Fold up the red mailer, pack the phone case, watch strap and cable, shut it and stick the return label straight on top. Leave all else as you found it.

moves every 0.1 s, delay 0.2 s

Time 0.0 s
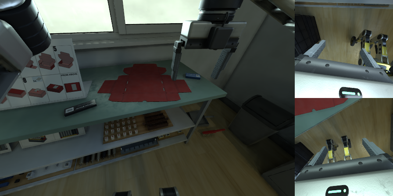C540 R535538316500600500600500507110e596515297 L389546259500600500600500507110e450502296

hold
R500498500 L500498500
R500494500e500494500 L500494500e500494500
R500487500e500487500 L500488500e500487500
R500482500e500481500 L500482500e500481500
R500477500e499478500 L500477500e500478500
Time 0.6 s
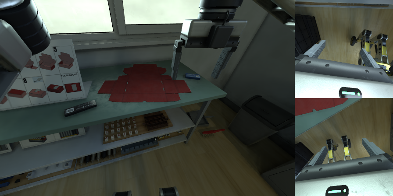C540 R535537316500600500600500507110e596516297 L389545259500600500600500507110e450503296

R500474500e499476500 L500473500e500476499
R500475500e499477500 L500474500e500477499
R500478500e499479500 L500478500e500479500
R500480500e500480500 L500481500e500480500
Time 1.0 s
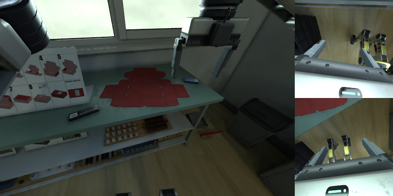C540 R535536316500600500600500507110e596515297 L389544259500600500600500507110e450503296

R500480500e500480500 L500481500e500480500
R500480500e500480500 L500479500e500480500
R500481500e500480500 L500480500e500480500
R500481500e500480500 L500481500e500480500
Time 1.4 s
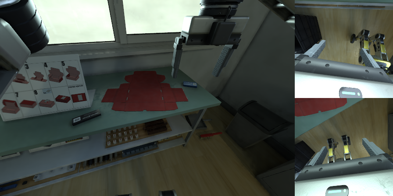C540 R535536316500600500600500507110e596515297 L389544259500600500600500507110e450503296

R500480500e500480500 L500481500e500480500
R500480500e500480500 L500480500e500480500
R500480500e500480500 L500480500e500480500
R500481500e500480500 L500480500e500480500
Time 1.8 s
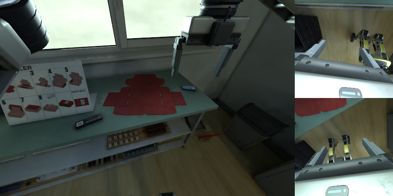C540 R535536316500600500600500507110e596515297 L389544259500600500600500507110e450503296

R500480500e500480500 L500480500e500480500
R500481500e500481500 L500481500e500481501
R500484500e501482500 L500485500e500482501
R500491500e502487500 L500491500e500487501
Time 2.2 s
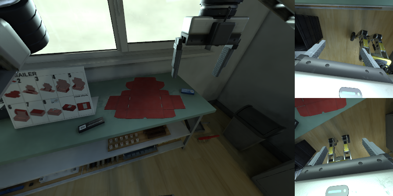C540 R535536316500600500600500507110e596515297 L389544259500600500600500507110e450503296

R500497500
hold
hold
hold
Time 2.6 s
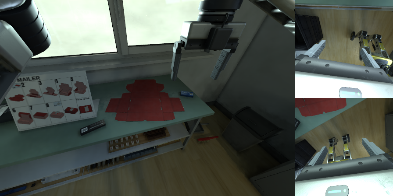C540 R535538316500600500600500507110e596515297 L389546259500600500600500507110e450502297

hold
B500500498
B499500490
B497500477
B495500463
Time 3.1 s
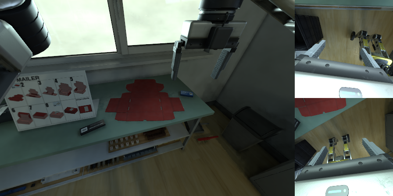C540 R535538316500600500600500507110e596515297 L389546259500600500600500507110e450502296

L501499500 B493500450
R501500499 B492501439
B491501432
R501499500 L500500501 B490501427
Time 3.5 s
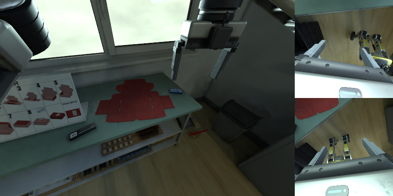C540 R535538316500600500600500507110e595515299 L389546259500600500600500507110e448502296

B490500426
B490500427
B491500432
B492501439
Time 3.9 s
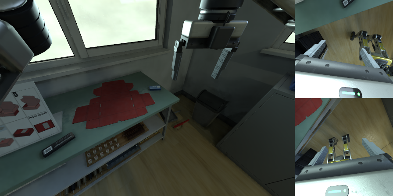C540 R535537316500600500600500507110e594515300 L389546260500600500600500507110e448503296

B493501449
R499500500 B495500461
L500500499 B497500476
B500500490
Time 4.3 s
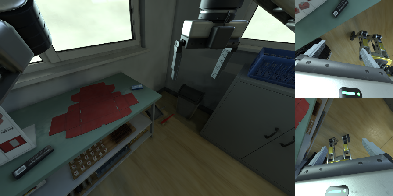C540 R535537316500600500600500507110e595515298 L389546260500600500600500507110e449503296

R498500501 L499500499 B506500499
B517500501
B529500500
B541500499
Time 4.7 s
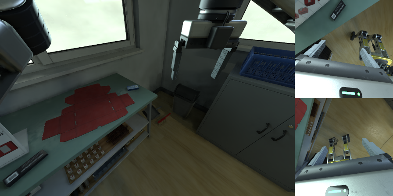C540 R535537316500600500600500507110e597515297 L389546259500600500600500507110e450503296

R500501501 B550500499
B557500500
B562500500
B565500499
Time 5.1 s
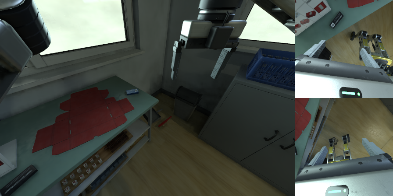C540 R535537316500600500600500507110e596515294 L389546259500600500600500507110e450502294

B566500499
B564500500
B559500500
B551500499
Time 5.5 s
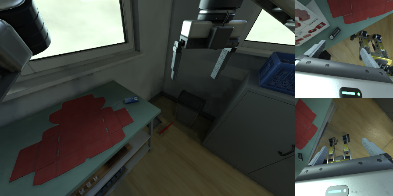C540 R535537316500600500600500507110e597515293 L389546259500600500600500507110e450502293

B543500499
B533500500
B521500500
B509500501
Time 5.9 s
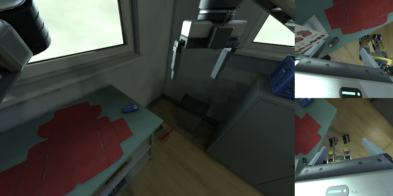C541 R535538316500600500600500507110e596515295 L389546259500600500600500507110e450502294

B501500506
B497500516
B496500529
R499500501 L499500499 B496500542
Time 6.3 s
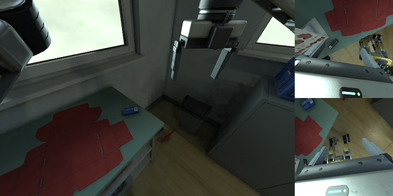C540 R535537316500600500600500507110e597515297 L389545259500600500600500507110e450502297

B496500553
R499500500 B495499561
B494499568
L500500499 B493499574
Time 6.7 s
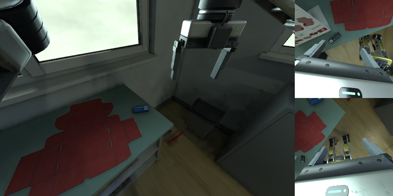C540 R535537316500600500600500507110e598515295 L389545259500600500600500507110e451502298

R499500500 B493500577
B492500578
B492500576
B493499572
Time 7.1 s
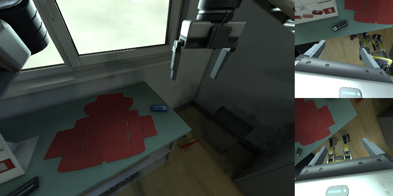C540 R534537316500600500600500507110e598515295 L389545259500600500600500507110e452502298

L500500500 B494499566
R501500500 B495499558
B495500548
B496500537
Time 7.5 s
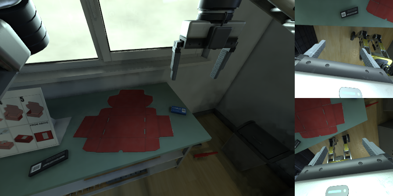C540 R534538316500600500600500507110e597515295 L389546259500600500600500507110e451502298

R501500500 L501500501 B498500525
B499500513
L501500502
R501500500
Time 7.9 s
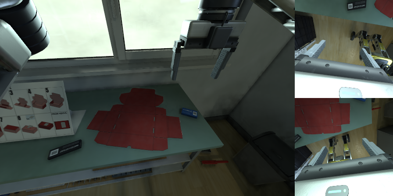C540 R535537316500600500600500507110e596515297 L389546259500600500600500507110e450502297

hold
hold
hold
hold
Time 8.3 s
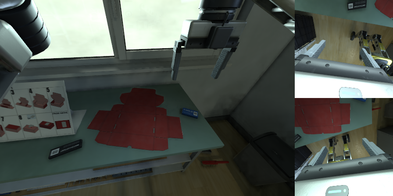C540 R535537316500600500600500507110e596515297 L389546259500600500600500507110e450502296

hold
L500500499499500500500
L500501497498500500500
L500502495496500500500
L500502492494501499500
L499502490493501499500e496510505
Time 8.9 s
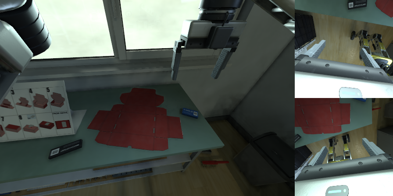C540 R535537316500600500600500507110e596515297 L389546259500600499600500507110e450503297

L499502489491501499500e495513506
L500502487489501499500e496515506
L500502485488501499500e496516506
L500501483487501498500e495518506
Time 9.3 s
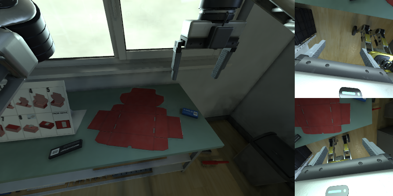C540 R535537316500600500600500507110e596515297 L389547255501599488600499506110e448507298

L500499481485501497500e494521507
L501498480483501497500e494522506
L501496479482502497500e494525506
L501493478481502497500e492528505
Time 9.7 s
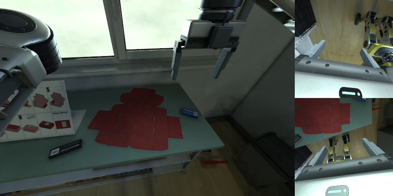C540 R535537316500600500600500507110e596515297 L389547248504595469600498504110e446514301

L502491478480501496500e492528504
L503488478478501495500e493530503
L503484478476501494500e491535502
L503481480475500493500e492537501
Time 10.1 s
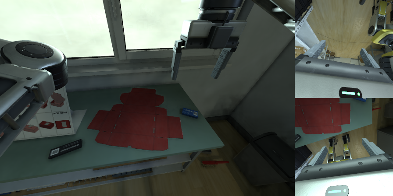C540 R535537316500600500600500507110e596515297 L390544238507582444600493503110e443525303

L504478483475500493500e491537498
L505474486474499492500e491539496
L505471490472498492500e490539493
L506468495471497491500e490542490
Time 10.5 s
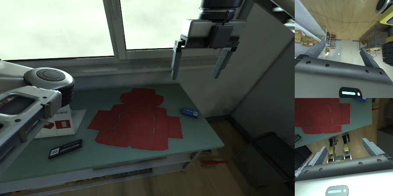C540 R535537316500600500600500507110e596515297 L391536230514556418599485506110e440540303

L507466500471497491500e491543487
L507465506470495490500e490543484
L507465513469493490500e490543481
L508466521468492490500e490542477
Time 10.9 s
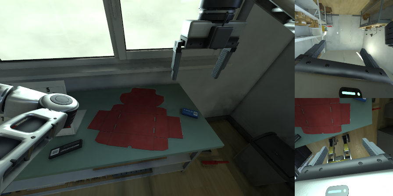C540 R535537316500600500600500507110e596515297 L394523227522516404596478518110e436558299

L509468529468491491500e491542473
L509471536468489491500e490540469
L509476543468487492500e489538466
L509483550467486493500e490537462
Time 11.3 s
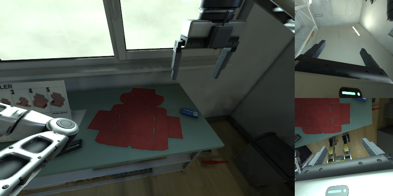C540 R535537316500600500600500507110e596515297 L397508236531468411589477539110e432576290

L509491556467485495500e490534459
L509500561467483497500e490531456
L509511564466482499500e490528453
L509521566466483501500e490524450
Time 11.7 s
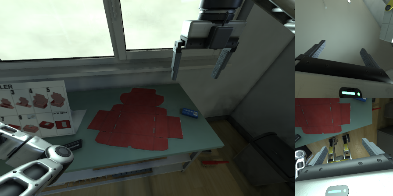C540 R535537316500600500600500507110e596515297 L401501257541428444577494564110e427591274

L512528568465488504500e486518448
L519528570461503505500e478510450
L528522565460521503500e472502459
L535518558461531498500e470494470
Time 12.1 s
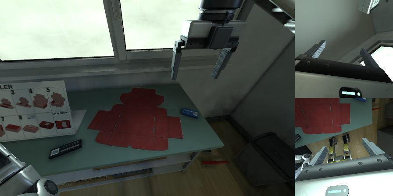C540 R535537316500600500600500507110e596515297 L405508285550413495560530574110e423601254

L539522552460534495500e471490476
L542530549458533493500e471488479
L545537546457531492500e471485482
L549540542456527492500e470481487
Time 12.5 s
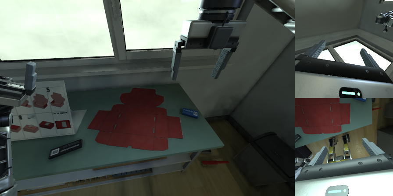C540 R535537316500600500600500507110e596515297 L419518311554420525579559519110e411600240

L551540536455523494500
L551542529455519495500
L547546522455514496500
L541554515454509497500
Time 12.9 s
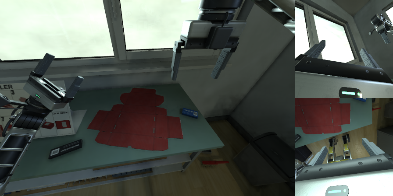C540 R535538316500600500600500507110e596515297 L439535329561437549579540453110e399593234

L530560510455504498500
L517560510459498498500
L504552517464491498500
L495541525471488499500
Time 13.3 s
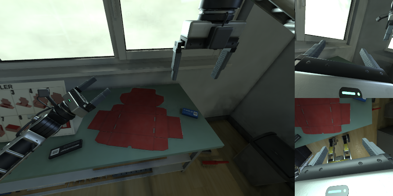C540 R535538316500600500600500507110e596515297 L456558337567474570571496430110e387580234

L492532528478488502500e496488525
L491529526480489504500e500491525
L493530520480491506500e500489524
L492530515480493508500e500487524
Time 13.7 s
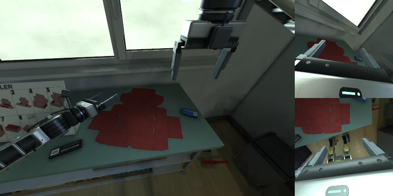C540 R535537316500600500600500507110e596515297 L456577346554507584581467450110e383572242

L492531510480494509500e500487522
L492530506480495510500e500486521
L491529501480497510500e500484520
L490527496480498510500e500484518
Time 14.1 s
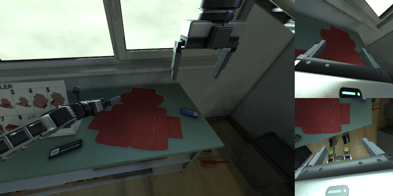C540 R535537316500600500600500507110e596515297 L452590353542537583589465471110e383568252

L488524492481498511500e500484515
L487521489481499511500e501484515
L486518487481500510500e501483514
L486515486482500510500e501485512
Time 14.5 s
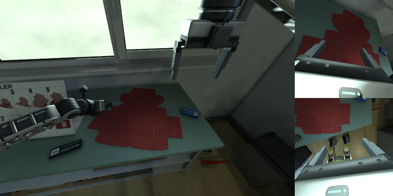C540 R535537316500600500600500507110e596515297 L448601352531565570595472484110e383561260

L486512484483501510500e501484511
L486510483483501509500e501483511
L485506483484501508500e501485509
L485503482485501507500e500487506
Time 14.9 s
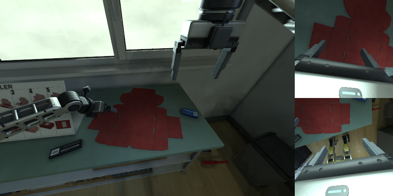C540 R535538316500600500600500507110e596515297 L442609346520585550598483489110e383555265

L486501482486501507500e500485506
L486500483487501506500e501486506
L488499485488501505500e501488505
L489498485489501505500e500489503
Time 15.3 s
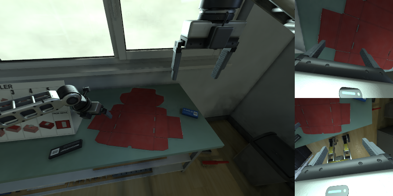C540 R535537316500600500600500507110e596515297 L436610338511595529599492491110e383548268

L490496487490501504500e501490504
L491495488491501503500e500491502
L493496489492501503500e501492503
L494497491493501503500e501492503
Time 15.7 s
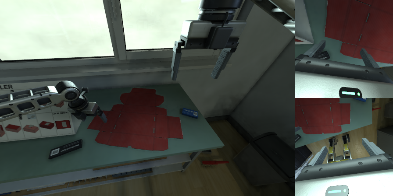C540 R535538316500600500600500507110e596515297 L431609332504599513599497490110e383543269

L495497493495500502500
L496497495496500501500
L497498495497500501500
hold
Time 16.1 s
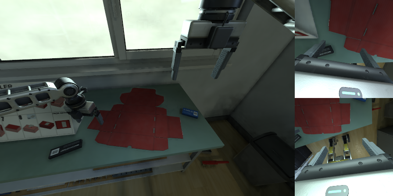C540 R535537316500600500600500507110e596515297 L428607328501600503599500489110e383540270

L500499499499500500500
hold
hold
hold
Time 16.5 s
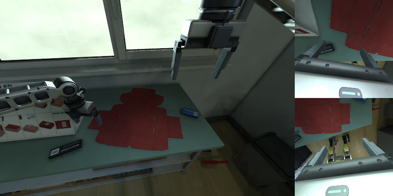C540 R535537316500600500600500507110e596515297 L427607326500600500599500489110e383540270

hold
R498501499499500501500
R495502497497501503500
R492503494495502505500
R488504492493503507500e501502500
R485505489491504509500e502504500
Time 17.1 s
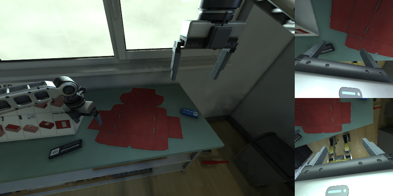C540 R534538316498600498600502506110e596515297 L427607326500600500599500489110e383540270

R481504486489506510500e502504500
R478503484486507512500e502508501
R475500482483508514500e502509501
R473496480479510515500e503508500
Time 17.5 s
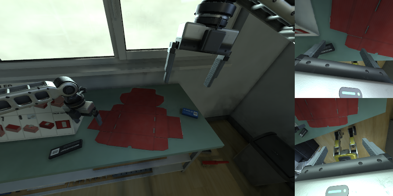C540 R527540311486598486599514499110e597517297 L427607326500600500599500489110e383540270

R471491479476512515500e502510501
R469485479473514516500e502511501
R469479482469516516500e504513500
R470472486465518515500e504515500
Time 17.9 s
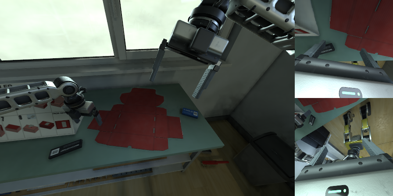C540 R516538303462585462592531478110e598521298 L427607326500600500599500489110e383540270

R471466493461519514500e503514500
R473461501457520513500e504514499
R476458512453520512500e505515498
R481457524449520510500e503516499
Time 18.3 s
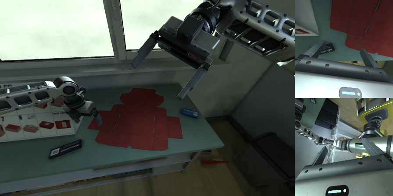C540 R503527296435548442575528440110e599526298 L427607326500600500599500489110e383540270

R486459538445520509500e505517497
R492465551442519508500e505518497
R498476563439517507500e504518497
R504489573436516506500e506517495
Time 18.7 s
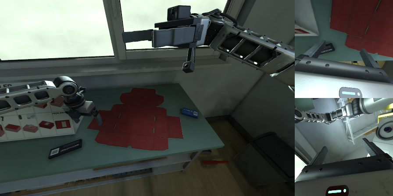C540 R494508306414494449551481416110e600532297 L427607326500600500599500489110e384540270

R509506580434515506500e504516496
R513524583433514506500e503517496 L500500500
R517542583432514506500e504516495
R519557579433514505500e502512497
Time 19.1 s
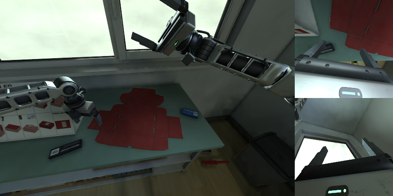C540 R495503336409459496539419455110e602539296 L427607326500600500599500489110e383540270

R520568571437515503500e499511499
R521574559441516502500
R523580544443516502500e498508500
R523584528444515502500
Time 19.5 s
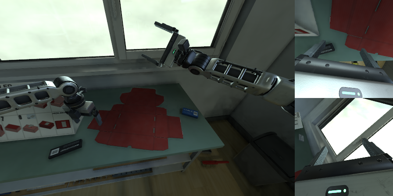C540 R503525369417477550543416534110e603544295 L427607326500600500599500489110e383540270

R522584512446514502500
R522580498448513502500
R519575487449513501500
R515566482453514498500
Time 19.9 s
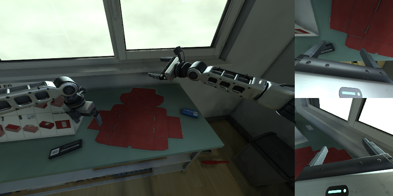C540 R512561382430526567558466574110e602548295 L427607326500600500599500489110e383540270

R512556482458515495500
R513547484463517492500e484493513
R514538486468518490500
R516530488472519488500
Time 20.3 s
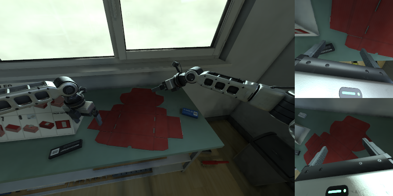C540 R519589376443568547573516566110e599549297 L427607326500600500599500489110e383540270

R517523487475519487500
R518517487479519487500
R518512488483518487500
R517508490486516488500e486491508
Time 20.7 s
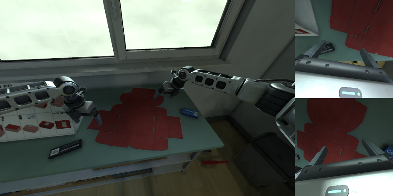C540 R526603370466591525591525533110e591546302 L427607326500600500599500489110e383540270

R515505491488515489500e487491507
R513502491490513490500e489492506
R511501492492511491500
R508499495494509493500
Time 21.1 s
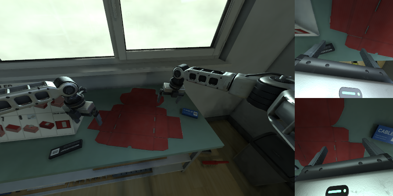C540 R533607365487599509599512505110e585543305 L427607326500600500599500489110e384540270

R506499496496506495500
R504500497498503497500
R502500499
hold
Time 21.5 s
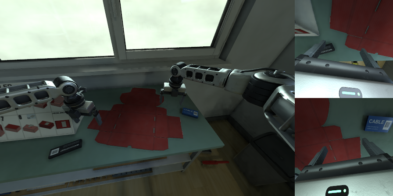C540 R537606363499600501600501490110e582541307 L427606326500600500599500489110e383540270

R500500500500500500500
R500500500
R500500500500500500460 L500500500500500500460
R500506500500500500460 L500506500500500500460
R500516500500501500460 L500516500500500500460
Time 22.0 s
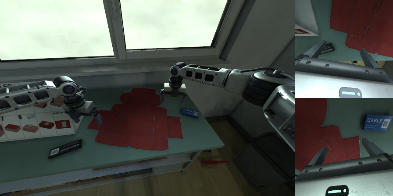C540 R537607362500600500599500489110e582541307 L427606326500600500599500489110e383540270

R500523500500501500460 L500523499500501500460
R500524499500500500460 L500524499500501500460e503506503
R499523499500500500462 L500523499500500500470
R500523500 L500523500
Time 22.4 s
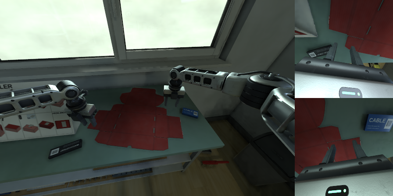C540 R537612362500600500599500488038e581544307 L427612326500600500599500489030e384542271

R500517501 L499518500
R500507501 L500508500
hold
hold
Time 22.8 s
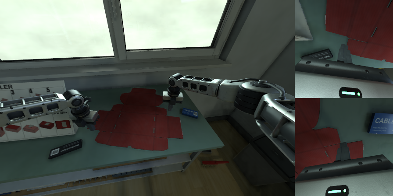C540 R537622362500600500599500488000e579548307 L427622326500600500599500489000e385545272

R500502500 L500502500
R500513500 L499512501
R499524500 L499523501
R499524500 L500523502
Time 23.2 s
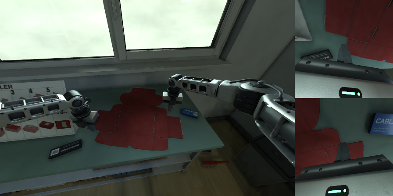C540 R537622362500600500599500488000e579549307 L427623326500600500599500489000e385545272

R499517500 L501517502
R497509498 L503509503501500501500
R496503496 L505503502
R499500494500498500500 L507500496500499500500
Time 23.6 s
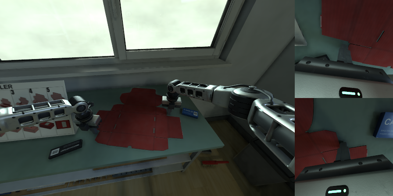C540 R537631362500600500599500488000e576554306 L427631327500600500599500489000e387549273

R504500494500497500500 L509500489500497499500
R505499493500497500500 L511500482500496500500
R506499491500496500500 L512499477500496500500e495498494
R507500490500495500500 L515499473500496500500e494497493
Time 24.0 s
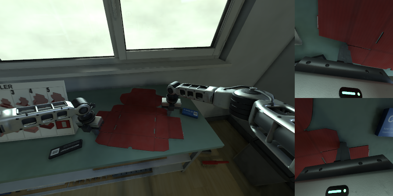C540 R537632360500600500600500490000e578554306 L430632325500600500600500491000e387550273

R509500489500495500500 L517499472500495499500e495500493
R509500489499495500500 L517500471500495499500e496501494
R508500489499495501500e513494496 L517500472500495500500
R508500490500495501500e512495496 L516500474500495500500
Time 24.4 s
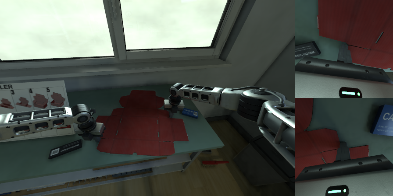C540 R540632356501600501600499497000e584553304 L436632314500600500600501497000e385550271

R508500490500496500500 L515500476500495500500
R506501491500496500500 L513501479500496500500
R505500494500497500500 L510500483500497499500
R505497499 L504496489
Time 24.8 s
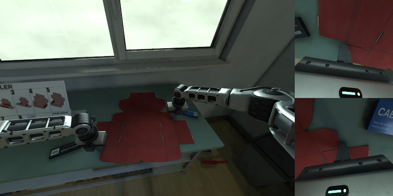C540 R544632352500600500600500504000e589552302 L442632303499600500600501505000e385551269

R504491502499500500514 L500491493500500500500
R497478500499500500509 L501481495500504501500
R488470495500500500523 L505473496500509501500
R475479487 L509478495500514501500
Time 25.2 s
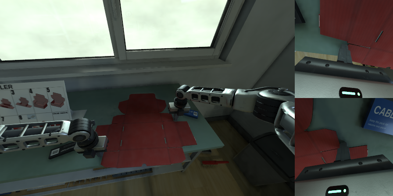C540 R546630351500600500600500506010e591551301 L445630298500600501600500507000e384551268

R465494480500500500532 L512490493501517501500
R459502478e484501508 L514498492501518501500
R460503479500500500524e481501509 L515501492501518502500
R461504478e479503509 L515502492501518502500
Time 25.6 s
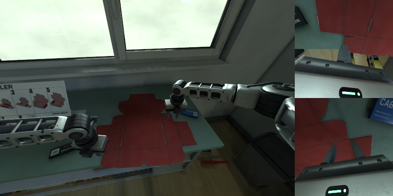C540 R536622346500600500600500507058e590548302 L448622295499600502599502489000e384548269

R461506476499500500525 L514502493501518501500
R461506476 L514501492501518501500
R464504478500500500500 L514501492501518501500
R478502487 L515502492501518501500e512501513
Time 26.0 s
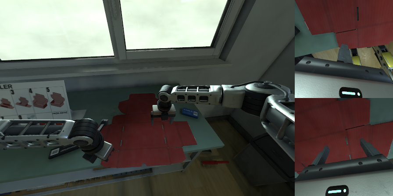C540 R519624336500600500600500507107e581549306 L455622292497600504593504463000e388549274

R492501495 L515502493501518502500e513500515
L515502493501518502500e514502514
L514502493501518501500e514502512
L514502492501518501500
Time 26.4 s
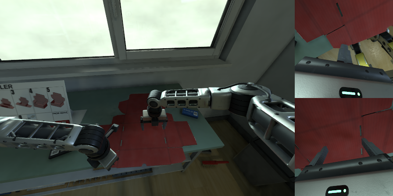C540 R509625330501600500600499506107e575551308 L461623289496600507579507439000e393550280

L514501493501518501500
L514501493501518502500
L515501493501518502500
L515502493501518501500
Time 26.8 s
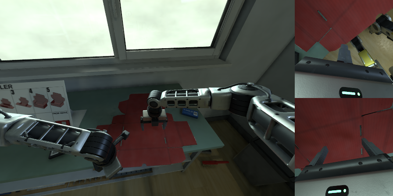C540 R509625330500600500600500507107e575551308 L467624286497600509560509420000e399551285

L514502492501518501500
L514502492501518501500
L515502492501518501500
L515502492501518501500
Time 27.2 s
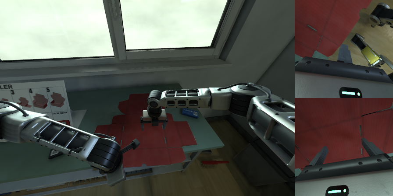C540 R509625330500600500600500507107e575551308 L473624282497599512536512408000e406553290

L514501493501517501500
L509500496501511501500
hold
hold
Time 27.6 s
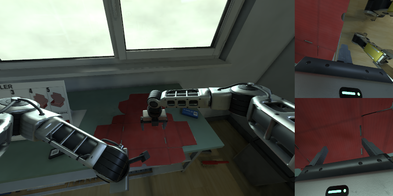C540 R509625330500600500600500507107e575551308 L480625279499599514510514402000e414554294

L500500500
R500501501 L500503500
R498509502 L498519503e499506498
R497516503500501500500 L496532507499501500500
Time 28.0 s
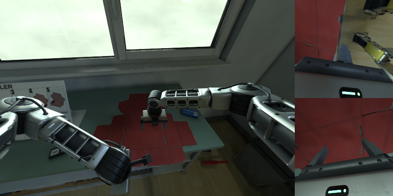C540 R509625330500600500600500507107e575551308 L480625279499599514507514401000e415554295

R498516503 L496525512
R500512502 L498507514
R500510500 L499491510
R501510500 L499481506
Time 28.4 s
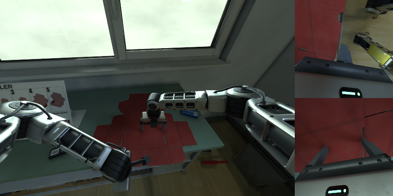C540 R509630331500600500600500506107e573554307 L479634282499599513506514401000e414557293

L500477507499500499500
R501511499 L500476511498500499500
L501477514497500499500
L501478516497500500500
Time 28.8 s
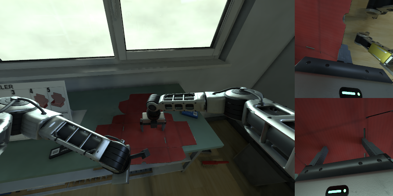C540 R508631332500600500600500505107e573555308 L479629285499599512506512401000e412552294

L501481519496500499500
L500484522496500499500
L500488525496499499500
L499492528496499499500e497488500
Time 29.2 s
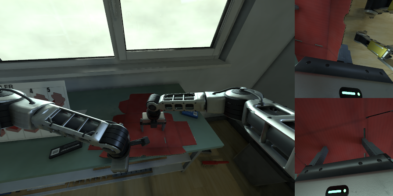C540 R508631332500600500600500505107e572555308 L478620290499600506506506400000e410545294

L499501534498500496500
L498510538500500493500
L498517535501500491500
L498520531501500492500
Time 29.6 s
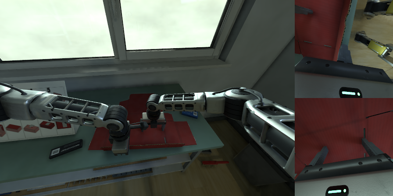C540 R508632332500600501600500505107e572555308 L478616300502600500506500400000e408541294

L499523524500499495500
L499524517500499498500
L499518509500500499500
L498511505
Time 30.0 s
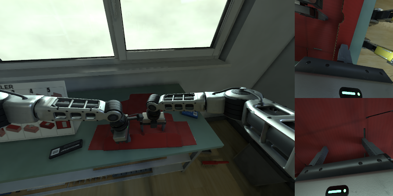C540 R508632332500600500600500505107e572555308 L478623313513599501506500400000e405546292

R501511499499499500500 L493492504500500502500
L486472501499500504500
L476462493498500506500e483474492
L470465481497500507500e479475487
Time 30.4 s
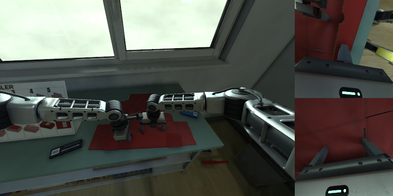C540 R508631332500600501600500505107e572555308 L477623314513599500506499400000e405546291

L466476471497500507500e476480482
L464485466500500507500
L463494465505500505500
L466500469509500503500
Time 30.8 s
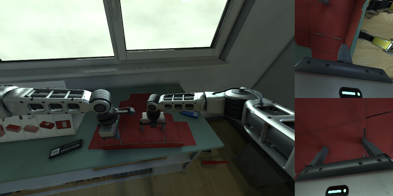C540 R508631332500600500600500505107e572555308 L465609307505600497506497400000e397536286

L480501481507500501500
L493501493
hold
L500501501
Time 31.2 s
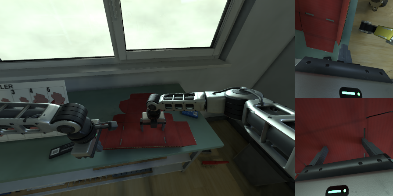C540 R508631332500600501600500505107e573555308 L453607294500600507506507400000e385535273

hold
hold
L500501502
hold
L501501502
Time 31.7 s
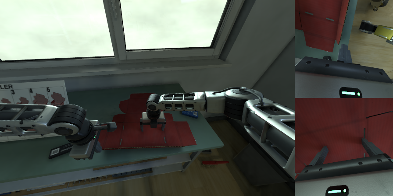C540 R508631332500600501600500505107e572555308 L452607294500600507506507400000e385535273

hold
hold
hold
L498517503506501500500
L497533505512502501500
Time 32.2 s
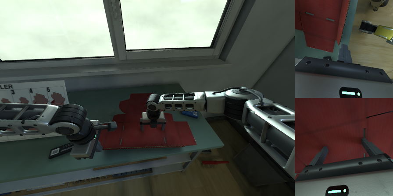C540 R508631332500600500600500505107e572555308 L452607294500600507506507400000e385535273

L498544503512502501500
L499546503510501500500
L498538509508500500500e505520502
L498526517505500500500e506510505
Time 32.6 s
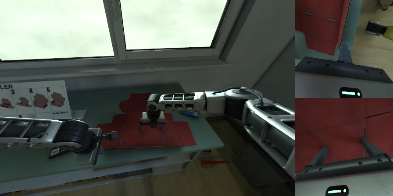C540 R508631332500600501600500505107e573555308 L452619296499598520504520402000e385542273

L499513524
L499504525500500500531
L503495518495500500500
L509490509489500500540
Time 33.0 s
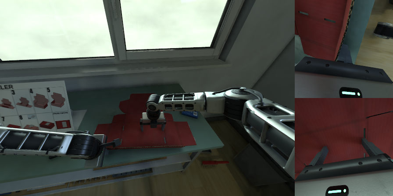C540 R508632332500600501600500505107e572555308 L451631302499596527503527404000e387548275

L517489502486500499537
L524492498485500499534
L530495500487500500500
L535498503490500500474e532501527
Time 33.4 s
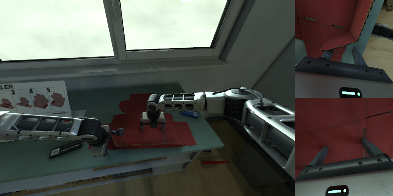C540 R508631332500600501600500505107e572555308 L454628306499599515504515401067e391545280

L538500502
L536500498498500500460
L527501498500500499460
L519502501
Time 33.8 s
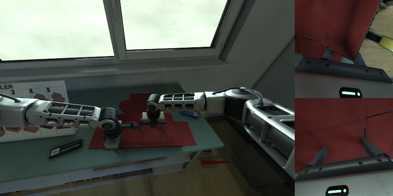C540 R508631332500600500600500505107e572555308 L469626306499600500504500400048e404545291

L512503500
L508502501499501499530
L506493501
L504481501500501500500
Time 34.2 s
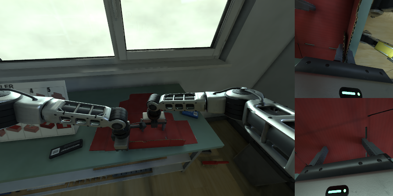C540 R509631332500600500600500506107e573555308 L476626306499600500505500400009e409546294

L498465502
L493456506500500500490
L482465518e484476492
L470481529500500500488
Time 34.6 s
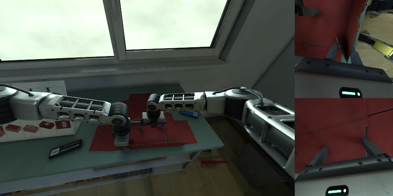C540 R508631332500600501600500506107e573555308 L477617306500600500504500400039e409542294

L463495535
L462501536500500500491
L462504537
L463506537500500501491
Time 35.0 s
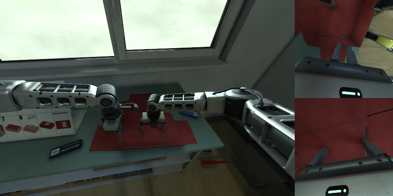C540 R508631332500600501600500506107e573555308 L466607316500600500504500400019e401536290

L465511537500500502500
L469518536500500503500
L474528534500500504500
L480536532500500505500e519514513
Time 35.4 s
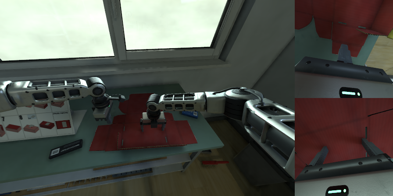C540 R508631332500600501600500506107e573555308 L450610331499600500504500400000e397537287

L483540531500500506500e525517516
L486539529500500506500e527520515
L492526519
L498510508
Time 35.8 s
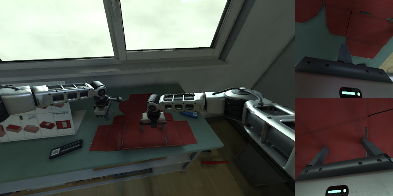C540 R508632332500600501600500506107e572555308 L440624345493600499504499400000e404544291

hold
hold
hold
L503507498500498500500
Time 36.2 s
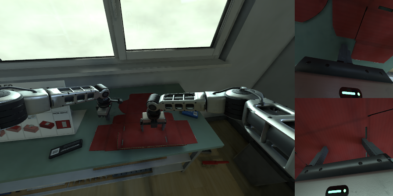C540 R508631332500600501600500506107e573555308 L438629350490599499504499400000e409547294

L507511495500497500500
L514510496500497500500
L519504500
L517504500
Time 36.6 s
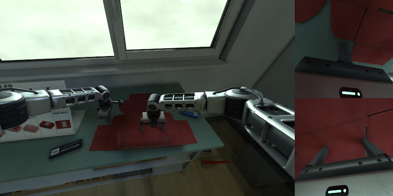C540 R508631332500600501600500506107e573555308 L440632348490599499506500400000e409548294

L511503500
L507501500
L507497500500501498500
L507493500500501496500
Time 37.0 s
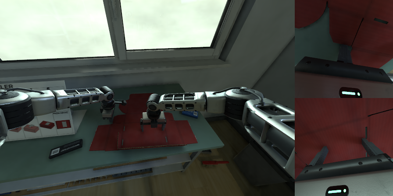C540 R509631333500600501600500506107e573555308 L443632348488599499508500400000e412548295

L508488500500501494500
L511483500500501492500
L513479501500501490500
L518477503500500489500e492490496
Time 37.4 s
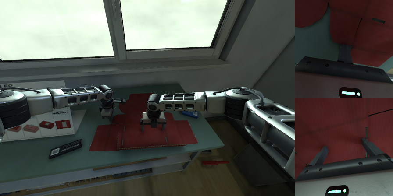C540 R509631332500600501600500506107e573555308 L443629348491600500508500400000e410547294

L522478504501500488500e496491500
L530485508501500488500
L535495511500500488500
L539504510501500487500
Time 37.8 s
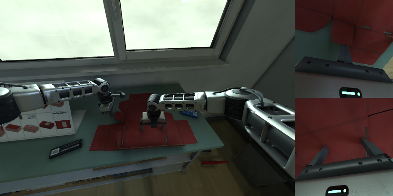C540 R508631332500600501600500506107e573555308 L449619349505600501508500400000e407543293

L539511507501500487500
L534517504501500491500
L527521503
L519525502
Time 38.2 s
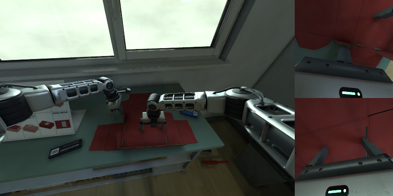C540 R508631332500600501600500506107e573554308 L465619352523597502508500400000e412547295

L513525502
L506516502
L501502501e503498502
L499482500499500503500e498483503
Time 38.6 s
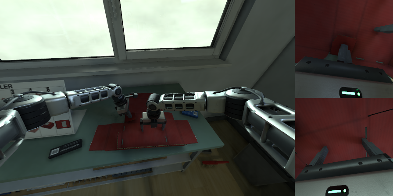C540 R508631332500600501600500506107e573554308 L474629353526597502508500400000e419554297

L498462498499500506525
L498454489500500508500
L500460478499500509540
L503471467499500509540
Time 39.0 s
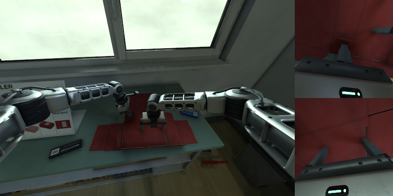C540 R508631332500600501600500506107e573554308 L474621353521598502508500400000e419548298

L505481462499500509526
L504491474
L501498491499500502500
hold
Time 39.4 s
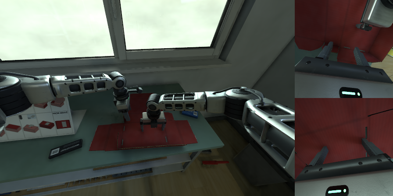C540 R508631332500600501600500506107e573554308 L475608340509600502508501400066e414538297

hold
hold
hold
hold
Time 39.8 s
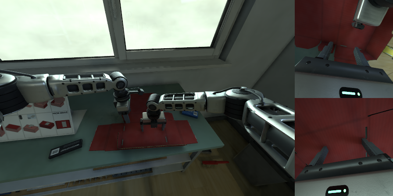C540 R508631332500600501600500506107e573554308 L476607337507600501508501400066e413538297

L501502501
hold
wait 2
L503510485499500503521e502498501
L506520470499500505533
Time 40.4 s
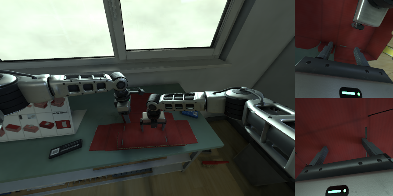C540 R508631332500600501600500506107e573554308 L476607337507600501508500400066e414538297

L507529469499500504500
R501507498499500500475 L505536477499500503500
R505490499499500502500 L503542487
R511470499499499505462 L501541494500500501500
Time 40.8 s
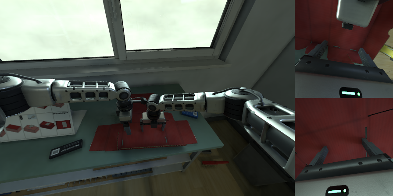C540 R508632333500600501600500506107e572555308 L478615328502600500508500400099e415540298

R518456498500499507500e535477494 L500530498e506513501
R524460492499499508475e541478489 L501517500
R530468486497500508500 L501510501
R535474481496500508479 L500512500
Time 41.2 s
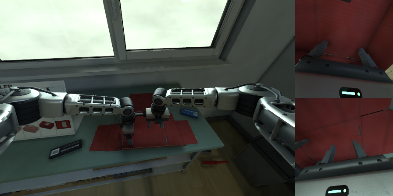C540 R513621331494600500600506507055e581549306 L479631323500600499508499400099e418548297

R537479478497499509500
R536482475498499509492
R531487468499500508500
R526493462501501508500
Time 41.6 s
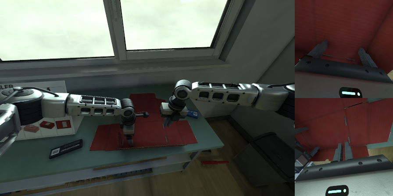C540 R527609324482598496598519508008e602544296 L479631324500600500508500400099e418548298

R521501458503502508500
R517509460504502507500
R511526473503501504500
R506539488501500502500
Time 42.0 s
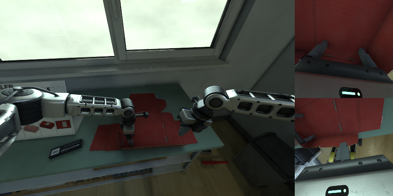C540 R539605308470595499595530507000e619543277 L479631324500600500508500400099e418548298

R502530497
hold
hold
hold
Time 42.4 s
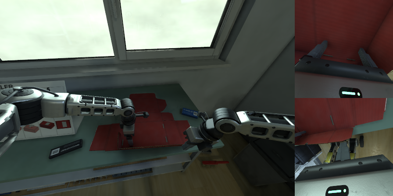C540 R542617300465594502594534507000e623545269 L479631324500600500508500400099e418548298

hold
R500501502
R500501503
R500501503
Re500496502
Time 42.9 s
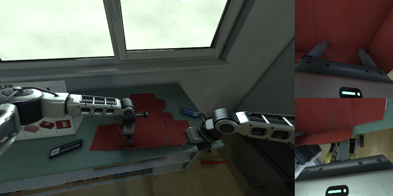C540 R542617300466594502594534507000e623546269 L479631324500600500508500400099e418548298

hold
hold
R501521500504502500500
R501538501507503501500
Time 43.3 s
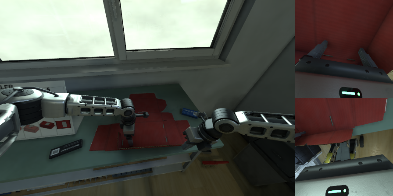C540 R542617301466594502594534507000e623545270 L479631324500600500508500400099e418548298

R501534509506502501500
R502519520504502500500
R501508526
R498503528500500500500
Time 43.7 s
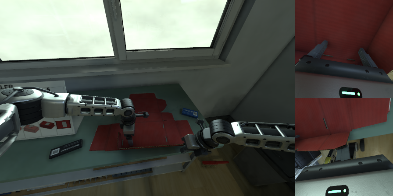C540 R542628302465593510594535507000e622549270 L479631324500600500508500400099e418548298

R493500530498499500500
R488500531496499500500
R480500527495498500500
R472500522495498500500e475504531
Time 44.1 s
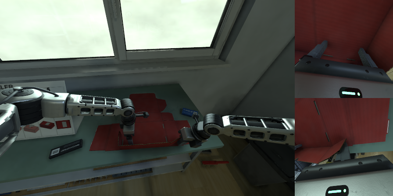C540 R541630313465593510594534507000e618551276 L479631324500600500508500400099e418548298

R467500513494498499500
R465501505494498499500
R465501495496499500500
R467501486498500500500
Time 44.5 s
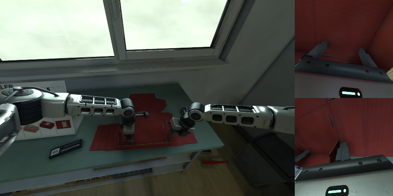C540 R530629322466594502594534507000e608553288 L479631324500600500508500400099e418548298

R472501478
R478501474
R488500482
R498500496
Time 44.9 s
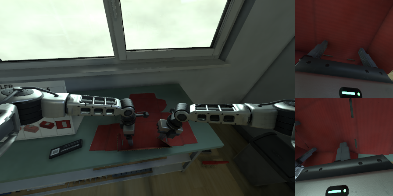C540 R517629317466594498594534506000e600556294 L479631324500600500508500400099e418548298

R514499514
R530499529e514489493
R542497531e520486488
R545494525
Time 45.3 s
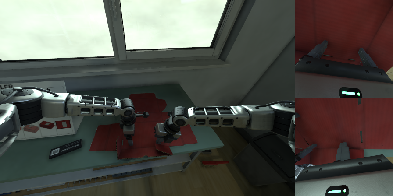C540 R516629314466594498594534506000e600556294 L479631324500600500508500400099e418548298

R543490525500499497500
R540489531500500493500
R533492540501500488500
R527497546501500484500
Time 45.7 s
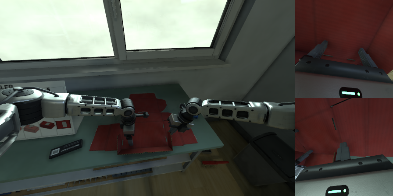C540 R534626326467594498594533507000e608551289 L479631324500600500508500400099e418548298

R520503546501500482500e471495526
R516508542501500482500e466496527
R512514537501500481500
R508516532501500482500
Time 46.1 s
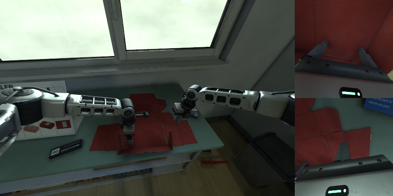C540 R546624343487599499599513507000e601548296 L479631324500600500508500400099e418548298

R504512519501500489500
hold
R501502502
hold
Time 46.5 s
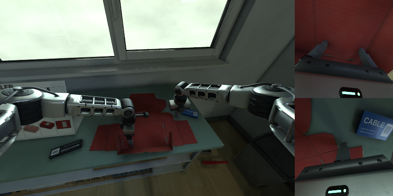C540 R550629356509600500599491507000e587549304 L479631324500600500508500400099e419548298

hold
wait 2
R499502500
hold
hold
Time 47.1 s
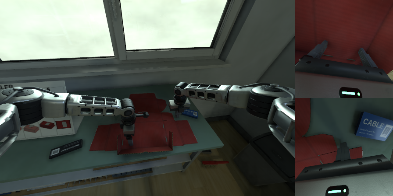C540 R550629356510599501599490507000e587549304 L479631324500600500508500400099e418548298

hold
R499507501
R497511502
R490509501500499499500
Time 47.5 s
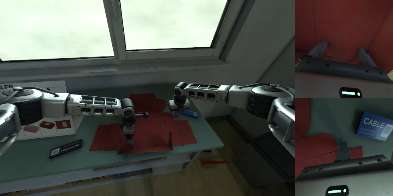C540 R550630356510599501599490507000e587550304 L479631324500600500508500400099e418548298

R483503500
R485503499
R493502500
R494500500
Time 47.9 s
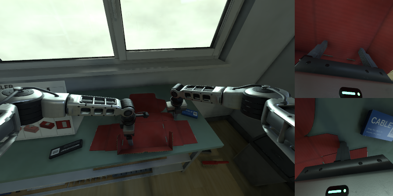C540 R546632356512599501599488508000e584551305 L479632324500600500508500400099e418548298

R494496500499500502500
R494492500499500503500
R493489500500500506500
R490484500499499508500
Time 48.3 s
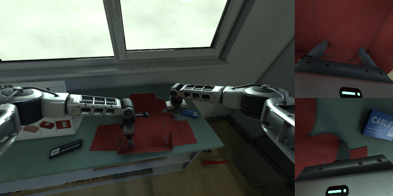C540 R546631356512599501599488507000e583551305 L479631324500600500508500400099e418548298

R486479500499499511500
R481477501499500513500e509490498
R475479502499500514500
R466488504499500515500
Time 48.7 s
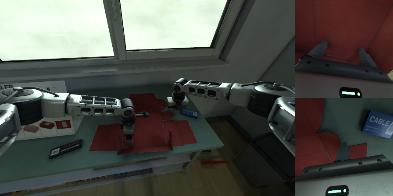C540 R543623356501600500600499507000e587549304 L479631324500600500508500400099e418548298

R458499505499500517500
R454511504498499518500
R457520501498499516500
R466516500499500511500
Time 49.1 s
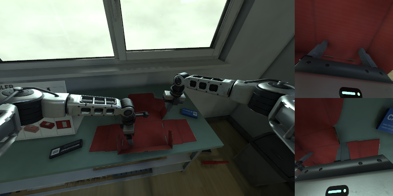C540 R530617357479598499597521507000e588547305 L479631325500600500508500400099e418548298

R473519499500501506500
R481524500
R488523500
R494515500
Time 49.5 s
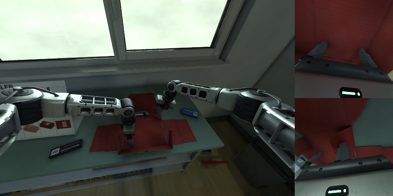C540 R516625356466594497594534507000e581555305 L479631325500600500508500400099e418548298

R498504501500500499500
R500485502500500496500e499486505
R501469504500499492500e498474508 L500512499
R505461510501500489500
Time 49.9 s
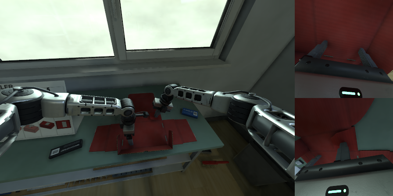C540 R514629356467594498594533507000e578558305 L479631325500600500508500400099e418548298

R510463516501500488500
R517471526501500487500
R521483532500500487500
R519504529500500488500
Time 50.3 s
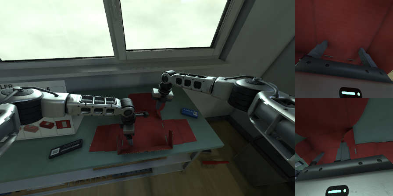C540 R517613361482598499598518508000e575547309 L479631325500600500508500400099e418548298

R516520522500500489500
R510520512500500493500
R503509505
hold
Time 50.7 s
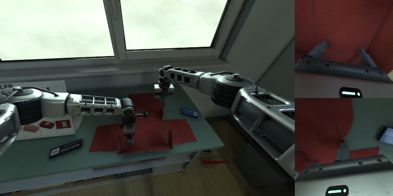C540 R525615372499600499600501507000e562545311 L479631324500600500508500400099e418548298

hold
R497516500500498500500
R494528499501497500500
R495520494502498500500
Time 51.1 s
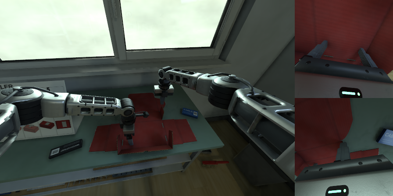C540 R525616372500600500600500508000e560546311 L479631325500600500508500400099e418548298

R499501490504499500500
R501489489506500501500e534486499
R501487488507500501500
R501488486507500501500
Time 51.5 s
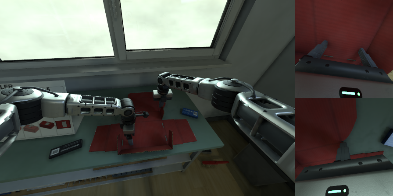C540 R523621369500600505599500510000e563549310 L479631324500600500508500400099e418548298

R501490484507500501500
R501492483507500501500
R501494482507500501500
R501496480507500501500
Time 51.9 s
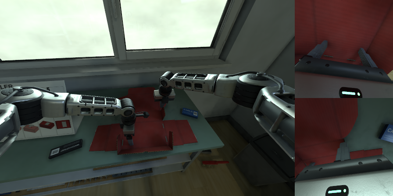C540 R524614364498598518599500510000e576543309 L479631324500600500507500400099e418548298

R501497479506500501500
R501500479506500501500
R501503479506500501500
R501505479506500500500
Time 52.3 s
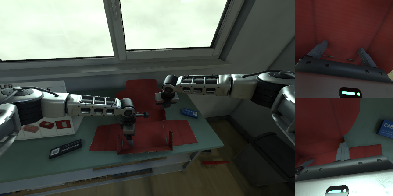C540 R524611357497595531599500510000e586540306 L479631324500600500507500400099e418548298

R502508480506500500500
R502510480506500501500e511502494
R502513480505500501500
R502515482504500501500
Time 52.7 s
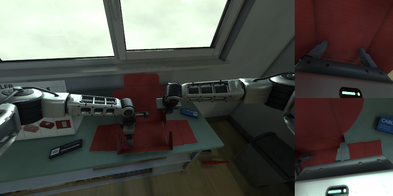C540 R525609349496590544599499510000e592540303 L479631324500600500507500400099e418548298

R502517486503500501500
R502515492
hold
hold
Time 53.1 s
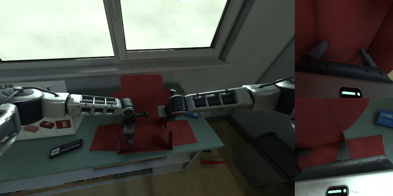C540 R525611342494586551599500510000e595542301 L479631325500600500507500400099e418548298

hold
R502512499
R502513496 L498509499500499500478
R502513497 L498490499500496500500
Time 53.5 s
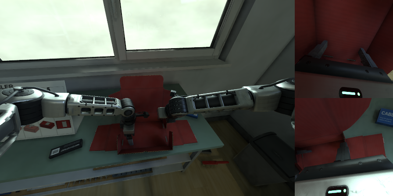C540 R525612342494586551599500510000e595542301 L479631325500600500507500400099e419548298

L497468498500492500464
L497453500501488500500
L496456498502485500491e488476497
L497468499503483499500e491481497
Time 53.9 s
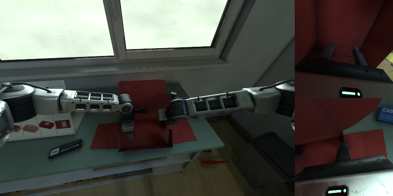C540 R525613340494586550599500511000e596543300 L478622323500600500514500401059e416545297

L497478500504482499496e490485496
L496487500504483498500
L496492499505483496500
L496495499506483496500
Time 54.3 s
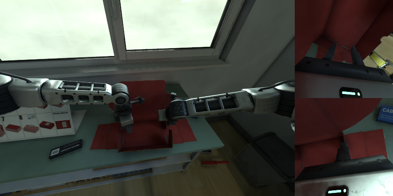C540 R525614340494586550599501511000e596543300 L477610323501600506539505408046e412537296

L496497499507484496496
L496499500507484495500
L496500500506484495500
L496500500507484495500
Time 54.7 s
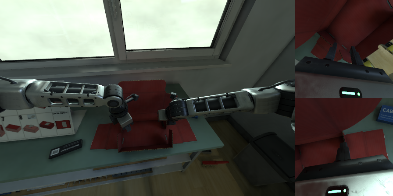C540 R525614340494586550599501511000e596543300 L475607322504599516560510421042e406536293

L496500499507484495497
L495500498507484495507
L495500499507484495500e494502495
L496500500507484495500
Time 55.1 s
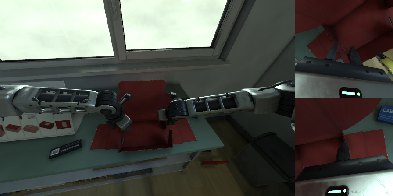C540 R525614340494586550599501511000e596543300 L473607322507596527578512439039e402538290

L495500500507484495500
L495500499507484495500
L495500498507484495497
L494501498507484495500
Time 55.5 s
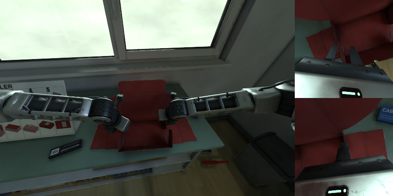C540 R525613340494586550599501511000e596543300 L471606321506592539591511460039e399539288

L494501499507484495500
L494500499508484495500
L494500499508484495500
L494500499507484495500
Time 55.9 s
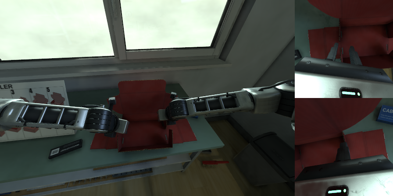C540 R525614340494586550599501511000e596543300 L469606321502587550599507484036e398543286

L494500499506485495503e502506500
L497500499504491497500e502502501
L499500500502497499494
L500501500
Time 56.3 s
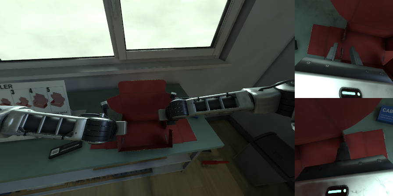C540 R525614340494586550599501511000e596543300 L466606320496581558600500507039e398547285

hold
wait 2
R500503504 L500517503
R500501507 L500534506
R500500507 L501540507499500501500
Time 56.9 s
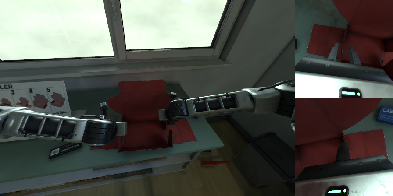C540 R525614340494586550599501511000e596543300 L466606320496581559600500508033e398548285

R500501503 L501535508500499501503
L500527508500500500500e506510501
L499519508500500500493
L498511512
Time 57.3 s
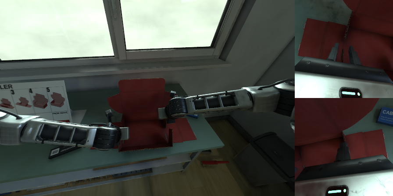C540 R525613341494587550599500511000e595543300 L466621323494581558600501509034e400556285

L498510514499500500493
L498511516500500500500
L498511515501500500496
L499512512
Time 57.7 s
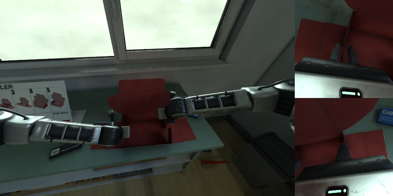C540 R525613341494586550599501511000e595543301 L466625328495582557600501508027e402556286

L499512510502500500478
L499510505
hold
hold
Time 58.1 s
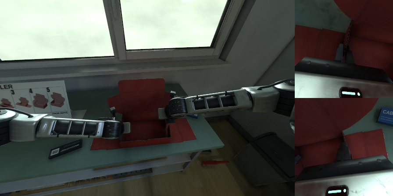C540 R525613341494587550599501511000e595543301 L466628334495582557600500509003e403557287

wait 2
R502500501
R508487496497500499500 L499509501
R516475492495501499500 L499511501
R529479491490501499500
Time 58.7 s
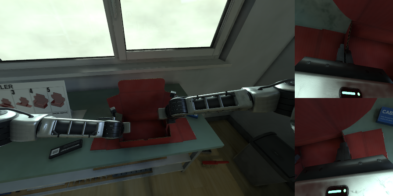C540 R526613341495587549599500510000e595543301 L466628334495582557600500509002e403557287

R541493494486501498500e527484480
R546504497484501498500
R546511498484501498500
R544519499485501497500
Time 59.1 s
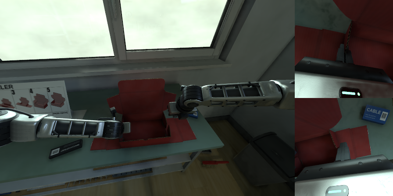C540 R540606338497593536600500509000e605536294 L465628334495582557600500509002e403557287

R541526501487501496500
R536531502488500496500
R533533503489500496500
R532534503490500496500
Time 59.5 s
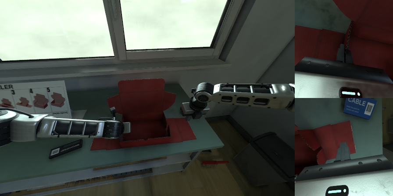C540 R558615337502599515600497508000e611537288 L465628334495582557600500509002e403557287

R530531503491501496500e494508506
R519519502 Le503503501
R506507502498500499500
hold
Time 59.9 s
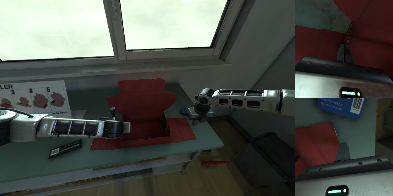C540 R571627338507600501599493508000e610541289 L465627334495582557600500509002e403557287

hold
R497507506500499499500
R494513510501497498500
R489510507
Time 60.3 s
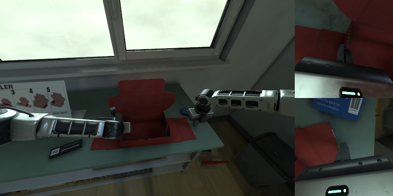C540 R571629338507600500599493509000e610541289 L465628334495582557600500509002e403556287

R486503502
R490501500
R494500500
R495498500
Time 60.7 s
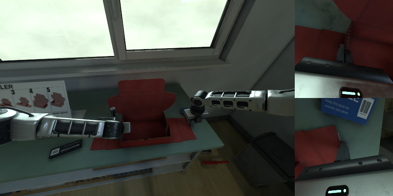C540 R568632340509600502599490511000e606543293 L465628334495582557600500509002e403556287

R495495500
R495492500499500504500
R494489500499500508500
R491485500498499513500
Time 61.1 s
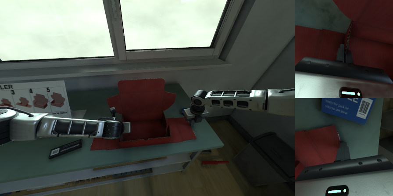C540 R568630340510599502599490511000e606543293 L465628334495582557600500509002e403556287

R489482500498499516500
R487484499498500517500
R486488499498500518500
R484492499498500518500
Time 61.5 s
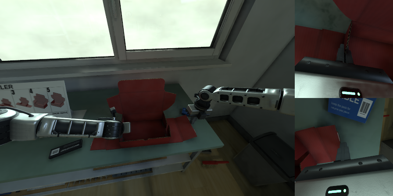C540 R566624340492600500599508511000e610541289 L465628334495582557600500509002e403556287

R482495499498499518500
R479498499497499518500
R477502498497499518500
R480505499498500517500
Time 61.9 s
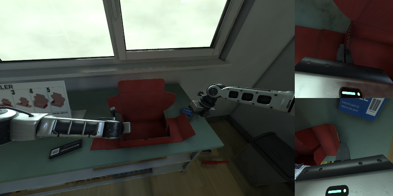C540 R561619340468595497594532511000e614542284 L465628334495582557600500509002e403556287

R483508499498500517500 L499511501
R486512500499500516500
R486515501499500515500
R489511501499500510500
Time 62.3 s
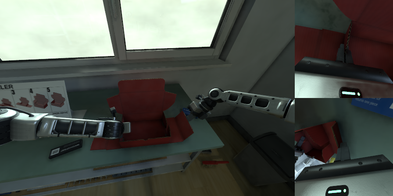C540 R554622339447584494584554509000e614547283 L465628334495582557600500509002e403556287

hold
hold
R491490499500500498514e501491502
R483478498500500497538e502484503
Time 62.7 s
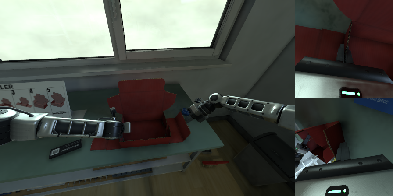C540 R552625339437578493577563509000e613552283 L465628334495582557600500509002e403556287

R473475497499500500500
R466481497499500504523
R462486497499500506500
R461490497499500506503
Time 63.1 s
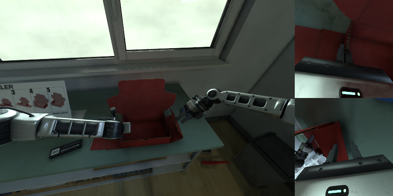C540 R544617338438578494578562508053e613548284 L465628334495582557600500509002e403556287

R461495497499499501500
R463499497500499495500e484495518
R473504498501500488500e483487520
R485509499502500483500e482483520
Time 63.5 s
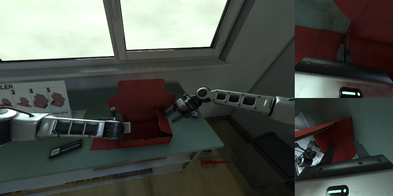C540 R527613336435575493575566508062e609549288 L465628334495582557600500509002e403556287

R492511500502500481500
R494511500502500481497
R497512501505502482506 L499509501
R500512503509503484490 L499508501
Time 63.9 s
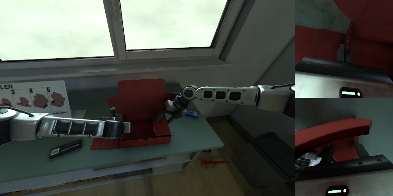C540 R521615335454589495588546510062e602543296 L466628334495582557600500509002e403556287

R501512504512503487495 L499506501
R500513505514503489492 L499504501
R503513505516503490493
R503511505517503491493 L500504501501501500500
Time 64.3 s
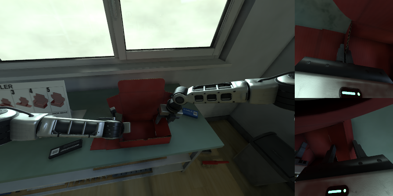C540 R521620336475596510597524511054e595538301 L465627334495582557600500509002e403556287

R503511506517502491500
R503511506516501492489
R505509506514501493500
R505507505511501494490
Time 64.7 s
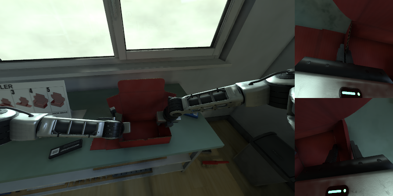C540 R523624338490593534599507511031e591538304 L465627334494582557600500509002e403556287

R510504504507501494487
R511501503503500495490e498496501
R510501503501501496490e498496501
R506501503500501497492
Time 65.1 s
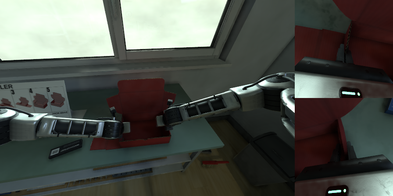C540 R525625339497588547599498511017e589541304 L465627334495582557600500509002e403556287

hold
hold
hold
hold
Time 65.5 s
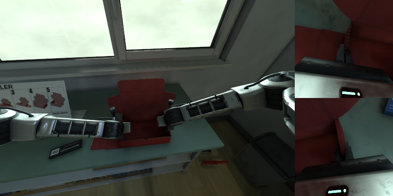C540 R526625339497588547599497512010e589540304 L466628334495582558600500509002e403556287

hold
hold
hold
hold
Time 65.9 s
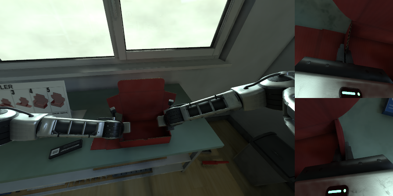C540 R526625339497588547599497512009e589540304 L466628334495582558600500509002e403556287

hold
hold
L499503499501500501522
hold
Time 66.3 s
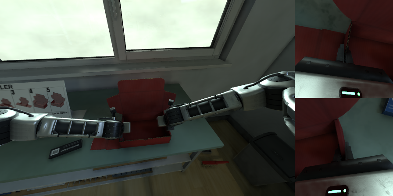C540 R526625339497588547599497512009e589540304 L466628334495582558600500509002e403556287

hold
hold
R504503502501501496503 L500500496
R506509503501501493500 L501491490501499500500
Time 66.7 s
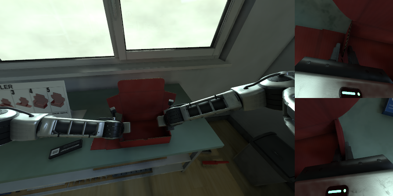C540 R526625339497588547599497512009e589540304 L465628334495582558600500509024e403556287

R506514504501501492497 L501480487501498500503
R503515501500500495496 L500469490
R503518499 L497465492499499500500
R504523499499501497497 L492463495496500500497e488476497
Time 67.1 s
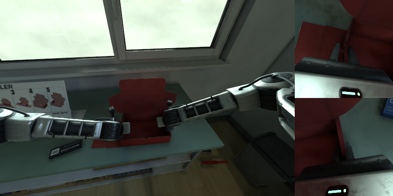C540 R527627341502588548599492511012e587541305 L466622330494581558599500511027e402555287

R503525499499501496505 L483470497491500500488
R503526499 L473484499486500499500
R503526500500500496500 L466495500483499498493
L463501499481499498500
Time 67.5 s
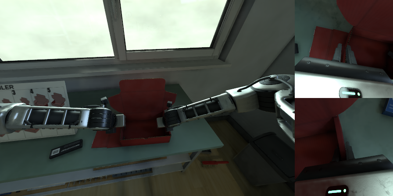C540 R527629341501588548599493511013e587543306 L460608328494586551599501511015e396547285

R504524500501500496514 L462506498481500499494
R503523500501500496507 L459514499482500499500
L458523498483500500500e490499487
R503522501 L460531496484500501500
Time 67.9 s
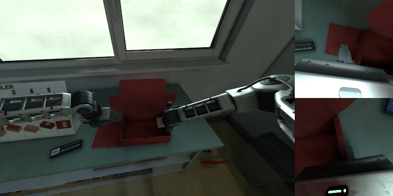C540 R527630341501589546599493512023e587543306 L445609326496596527599501511000e387541277

R502518502 L462536497486499502500
R502512502 L463540498488499503500
R501508502 L471533499491500503500
R501508502505501498503 L485516500
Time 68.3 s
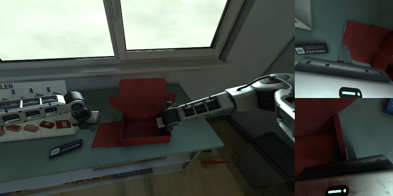C540 R527629340502590544599491512019e586542306 L428622324495600505599505511000e384543272

R501508502 L496504501
R501509501503500499495 L500500501
Re496504501
hold
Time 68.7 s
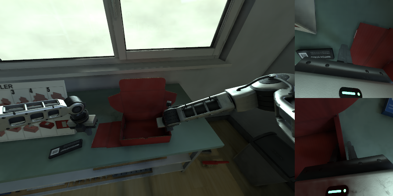C540 R528629340504589546599490512020e586542306 L422628324493600499599507511000e385545272

hold
R501509501502501500500
hold
hold
L501505504499500500500
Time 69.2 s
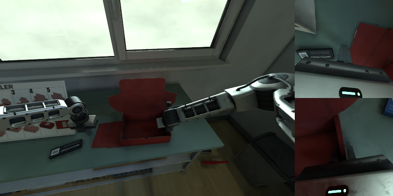C540 R527629340503589546599490512017e586542306 L422628324493600499599508511000e385546272

L502509507499501501500
R501510500 L502510508
L502509508500501501500
L508506506
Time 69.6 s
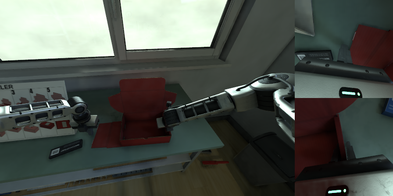C540 R527629340503588547599490512017e586542306 L422630325492600499599508510000e386547273

L513503504
L512502502
L506502501
L504500501
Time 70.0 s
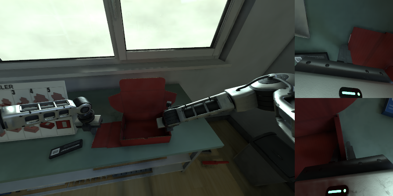C540 R527629340503588546599490512017e586542306 L425632327490600499599510510000e389548277

L504497501
L504493501500500496500
L504489501501500492500
L507485502501501488500
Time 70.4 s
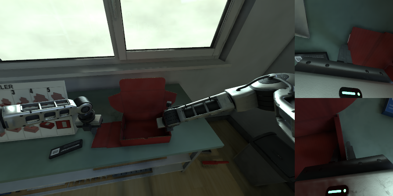C540 R528629340503589546599490512017e586542306 L425631327490600499599510510000e389548277

L510482502501501485500
L513483502501500483500
L515486502502500482500
L516491502502500482500e493498490
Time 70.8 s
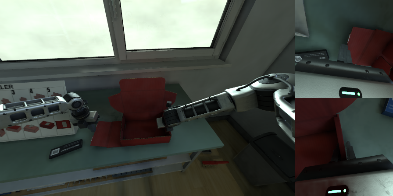C540 R528629340503589546599490512017e586542306 L427625328507600500599493509000e385546272

L518494502501500482500
L521497502501500482500
L524501501501500482500
L522507501501500482500
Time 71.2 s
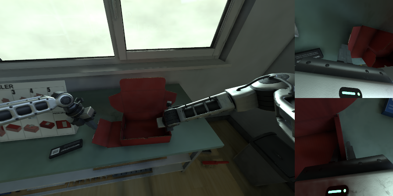C540 R528629341503588547599490512017e586542306 L431620328531595502595469509000e382545267

L517509502502500483500
L513513502502500484500
L512515502501500485500
L509512501500500490500
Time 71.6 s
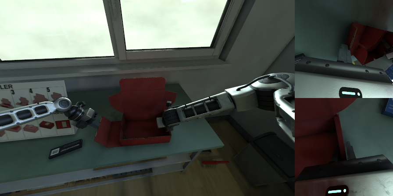C540 R528629340503589546599490512017e586542306 L439622328553584505584446508000e382550265

hold
L503501500
hold
L502501500500500500500
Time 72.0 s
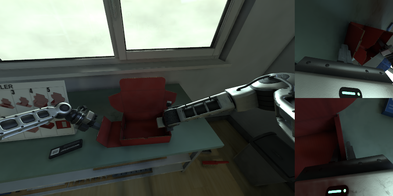C540 R528629340503589546599490512017e586542306 L441625329563578505577437508000e383554264

hold
L503499500500500500514
L509488501500500502509
L517477502499501503538
L526477503499501500500
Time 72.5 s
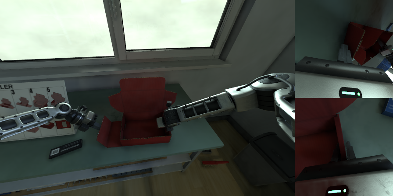C540 R528629340503589546599490512017e586542306 L441625329562578506577437508012e382554264

L534483504500500496537
L539487505501500493500e507501511
L540490505501500494503e509502513
L539495505500500499500e513500519
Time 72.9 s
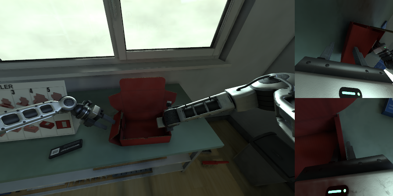C540 R528629340503589546599490512017e586542306 L453616330564576506576436507060e383552267

L536499505499500505500
L525503504499500512500
L514507502498500517500
L508510501498500519500
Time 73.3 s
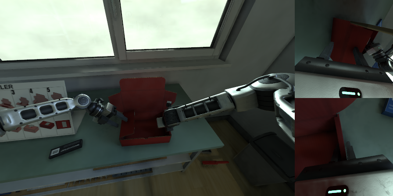C540 R528629340503589546599490512017e586542306 L469614332563577506577437507063e388552274

L506511500499500520496
L503512501501499519500
L500512503505498518495
L498512504509497516500
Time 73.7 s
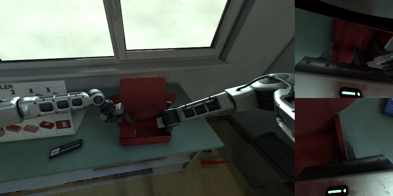C540 R527629340503589546599490512017e586542306 L472617332540592505591460508059e396547284

L497511505512496514493
L496512505513496513500e510496508
L496512505514497512490
L495511505515498512493
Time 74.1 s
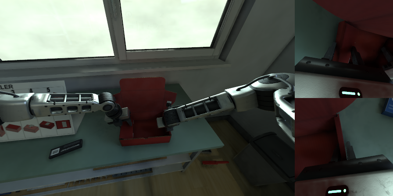C540 R528629340503589546599490512017e586542306 L471622333517597519598481509047e402544289

L496511506515499511490
L495509506513499510490
L493505505510500509486
L490503504505500507500
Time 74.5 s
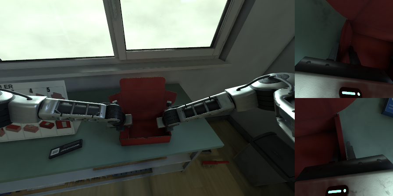C540 R527629340503589546599490512017e586542306 L469625335500592540600496509029e406545292

L486501502501499506500
L489500501
L492500502500499503497
L493501502500499503489
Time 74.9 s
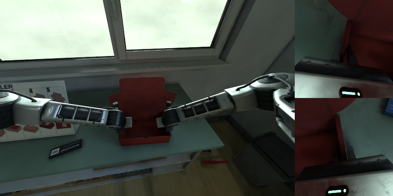C540 R527629340503589546599490512017e586542306 L467626335494588546600503508019e407546293

hold
hold
hold
L496501502499499502497
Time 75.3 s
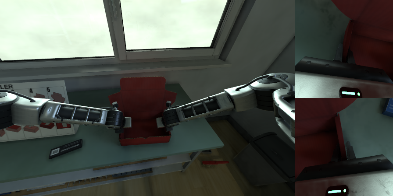C540 R527629340503589546599490512017e585542306 L466625335493588546600503508010e407546292

hold
hold
hold
hold
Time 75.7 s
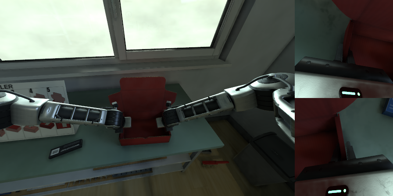C540 R527629340503589546599490512017e585542306 L466625335494588546600503508009e407546292

L495507502499499506504
L494513502499499508500e513503507
L495515502499499507496e512504506
R503510500502500499496 L496516500e506507502
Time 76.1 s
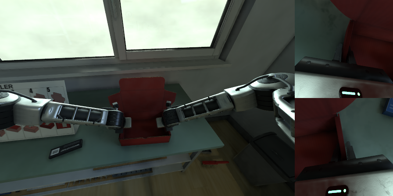C540 R527629340504589546599490511017e585542306 L466627335491588546599506508013e407546293

R503512500 L496520500499499502496e505509501
R503515500501500500493 L495525499499499503504
R504517500 L495526500
R504520500 L495527500
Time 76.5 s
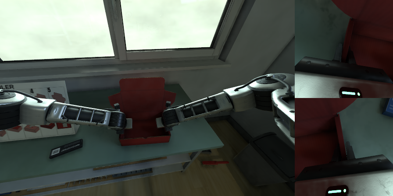C540 R527629341503588547599490511014e585542307 L465629336490588546599507509013e409547295

hold
R505520500502500497506 L495525500500499505514
L495525500500499505507
hold
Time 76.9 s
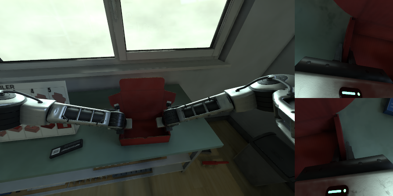C540 R527629342502588547599492511013e586543307 L465630337491589545599506508012e409548295

R504519500
L496522502
hold
hold
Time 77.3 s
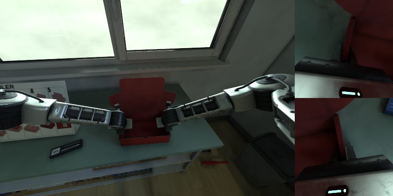C540 R527630341503589546599491511019e585543307 L465630336489590543599508508019e410547295

hold
R504507502503500501507 L498510502504499501507
R504494502503501503512 L499497502504499499512
R505479499503502503500e514486495 L499482498504499498500
R504466494502501504500e517479493 L500467493503499497500
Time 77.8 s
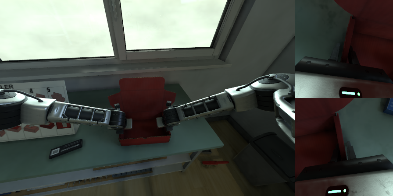C540 R527629340502590544599492511030e586542305 L465629335490590542599508508031e410547294

R504459486500500504500 L498459486501500497500
R506459481498500503500 L497459481499500497500
R507460478498500502500e520476487 L496459477498500497500e482477490
R506464479498500502505e517477487 L496461478498500497505e485477488
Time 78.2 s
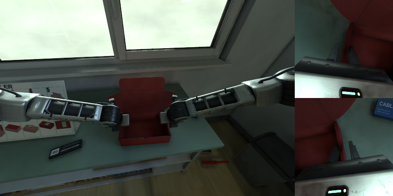C540 R529615336498589545600497509031e593535302 L464616330493590544600503509031e404541291

R504478487 L498476486e492486493
R501493496499500501497
R500501500499500500500 L500501500499500500497
hold
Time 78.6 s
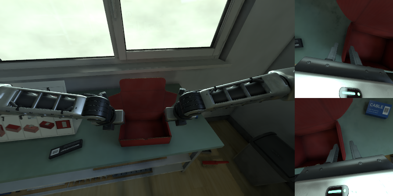C540 R532602329496590543600500509036e600527297 L463603323496590542600500509036e397533287

R500501500
hold
L500501501
hold
hold
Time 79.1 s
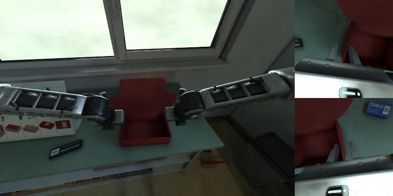C540 R532603329496591542600500509033e600526297 L463603323496591542600500509033e397533286

hold
hold
hold
R500500499 L500500499
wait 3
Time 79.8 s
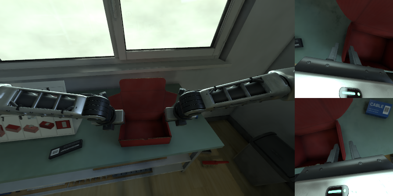C540 R532603328496591542600500509033e600526297 L463603323496591542600500509033e397533286

B500500498
B500500493
R500500500 B501500486
B502500478
B502500471
R501500500 B502500464
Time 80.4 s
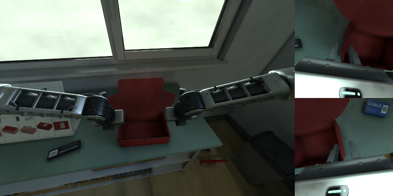C540 R532602328496590542600500509033e600526297 L463603323496591542600500509033e397533286

R501500500 B503500457
L501500500 B503500450
B503500444
B504500439
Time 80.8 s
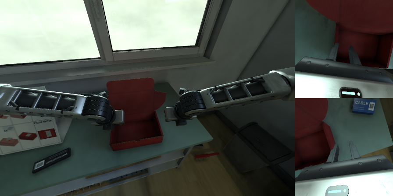C540 R532602328496590542600500509033e601526297 L463603323496591542600500509033e397533286

R501500499500501500500 B504499434
B504499429
B505500425
B505500422
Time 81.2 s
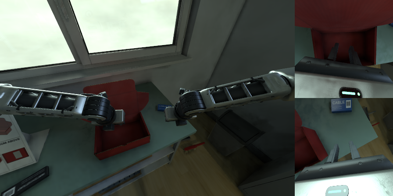C540 R532602328497590542600500509033e601526297 L464603323496591542600500509033e398533286

B505500420
L501500500 B505499417
L501500500 B505500415
B505500415
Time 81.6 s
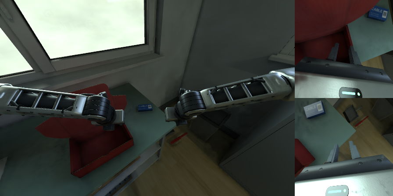C540 R532602328497591542600500509033e601526296 L464603323496591542600500509033e398533286

B505500415
B505499416
B505499417
B505500419
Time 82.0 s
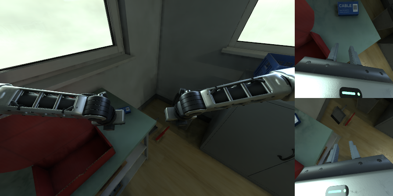C540 R532602328497590542600500509033e601526297 L464603323496591542600500509033e398533287

B505500421
B505500425
B505500429
B504500433
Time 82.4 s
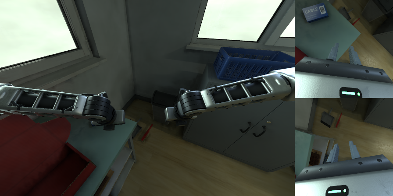C540 R532602328497590542600500509033e601526297 L464603323496591542600500509033e398533287

B504499438
B504499444
B503500450
L499500500 B502500456
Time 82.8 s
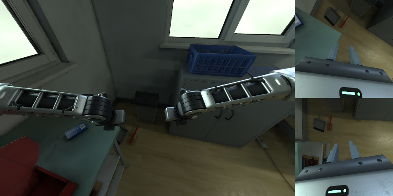C540 R532602328497590542600500509033e601526297 L464603323496591542600500509033e398533287

R499500500 B502500462
B502500469
B502500477
L499500500 B501500485
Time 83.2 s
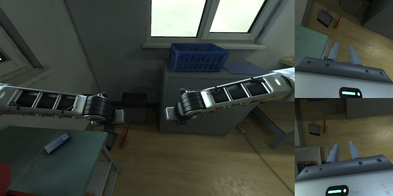C540 R532602328497590542600500509033e600526297 L464603323496591542600500509033e398533287

R499500500500499500500 L499500499 B500500492
B498500498
B494500500
B488500500
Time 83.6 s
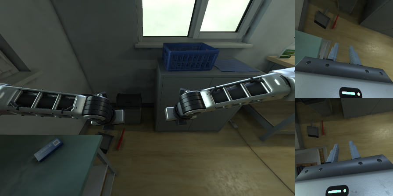C540 R532602328496591542600500509033e600527297 L463603323496591542600500509033e397533286

B481500498
B474500498
B468500497
B463500497
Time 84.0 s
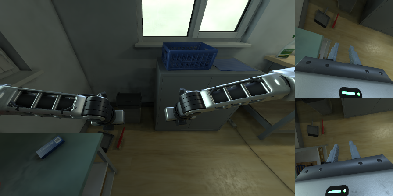C541 R532603328496591542600500509033e600527297 L463603323496591542600500509033e397533286

B458500497
B452500497
B447500496
B443501495
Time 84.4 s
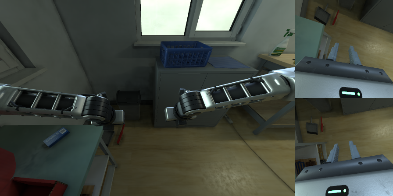C540 R532603328496591542600500509033e600527297 L463603323496591542600500509033e397533286

B440501495
B436500495
B433500495
B430500495
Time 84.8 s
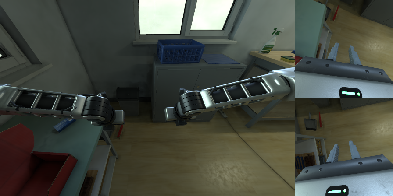C540 R532603328496591542600500509033e600527297 L463603323496591542600500509033e397533286

B428500495
B427500495
B426501494
B426501494
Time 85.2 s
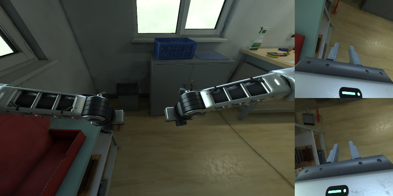C540 R532602328496591542600500509033e601527297 L463603323496591542600500509033e397533286

B426501494
B427500495
B428500495
B429500495
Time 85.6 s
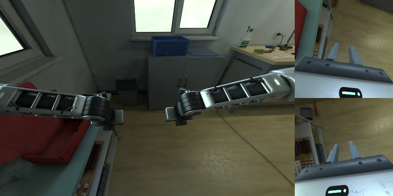C540 R532602328496590542600500509033e600527297 L463603323496591542600500509033e397533286

B432500495
B435500495
B439501495
B442501495
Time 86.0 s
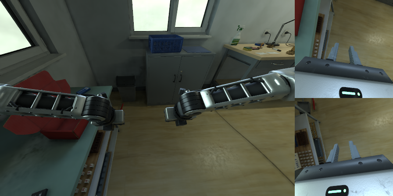C540 R532602329496590542600500509033e600527297 L463603323496591542600500509033e397533286

B447500496
B451500497
B456500497
B462500497
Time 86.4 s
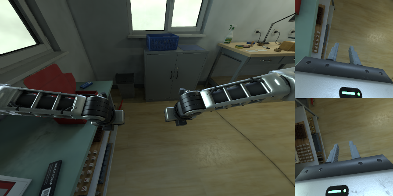C540 R532602329496590543600500509033e601527297 L463603323496591542600500509033e397533286

B468500497
B473500498
B479500499
B486500499
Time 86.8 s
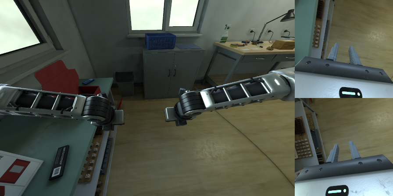C540 R532602329496590543600500509033e600527297 L463603323496591542600500509033e397533286

B493500499
B497500502
B499500512
B498500525
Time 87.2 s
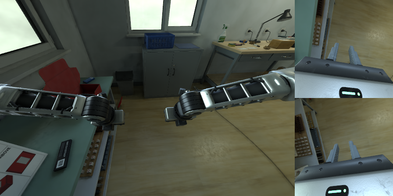C540 R532602329496590542600500509033e600527297 L463603323496591542600500509033e397533286

R499500500 L499500500 B497500539
B495500552
R499500500 L499500500 B495500562
B494500569
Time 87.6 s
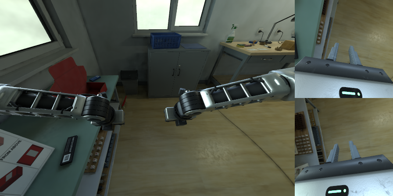C540 R531603328496591542600500509033e600527297 L463603323496591542600500509033e397533286

R499500501 L499500500500499500500 B494499573
B493499575
B494499574
B494500570
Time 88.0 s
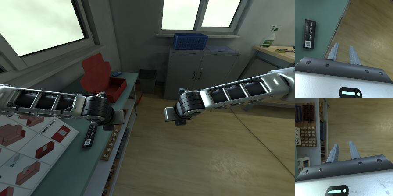C540 R531603329496591542600500509033e600527297 L463603323496591542600500509033e397533286

B495500563
B496500554
B497500543
R501500500 L501500500 B498500529
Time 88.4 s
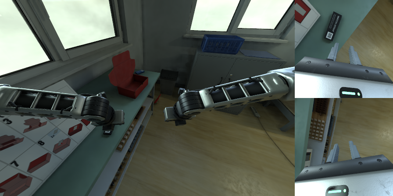C540 R531603329496591542600500509033e600527297 L463603323496591542600500510033e397533286

L501500500 B499500515
R502500499 L502500500500501500500
hold
hold
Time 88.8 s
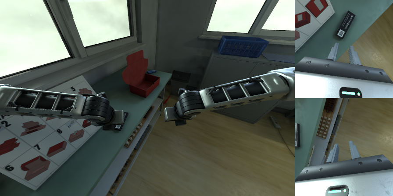C540 R531602329496591542600500509033e600527297 L463603323496591542600500510033e397533286

hold
R500501500 L500501500
R500505500e500505500 L500505500e500505500
R500513500e500513500 L500513500e500513500
R500521500e500521500 L500521500e500521500
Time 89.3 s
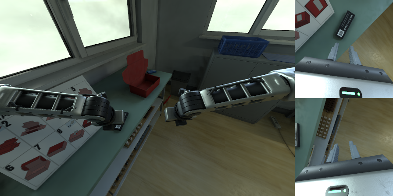C540 R532603328496590542600500509033e600527297 L463603323496591542600500509033e397533286

R500526500e499525501 L500526500e500525500
R500523500e499521501 L500523500e500521500
R500520500e499518500 L500520500e500518500
R500520500e500520500 L500520500e500520500
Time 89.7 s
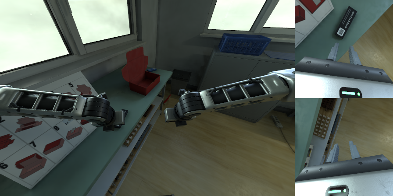C540 R532604328496591542600500509033e600528297 L463604323496591542600500509033e397534286

R500520500e500521500 L500520500e500520500
R500514500e501516499 L500515500e500516500
R500507500e501510499 L500507500e500509499
Le499505499
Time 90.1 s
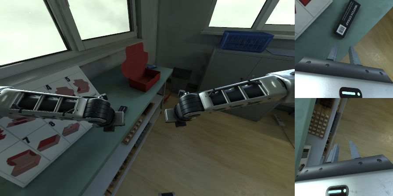C540 R532605328496591542600500509033e600528297 L463605323496591542600500509033e397534286

hold
hold
hold
L488481499500496504507
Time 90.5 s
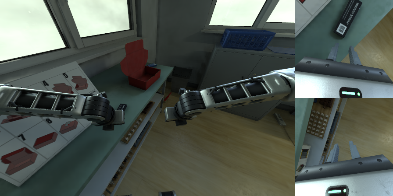C540 R532602328496591542600500509033e601527297 L463602323496591542600500509033e397533286

L474461499500493508514
L466453498501492509500e488470485
L462457497501492509507
R500500500 L459459496501492508500
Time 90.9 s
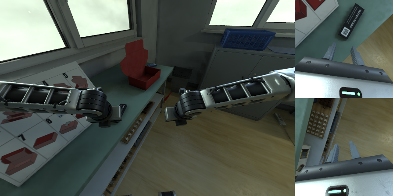C540 R532602328496591542600500509033e601527297 L458594323489590542599505514047e395529284

L458461497501494507506
L459461497501495506500
L459462498502496506507
L458462499502498505500
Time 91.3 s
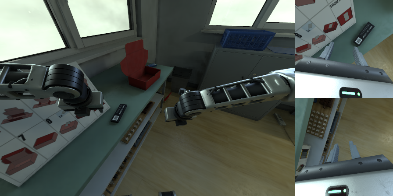C540 R532603328496591542600500509033e601527297 L441577321475588541596516524060e388520274

L458462500502499504507
L458463501e485499467
L458465501502500502507e487501468
L456466503503501502500
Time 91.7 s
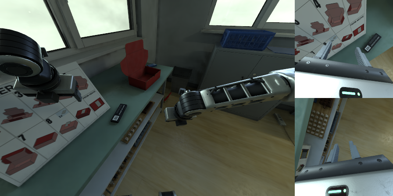C540 R532602328496590542600500509033e601527297 L424560321468584543594521528074e380518260

L455468505502503501507
L455471505502504500500
L456473504503505499503
L454475504503506499500
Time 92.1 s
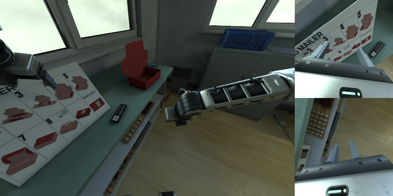C540 R532603328496590542600500509033e601527297 L405546322468583546594522526088e374520247

L452477505504507499500
L450483506504509498500
L449490506504510497500
L449499505504511497500
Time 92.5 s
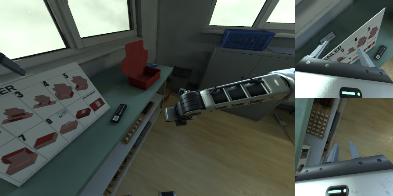C540 R532603328496591542600500509033e601527297 L385535323474581552596519519091e372525238

L451508503504512497500
L454519502503513497500
L457528501503512498500
L462536498502511499500
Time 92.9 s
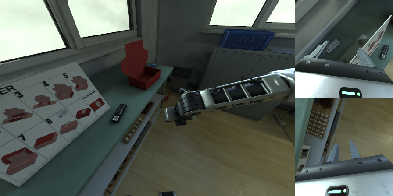C540 R532603328496590542600500509033e601527297 L364534325488579560599513503091e371530232

L468537496502510499500
L481524496
L493508499
hold
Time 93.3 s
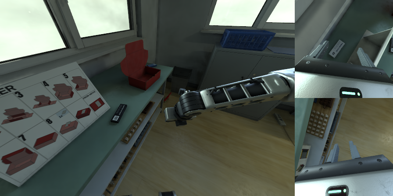C540 R532603328496590542600500509033e601527297 L347548325501578563599510487091e371533228

hold
L494520497498504498500
L488538493496507495500
L485546490497507496500
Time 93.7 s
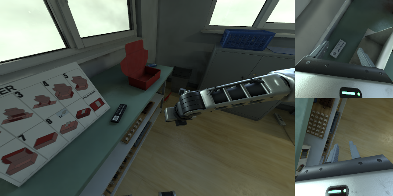C540 R532603328496590542600500509033e601527297 L345550324501577564598510486091e371533227

L487545490499507498500
L487544490500506500500
L486543492500504501500
L486543492501503502500
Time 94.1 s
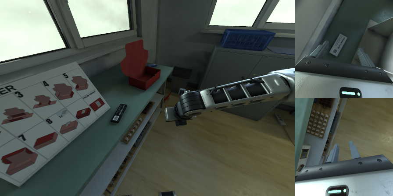C540 R532603328496590542600500509033e601527297 L340568321512579560597504475091e371534227

L486544492502503503500
L486544492502502505500
L487540492501500505500
L492524494501499503500
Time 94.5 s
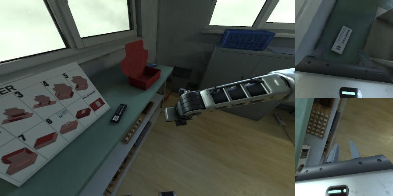C540 R532603328496590542600500509033e601527297 L334586317513579560595507470091e371535228

L497508498
hold
hold
hold
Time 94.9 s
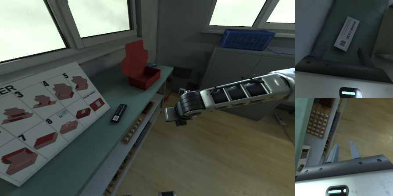C540 R532603328496590542600500509033e601527297 L331597315509578562595512470091e371536228

hold
hold
L501499501
hold
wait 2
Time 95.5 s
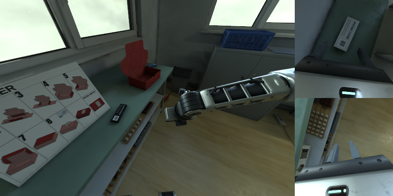C540 R532603328496591542600500509033e601527297 L331597316509578562595512470091e371536228

L500511507
L501521513500500499503
L502524515
L502521511499500499495
L501519508
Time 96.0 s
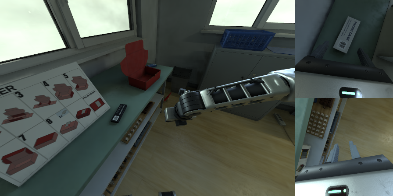C540 R532603328496590542600500509033e601527297 L331601318510578562595511470093e371537233

L501517506
L501510503
hold
hold
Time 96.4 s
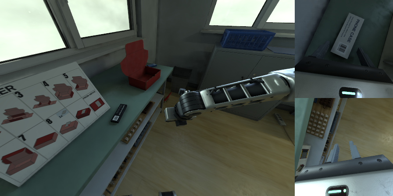C540 R532603328496591542600500509033e601527297 L332610322511579561595510470088e372539241

L499500499500500500460
L500501500500500500460
L500500500500500500460
L500501500500500500490
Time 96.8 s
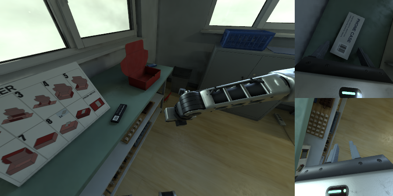C540 R532603328496590542600500509033e601527297 L332611322511579561595510470082e372539241

L501497500500501500490
L505479503501502500490
L509458506502504500490
L513448507503506500500
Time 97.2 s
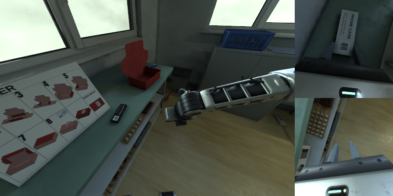C540 R532603328496590542600500509033e601527297 L332610322511579561595510470056e372539241

L516448508504507500500
L518450508504507499500
L519450508504508499500
L520450509505508499500
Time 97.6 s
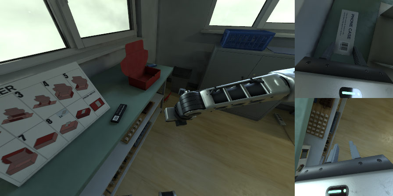C540 R532603328496591542600500509033e601527297 L337591325516576563592512463056e371536234

L520451509505508500500
L522452508505509500500
L523453509504510500500
L524453509504510500500
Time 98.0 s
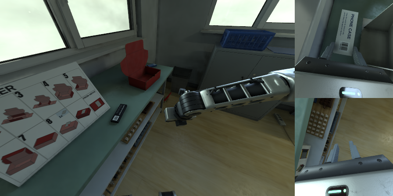C540 R532603328496591542600500509033e601527297 L345569329523572565587514453056e371534232

L527454509505510501500
L531455507505510501500
L535457505504511501500
L540463503504511502500e502490505
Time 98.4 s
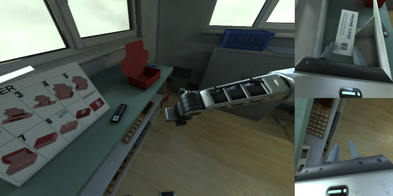C540 R532603328496591542600500509033e601527297 L356549332532568566580518442056e371531235

L544472501503511502500
L549483498502511502500
L552494497501510503500
L553503494500509503500
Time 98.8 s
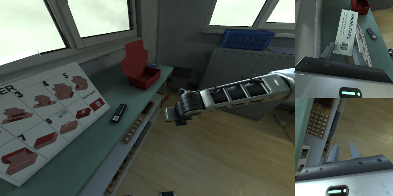C540 R532603328496591542600500509033e601527297 L372533334540566564569524432056e372528237

L552509492499508502500
L551515491497508502500
L550519491496508502500
L548521492496507501500
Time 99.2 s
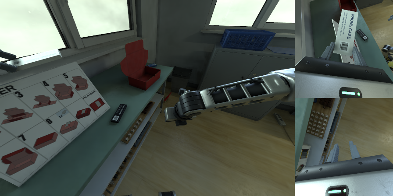C540 R532603328496591542600500509033e601527297 L395534332546568558558527423056e371529235

L546523492496507501500
L547524491496507501500
R501499499499500500509 L548523492496507501500
R504491496496500500500 L548524493496507501500e503494515
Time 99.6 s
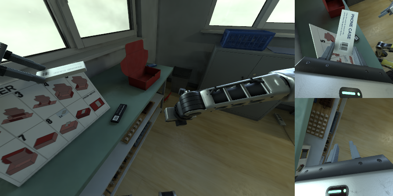C540 R532603328496591542600500509033e601527297 L416542328549572549549524416056e371530236

R508483493493501499517 L547526495495508500500e504492520
R510480492492501499500 L547526495495509500500e506492525
R510480492491501500525 L547528496494509500500
R511480492491501500500 L547527497494509500500
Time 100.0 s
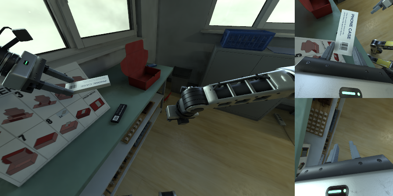C540 R533599327497593537600500509033e602525295 L436553325553575539539519410056e372528243

R510479492491501499508 L547526498494510500500
R509478492491501499500 L545526499495510499500
R508479492491501499500 L543527500494511499500
R505487495 L541530502494512499500e523504540
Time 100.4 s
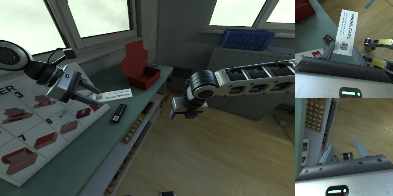C540 R538590323498597525600500508066e606520290 L457565324557579524526510404056e377526257

R502496498498500500500 L537530504494512499500e524506537
L522520503496507499500e516507523
L507507501e505503507
Le500500500
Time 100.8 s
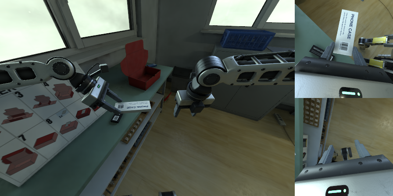C540 R540584321499598517600500507066e608518288 L474577325561579506509501400056e386527274

hold
hold
hold
hold
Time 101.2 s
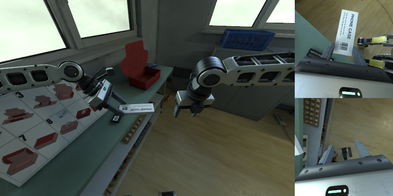C540 R540585321499599517600500507066e608518288 L476580325561579504507500400056e388529276

hold
L499500500
hold
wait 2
B500500497
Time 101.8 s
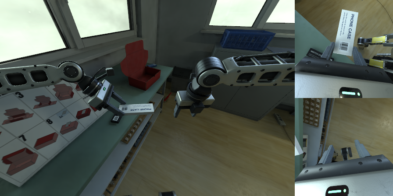C540 R540585321499599517600500507066e608518288 L476580325561579504507500400056e388529276

B500500488
B500500475
R501500500 L501500500500501500500 B500500462
B500500450
R501500500 B500500440
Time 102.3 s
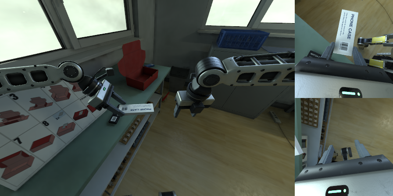C540 R540585321499599517600500507066e608518288 L476580325561579504507500400056e388529276

L501499500 B500500433
R501500500 B500500428
B500500424
B500500423
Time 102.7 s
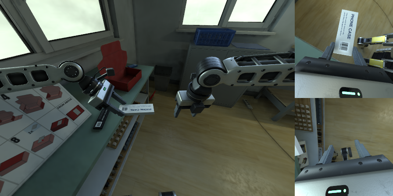C540 R540585321499598517600500507066e608518288 L476580325561579504506500400056e388529276

B500500424
B500500428
B500500435
B500500443
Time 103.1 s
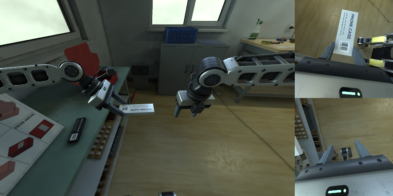C540 R541585321499598517600500507066e608519288 L476580325561579504506500400056e388529276

B500500453
R499500500 B500500465
B500500478
L499500499
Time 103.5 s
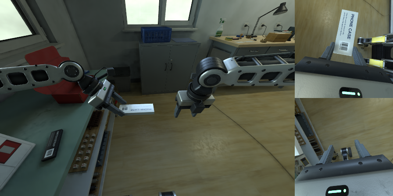C540 R541585321498598517600500507066e608519288 L476580325561579504506500400056e388529276

R499500500 B503500499
L499500500500499499500 B508500501
B515500500
B521500500
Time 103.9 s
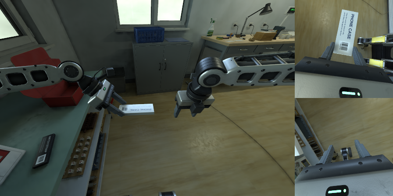C540 R540585321499598517600500507066e608518289 L476580325561579504506500400056e388529276

B527500500
B533500500
B538500500
B543500500
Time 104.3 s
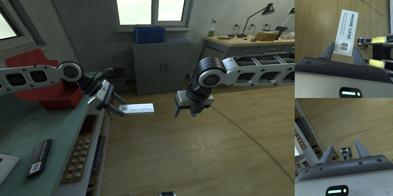C540 R540585321499598517600500507066e608518289 L476580325562579504507500400056e387529276

B548500500
B552500500
B557500500
B561500500
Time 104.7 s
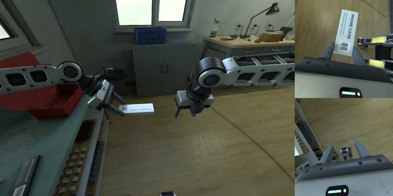C540 R540585321499598517600500507066e608518289 L476580325562579504507500400056e387529276

B564500500
B566500500
B569500500
B572500500
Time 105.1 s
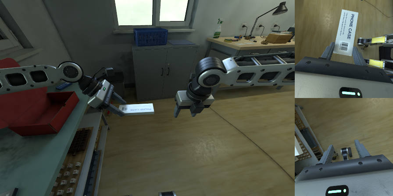C540 R540585321499599517600500507066e608518288 L476580325562579504507500400056e388529276

B573500500
B574500500
B575500500
B575500500
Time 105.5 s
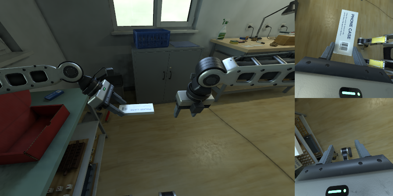C540 R540585321499599517600500507066e608518288 L476580325562579504507500400056e388529276

B574500500
B573500500
R500500500 B572500500
B570500500
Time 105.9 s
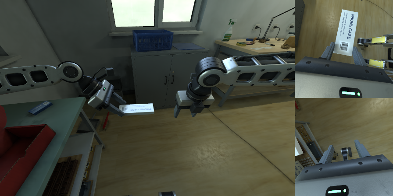C540 R540585321499599517600500507066e608518288 L476580325562579504507500400056e388529276

B567500500
B564500500
B561500500
B557500500
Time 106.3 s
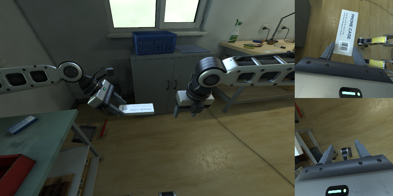C540 R540585321499599517600500507066e608518288 L476580325562579504507500400056e388529276

B553500500
B548500500
B544500500
B538500500
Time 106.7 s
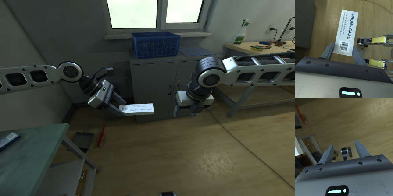C540 R540585321499599517600500507066e608518288 L476580325562579504507500400056e388529276

B533500501
B527500501
B522500500
B516500499
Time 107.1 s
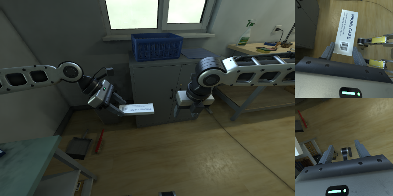C540 R540585321499599517600500507066e608518288 L476580325562579504507500400056e388529276

B509500500
hold
B500500504
B500500510
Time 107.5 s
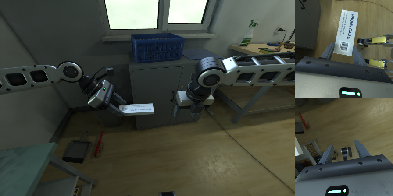C541 R540585321499599517600500507066e608518288 L476580325562579504507500400056e388529276

B500500517
B500500523
L499500500 B501500529
L499500500 B501500536
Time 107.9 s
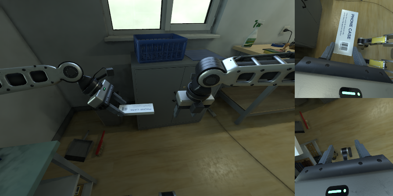C540 R540585321499599517600500507066e608518288 L476580325562579504507500400056e387529276

R499500501 L499500500 B500500542
B500500548
B500500553
B500500559
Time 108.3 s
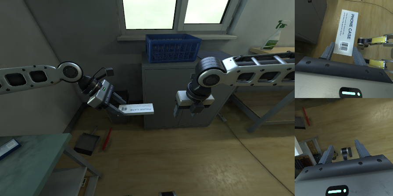C540 R540585321499599517600500507066e608518288 L476580325562579504507500400056e387529275

B500500563
B500500568
R500500500500499500500 L499500500 B500500571
B500500575
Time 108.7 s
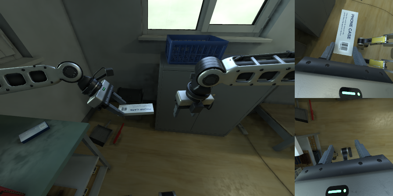C540 R540585321499599517600500507066e608518289 L476580325562579504507500400056e387529276

R499500500 B500500578
B500500581
B500500583
B500500585
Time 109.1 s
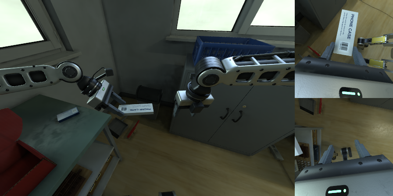C540 R540585321499599517600500508066e608518289 L475580325562579504507500400056e387529275

B500500586
B500500586
B500500586
B500500585
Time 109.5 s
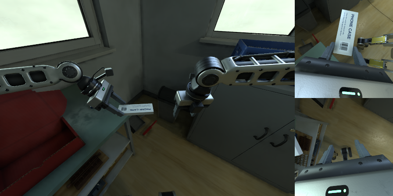C540 R540585321499599517600500508066e608518289 L475580325562579504507500400056e387529275

B500500584
B500500583
B500500581
B500500579
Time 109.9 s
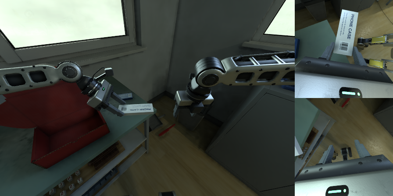C540 R540585321499599517600500508066e608518289 L475580325562579504507500400056e387529275

B500500575
B500500572
B500500568
B500500563
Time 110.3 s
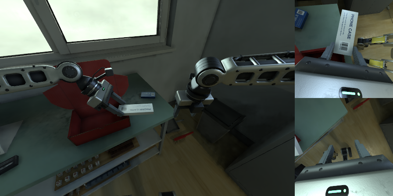C540 R540585321499599517600500508066e608518289 L475580325562579504507500400056e387529275

B500500558
R501500500 L501500500 B500500554
B500500548
B500500542
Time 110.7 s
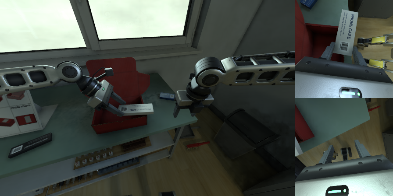C540 R540585321499599517600500508066e608518289 L475580325562579504507500400056e387529275

B500500536
B500500530
B500500524
R501500499 B500500517
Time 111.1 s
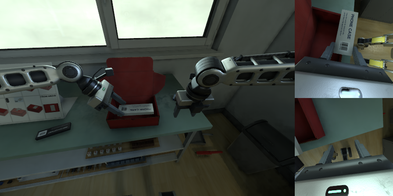C540 R540585321499599517600500508066e608518289 L476580325562579504507500400056e387529276

R501500499500501500500 L501500500 B500500510
hold
hold
L501501503
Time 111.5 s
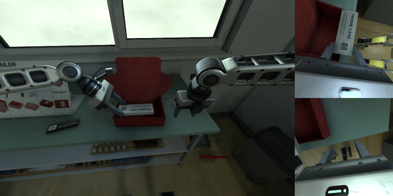C540 R540585321499599517600500507066e608519288 L476580325562579504507500400056e387529276

L508505520501501500500
L515509538503503500500
L519513547504503500500
L517518545504502500500e532512529
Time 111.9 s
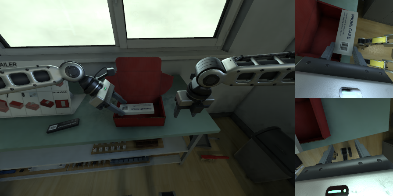C540 R540585321499599517600500507066e608518289 L477581328562579504507500400056e390530278

L512529531503502500500e525514520
L506541515e515520510
L501547505e508524504
L500544502e506522502
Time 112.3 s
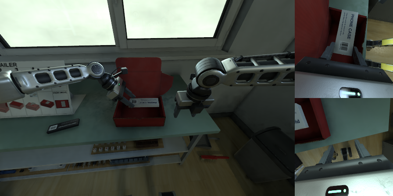C540 R540585321499599517600500507066e608519289 L484589345562579505502504400056e402535290

L500535501e505519501
L501523500500500500514e504512501
L500511500
L500505499
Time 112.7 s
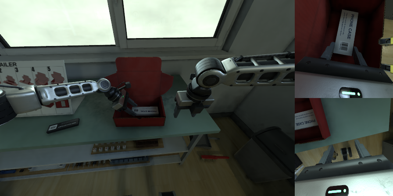C540 R540585321499599517600500507066e608519288 L484607347562579505502505400056e405545291

hold
L500500500
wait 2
L499477501
L499454501
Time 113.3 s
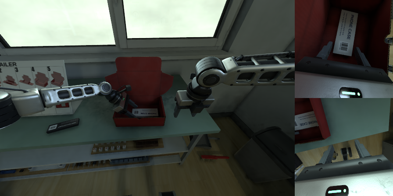C540 R540585321499599517600500507066e608518288 L485610347562578505502505400070e406546291

R500500499 L499443500501499501500e492468498
R501499501500499500506 L496449497500499501505e491471496
R506491512500493500500 L479468494500497505500e486477490
R512485523500487500507 L461490490500495509500e478482482
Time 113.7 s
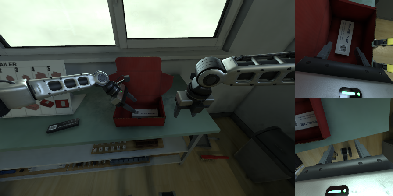C540 R540585321499599517600500507066e608518288 L484594347561579506502506400070e403538291

R515490530501483500500 L451504489500494512500e476487479
R516498533501482500505 L449508490499493512500e478491479
R517503534501481501500 L448508490498492513500e481490480
R517506533501481501506 L446510488496491514500e483491480
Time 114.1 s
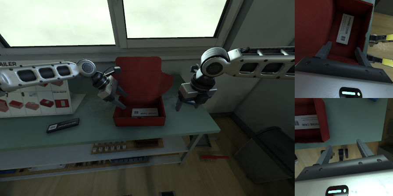C540 R544581329496598517597500523078e610518286 L470587343551585510508507401075e395530284

R517507533501481500500 L445509487495491514504e485493481
R516507534501481500500 L444509488495492514500e487496483
R516508533501481500500 L444508489494492515497e490496486
R518509533501481500500 L445508489493492515500e493495489
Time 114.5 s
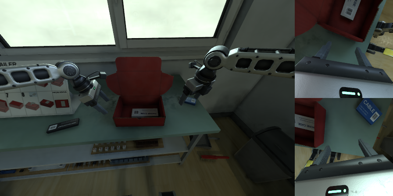C540 R552583344490598516587501549089e610522287 L447591338532594511520505402079e387526275

R518510532501481500500 L444508488493493515500
R517510532501481500500 L443508487493493516500
R516511532501481500500 L444507487493494516500
R516514532501481500500 L446506487493495516500
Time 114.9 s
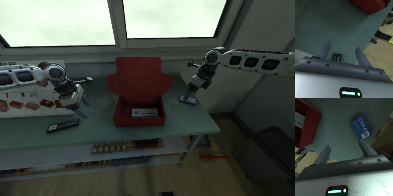C540 R559587358486598513570501571089e607525291 L423594333511599505530501405076e383525269

R515523529501483500500 L449507487494496515500e496497492
R514529524501486500500 L454509488495496513500
R509521515501491500500 L472506493497498508500
L490503497
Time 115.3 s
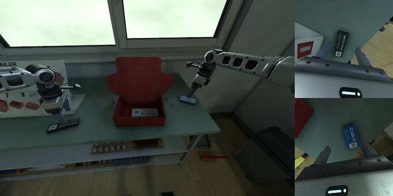C540 R566593371482598509549501587089e599531298 L400597327488599495538500407076e381525265

L499500499500500501500
hold
hold
hold
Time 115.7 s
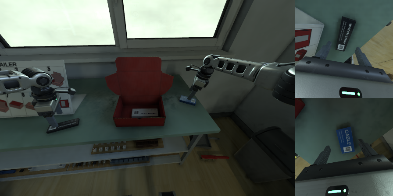C540 R568599375481598508542501591089e595535301 L393599326481598492540500408076e380525264

hold
R499499500
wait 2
R500500501
hold
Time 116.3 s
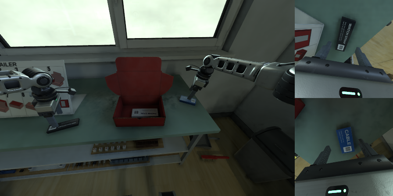C540 R568599375481598508542500591089e595535301 L393599325481598492540500408076e380525264

R501509501500500500490 L500508501500501500491
R503524502 L501523501500503500500
R503533502500500500496 L501532501500504500494
R501531502e493513503 L500530501
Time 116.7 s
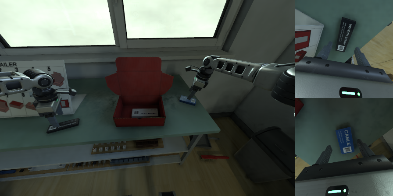C540 R568601375481598509542500591079e595535301 L393601326481598492539500408067e381526265

R499521501 L500520500
L500509500
R500502500
hold
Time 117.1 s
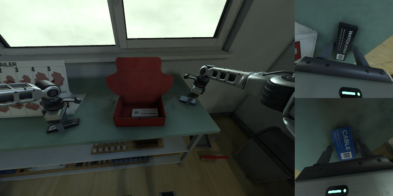C540 R568612376481598508542500591076e592541302 L393612326481598493536500407064e382530267

R500500500500500500460 L500500500500500500460
R500500500500500500460 L500500500500500500460
R500500500500500500460 L500499500500500500460
R500500500500500500490 L500500500500500500490
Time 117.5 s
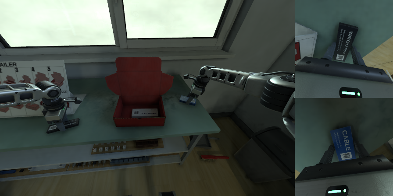C540 R568612376481598509542500591055e592541302 L393612326481598493536500407043e382530267

R499489498500500500490 L507492502499501499490
R496471495500501500490 L519478504499504497490
R491460490500504500500 L533470507499508496500e506486507
R484463481500507500500 L542475509499512495500e510488513
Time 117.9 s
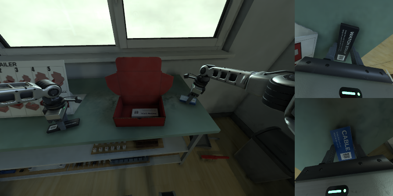C540 R568609375481598508542500591054e593540302 L395610326482598492535499406042e382530268

R478472473500509500500 L547481510500514494500e512491516
R475478467500510500500 L549483512501515494500e513492516
R473482465499511500500 L550483512502515495500e515491517
R472486465499511501500e510486490 L551484510502515496500
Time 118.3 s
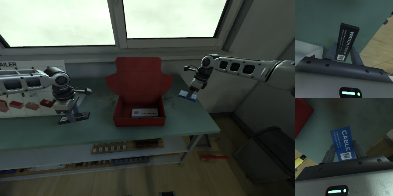C540 R561595366483598511552499586054e601532297 L413600330488599495517497402042e385525272

R472488465499511501500 L550484509503515497500
R473488464500511500500 L549484508504515498500
R480491472500509500500 L549485508504515499500
R490496486 L549487509504514500500
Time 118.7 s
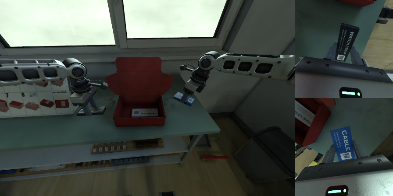C540 R549589351484598514565500576054e606525292 L435593335492600501495500400042e393521280

L550490510504513501500e530492521
L550493510503512502500e536491522
L551494510503511503500e540493522
L551495509502511503500e543497521
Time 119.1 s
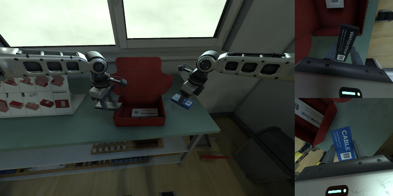C540 R545587346485598515569500572054e607524291 L456587339492599508474505404042e403519289

L551496508501510504500e547499519
L552497508500509504500e551500516
L551499509499507505500
R500499500 L547503510499506506500
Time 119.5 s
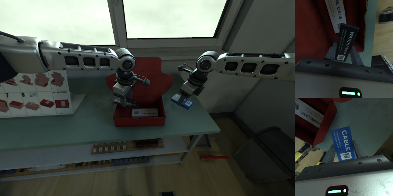C540 R545587346485598515569500572054e607524291 L478586343488599511459505409042e422517298

L535504507499505505500
L517502503
hold
hold
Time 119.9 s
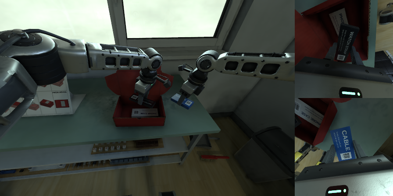C540 R545587346485598515569500572054e607524291 L495586346482598510452500412042e444519302

hold
hold
L500519500
L500537501
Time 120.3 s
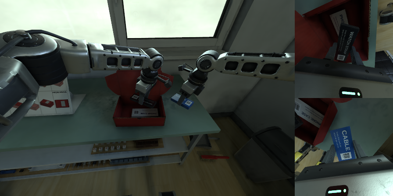C540 R545587346485598515569500572054e607524291 L495586346482598510452500412042e445520302

L500542500e506521504
L500534500500500500500e505516502
L500526500e504512501
L500520500500500500515
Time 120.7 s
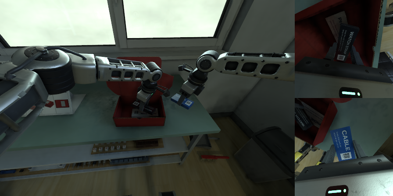C540 R545587346485598515569500572054e607524291 L495600346482598510452500412042e447526303

L500510499500500500513
L500503499
L500500500
hold
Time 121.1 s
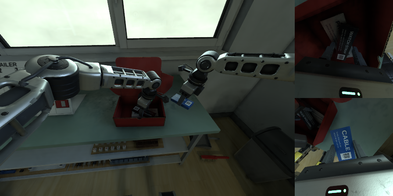C540 R545587346485598515569500572054e607524291 L495607346481598510452500412055e448531304

hold
L500480500
L500460501
L500451501
R497500499 L496456499500499499503e491475496
R482499498501500498500 L481469497502496496500e471476494
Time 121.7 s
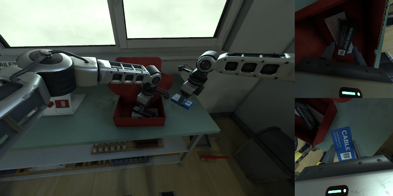C540 R545587346485598515569500572054e607524291 L496599346482598510452500412055e447527303

R465498497503498496500 L465482495503493491492
R454499495504496496500 L454491495503491488500
R452501494504494498500e469492520 L452495496502490488500
R452501493502492500500 L454495497500490487500
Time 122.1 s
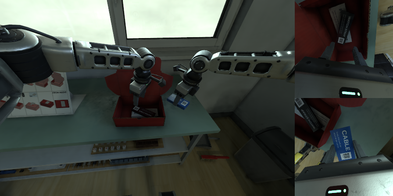C540 R537587345488598516568496573054e602522295 L488585345488598512457505410050e434517301

R452500494500491501500 L454493498499491487497
R451500497498491502500 L453492502497491487500e454506475
R452499503497491503500 L454490506496491487500e462507476
R454499509496491503500 L455489509495491487500e470508479
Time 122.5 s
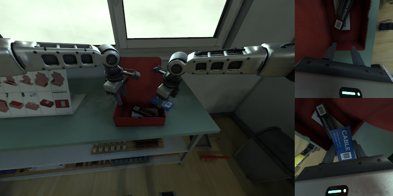C540 R517587342487598518560493580054e589520303 L468582344505599513472514405047e409518292

R460502513496492502500 L455490512494492487500e478508483
R475515510498495501500 L456489516493492487500
R491528504 L458489520493492487500
R500532501500500501500 L460491523493491488500
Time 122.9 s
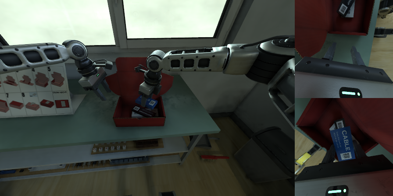C540 R498587345482598510549500587054e572523309 L448578347523597508487511401047e395522283

R501528500 L464493523494492489500
R502522500e499509501 L478496515496495493500
R502516499500500500514e500504500 L492499505
R501508499
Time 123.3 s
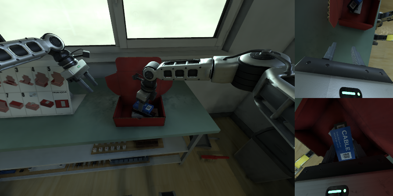C540 R495599346481598509548501588054e569530310 L431574356540592502501502400047e396526284

hold
hold
hold
hold
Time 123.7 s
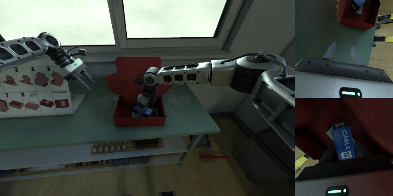C540 R495603346481598509548501588068e569531311 L429573358542591502502501400047e397526285

R500498500e500498500 L500498500e500496500
R500492500e500492500 L500492500500500499500e500490500
R500484500e500484500 L500483500e500483500
R500477500e500478500 L500477500e500479500
R500473500e501475500 L500473500e500476500
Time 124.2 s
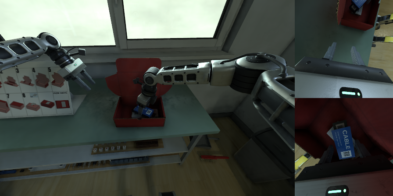C540 R495603346481598509548501588068e569532311 L429573358543590502502501400047e397527285

R501474500e501476500 L500475500e500476500
R500476500e500477500 L500475500e500476500
R500479500e499478500 L500479500e500478500
R500485500e499482500 L500485500e500481500
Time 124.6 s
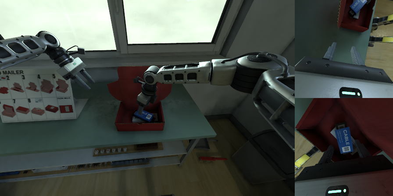C540 R496602346481598509548501588068e569532311 L429572358543590502502501400047e397527285

R500493500e499490500 L500494500e499490499
hold
hold
hold
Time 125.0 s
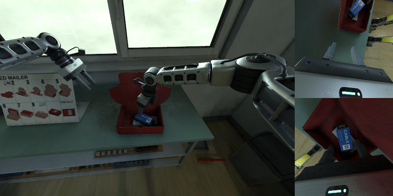C540 R496604346481598509548501588068e569532311 L429574358543590502502501400047e397526285

hold
R512487493502498504493 L508494512497500501500
R524476488504496508487 L517492522494500501500
R533471491504495510500 L530503524494500500500
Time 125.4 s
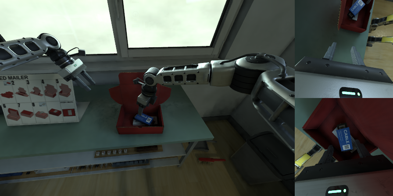C540 R496603346481598509548501588063e569532311 L429573358542591501502500400047e397526285

R533472496502493510494 L533517520495500500500
R533472501500491509500 L522518513496500500500
R534470505499490509500
R535469509498489508500
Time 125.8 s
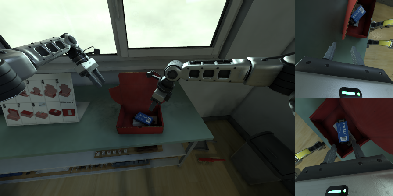C540 R509591343466593512539503592049e589528304 L440576367542590493502492400047e416528297

R534471513498489507500e518497487 L499500500
R534474519497487505500
R534476524497485504503
R531485528497485502500
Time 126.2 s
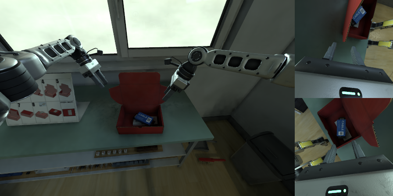C540 R524578347455589503524509597049e601528297 L441577368542590493502491400047e421530300

R528495534499486500494
R520505539502489497500 L500500500
R511513540504492494500
R504511528503495495500
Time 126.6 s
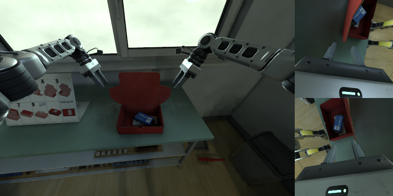C540 R537573361453588491503512599046e596529300 L441577368542590493502491400047e421530300

R500505512
hold
R500501500501501499500
hold
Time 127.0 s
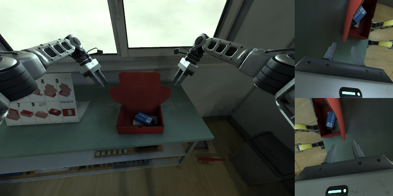C540 R539576370458590490497509600046e584530306 L441577368542590493502491400047e421530300

hold
R491508497503500500500 L510508498503500500503
R482516493506500500476e513504495 L520515496506500500475
R478521493505500500500e509504495 L523520494505500500500
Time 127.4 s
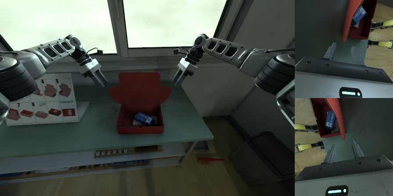C540 R538576370458590492498508600046e584530306 L442577368542590493502492400047e421530300

R480522496504500500500 L521523496503500500500
R485518499 L515520499502500500500e497506498
R493508500 L507509500e499501500
Le499500499
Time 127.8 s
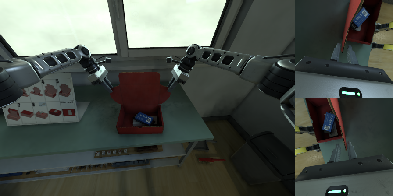C540 R530586367458591498497501600022e587532305 L451586366542591499502498400022e412532296

R501500500500500501478 L500499499500500499478
R500500500
L500499500500500500500
hold
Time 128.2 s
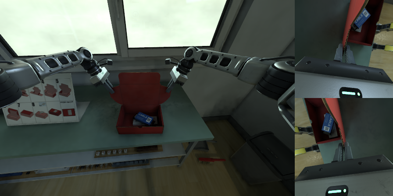C540 R529587367458591498498501600002e587534305 L452587366542591500502499400003e412533296

hold
R500500498500505500500 L500500499500495500500
R499500495500512499500 L500500496500488500500
R499500493500517500500 L500500493500483501500
R499500492500519500500 L501500492500481501500e479492486
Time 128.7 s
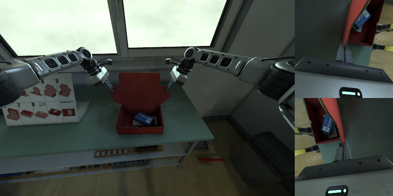C540 R529587367458591499501501600002e588533305 L452587366542591501505499400002e411532295

R499500493501519500500 L502500493501481500500e482489488
R498500493501519500500 L502500493501481500500
R498500493501519500500 L503500493501481500500
R497501493501519500500 L503501493501481500500
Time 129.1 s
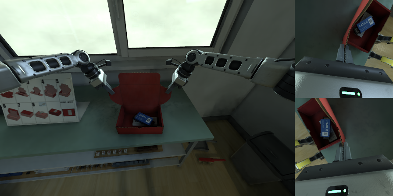C540 R529587364459591511527500596002e595532301 L452588363540591513531500405002e402530290

R497501493501519500500 L503501493501481500500
R496501493501519500500 L504500493501481500500
R496502493501519501500e501489498 L504500493501481500500
R496502492501519501500e501490498 L505501493501481500500
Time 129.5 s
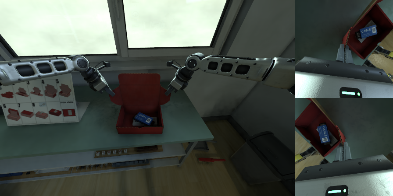C540 R527587361464590524552498585002e599529298 L453588360535590526556502417002e397526285

R496502492501518501500 L505501494501481499500
R495502493501518501500 L505502494501481499500e502488499
R494502494502519501500 L505501494502481499500e505487501
R494502494502519501500 L506501494502482499500
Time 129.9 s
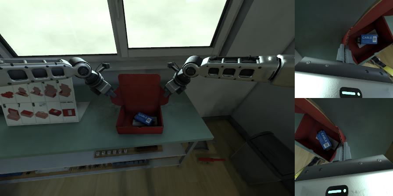C540 R526587358471589536574496568002e600526297 L455588357527589537577503436002e395522283

R495503494502518502500 L506501494502482499500
R494503494503518502500 L506501494502481499500
R494503494503519502500 L506502494503481498500
R494503494503519502500 L506503495503481498500
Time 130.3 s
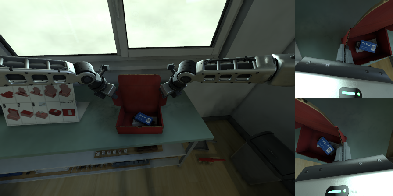C540 R523588356481587546589496545002e597524299 L458588355517587547591504459002e397518283

R495504494504518503500 L506503495504482497500
R495505493506517503500e486502508 L506504494506483497500
R495506492508516503500 L505505492508484497500
R495507490510515503500 L504507491510485497500
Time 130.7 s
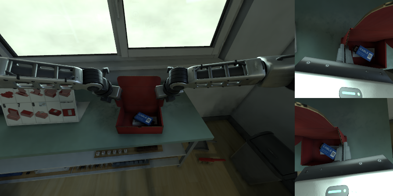C540 R521589353492583555598497519002e592526302 L460589352506583556599503485002e400518286

R497509489512512504500 L503509489512488497500
R498511487515509503500 L502511488514491498500e504516506
R500513487517506503500 L501512488516494499500e504519506
R500514489518503502500 L499514488517496499500e503523505
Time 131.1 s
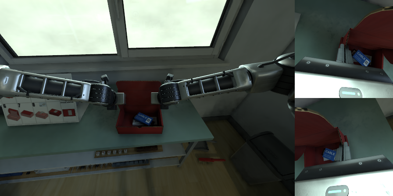C540 R519591349501573568600501498002e587529305 L463592348497573568600499506002e402523289

R501515490518502501500 L499515489518498500500e506527506
R502516490518501501500 L500515490518499500500
R502512492513501501500 L500511492513499500500e504527502
R502506496506501501500 L500505496e501515500
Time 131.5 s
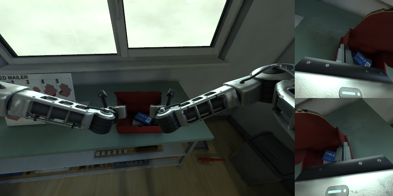C540 R518596344502553585600505494002e582538307 L463597343494553585599495510002e404532291

Le499504499
hold
R501501500500501500529
hold
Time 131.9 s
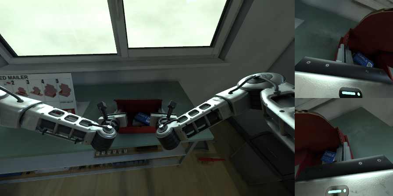C540 R518599342502542591600506495002e579543308 L463600341494542591599494510002e405540292

L500500501500500500500
L501501500
hold
R502496492500499499500
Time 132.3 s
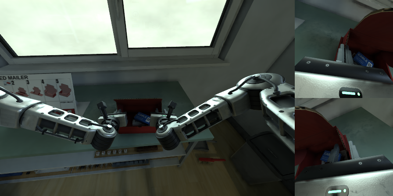C540 R518600342503542591600506494031e579543308 L463600341493543590599494510002e405540291

R505490478500497498500e503492500
R507484466501497498500
R506480459502497498500
R507483467504494497500
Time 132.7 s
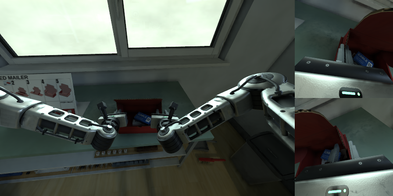C540 R519598337501542591600505496031e580542308 L463600341493542590599494510002e405540291

R510488484508490496500e515498495
R512493497511487495500e528501489
R511495501511486494504e533504484
R510496502511486494500e538504480 L500500500
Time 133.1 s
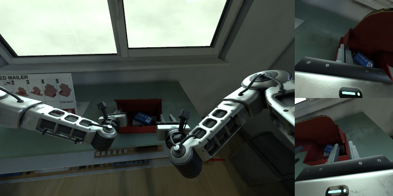C540 R523591325494536593600501506031e583541307 L463600341493542590599494510002e405540292

R510497502511485495500e539501476
R510498502511485495500e539501472
R508496503512486495500e537502470
R507496504511486494500e534502467
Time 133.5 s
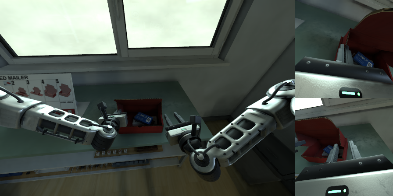C540 R527589325477522595596490526035e598542298 L463600341494542590599494510002e405540292

R505495504511485494505e532499466
R504495504511485495500e527500467
R503495504511485495504e522501469
R502495504511485495500e518501472
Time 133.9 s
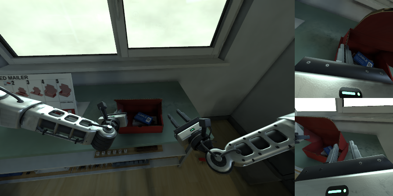C540 R530587327458509590587477543040e613543285 L463600341494542590599494510002e405540291

R501495504511485495504e514501476
R500495505511486494500e510503480
R499495505511486494503e508503484
R499495505511485494500e505503488
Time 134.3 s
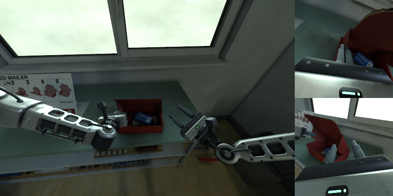C540 R531585329440499580574462556048e621543273 L463600341494542590599494510002e405540291

R500495504511485495504e503501493
R500495504511486495500
R499495503511486494503
R497495503511485494500
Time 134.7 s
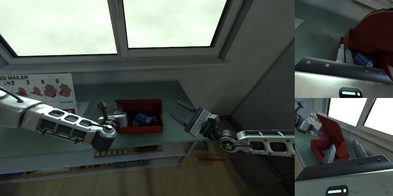C540 R531583331424493565558447562055e624544268 L463600341494542590599494510002e405540291

R497496502511485495500
R497496502511485495500
R496497501511486494500
R495496501512486494500
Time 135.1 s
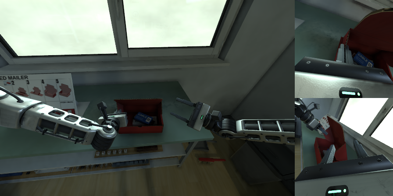C540 R530581332411491546539433563058e622542271 L463600341493542590599494510002e405540291

R495497500511485495505
R495497500511485495500
R494498499511486494500
R493498499511486494500
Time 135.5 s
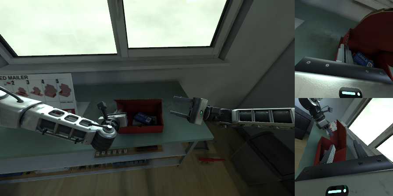C540 R529580333403493524520420557063e619539277 L463600341493542590599494510002e405540291

R493498499511486495500
R495499500508489496500
R498500500504495498503
hold
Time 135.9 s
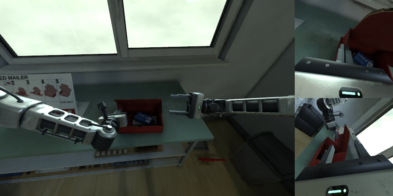C540 R526579332400499502502411545063e614536284 L463600341493542590599494510002e405540292

R500499500500500500494
hold
hold
R498500501
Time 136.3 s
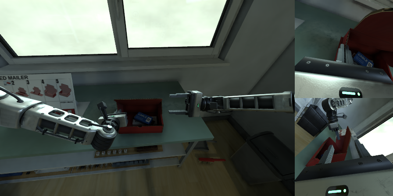C540 R525579332400500498499409542066e613535286 L463600341493542590599494510002e405540292

R489499505
R480498508499500501489
R476501505
R478504500500500500500
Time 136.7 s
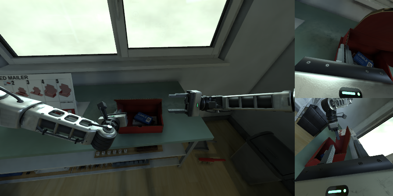C540 R524579333400500498499409542060e612535287 L463600341493542590599494510002e405540292

R486504497
hold
hold
R500500500500500500460
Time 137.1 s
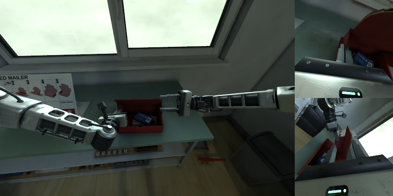C540 R515580334400500497499409542049e608537291 L463600341494542590599494510002e405540291

R500500500500500500460
R500501500500500500463
hold
hold
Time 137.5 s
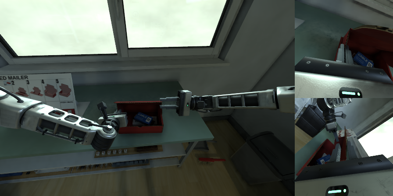C540 R515579334400499497499409542009e608537291 L463600341494542591599494510002e405540292

hold
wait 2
L500500500499500499529
hold
hold
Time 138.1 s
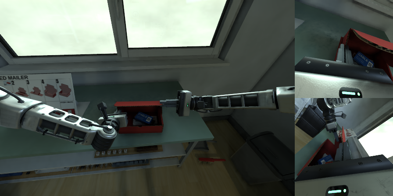C540 R515579334400499497499410543002e608537291 L463600341493542591599494510002e405540292

L500500500500500500500
L499497494
L497491484500501502500
R501501500505500500500 L495486472500502502500e485503489
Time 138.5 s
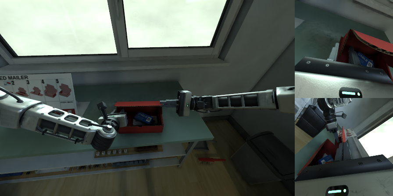C540 R515580334400500497499410543002e608537291 L463600341494542590599494510031e405540291

R501504500512500500500 L494483461
R500506499518500500500 L484489466e475508479
R500506499520500501500 L467502486499500500500e464505465
R500506499520501501500 L455513504496500500497e457505451
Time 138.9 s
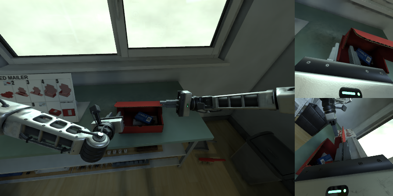C540 R515580334400500497499407536002e608537291 L461595330495542590600495508031e400541288

R500506499519501500500 L455515513494500500500e461501450
R500506499519500500500 L467510519490501501493
R500507500519500501500 L484504526485501501500
R500508501519500501500 L497499529483501500493
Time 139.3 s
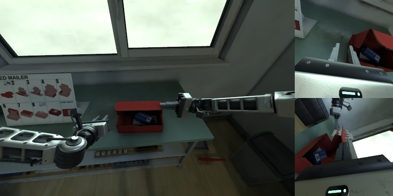C540 R515583333400500497500400509002e608541290 L445598329495547588600496508028e384542270

R500507501519500500500 L502496528482501499500
R500506501519500500500 L503495527481501499495e514474519
R500506502519500500500e497501503 L502495528481501500500
R500506503519500501500e496502503 L503495527481501500492
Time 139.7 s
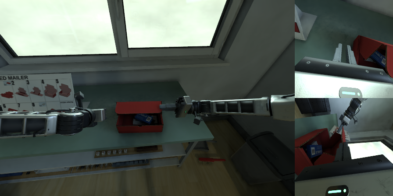C540 R515586333400500497501402482002e608544290 L441598340496566575600498507014e383534270

R500506502519500501500e497504502 L506496524481501499500
R500506502519500501500e497504502 L514497520482501499500
R500506503519501500500e496501504 L524497515482501500500
R500506504519501500500 L533496510482501500500
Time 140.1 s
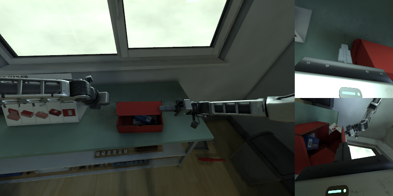C540 R515589334400500497502410456002e607545291 L443596352497584554600499506000e392525280

R500505504519500500500 L539496506481501500500
R500504503515500500500 L542497504481501499500
R500502501508500500500 L544498504482501499500
L546504502486501500500
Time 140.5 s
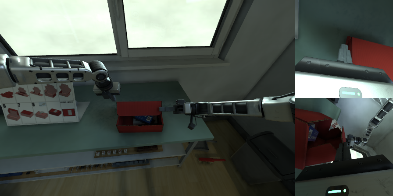C540 R515591335400500497502426433002e605546292 L456594357498595530600500505000e407522292

R500500500 L548513501492501500500e548511517
L538515500497500500500
L518508501
hold
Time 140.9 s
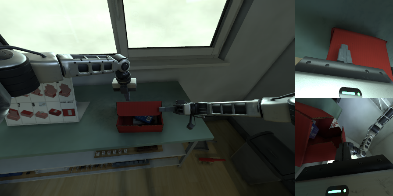C540 R515591336400500497502430428002e605547292 L475596358499600509600500503000e428527301

L499500501500500499500
hold
L500500500500500500500
R500502500503500500500 L500503499
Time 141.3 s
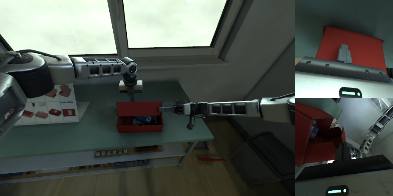C540 R515592336400500497502430429002e605547292 L480599358499600509600500503000e432528302

R500506499507500500500 L499508499
R500509499509500500500e497503502 L499509499
R500510499510500500500e496501503
R500511498512500500500e496503503 L500503499
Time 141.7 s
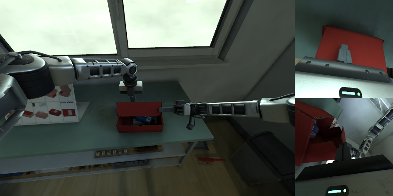C540 R515593336400500497502433426002e605548292 L480600358500600509600500503000e432529302

R500514497513500500500e497508501 L500504498
R499515497514500500500e499512497 L500505497
R499514497514501500500e498510499 L499505497
R500513498515501500500e496505502 L500505497
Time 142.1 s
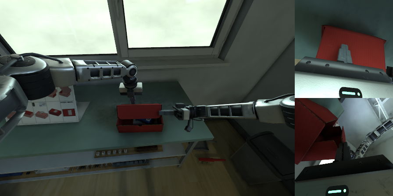C540 R515597334400500497503447415002e603549293 L480602358499600509600500503000e432530303

R500512498514500500500e495505503 L500505497
R499509499511500500500e496504502 L500504497
Re498502501
hold
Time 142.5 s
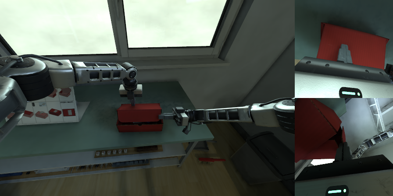C540 R515602333400500497503465406002e602553293 L480604356500600509600500503000e431531302

hold
L500503500
L500506500
R500500502503500500500 L499506501
R500501503504500500500 L498507502
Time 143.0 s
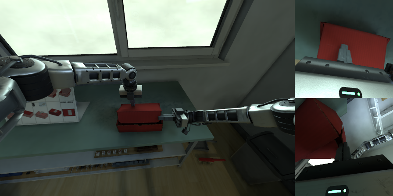C540 R515604333400500497503469405002e601553294 L480604356499600509600500503000e430531302

R499501505505500500500
R499501505505500500500
R499500504
hold
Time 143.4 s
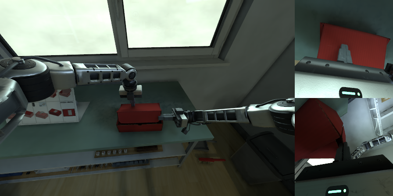C540 R515604334400500497503472404002e600554294 L480605357500600509600500503000e431531302

hold
R499502501504501501500 L500506498502499500500
R499504500506501501500 L500507498504499500500
R499505500507501501500 L500508498504500501500
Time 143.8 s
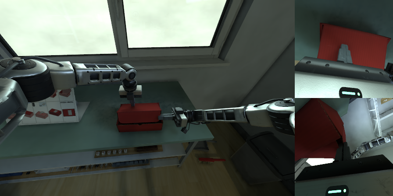C540 R515605334400500496504473404002e600554295 L479605357500600509600500503000e431532302

R499505500506500501500 L500507497503500501500
R499506498504499501500 L499506495498499500500
R499507497502499500500 L498504493493498499500
R500507497500499500500 L499503494
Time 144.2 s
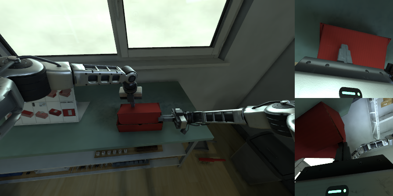C540 R515607334400500496504480402002e599556294 L479606357498599515600501504000e429531302

R500506497498500500500
hold
hold
hold
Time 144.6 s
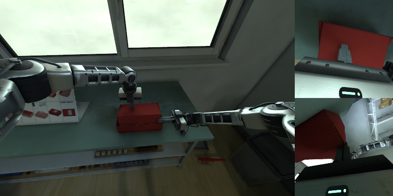C540 R515610333400500494506480402002e598558295 L479607355499600509600500505000e429532302

R500501498500500500515
R499501497500499500509
R499500497
R499500496500500500507
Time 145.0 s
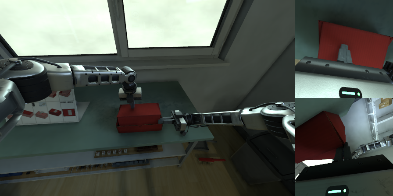C540 R515610332400500493506480402016e598558295 L479607355499600509600500506000e429532302

R500499496500500500500
R502500498
R511499500
R522499501
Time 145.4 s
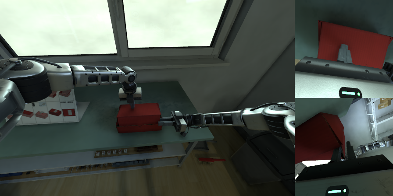C540 R514610331400500493507480402018e599558294 L479607354499600509600500505000e429532302

R527500502
R524501502
R515500501
R505500500
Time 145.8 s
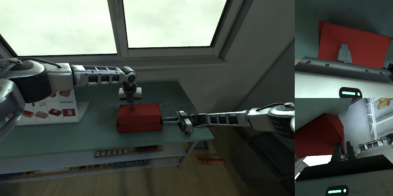C540 R522610331400500493507480402018e601557292 L479607354499600509600500505000e429532302

hold
hold
hold
L499504496500499500500
L498508493499498500500
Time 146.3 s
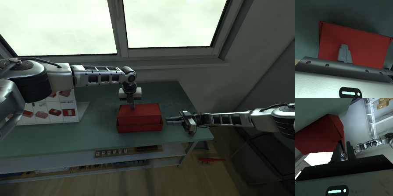C540 R526610331400500493507480402018e602556292 L479607354499600509600500506000e429532302

L498513493
L499516496e501505500
L499517497e502503500
L499515498e501506500
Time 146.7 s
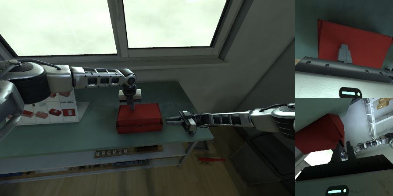C540 R526610331400500493507480402018e602556292 L479610353499600509600500507000e428533302

L499511499e500506500
L499504499
L499491499
L499477499
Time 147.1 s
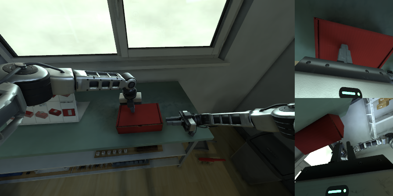C540 R526610331400500493507480402018e602556292 L479614352499600509600500507000e429534302

L499467500
L499469500
L499481501
L500494500500500500500
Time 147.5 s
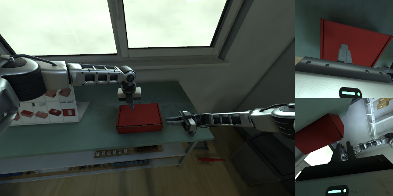C540 R526610331400500493507480402018e602556292 L478604352499600509600500507000e427530302

hold
L500500500
R501498500499500500497 L498500498501501501514
R504488500492501502500 L487498486504505504506e485487494
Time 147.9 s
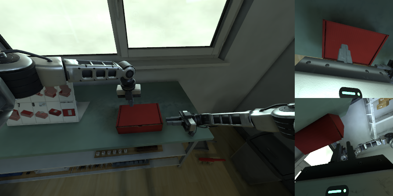C540 R526610331400500493507480402018e602556292 L478601352499600509600500507000e426528301

R507478500485502503496 L475496472507509508504
R509472500482503503500 L468494465508511509500
R509472501482503504500 L467495465509511510506
R509473501482504504500 L467495467509511510500
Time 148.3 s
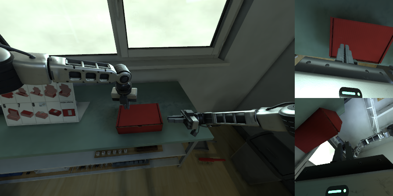C540 R528603331400496495506466406011e605554291 L471600344493598516600508498005e420523299

R509473500482503504496 L467495467508512510500e473484480
R509473501482503504500 L467494467508512510500e475485479
R508473502482503503495 L470494470508510509500
R509473502482503503500 L482496481505506506500
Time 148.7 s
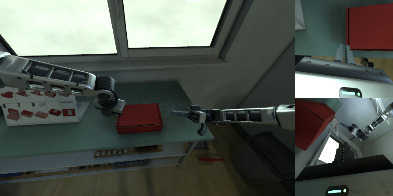C540 R532591331400491502504442418004e611547286 L457597330483593531596523483009e407516290

R509475501483503504500 L493499493501502503505
R506486501489502503500
R502495500
L500500500500500500497
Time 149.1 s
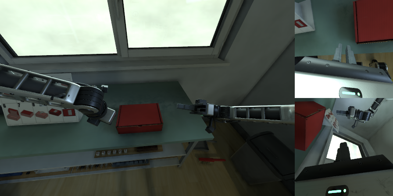C540 R535581332401487510504424435000e617541280 L451596323479590538592531478014e400513285

hold
hold
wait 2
B500500499
B501500493
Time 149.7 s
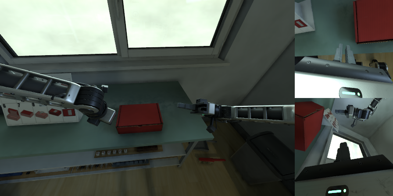C540 R535580332401487510504423436000e617540280 L451596323479590538592531478011e400513285

B503500485
B504500476
L501500501 B506500469
R501500500 B507500461
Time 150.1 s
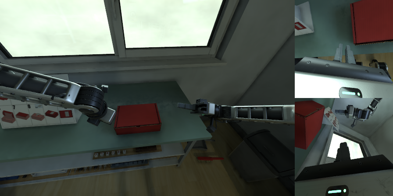C540 R535580332401487510504423436000e617540280 L451596323479590538592531478011e400513284

B508500454
L501500500 B509499447
L501500500 B510499441
R501500500 B511499435
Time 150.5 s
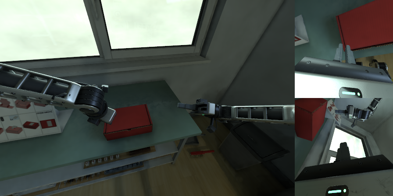C540 R535580332401487510504423436000e616540281 L451596323479590538592531478011e399513282

B512499430
B513499426
B514499423
B514499420
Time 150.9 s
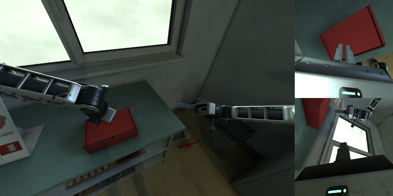C540 R536580332401487510504423436000e616540282 L451596323479590538592531478011e399513282

B514499417
L501500500 B514499416
B515499415
B515499416
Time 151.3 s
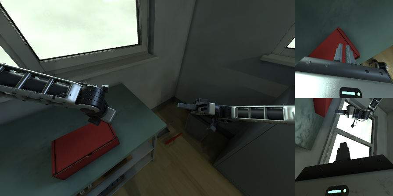C540 R536580332401487510504423436000e616540282 L451596323479590538592531478011e399513281

B514499417
B514499419
B513499421
R500500500 B513499425
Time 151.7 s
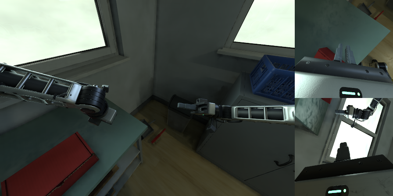C540 R536580332401487510504423436000e616540282 L451596323479590538592531478011e399513281

B512499429
B512499434
B511500440
L499500500 B509500446
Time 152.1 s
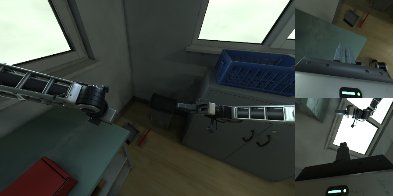C540 R536580332401487510504423436000e616540282 L451596323479590538592531478011e400513282

R499500500 B508500452
B507499459
B506500467
B504500475
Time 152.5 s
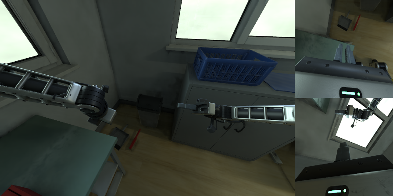C540 R536580332401487510504423436000e617540281 L451596323479590538592531478011e400513283

L499499499 B503500482
R498500500 B502500490
B499500497
B493500501
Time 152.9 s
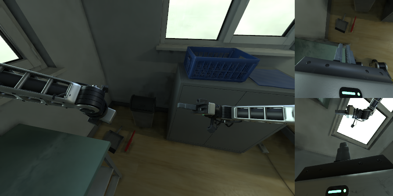C540 R536580332401487510504423436000e617540280 L451596323479590538592531478011e400513284

R500499499 L499500499 B485500501
R501499499 B477500500
B470500500
B463500500
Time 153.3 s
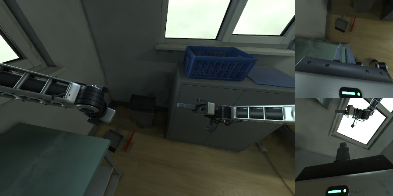C541 R535580332401487510504423436000e617540281 L451596323479590538592531478011e400513286

B457500500
B451500500
B445500500
B440500501
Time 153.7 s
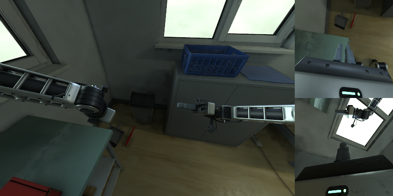C540 R535580332401487510504423436000e617540282 L451596323479590538592531478011e400513287

B436500501
B433500500
B430500500
B428500501
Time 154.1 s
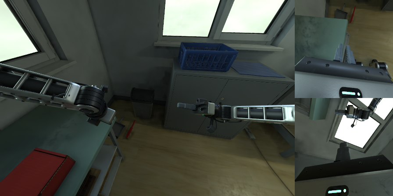C540 R535580332401487510504423436000e617540283 L451596323479590538592531478011e400513288

B427500501
B427500500
B428500500
B430500501
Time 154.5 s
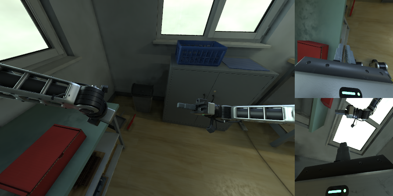C540 R535580332401487510504423436000e617540284 L451596323479590538592531478011e400513289

B432500501
B435500500
B439500500
B444500500
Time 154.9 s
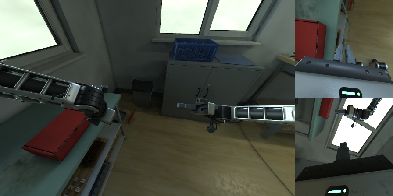C540 R535580332401487510504423436000e617540283 L451596323479590538592531478011e400513288

B450500501
B456500501
B462500500
B468500500
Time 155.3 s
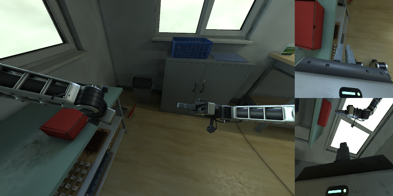C540 R535580332401487510504423436000e617540282 L451596323479590538592531478011e400513287

B476500500
B484500500
B491500500
B498500502
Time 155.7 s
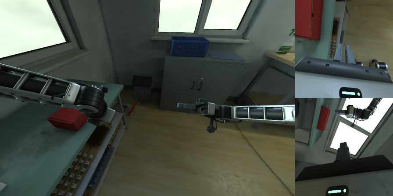C540 R535580332401487510504423436000e617540281 L451596323479590539592531478011e400513286

B502500508
B505500517
B506500526
R499500500 B508500534
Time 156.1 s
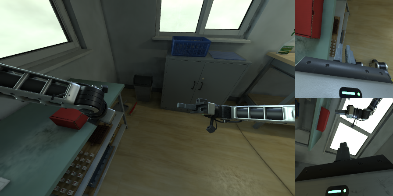C540 R535580332401487510504423436000e618540279 L451596323479590538592531478011e401513285

B510500542
B512501550
R499500500 L499500500 B513501558
B515501564
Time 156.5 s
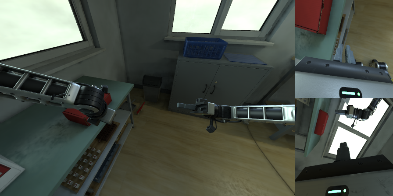C540 R535580332401487510504423436000e618540277 L451596323479590538592531478011e402513286

B517501569
R500500501 B518501573
B519501577
B519501581
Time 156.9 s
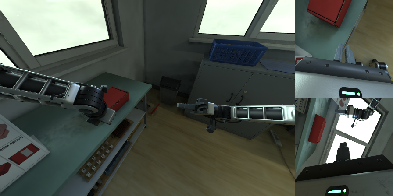C540 R535580332401487510504423436000e619540276 L450596323479590538592531478011e402513286

B520502583
R499500500 B520502583
B520502583
B520501582
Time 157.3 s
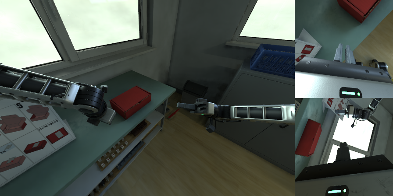C540 R535580332401487510504423436000e619540275 L450596323479590538592531478011e402513286

L500500499 B520501580
B519501577
B518502574
B516501569
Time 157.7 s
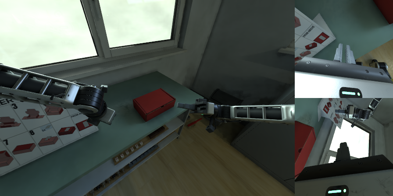C540 R535580332401487510504423436000e619540276 L450596323479590538592531478011e402513286

B515501563
R501500499 B514501556
B512501550
R501500500 B510500542
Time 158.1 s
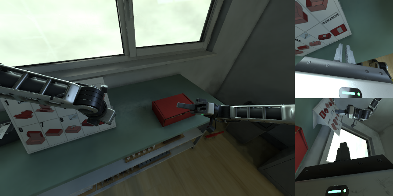C540 R535580332401487510504423436000e618541277 L450596323479590538592531478011e401513286

B508500534
L501500500 B506500525
L501500501 B504500517
R501500499
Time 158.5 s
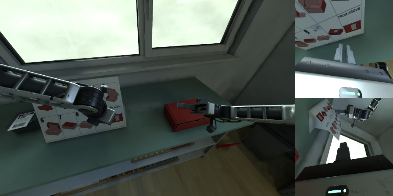C540 R535580332401487510504423436000e618540278 L450596323479590538592531478011e401513285

hold
hold
hold
hold
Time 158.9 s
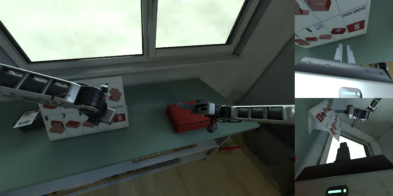C540 R535580332401487510504423436000e617540280 L451596323479590538592531478011e400513285

R499498504492501501500 L483504503505504503503e485510491
R498496507485502502500 L465508505511507505506e466526477
R496495509482503503500 L454515503513508506500e457540466
R496497509481504504500 L453518500514508507503e458545458
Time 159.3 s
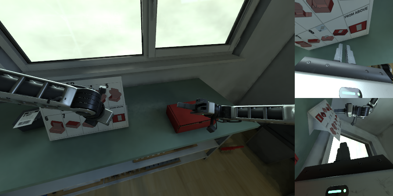C540 R535580333402487512504419442000e617540280 L446597324478587544591535476017e398515283

R497498510481504504500 L453517496514508508500e461542449
R497498510482504504500e499499501 L453514494514508508503e467535441
R496498509483504504500e500499500 L452512493514508509500e473525437
R497499508483505504500e501499499 L451510493514508510503e482515440
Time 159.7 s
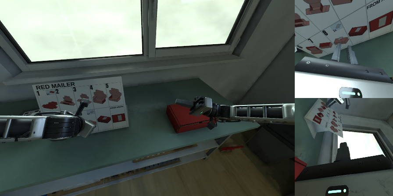C540 R534579337403486521506406466000e617539280 L426604323476574562583549474023e380532266

R498499507483506505500e503500496 L451509492514508510500e488507442
R498498506483507505500e505504492 L451508491513508511500
R498499506483508505500e506505490 L450505492513508511500
R498499505484509505500 L451503493512509511500
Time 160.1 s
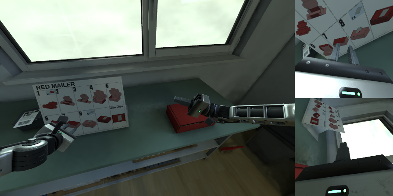C540 R532578341406486532511401490000e618539280 L405608320475557578572565476026e372540240

R499500504485510506500 L451501492510509512500
R499500504485510506500 L451500493509509513504
R499500504485510505500 L451498495508510513500
R499500503485510505500 L451497497507510513497
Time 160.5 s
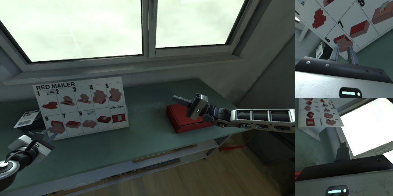C540 R531578343413488547520403512000e620541276 L384610316477539589557580480026e371538224

R500500502486511506500 L451495499505511514500
R501500502486511506500 L451493501504512514500
R500502503486511505500 L451490504502512513500
R500503503486511505500 L453490506501512513500
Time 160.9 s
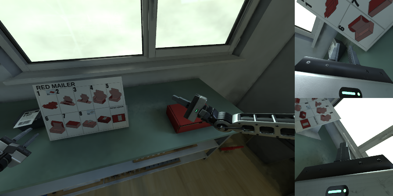C540 R531578344422493562531409529000e622542272 L362608315485527595536591480027e372536219

R500503504486512506500 L455490510499512512500
R500503504487511505500 L460492513498511511500
R499503502492507503500 L475496509498507507500
hold
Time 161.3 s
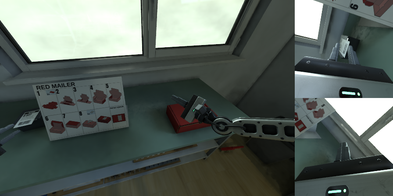C540 R531579345434502575543420540000e622544271 L342604318498525597515596475027e371537223

hold
L500499500
hold
hold
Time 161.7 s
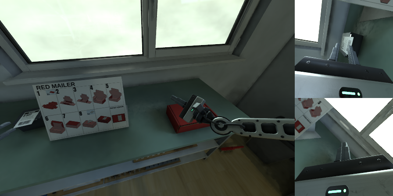C540 R531579345437504577546422542000e622544272 L338604320501526596510596474027e371539228

R500501502493505502500e498495505 L499513505
R500502504487509504500 L498525511
R499504504485511505500 L497526515500501500500
R499505504486512505500 L495517516
R499505504486512505500 L495509516
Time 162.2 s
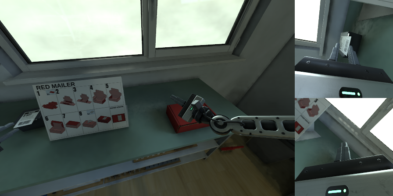C540 R531579346442510581552428546000e621542274 L338609322501526597510596474027e371542233

R499505505486512504500 L495504515500500500493
R498505505485511504500 L496500510
R497505505485511504500 L498499503500500500484
R497505505485512504500e486490519 L499499500
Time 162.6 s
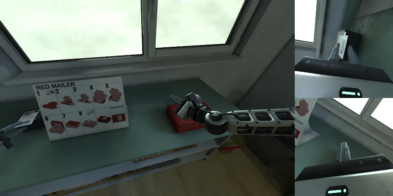C540 R530582348455523586565442549000e618540279 L336613329502526597509596474025e373548243

R497505505486512504500e486488519 L500499500500499500493
R498505506486512504500
R497506507485512504500 L500502500499500500500
R497505506485512504500 L501494499
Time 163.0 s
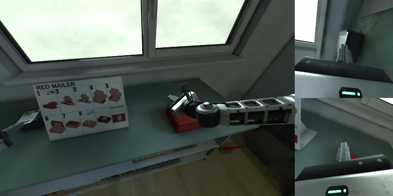C540 R529584350468540586576457548000e612537286 L335612330501525597509596475000e373548244

R496505505485511504500 L502485497
R496504505485511504500 L503475491
R496504505486512504500 L504469486
R496504507486511506500 L505467483
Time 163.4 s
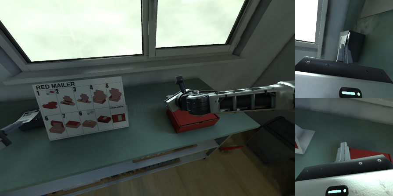C540 R528586353479556580586472542000e606533292 L336609329501526597509596474000e373545241

R497503508487509508500 L506469483
R499501505492505505500 L504480489
R499500501498502502500
hold
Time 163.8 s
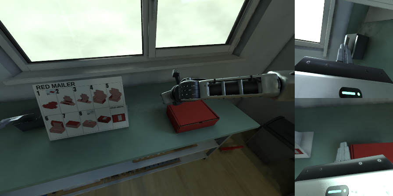C540 R526587356486570569594487532000e601531297 L337596323501526597509596474000e371537224

R501501500500500500500 L500501500
R501500500
hold
hold
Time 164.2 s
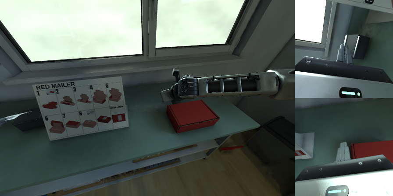C540 R526588356486572568595490531000e601531297 L338594322501526597509596474000e371537222

hold
hold
L501501500
hold
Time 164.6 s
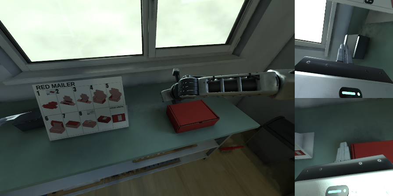C540 R526587356486572568595490531000e601531297 L338594322501526597509596474000e371537223

hold
hold
R499501503495504504500 L509485487506496500500
R498501506490508508500 L519471475512493500500
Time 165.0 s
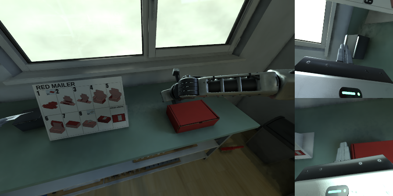C540 R526587356486572568595490531000e601531297 L338595322501526597509596474000e371537223

R497500508488509510500e494494504 L530469470515491500500e513500447
R496500508487509510500e493494504 L539476474516492500500e516510452
R496501508487509510500e494499504 L545481479515493500500e517515458
R496500508487510510500 L549482484514495501500e516517467
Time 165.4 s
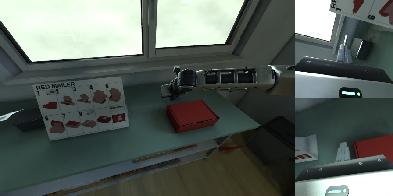C540 R525588359484579559598504521000e599530298 L348584312491509599511599492000e374535208

R497501508487510510500 L552485490513496501500e510512482
R496502508487509510500 L553490495511497500500e500502500
R496501509488509510500 L553491499510498500500e490492518
R496501508488509510500 L553493502509499501500e483489533
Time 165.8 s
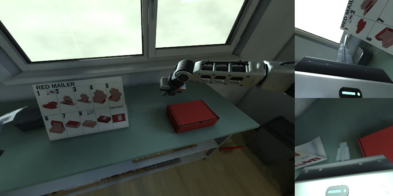C540 R524588362479587545598521504000e597531300 L369578306483490598511599512000e381542193

R496500509487509510500 L553494504507499501500e480490550
R496500509487510509500 L554496506506500500500e482496561
R495500509487510509500 L554497508505500500500e487503568
R496500509488509510500 L553497509504500500500e495509571
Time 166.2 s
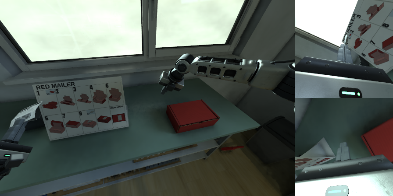C540 R522588366471590532593534486000e593532302 L392575307481478596510597524000e375538206

R496500509488509510500 L553498511503501500500e502519567
R496499509487510510500 L554500512502501499500e509530559
R495499509487510510500 L553501513e515537551
R496500509488509509500 L553501514e520540545
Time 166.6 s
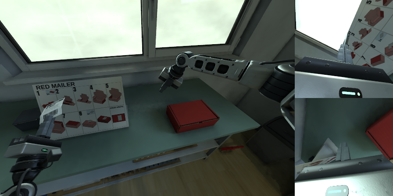C540 R520588369462591519584542466000e589535304 L414574311481474595511595528000e371542235

R495499509488509510500 L553501515499501500500e525540540
R495499508487509510500 L553501515e529539536
R495499509487510510500 L552502515498501499500e533541529
R496500509489509509500 L552504515496501499500e537544520
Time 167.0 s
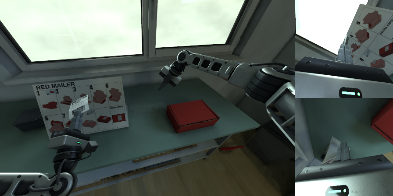C540 R518588373451587508571545446000e583538307 L437574317482474595511595528000e380558255

R497500506493506505500 L552504516495501500500e541542517
L552504517495500500500e545539515
R500500500500500500500 L551505518494500499500
L551505517493500499500e550526516
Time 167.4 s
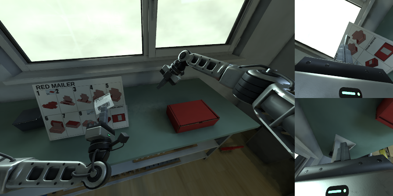C540 R516587376443582502560544433000e577540309 L459576324482480596512597523000e396576266

L551505518491500499500e553523513
L551506519490499499500
L550508519490499499500
L550509520489498500500
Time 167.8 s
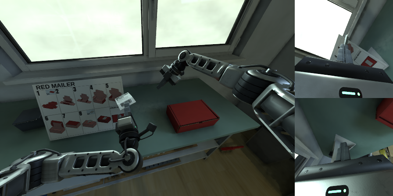C540 R516588376443582502560544433000e577541309 L481578332480492598514598511000e418589272

L550510521487498499500
L550511523486497499500e558492511
L548514524485497499500e558487509
L543514522485496499500e554485505
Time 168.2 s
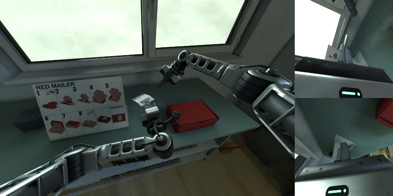C540 R516588376443582502560544433000e577541309 L503582341476509597515599494000e443592277

L526509514490498499500
L509503505
hold
hold
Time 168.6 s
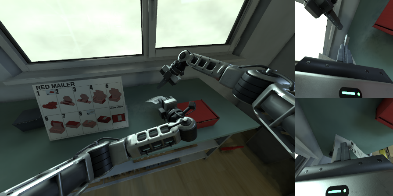C540 R516588376443582502560544433000e576541309 L517587348472526592517596478000e464587279

L500500501 B500500499
B501500491
B503500477
R501500500 L501500500 B506500461
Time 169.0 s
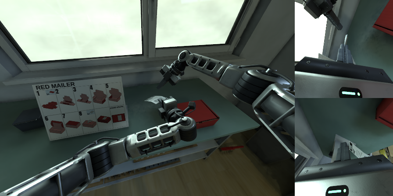C540 R516588376443582502560544433000e576541309 L517587348472526593517596478000e464587279

R502500500 B508500448
R502500500 L501500500 B510499438
B510499431
R501500500 L501500500 B510499429
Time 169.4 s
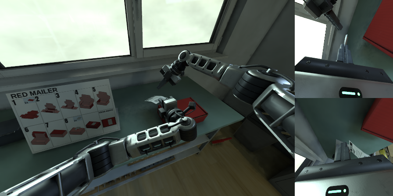C540 R517588376443582502560544433000e575541310 L517587348472526593517596478000e463587278

B510500432
B509500439
B508500450
B506499463
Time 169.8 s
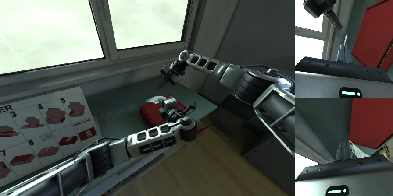C540 R517588376443582502560544433000e575541310 L517587348472526593517596478000e463587278

R499500500 L499500500 B503499479
R498500500
L498500500
R498500500
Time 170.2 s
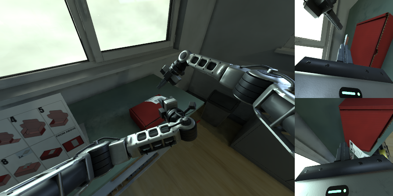C540 R517588376443582502560544433000e577541309 L517587348472526593517596478000e464587279

hold
hold
hold
L494512511
L490525521
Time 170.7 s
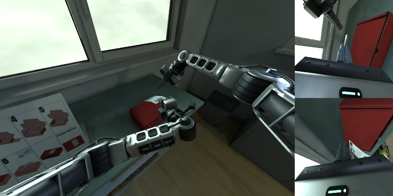C540 R516588376443582502560544433000e576541309 L517587348472526593517596478000e464587280

L492531519
R498502499 L498530509
R487513492 L501528500
R474525486 L502525496
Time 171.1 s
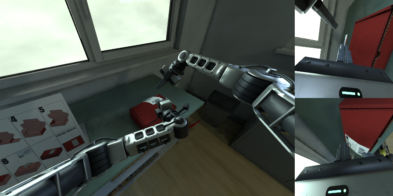C540 R516588376443582502560544433000e577541309 L514595354472526592517596478000e462588279

R467532483 L503522495
R469533484 L504517496
R478534489 L503510497
R488534494
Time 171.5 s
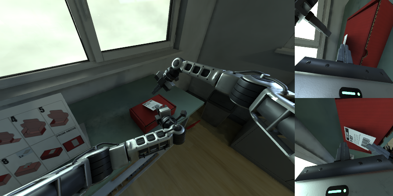C540 R507597371443582502560544433000e576545308 L515606354472526593517596479000e463590276

R495528497500501500500
R499519499
R500509500
hold
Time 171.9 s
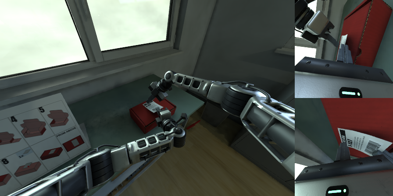C540 R501610368443582502560544433000e572552308 L516609353472526593517596478000e464590275

hold
L500497500500500500514
L500494500500500500513
hold
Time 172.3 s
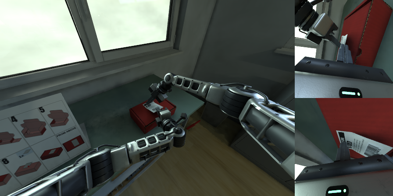C540 R501612368443582503560544433000e572553308 L515609353472526593517596478000e464590276

L502498498
L507499492
L511497485500500500511
L500492482
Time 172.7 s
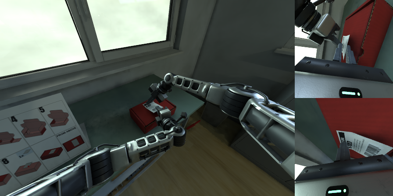C540 R501612368443582503560544433000e572553308 L515607353472526593517596479013e463590276

R500504500 L483487484500500500517
L466483487e463507502
R500503500 L457478489500500500518e456505504
R501497500e501494501 L452476490e454503502
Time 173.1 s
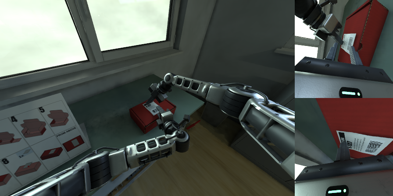C540 R501612368443582503560544433000e572553308 L515604346472526593517596478041e461592274

R503491498 L451475490500499500518e455501499
R511490487 L450475490
R519496476 L454476490
R515506481 L471485494
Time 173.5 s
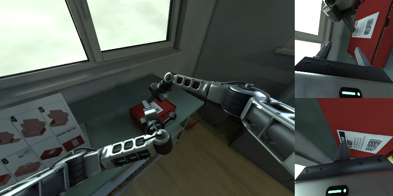C540 R501610368443582503560544433000e573551308 L496594341473526593517596478077e442594274

R505514492 L489494498
R499512499
R499503501 L499500501
R500497500
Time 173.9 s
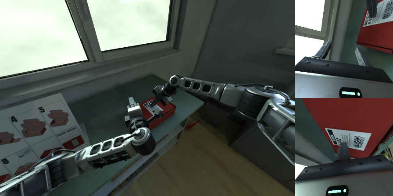C540 R506612361443582503560544433000e583552305 L483588338473526593517596478077e430593273

R502490498
R511488487
R519492477
R515504482e521497490
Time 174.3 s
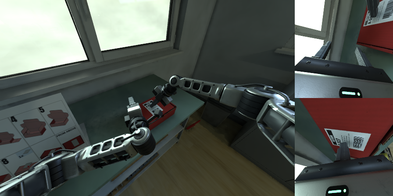C540 R507610360443582503560544433000e583551304 L483588338472526592517596478077e430593273

R505513493
R500511499
R500502500
R501483501
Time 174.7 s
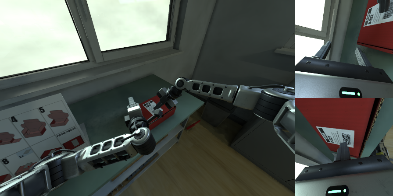C540 R512611354443582503560544433000e591551301 L483588338472526593517596478077e430593273

R504468502500500500523
R516464508
R528468515500500500531
R537473521
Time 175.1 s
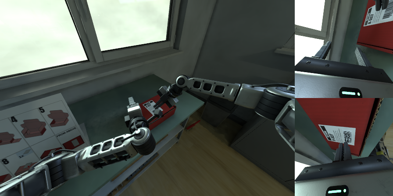C540 R513605354443582503560544433019e593548301 L483588338472526592517596478077e430593273

R542476523500499500527
R544476522e505488498
R541477520500500500500e502488501
R526486513e500493501
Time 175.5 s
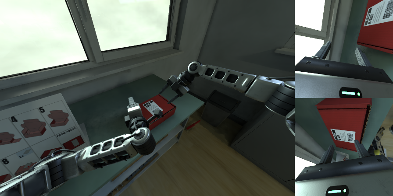C540 R527593362443582503560544433077e596544299 L483588338472526592517596478077e430593273

Re499498501
R500500500
hold
R502498500500500500517 L499498500499500500516
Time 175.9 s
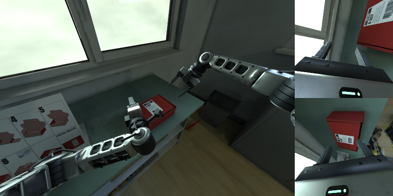C540 R539587368443582502560544433077e597540299 L483588338472526592517596478077e430593273

R509488501 L492484500497500498500
R517478501500500500518 L484468499494500495533
R522472502 L480461498493500494500
R521473502 L481463497493500495500e496488514
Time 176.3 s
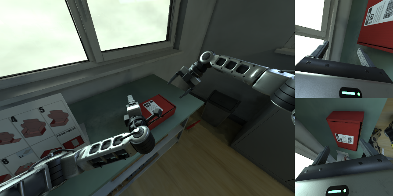C540 R540585368443582502560544433094e598540299 L481585338472528592518595477093e430593273

R513483501 L489478498
L496492499499500499500
R500500500
hold
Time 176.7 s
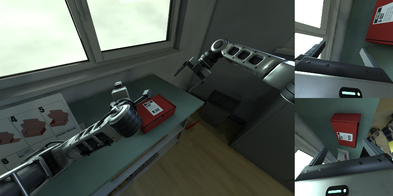C540 R548574368443582503560544433110e599535298 L474571337475538589525591468110e428588278

hold
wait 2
R499501501
hold
hold
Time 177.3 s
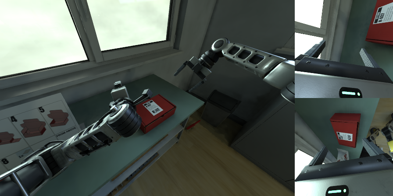C540 R548574368443582502560544433110e599535298 L474571337475538589525591468110e428588278

hold
hold
hold
hold
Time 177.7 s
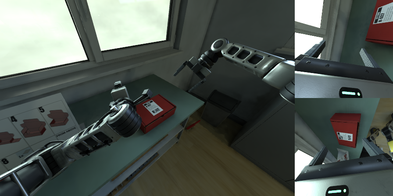C540 R548574369443582502560544433110e599535298 L474571337475538589525591468110e428588278

hold
hold
hold
hold
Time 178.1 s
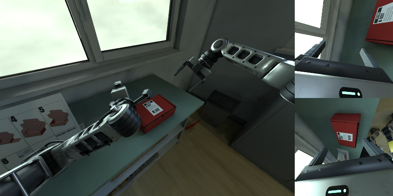C540 R548574369443582502560544433110e599535298 L474571337475538589525591468110e428588278

hold
hold
hold
hold
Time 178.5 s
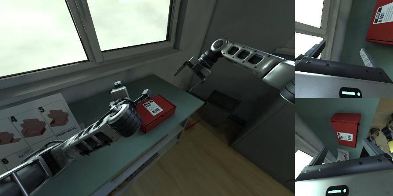C540 R548574369443582502560544433110e599535298 L474571337475538589525591468110e428588278

done
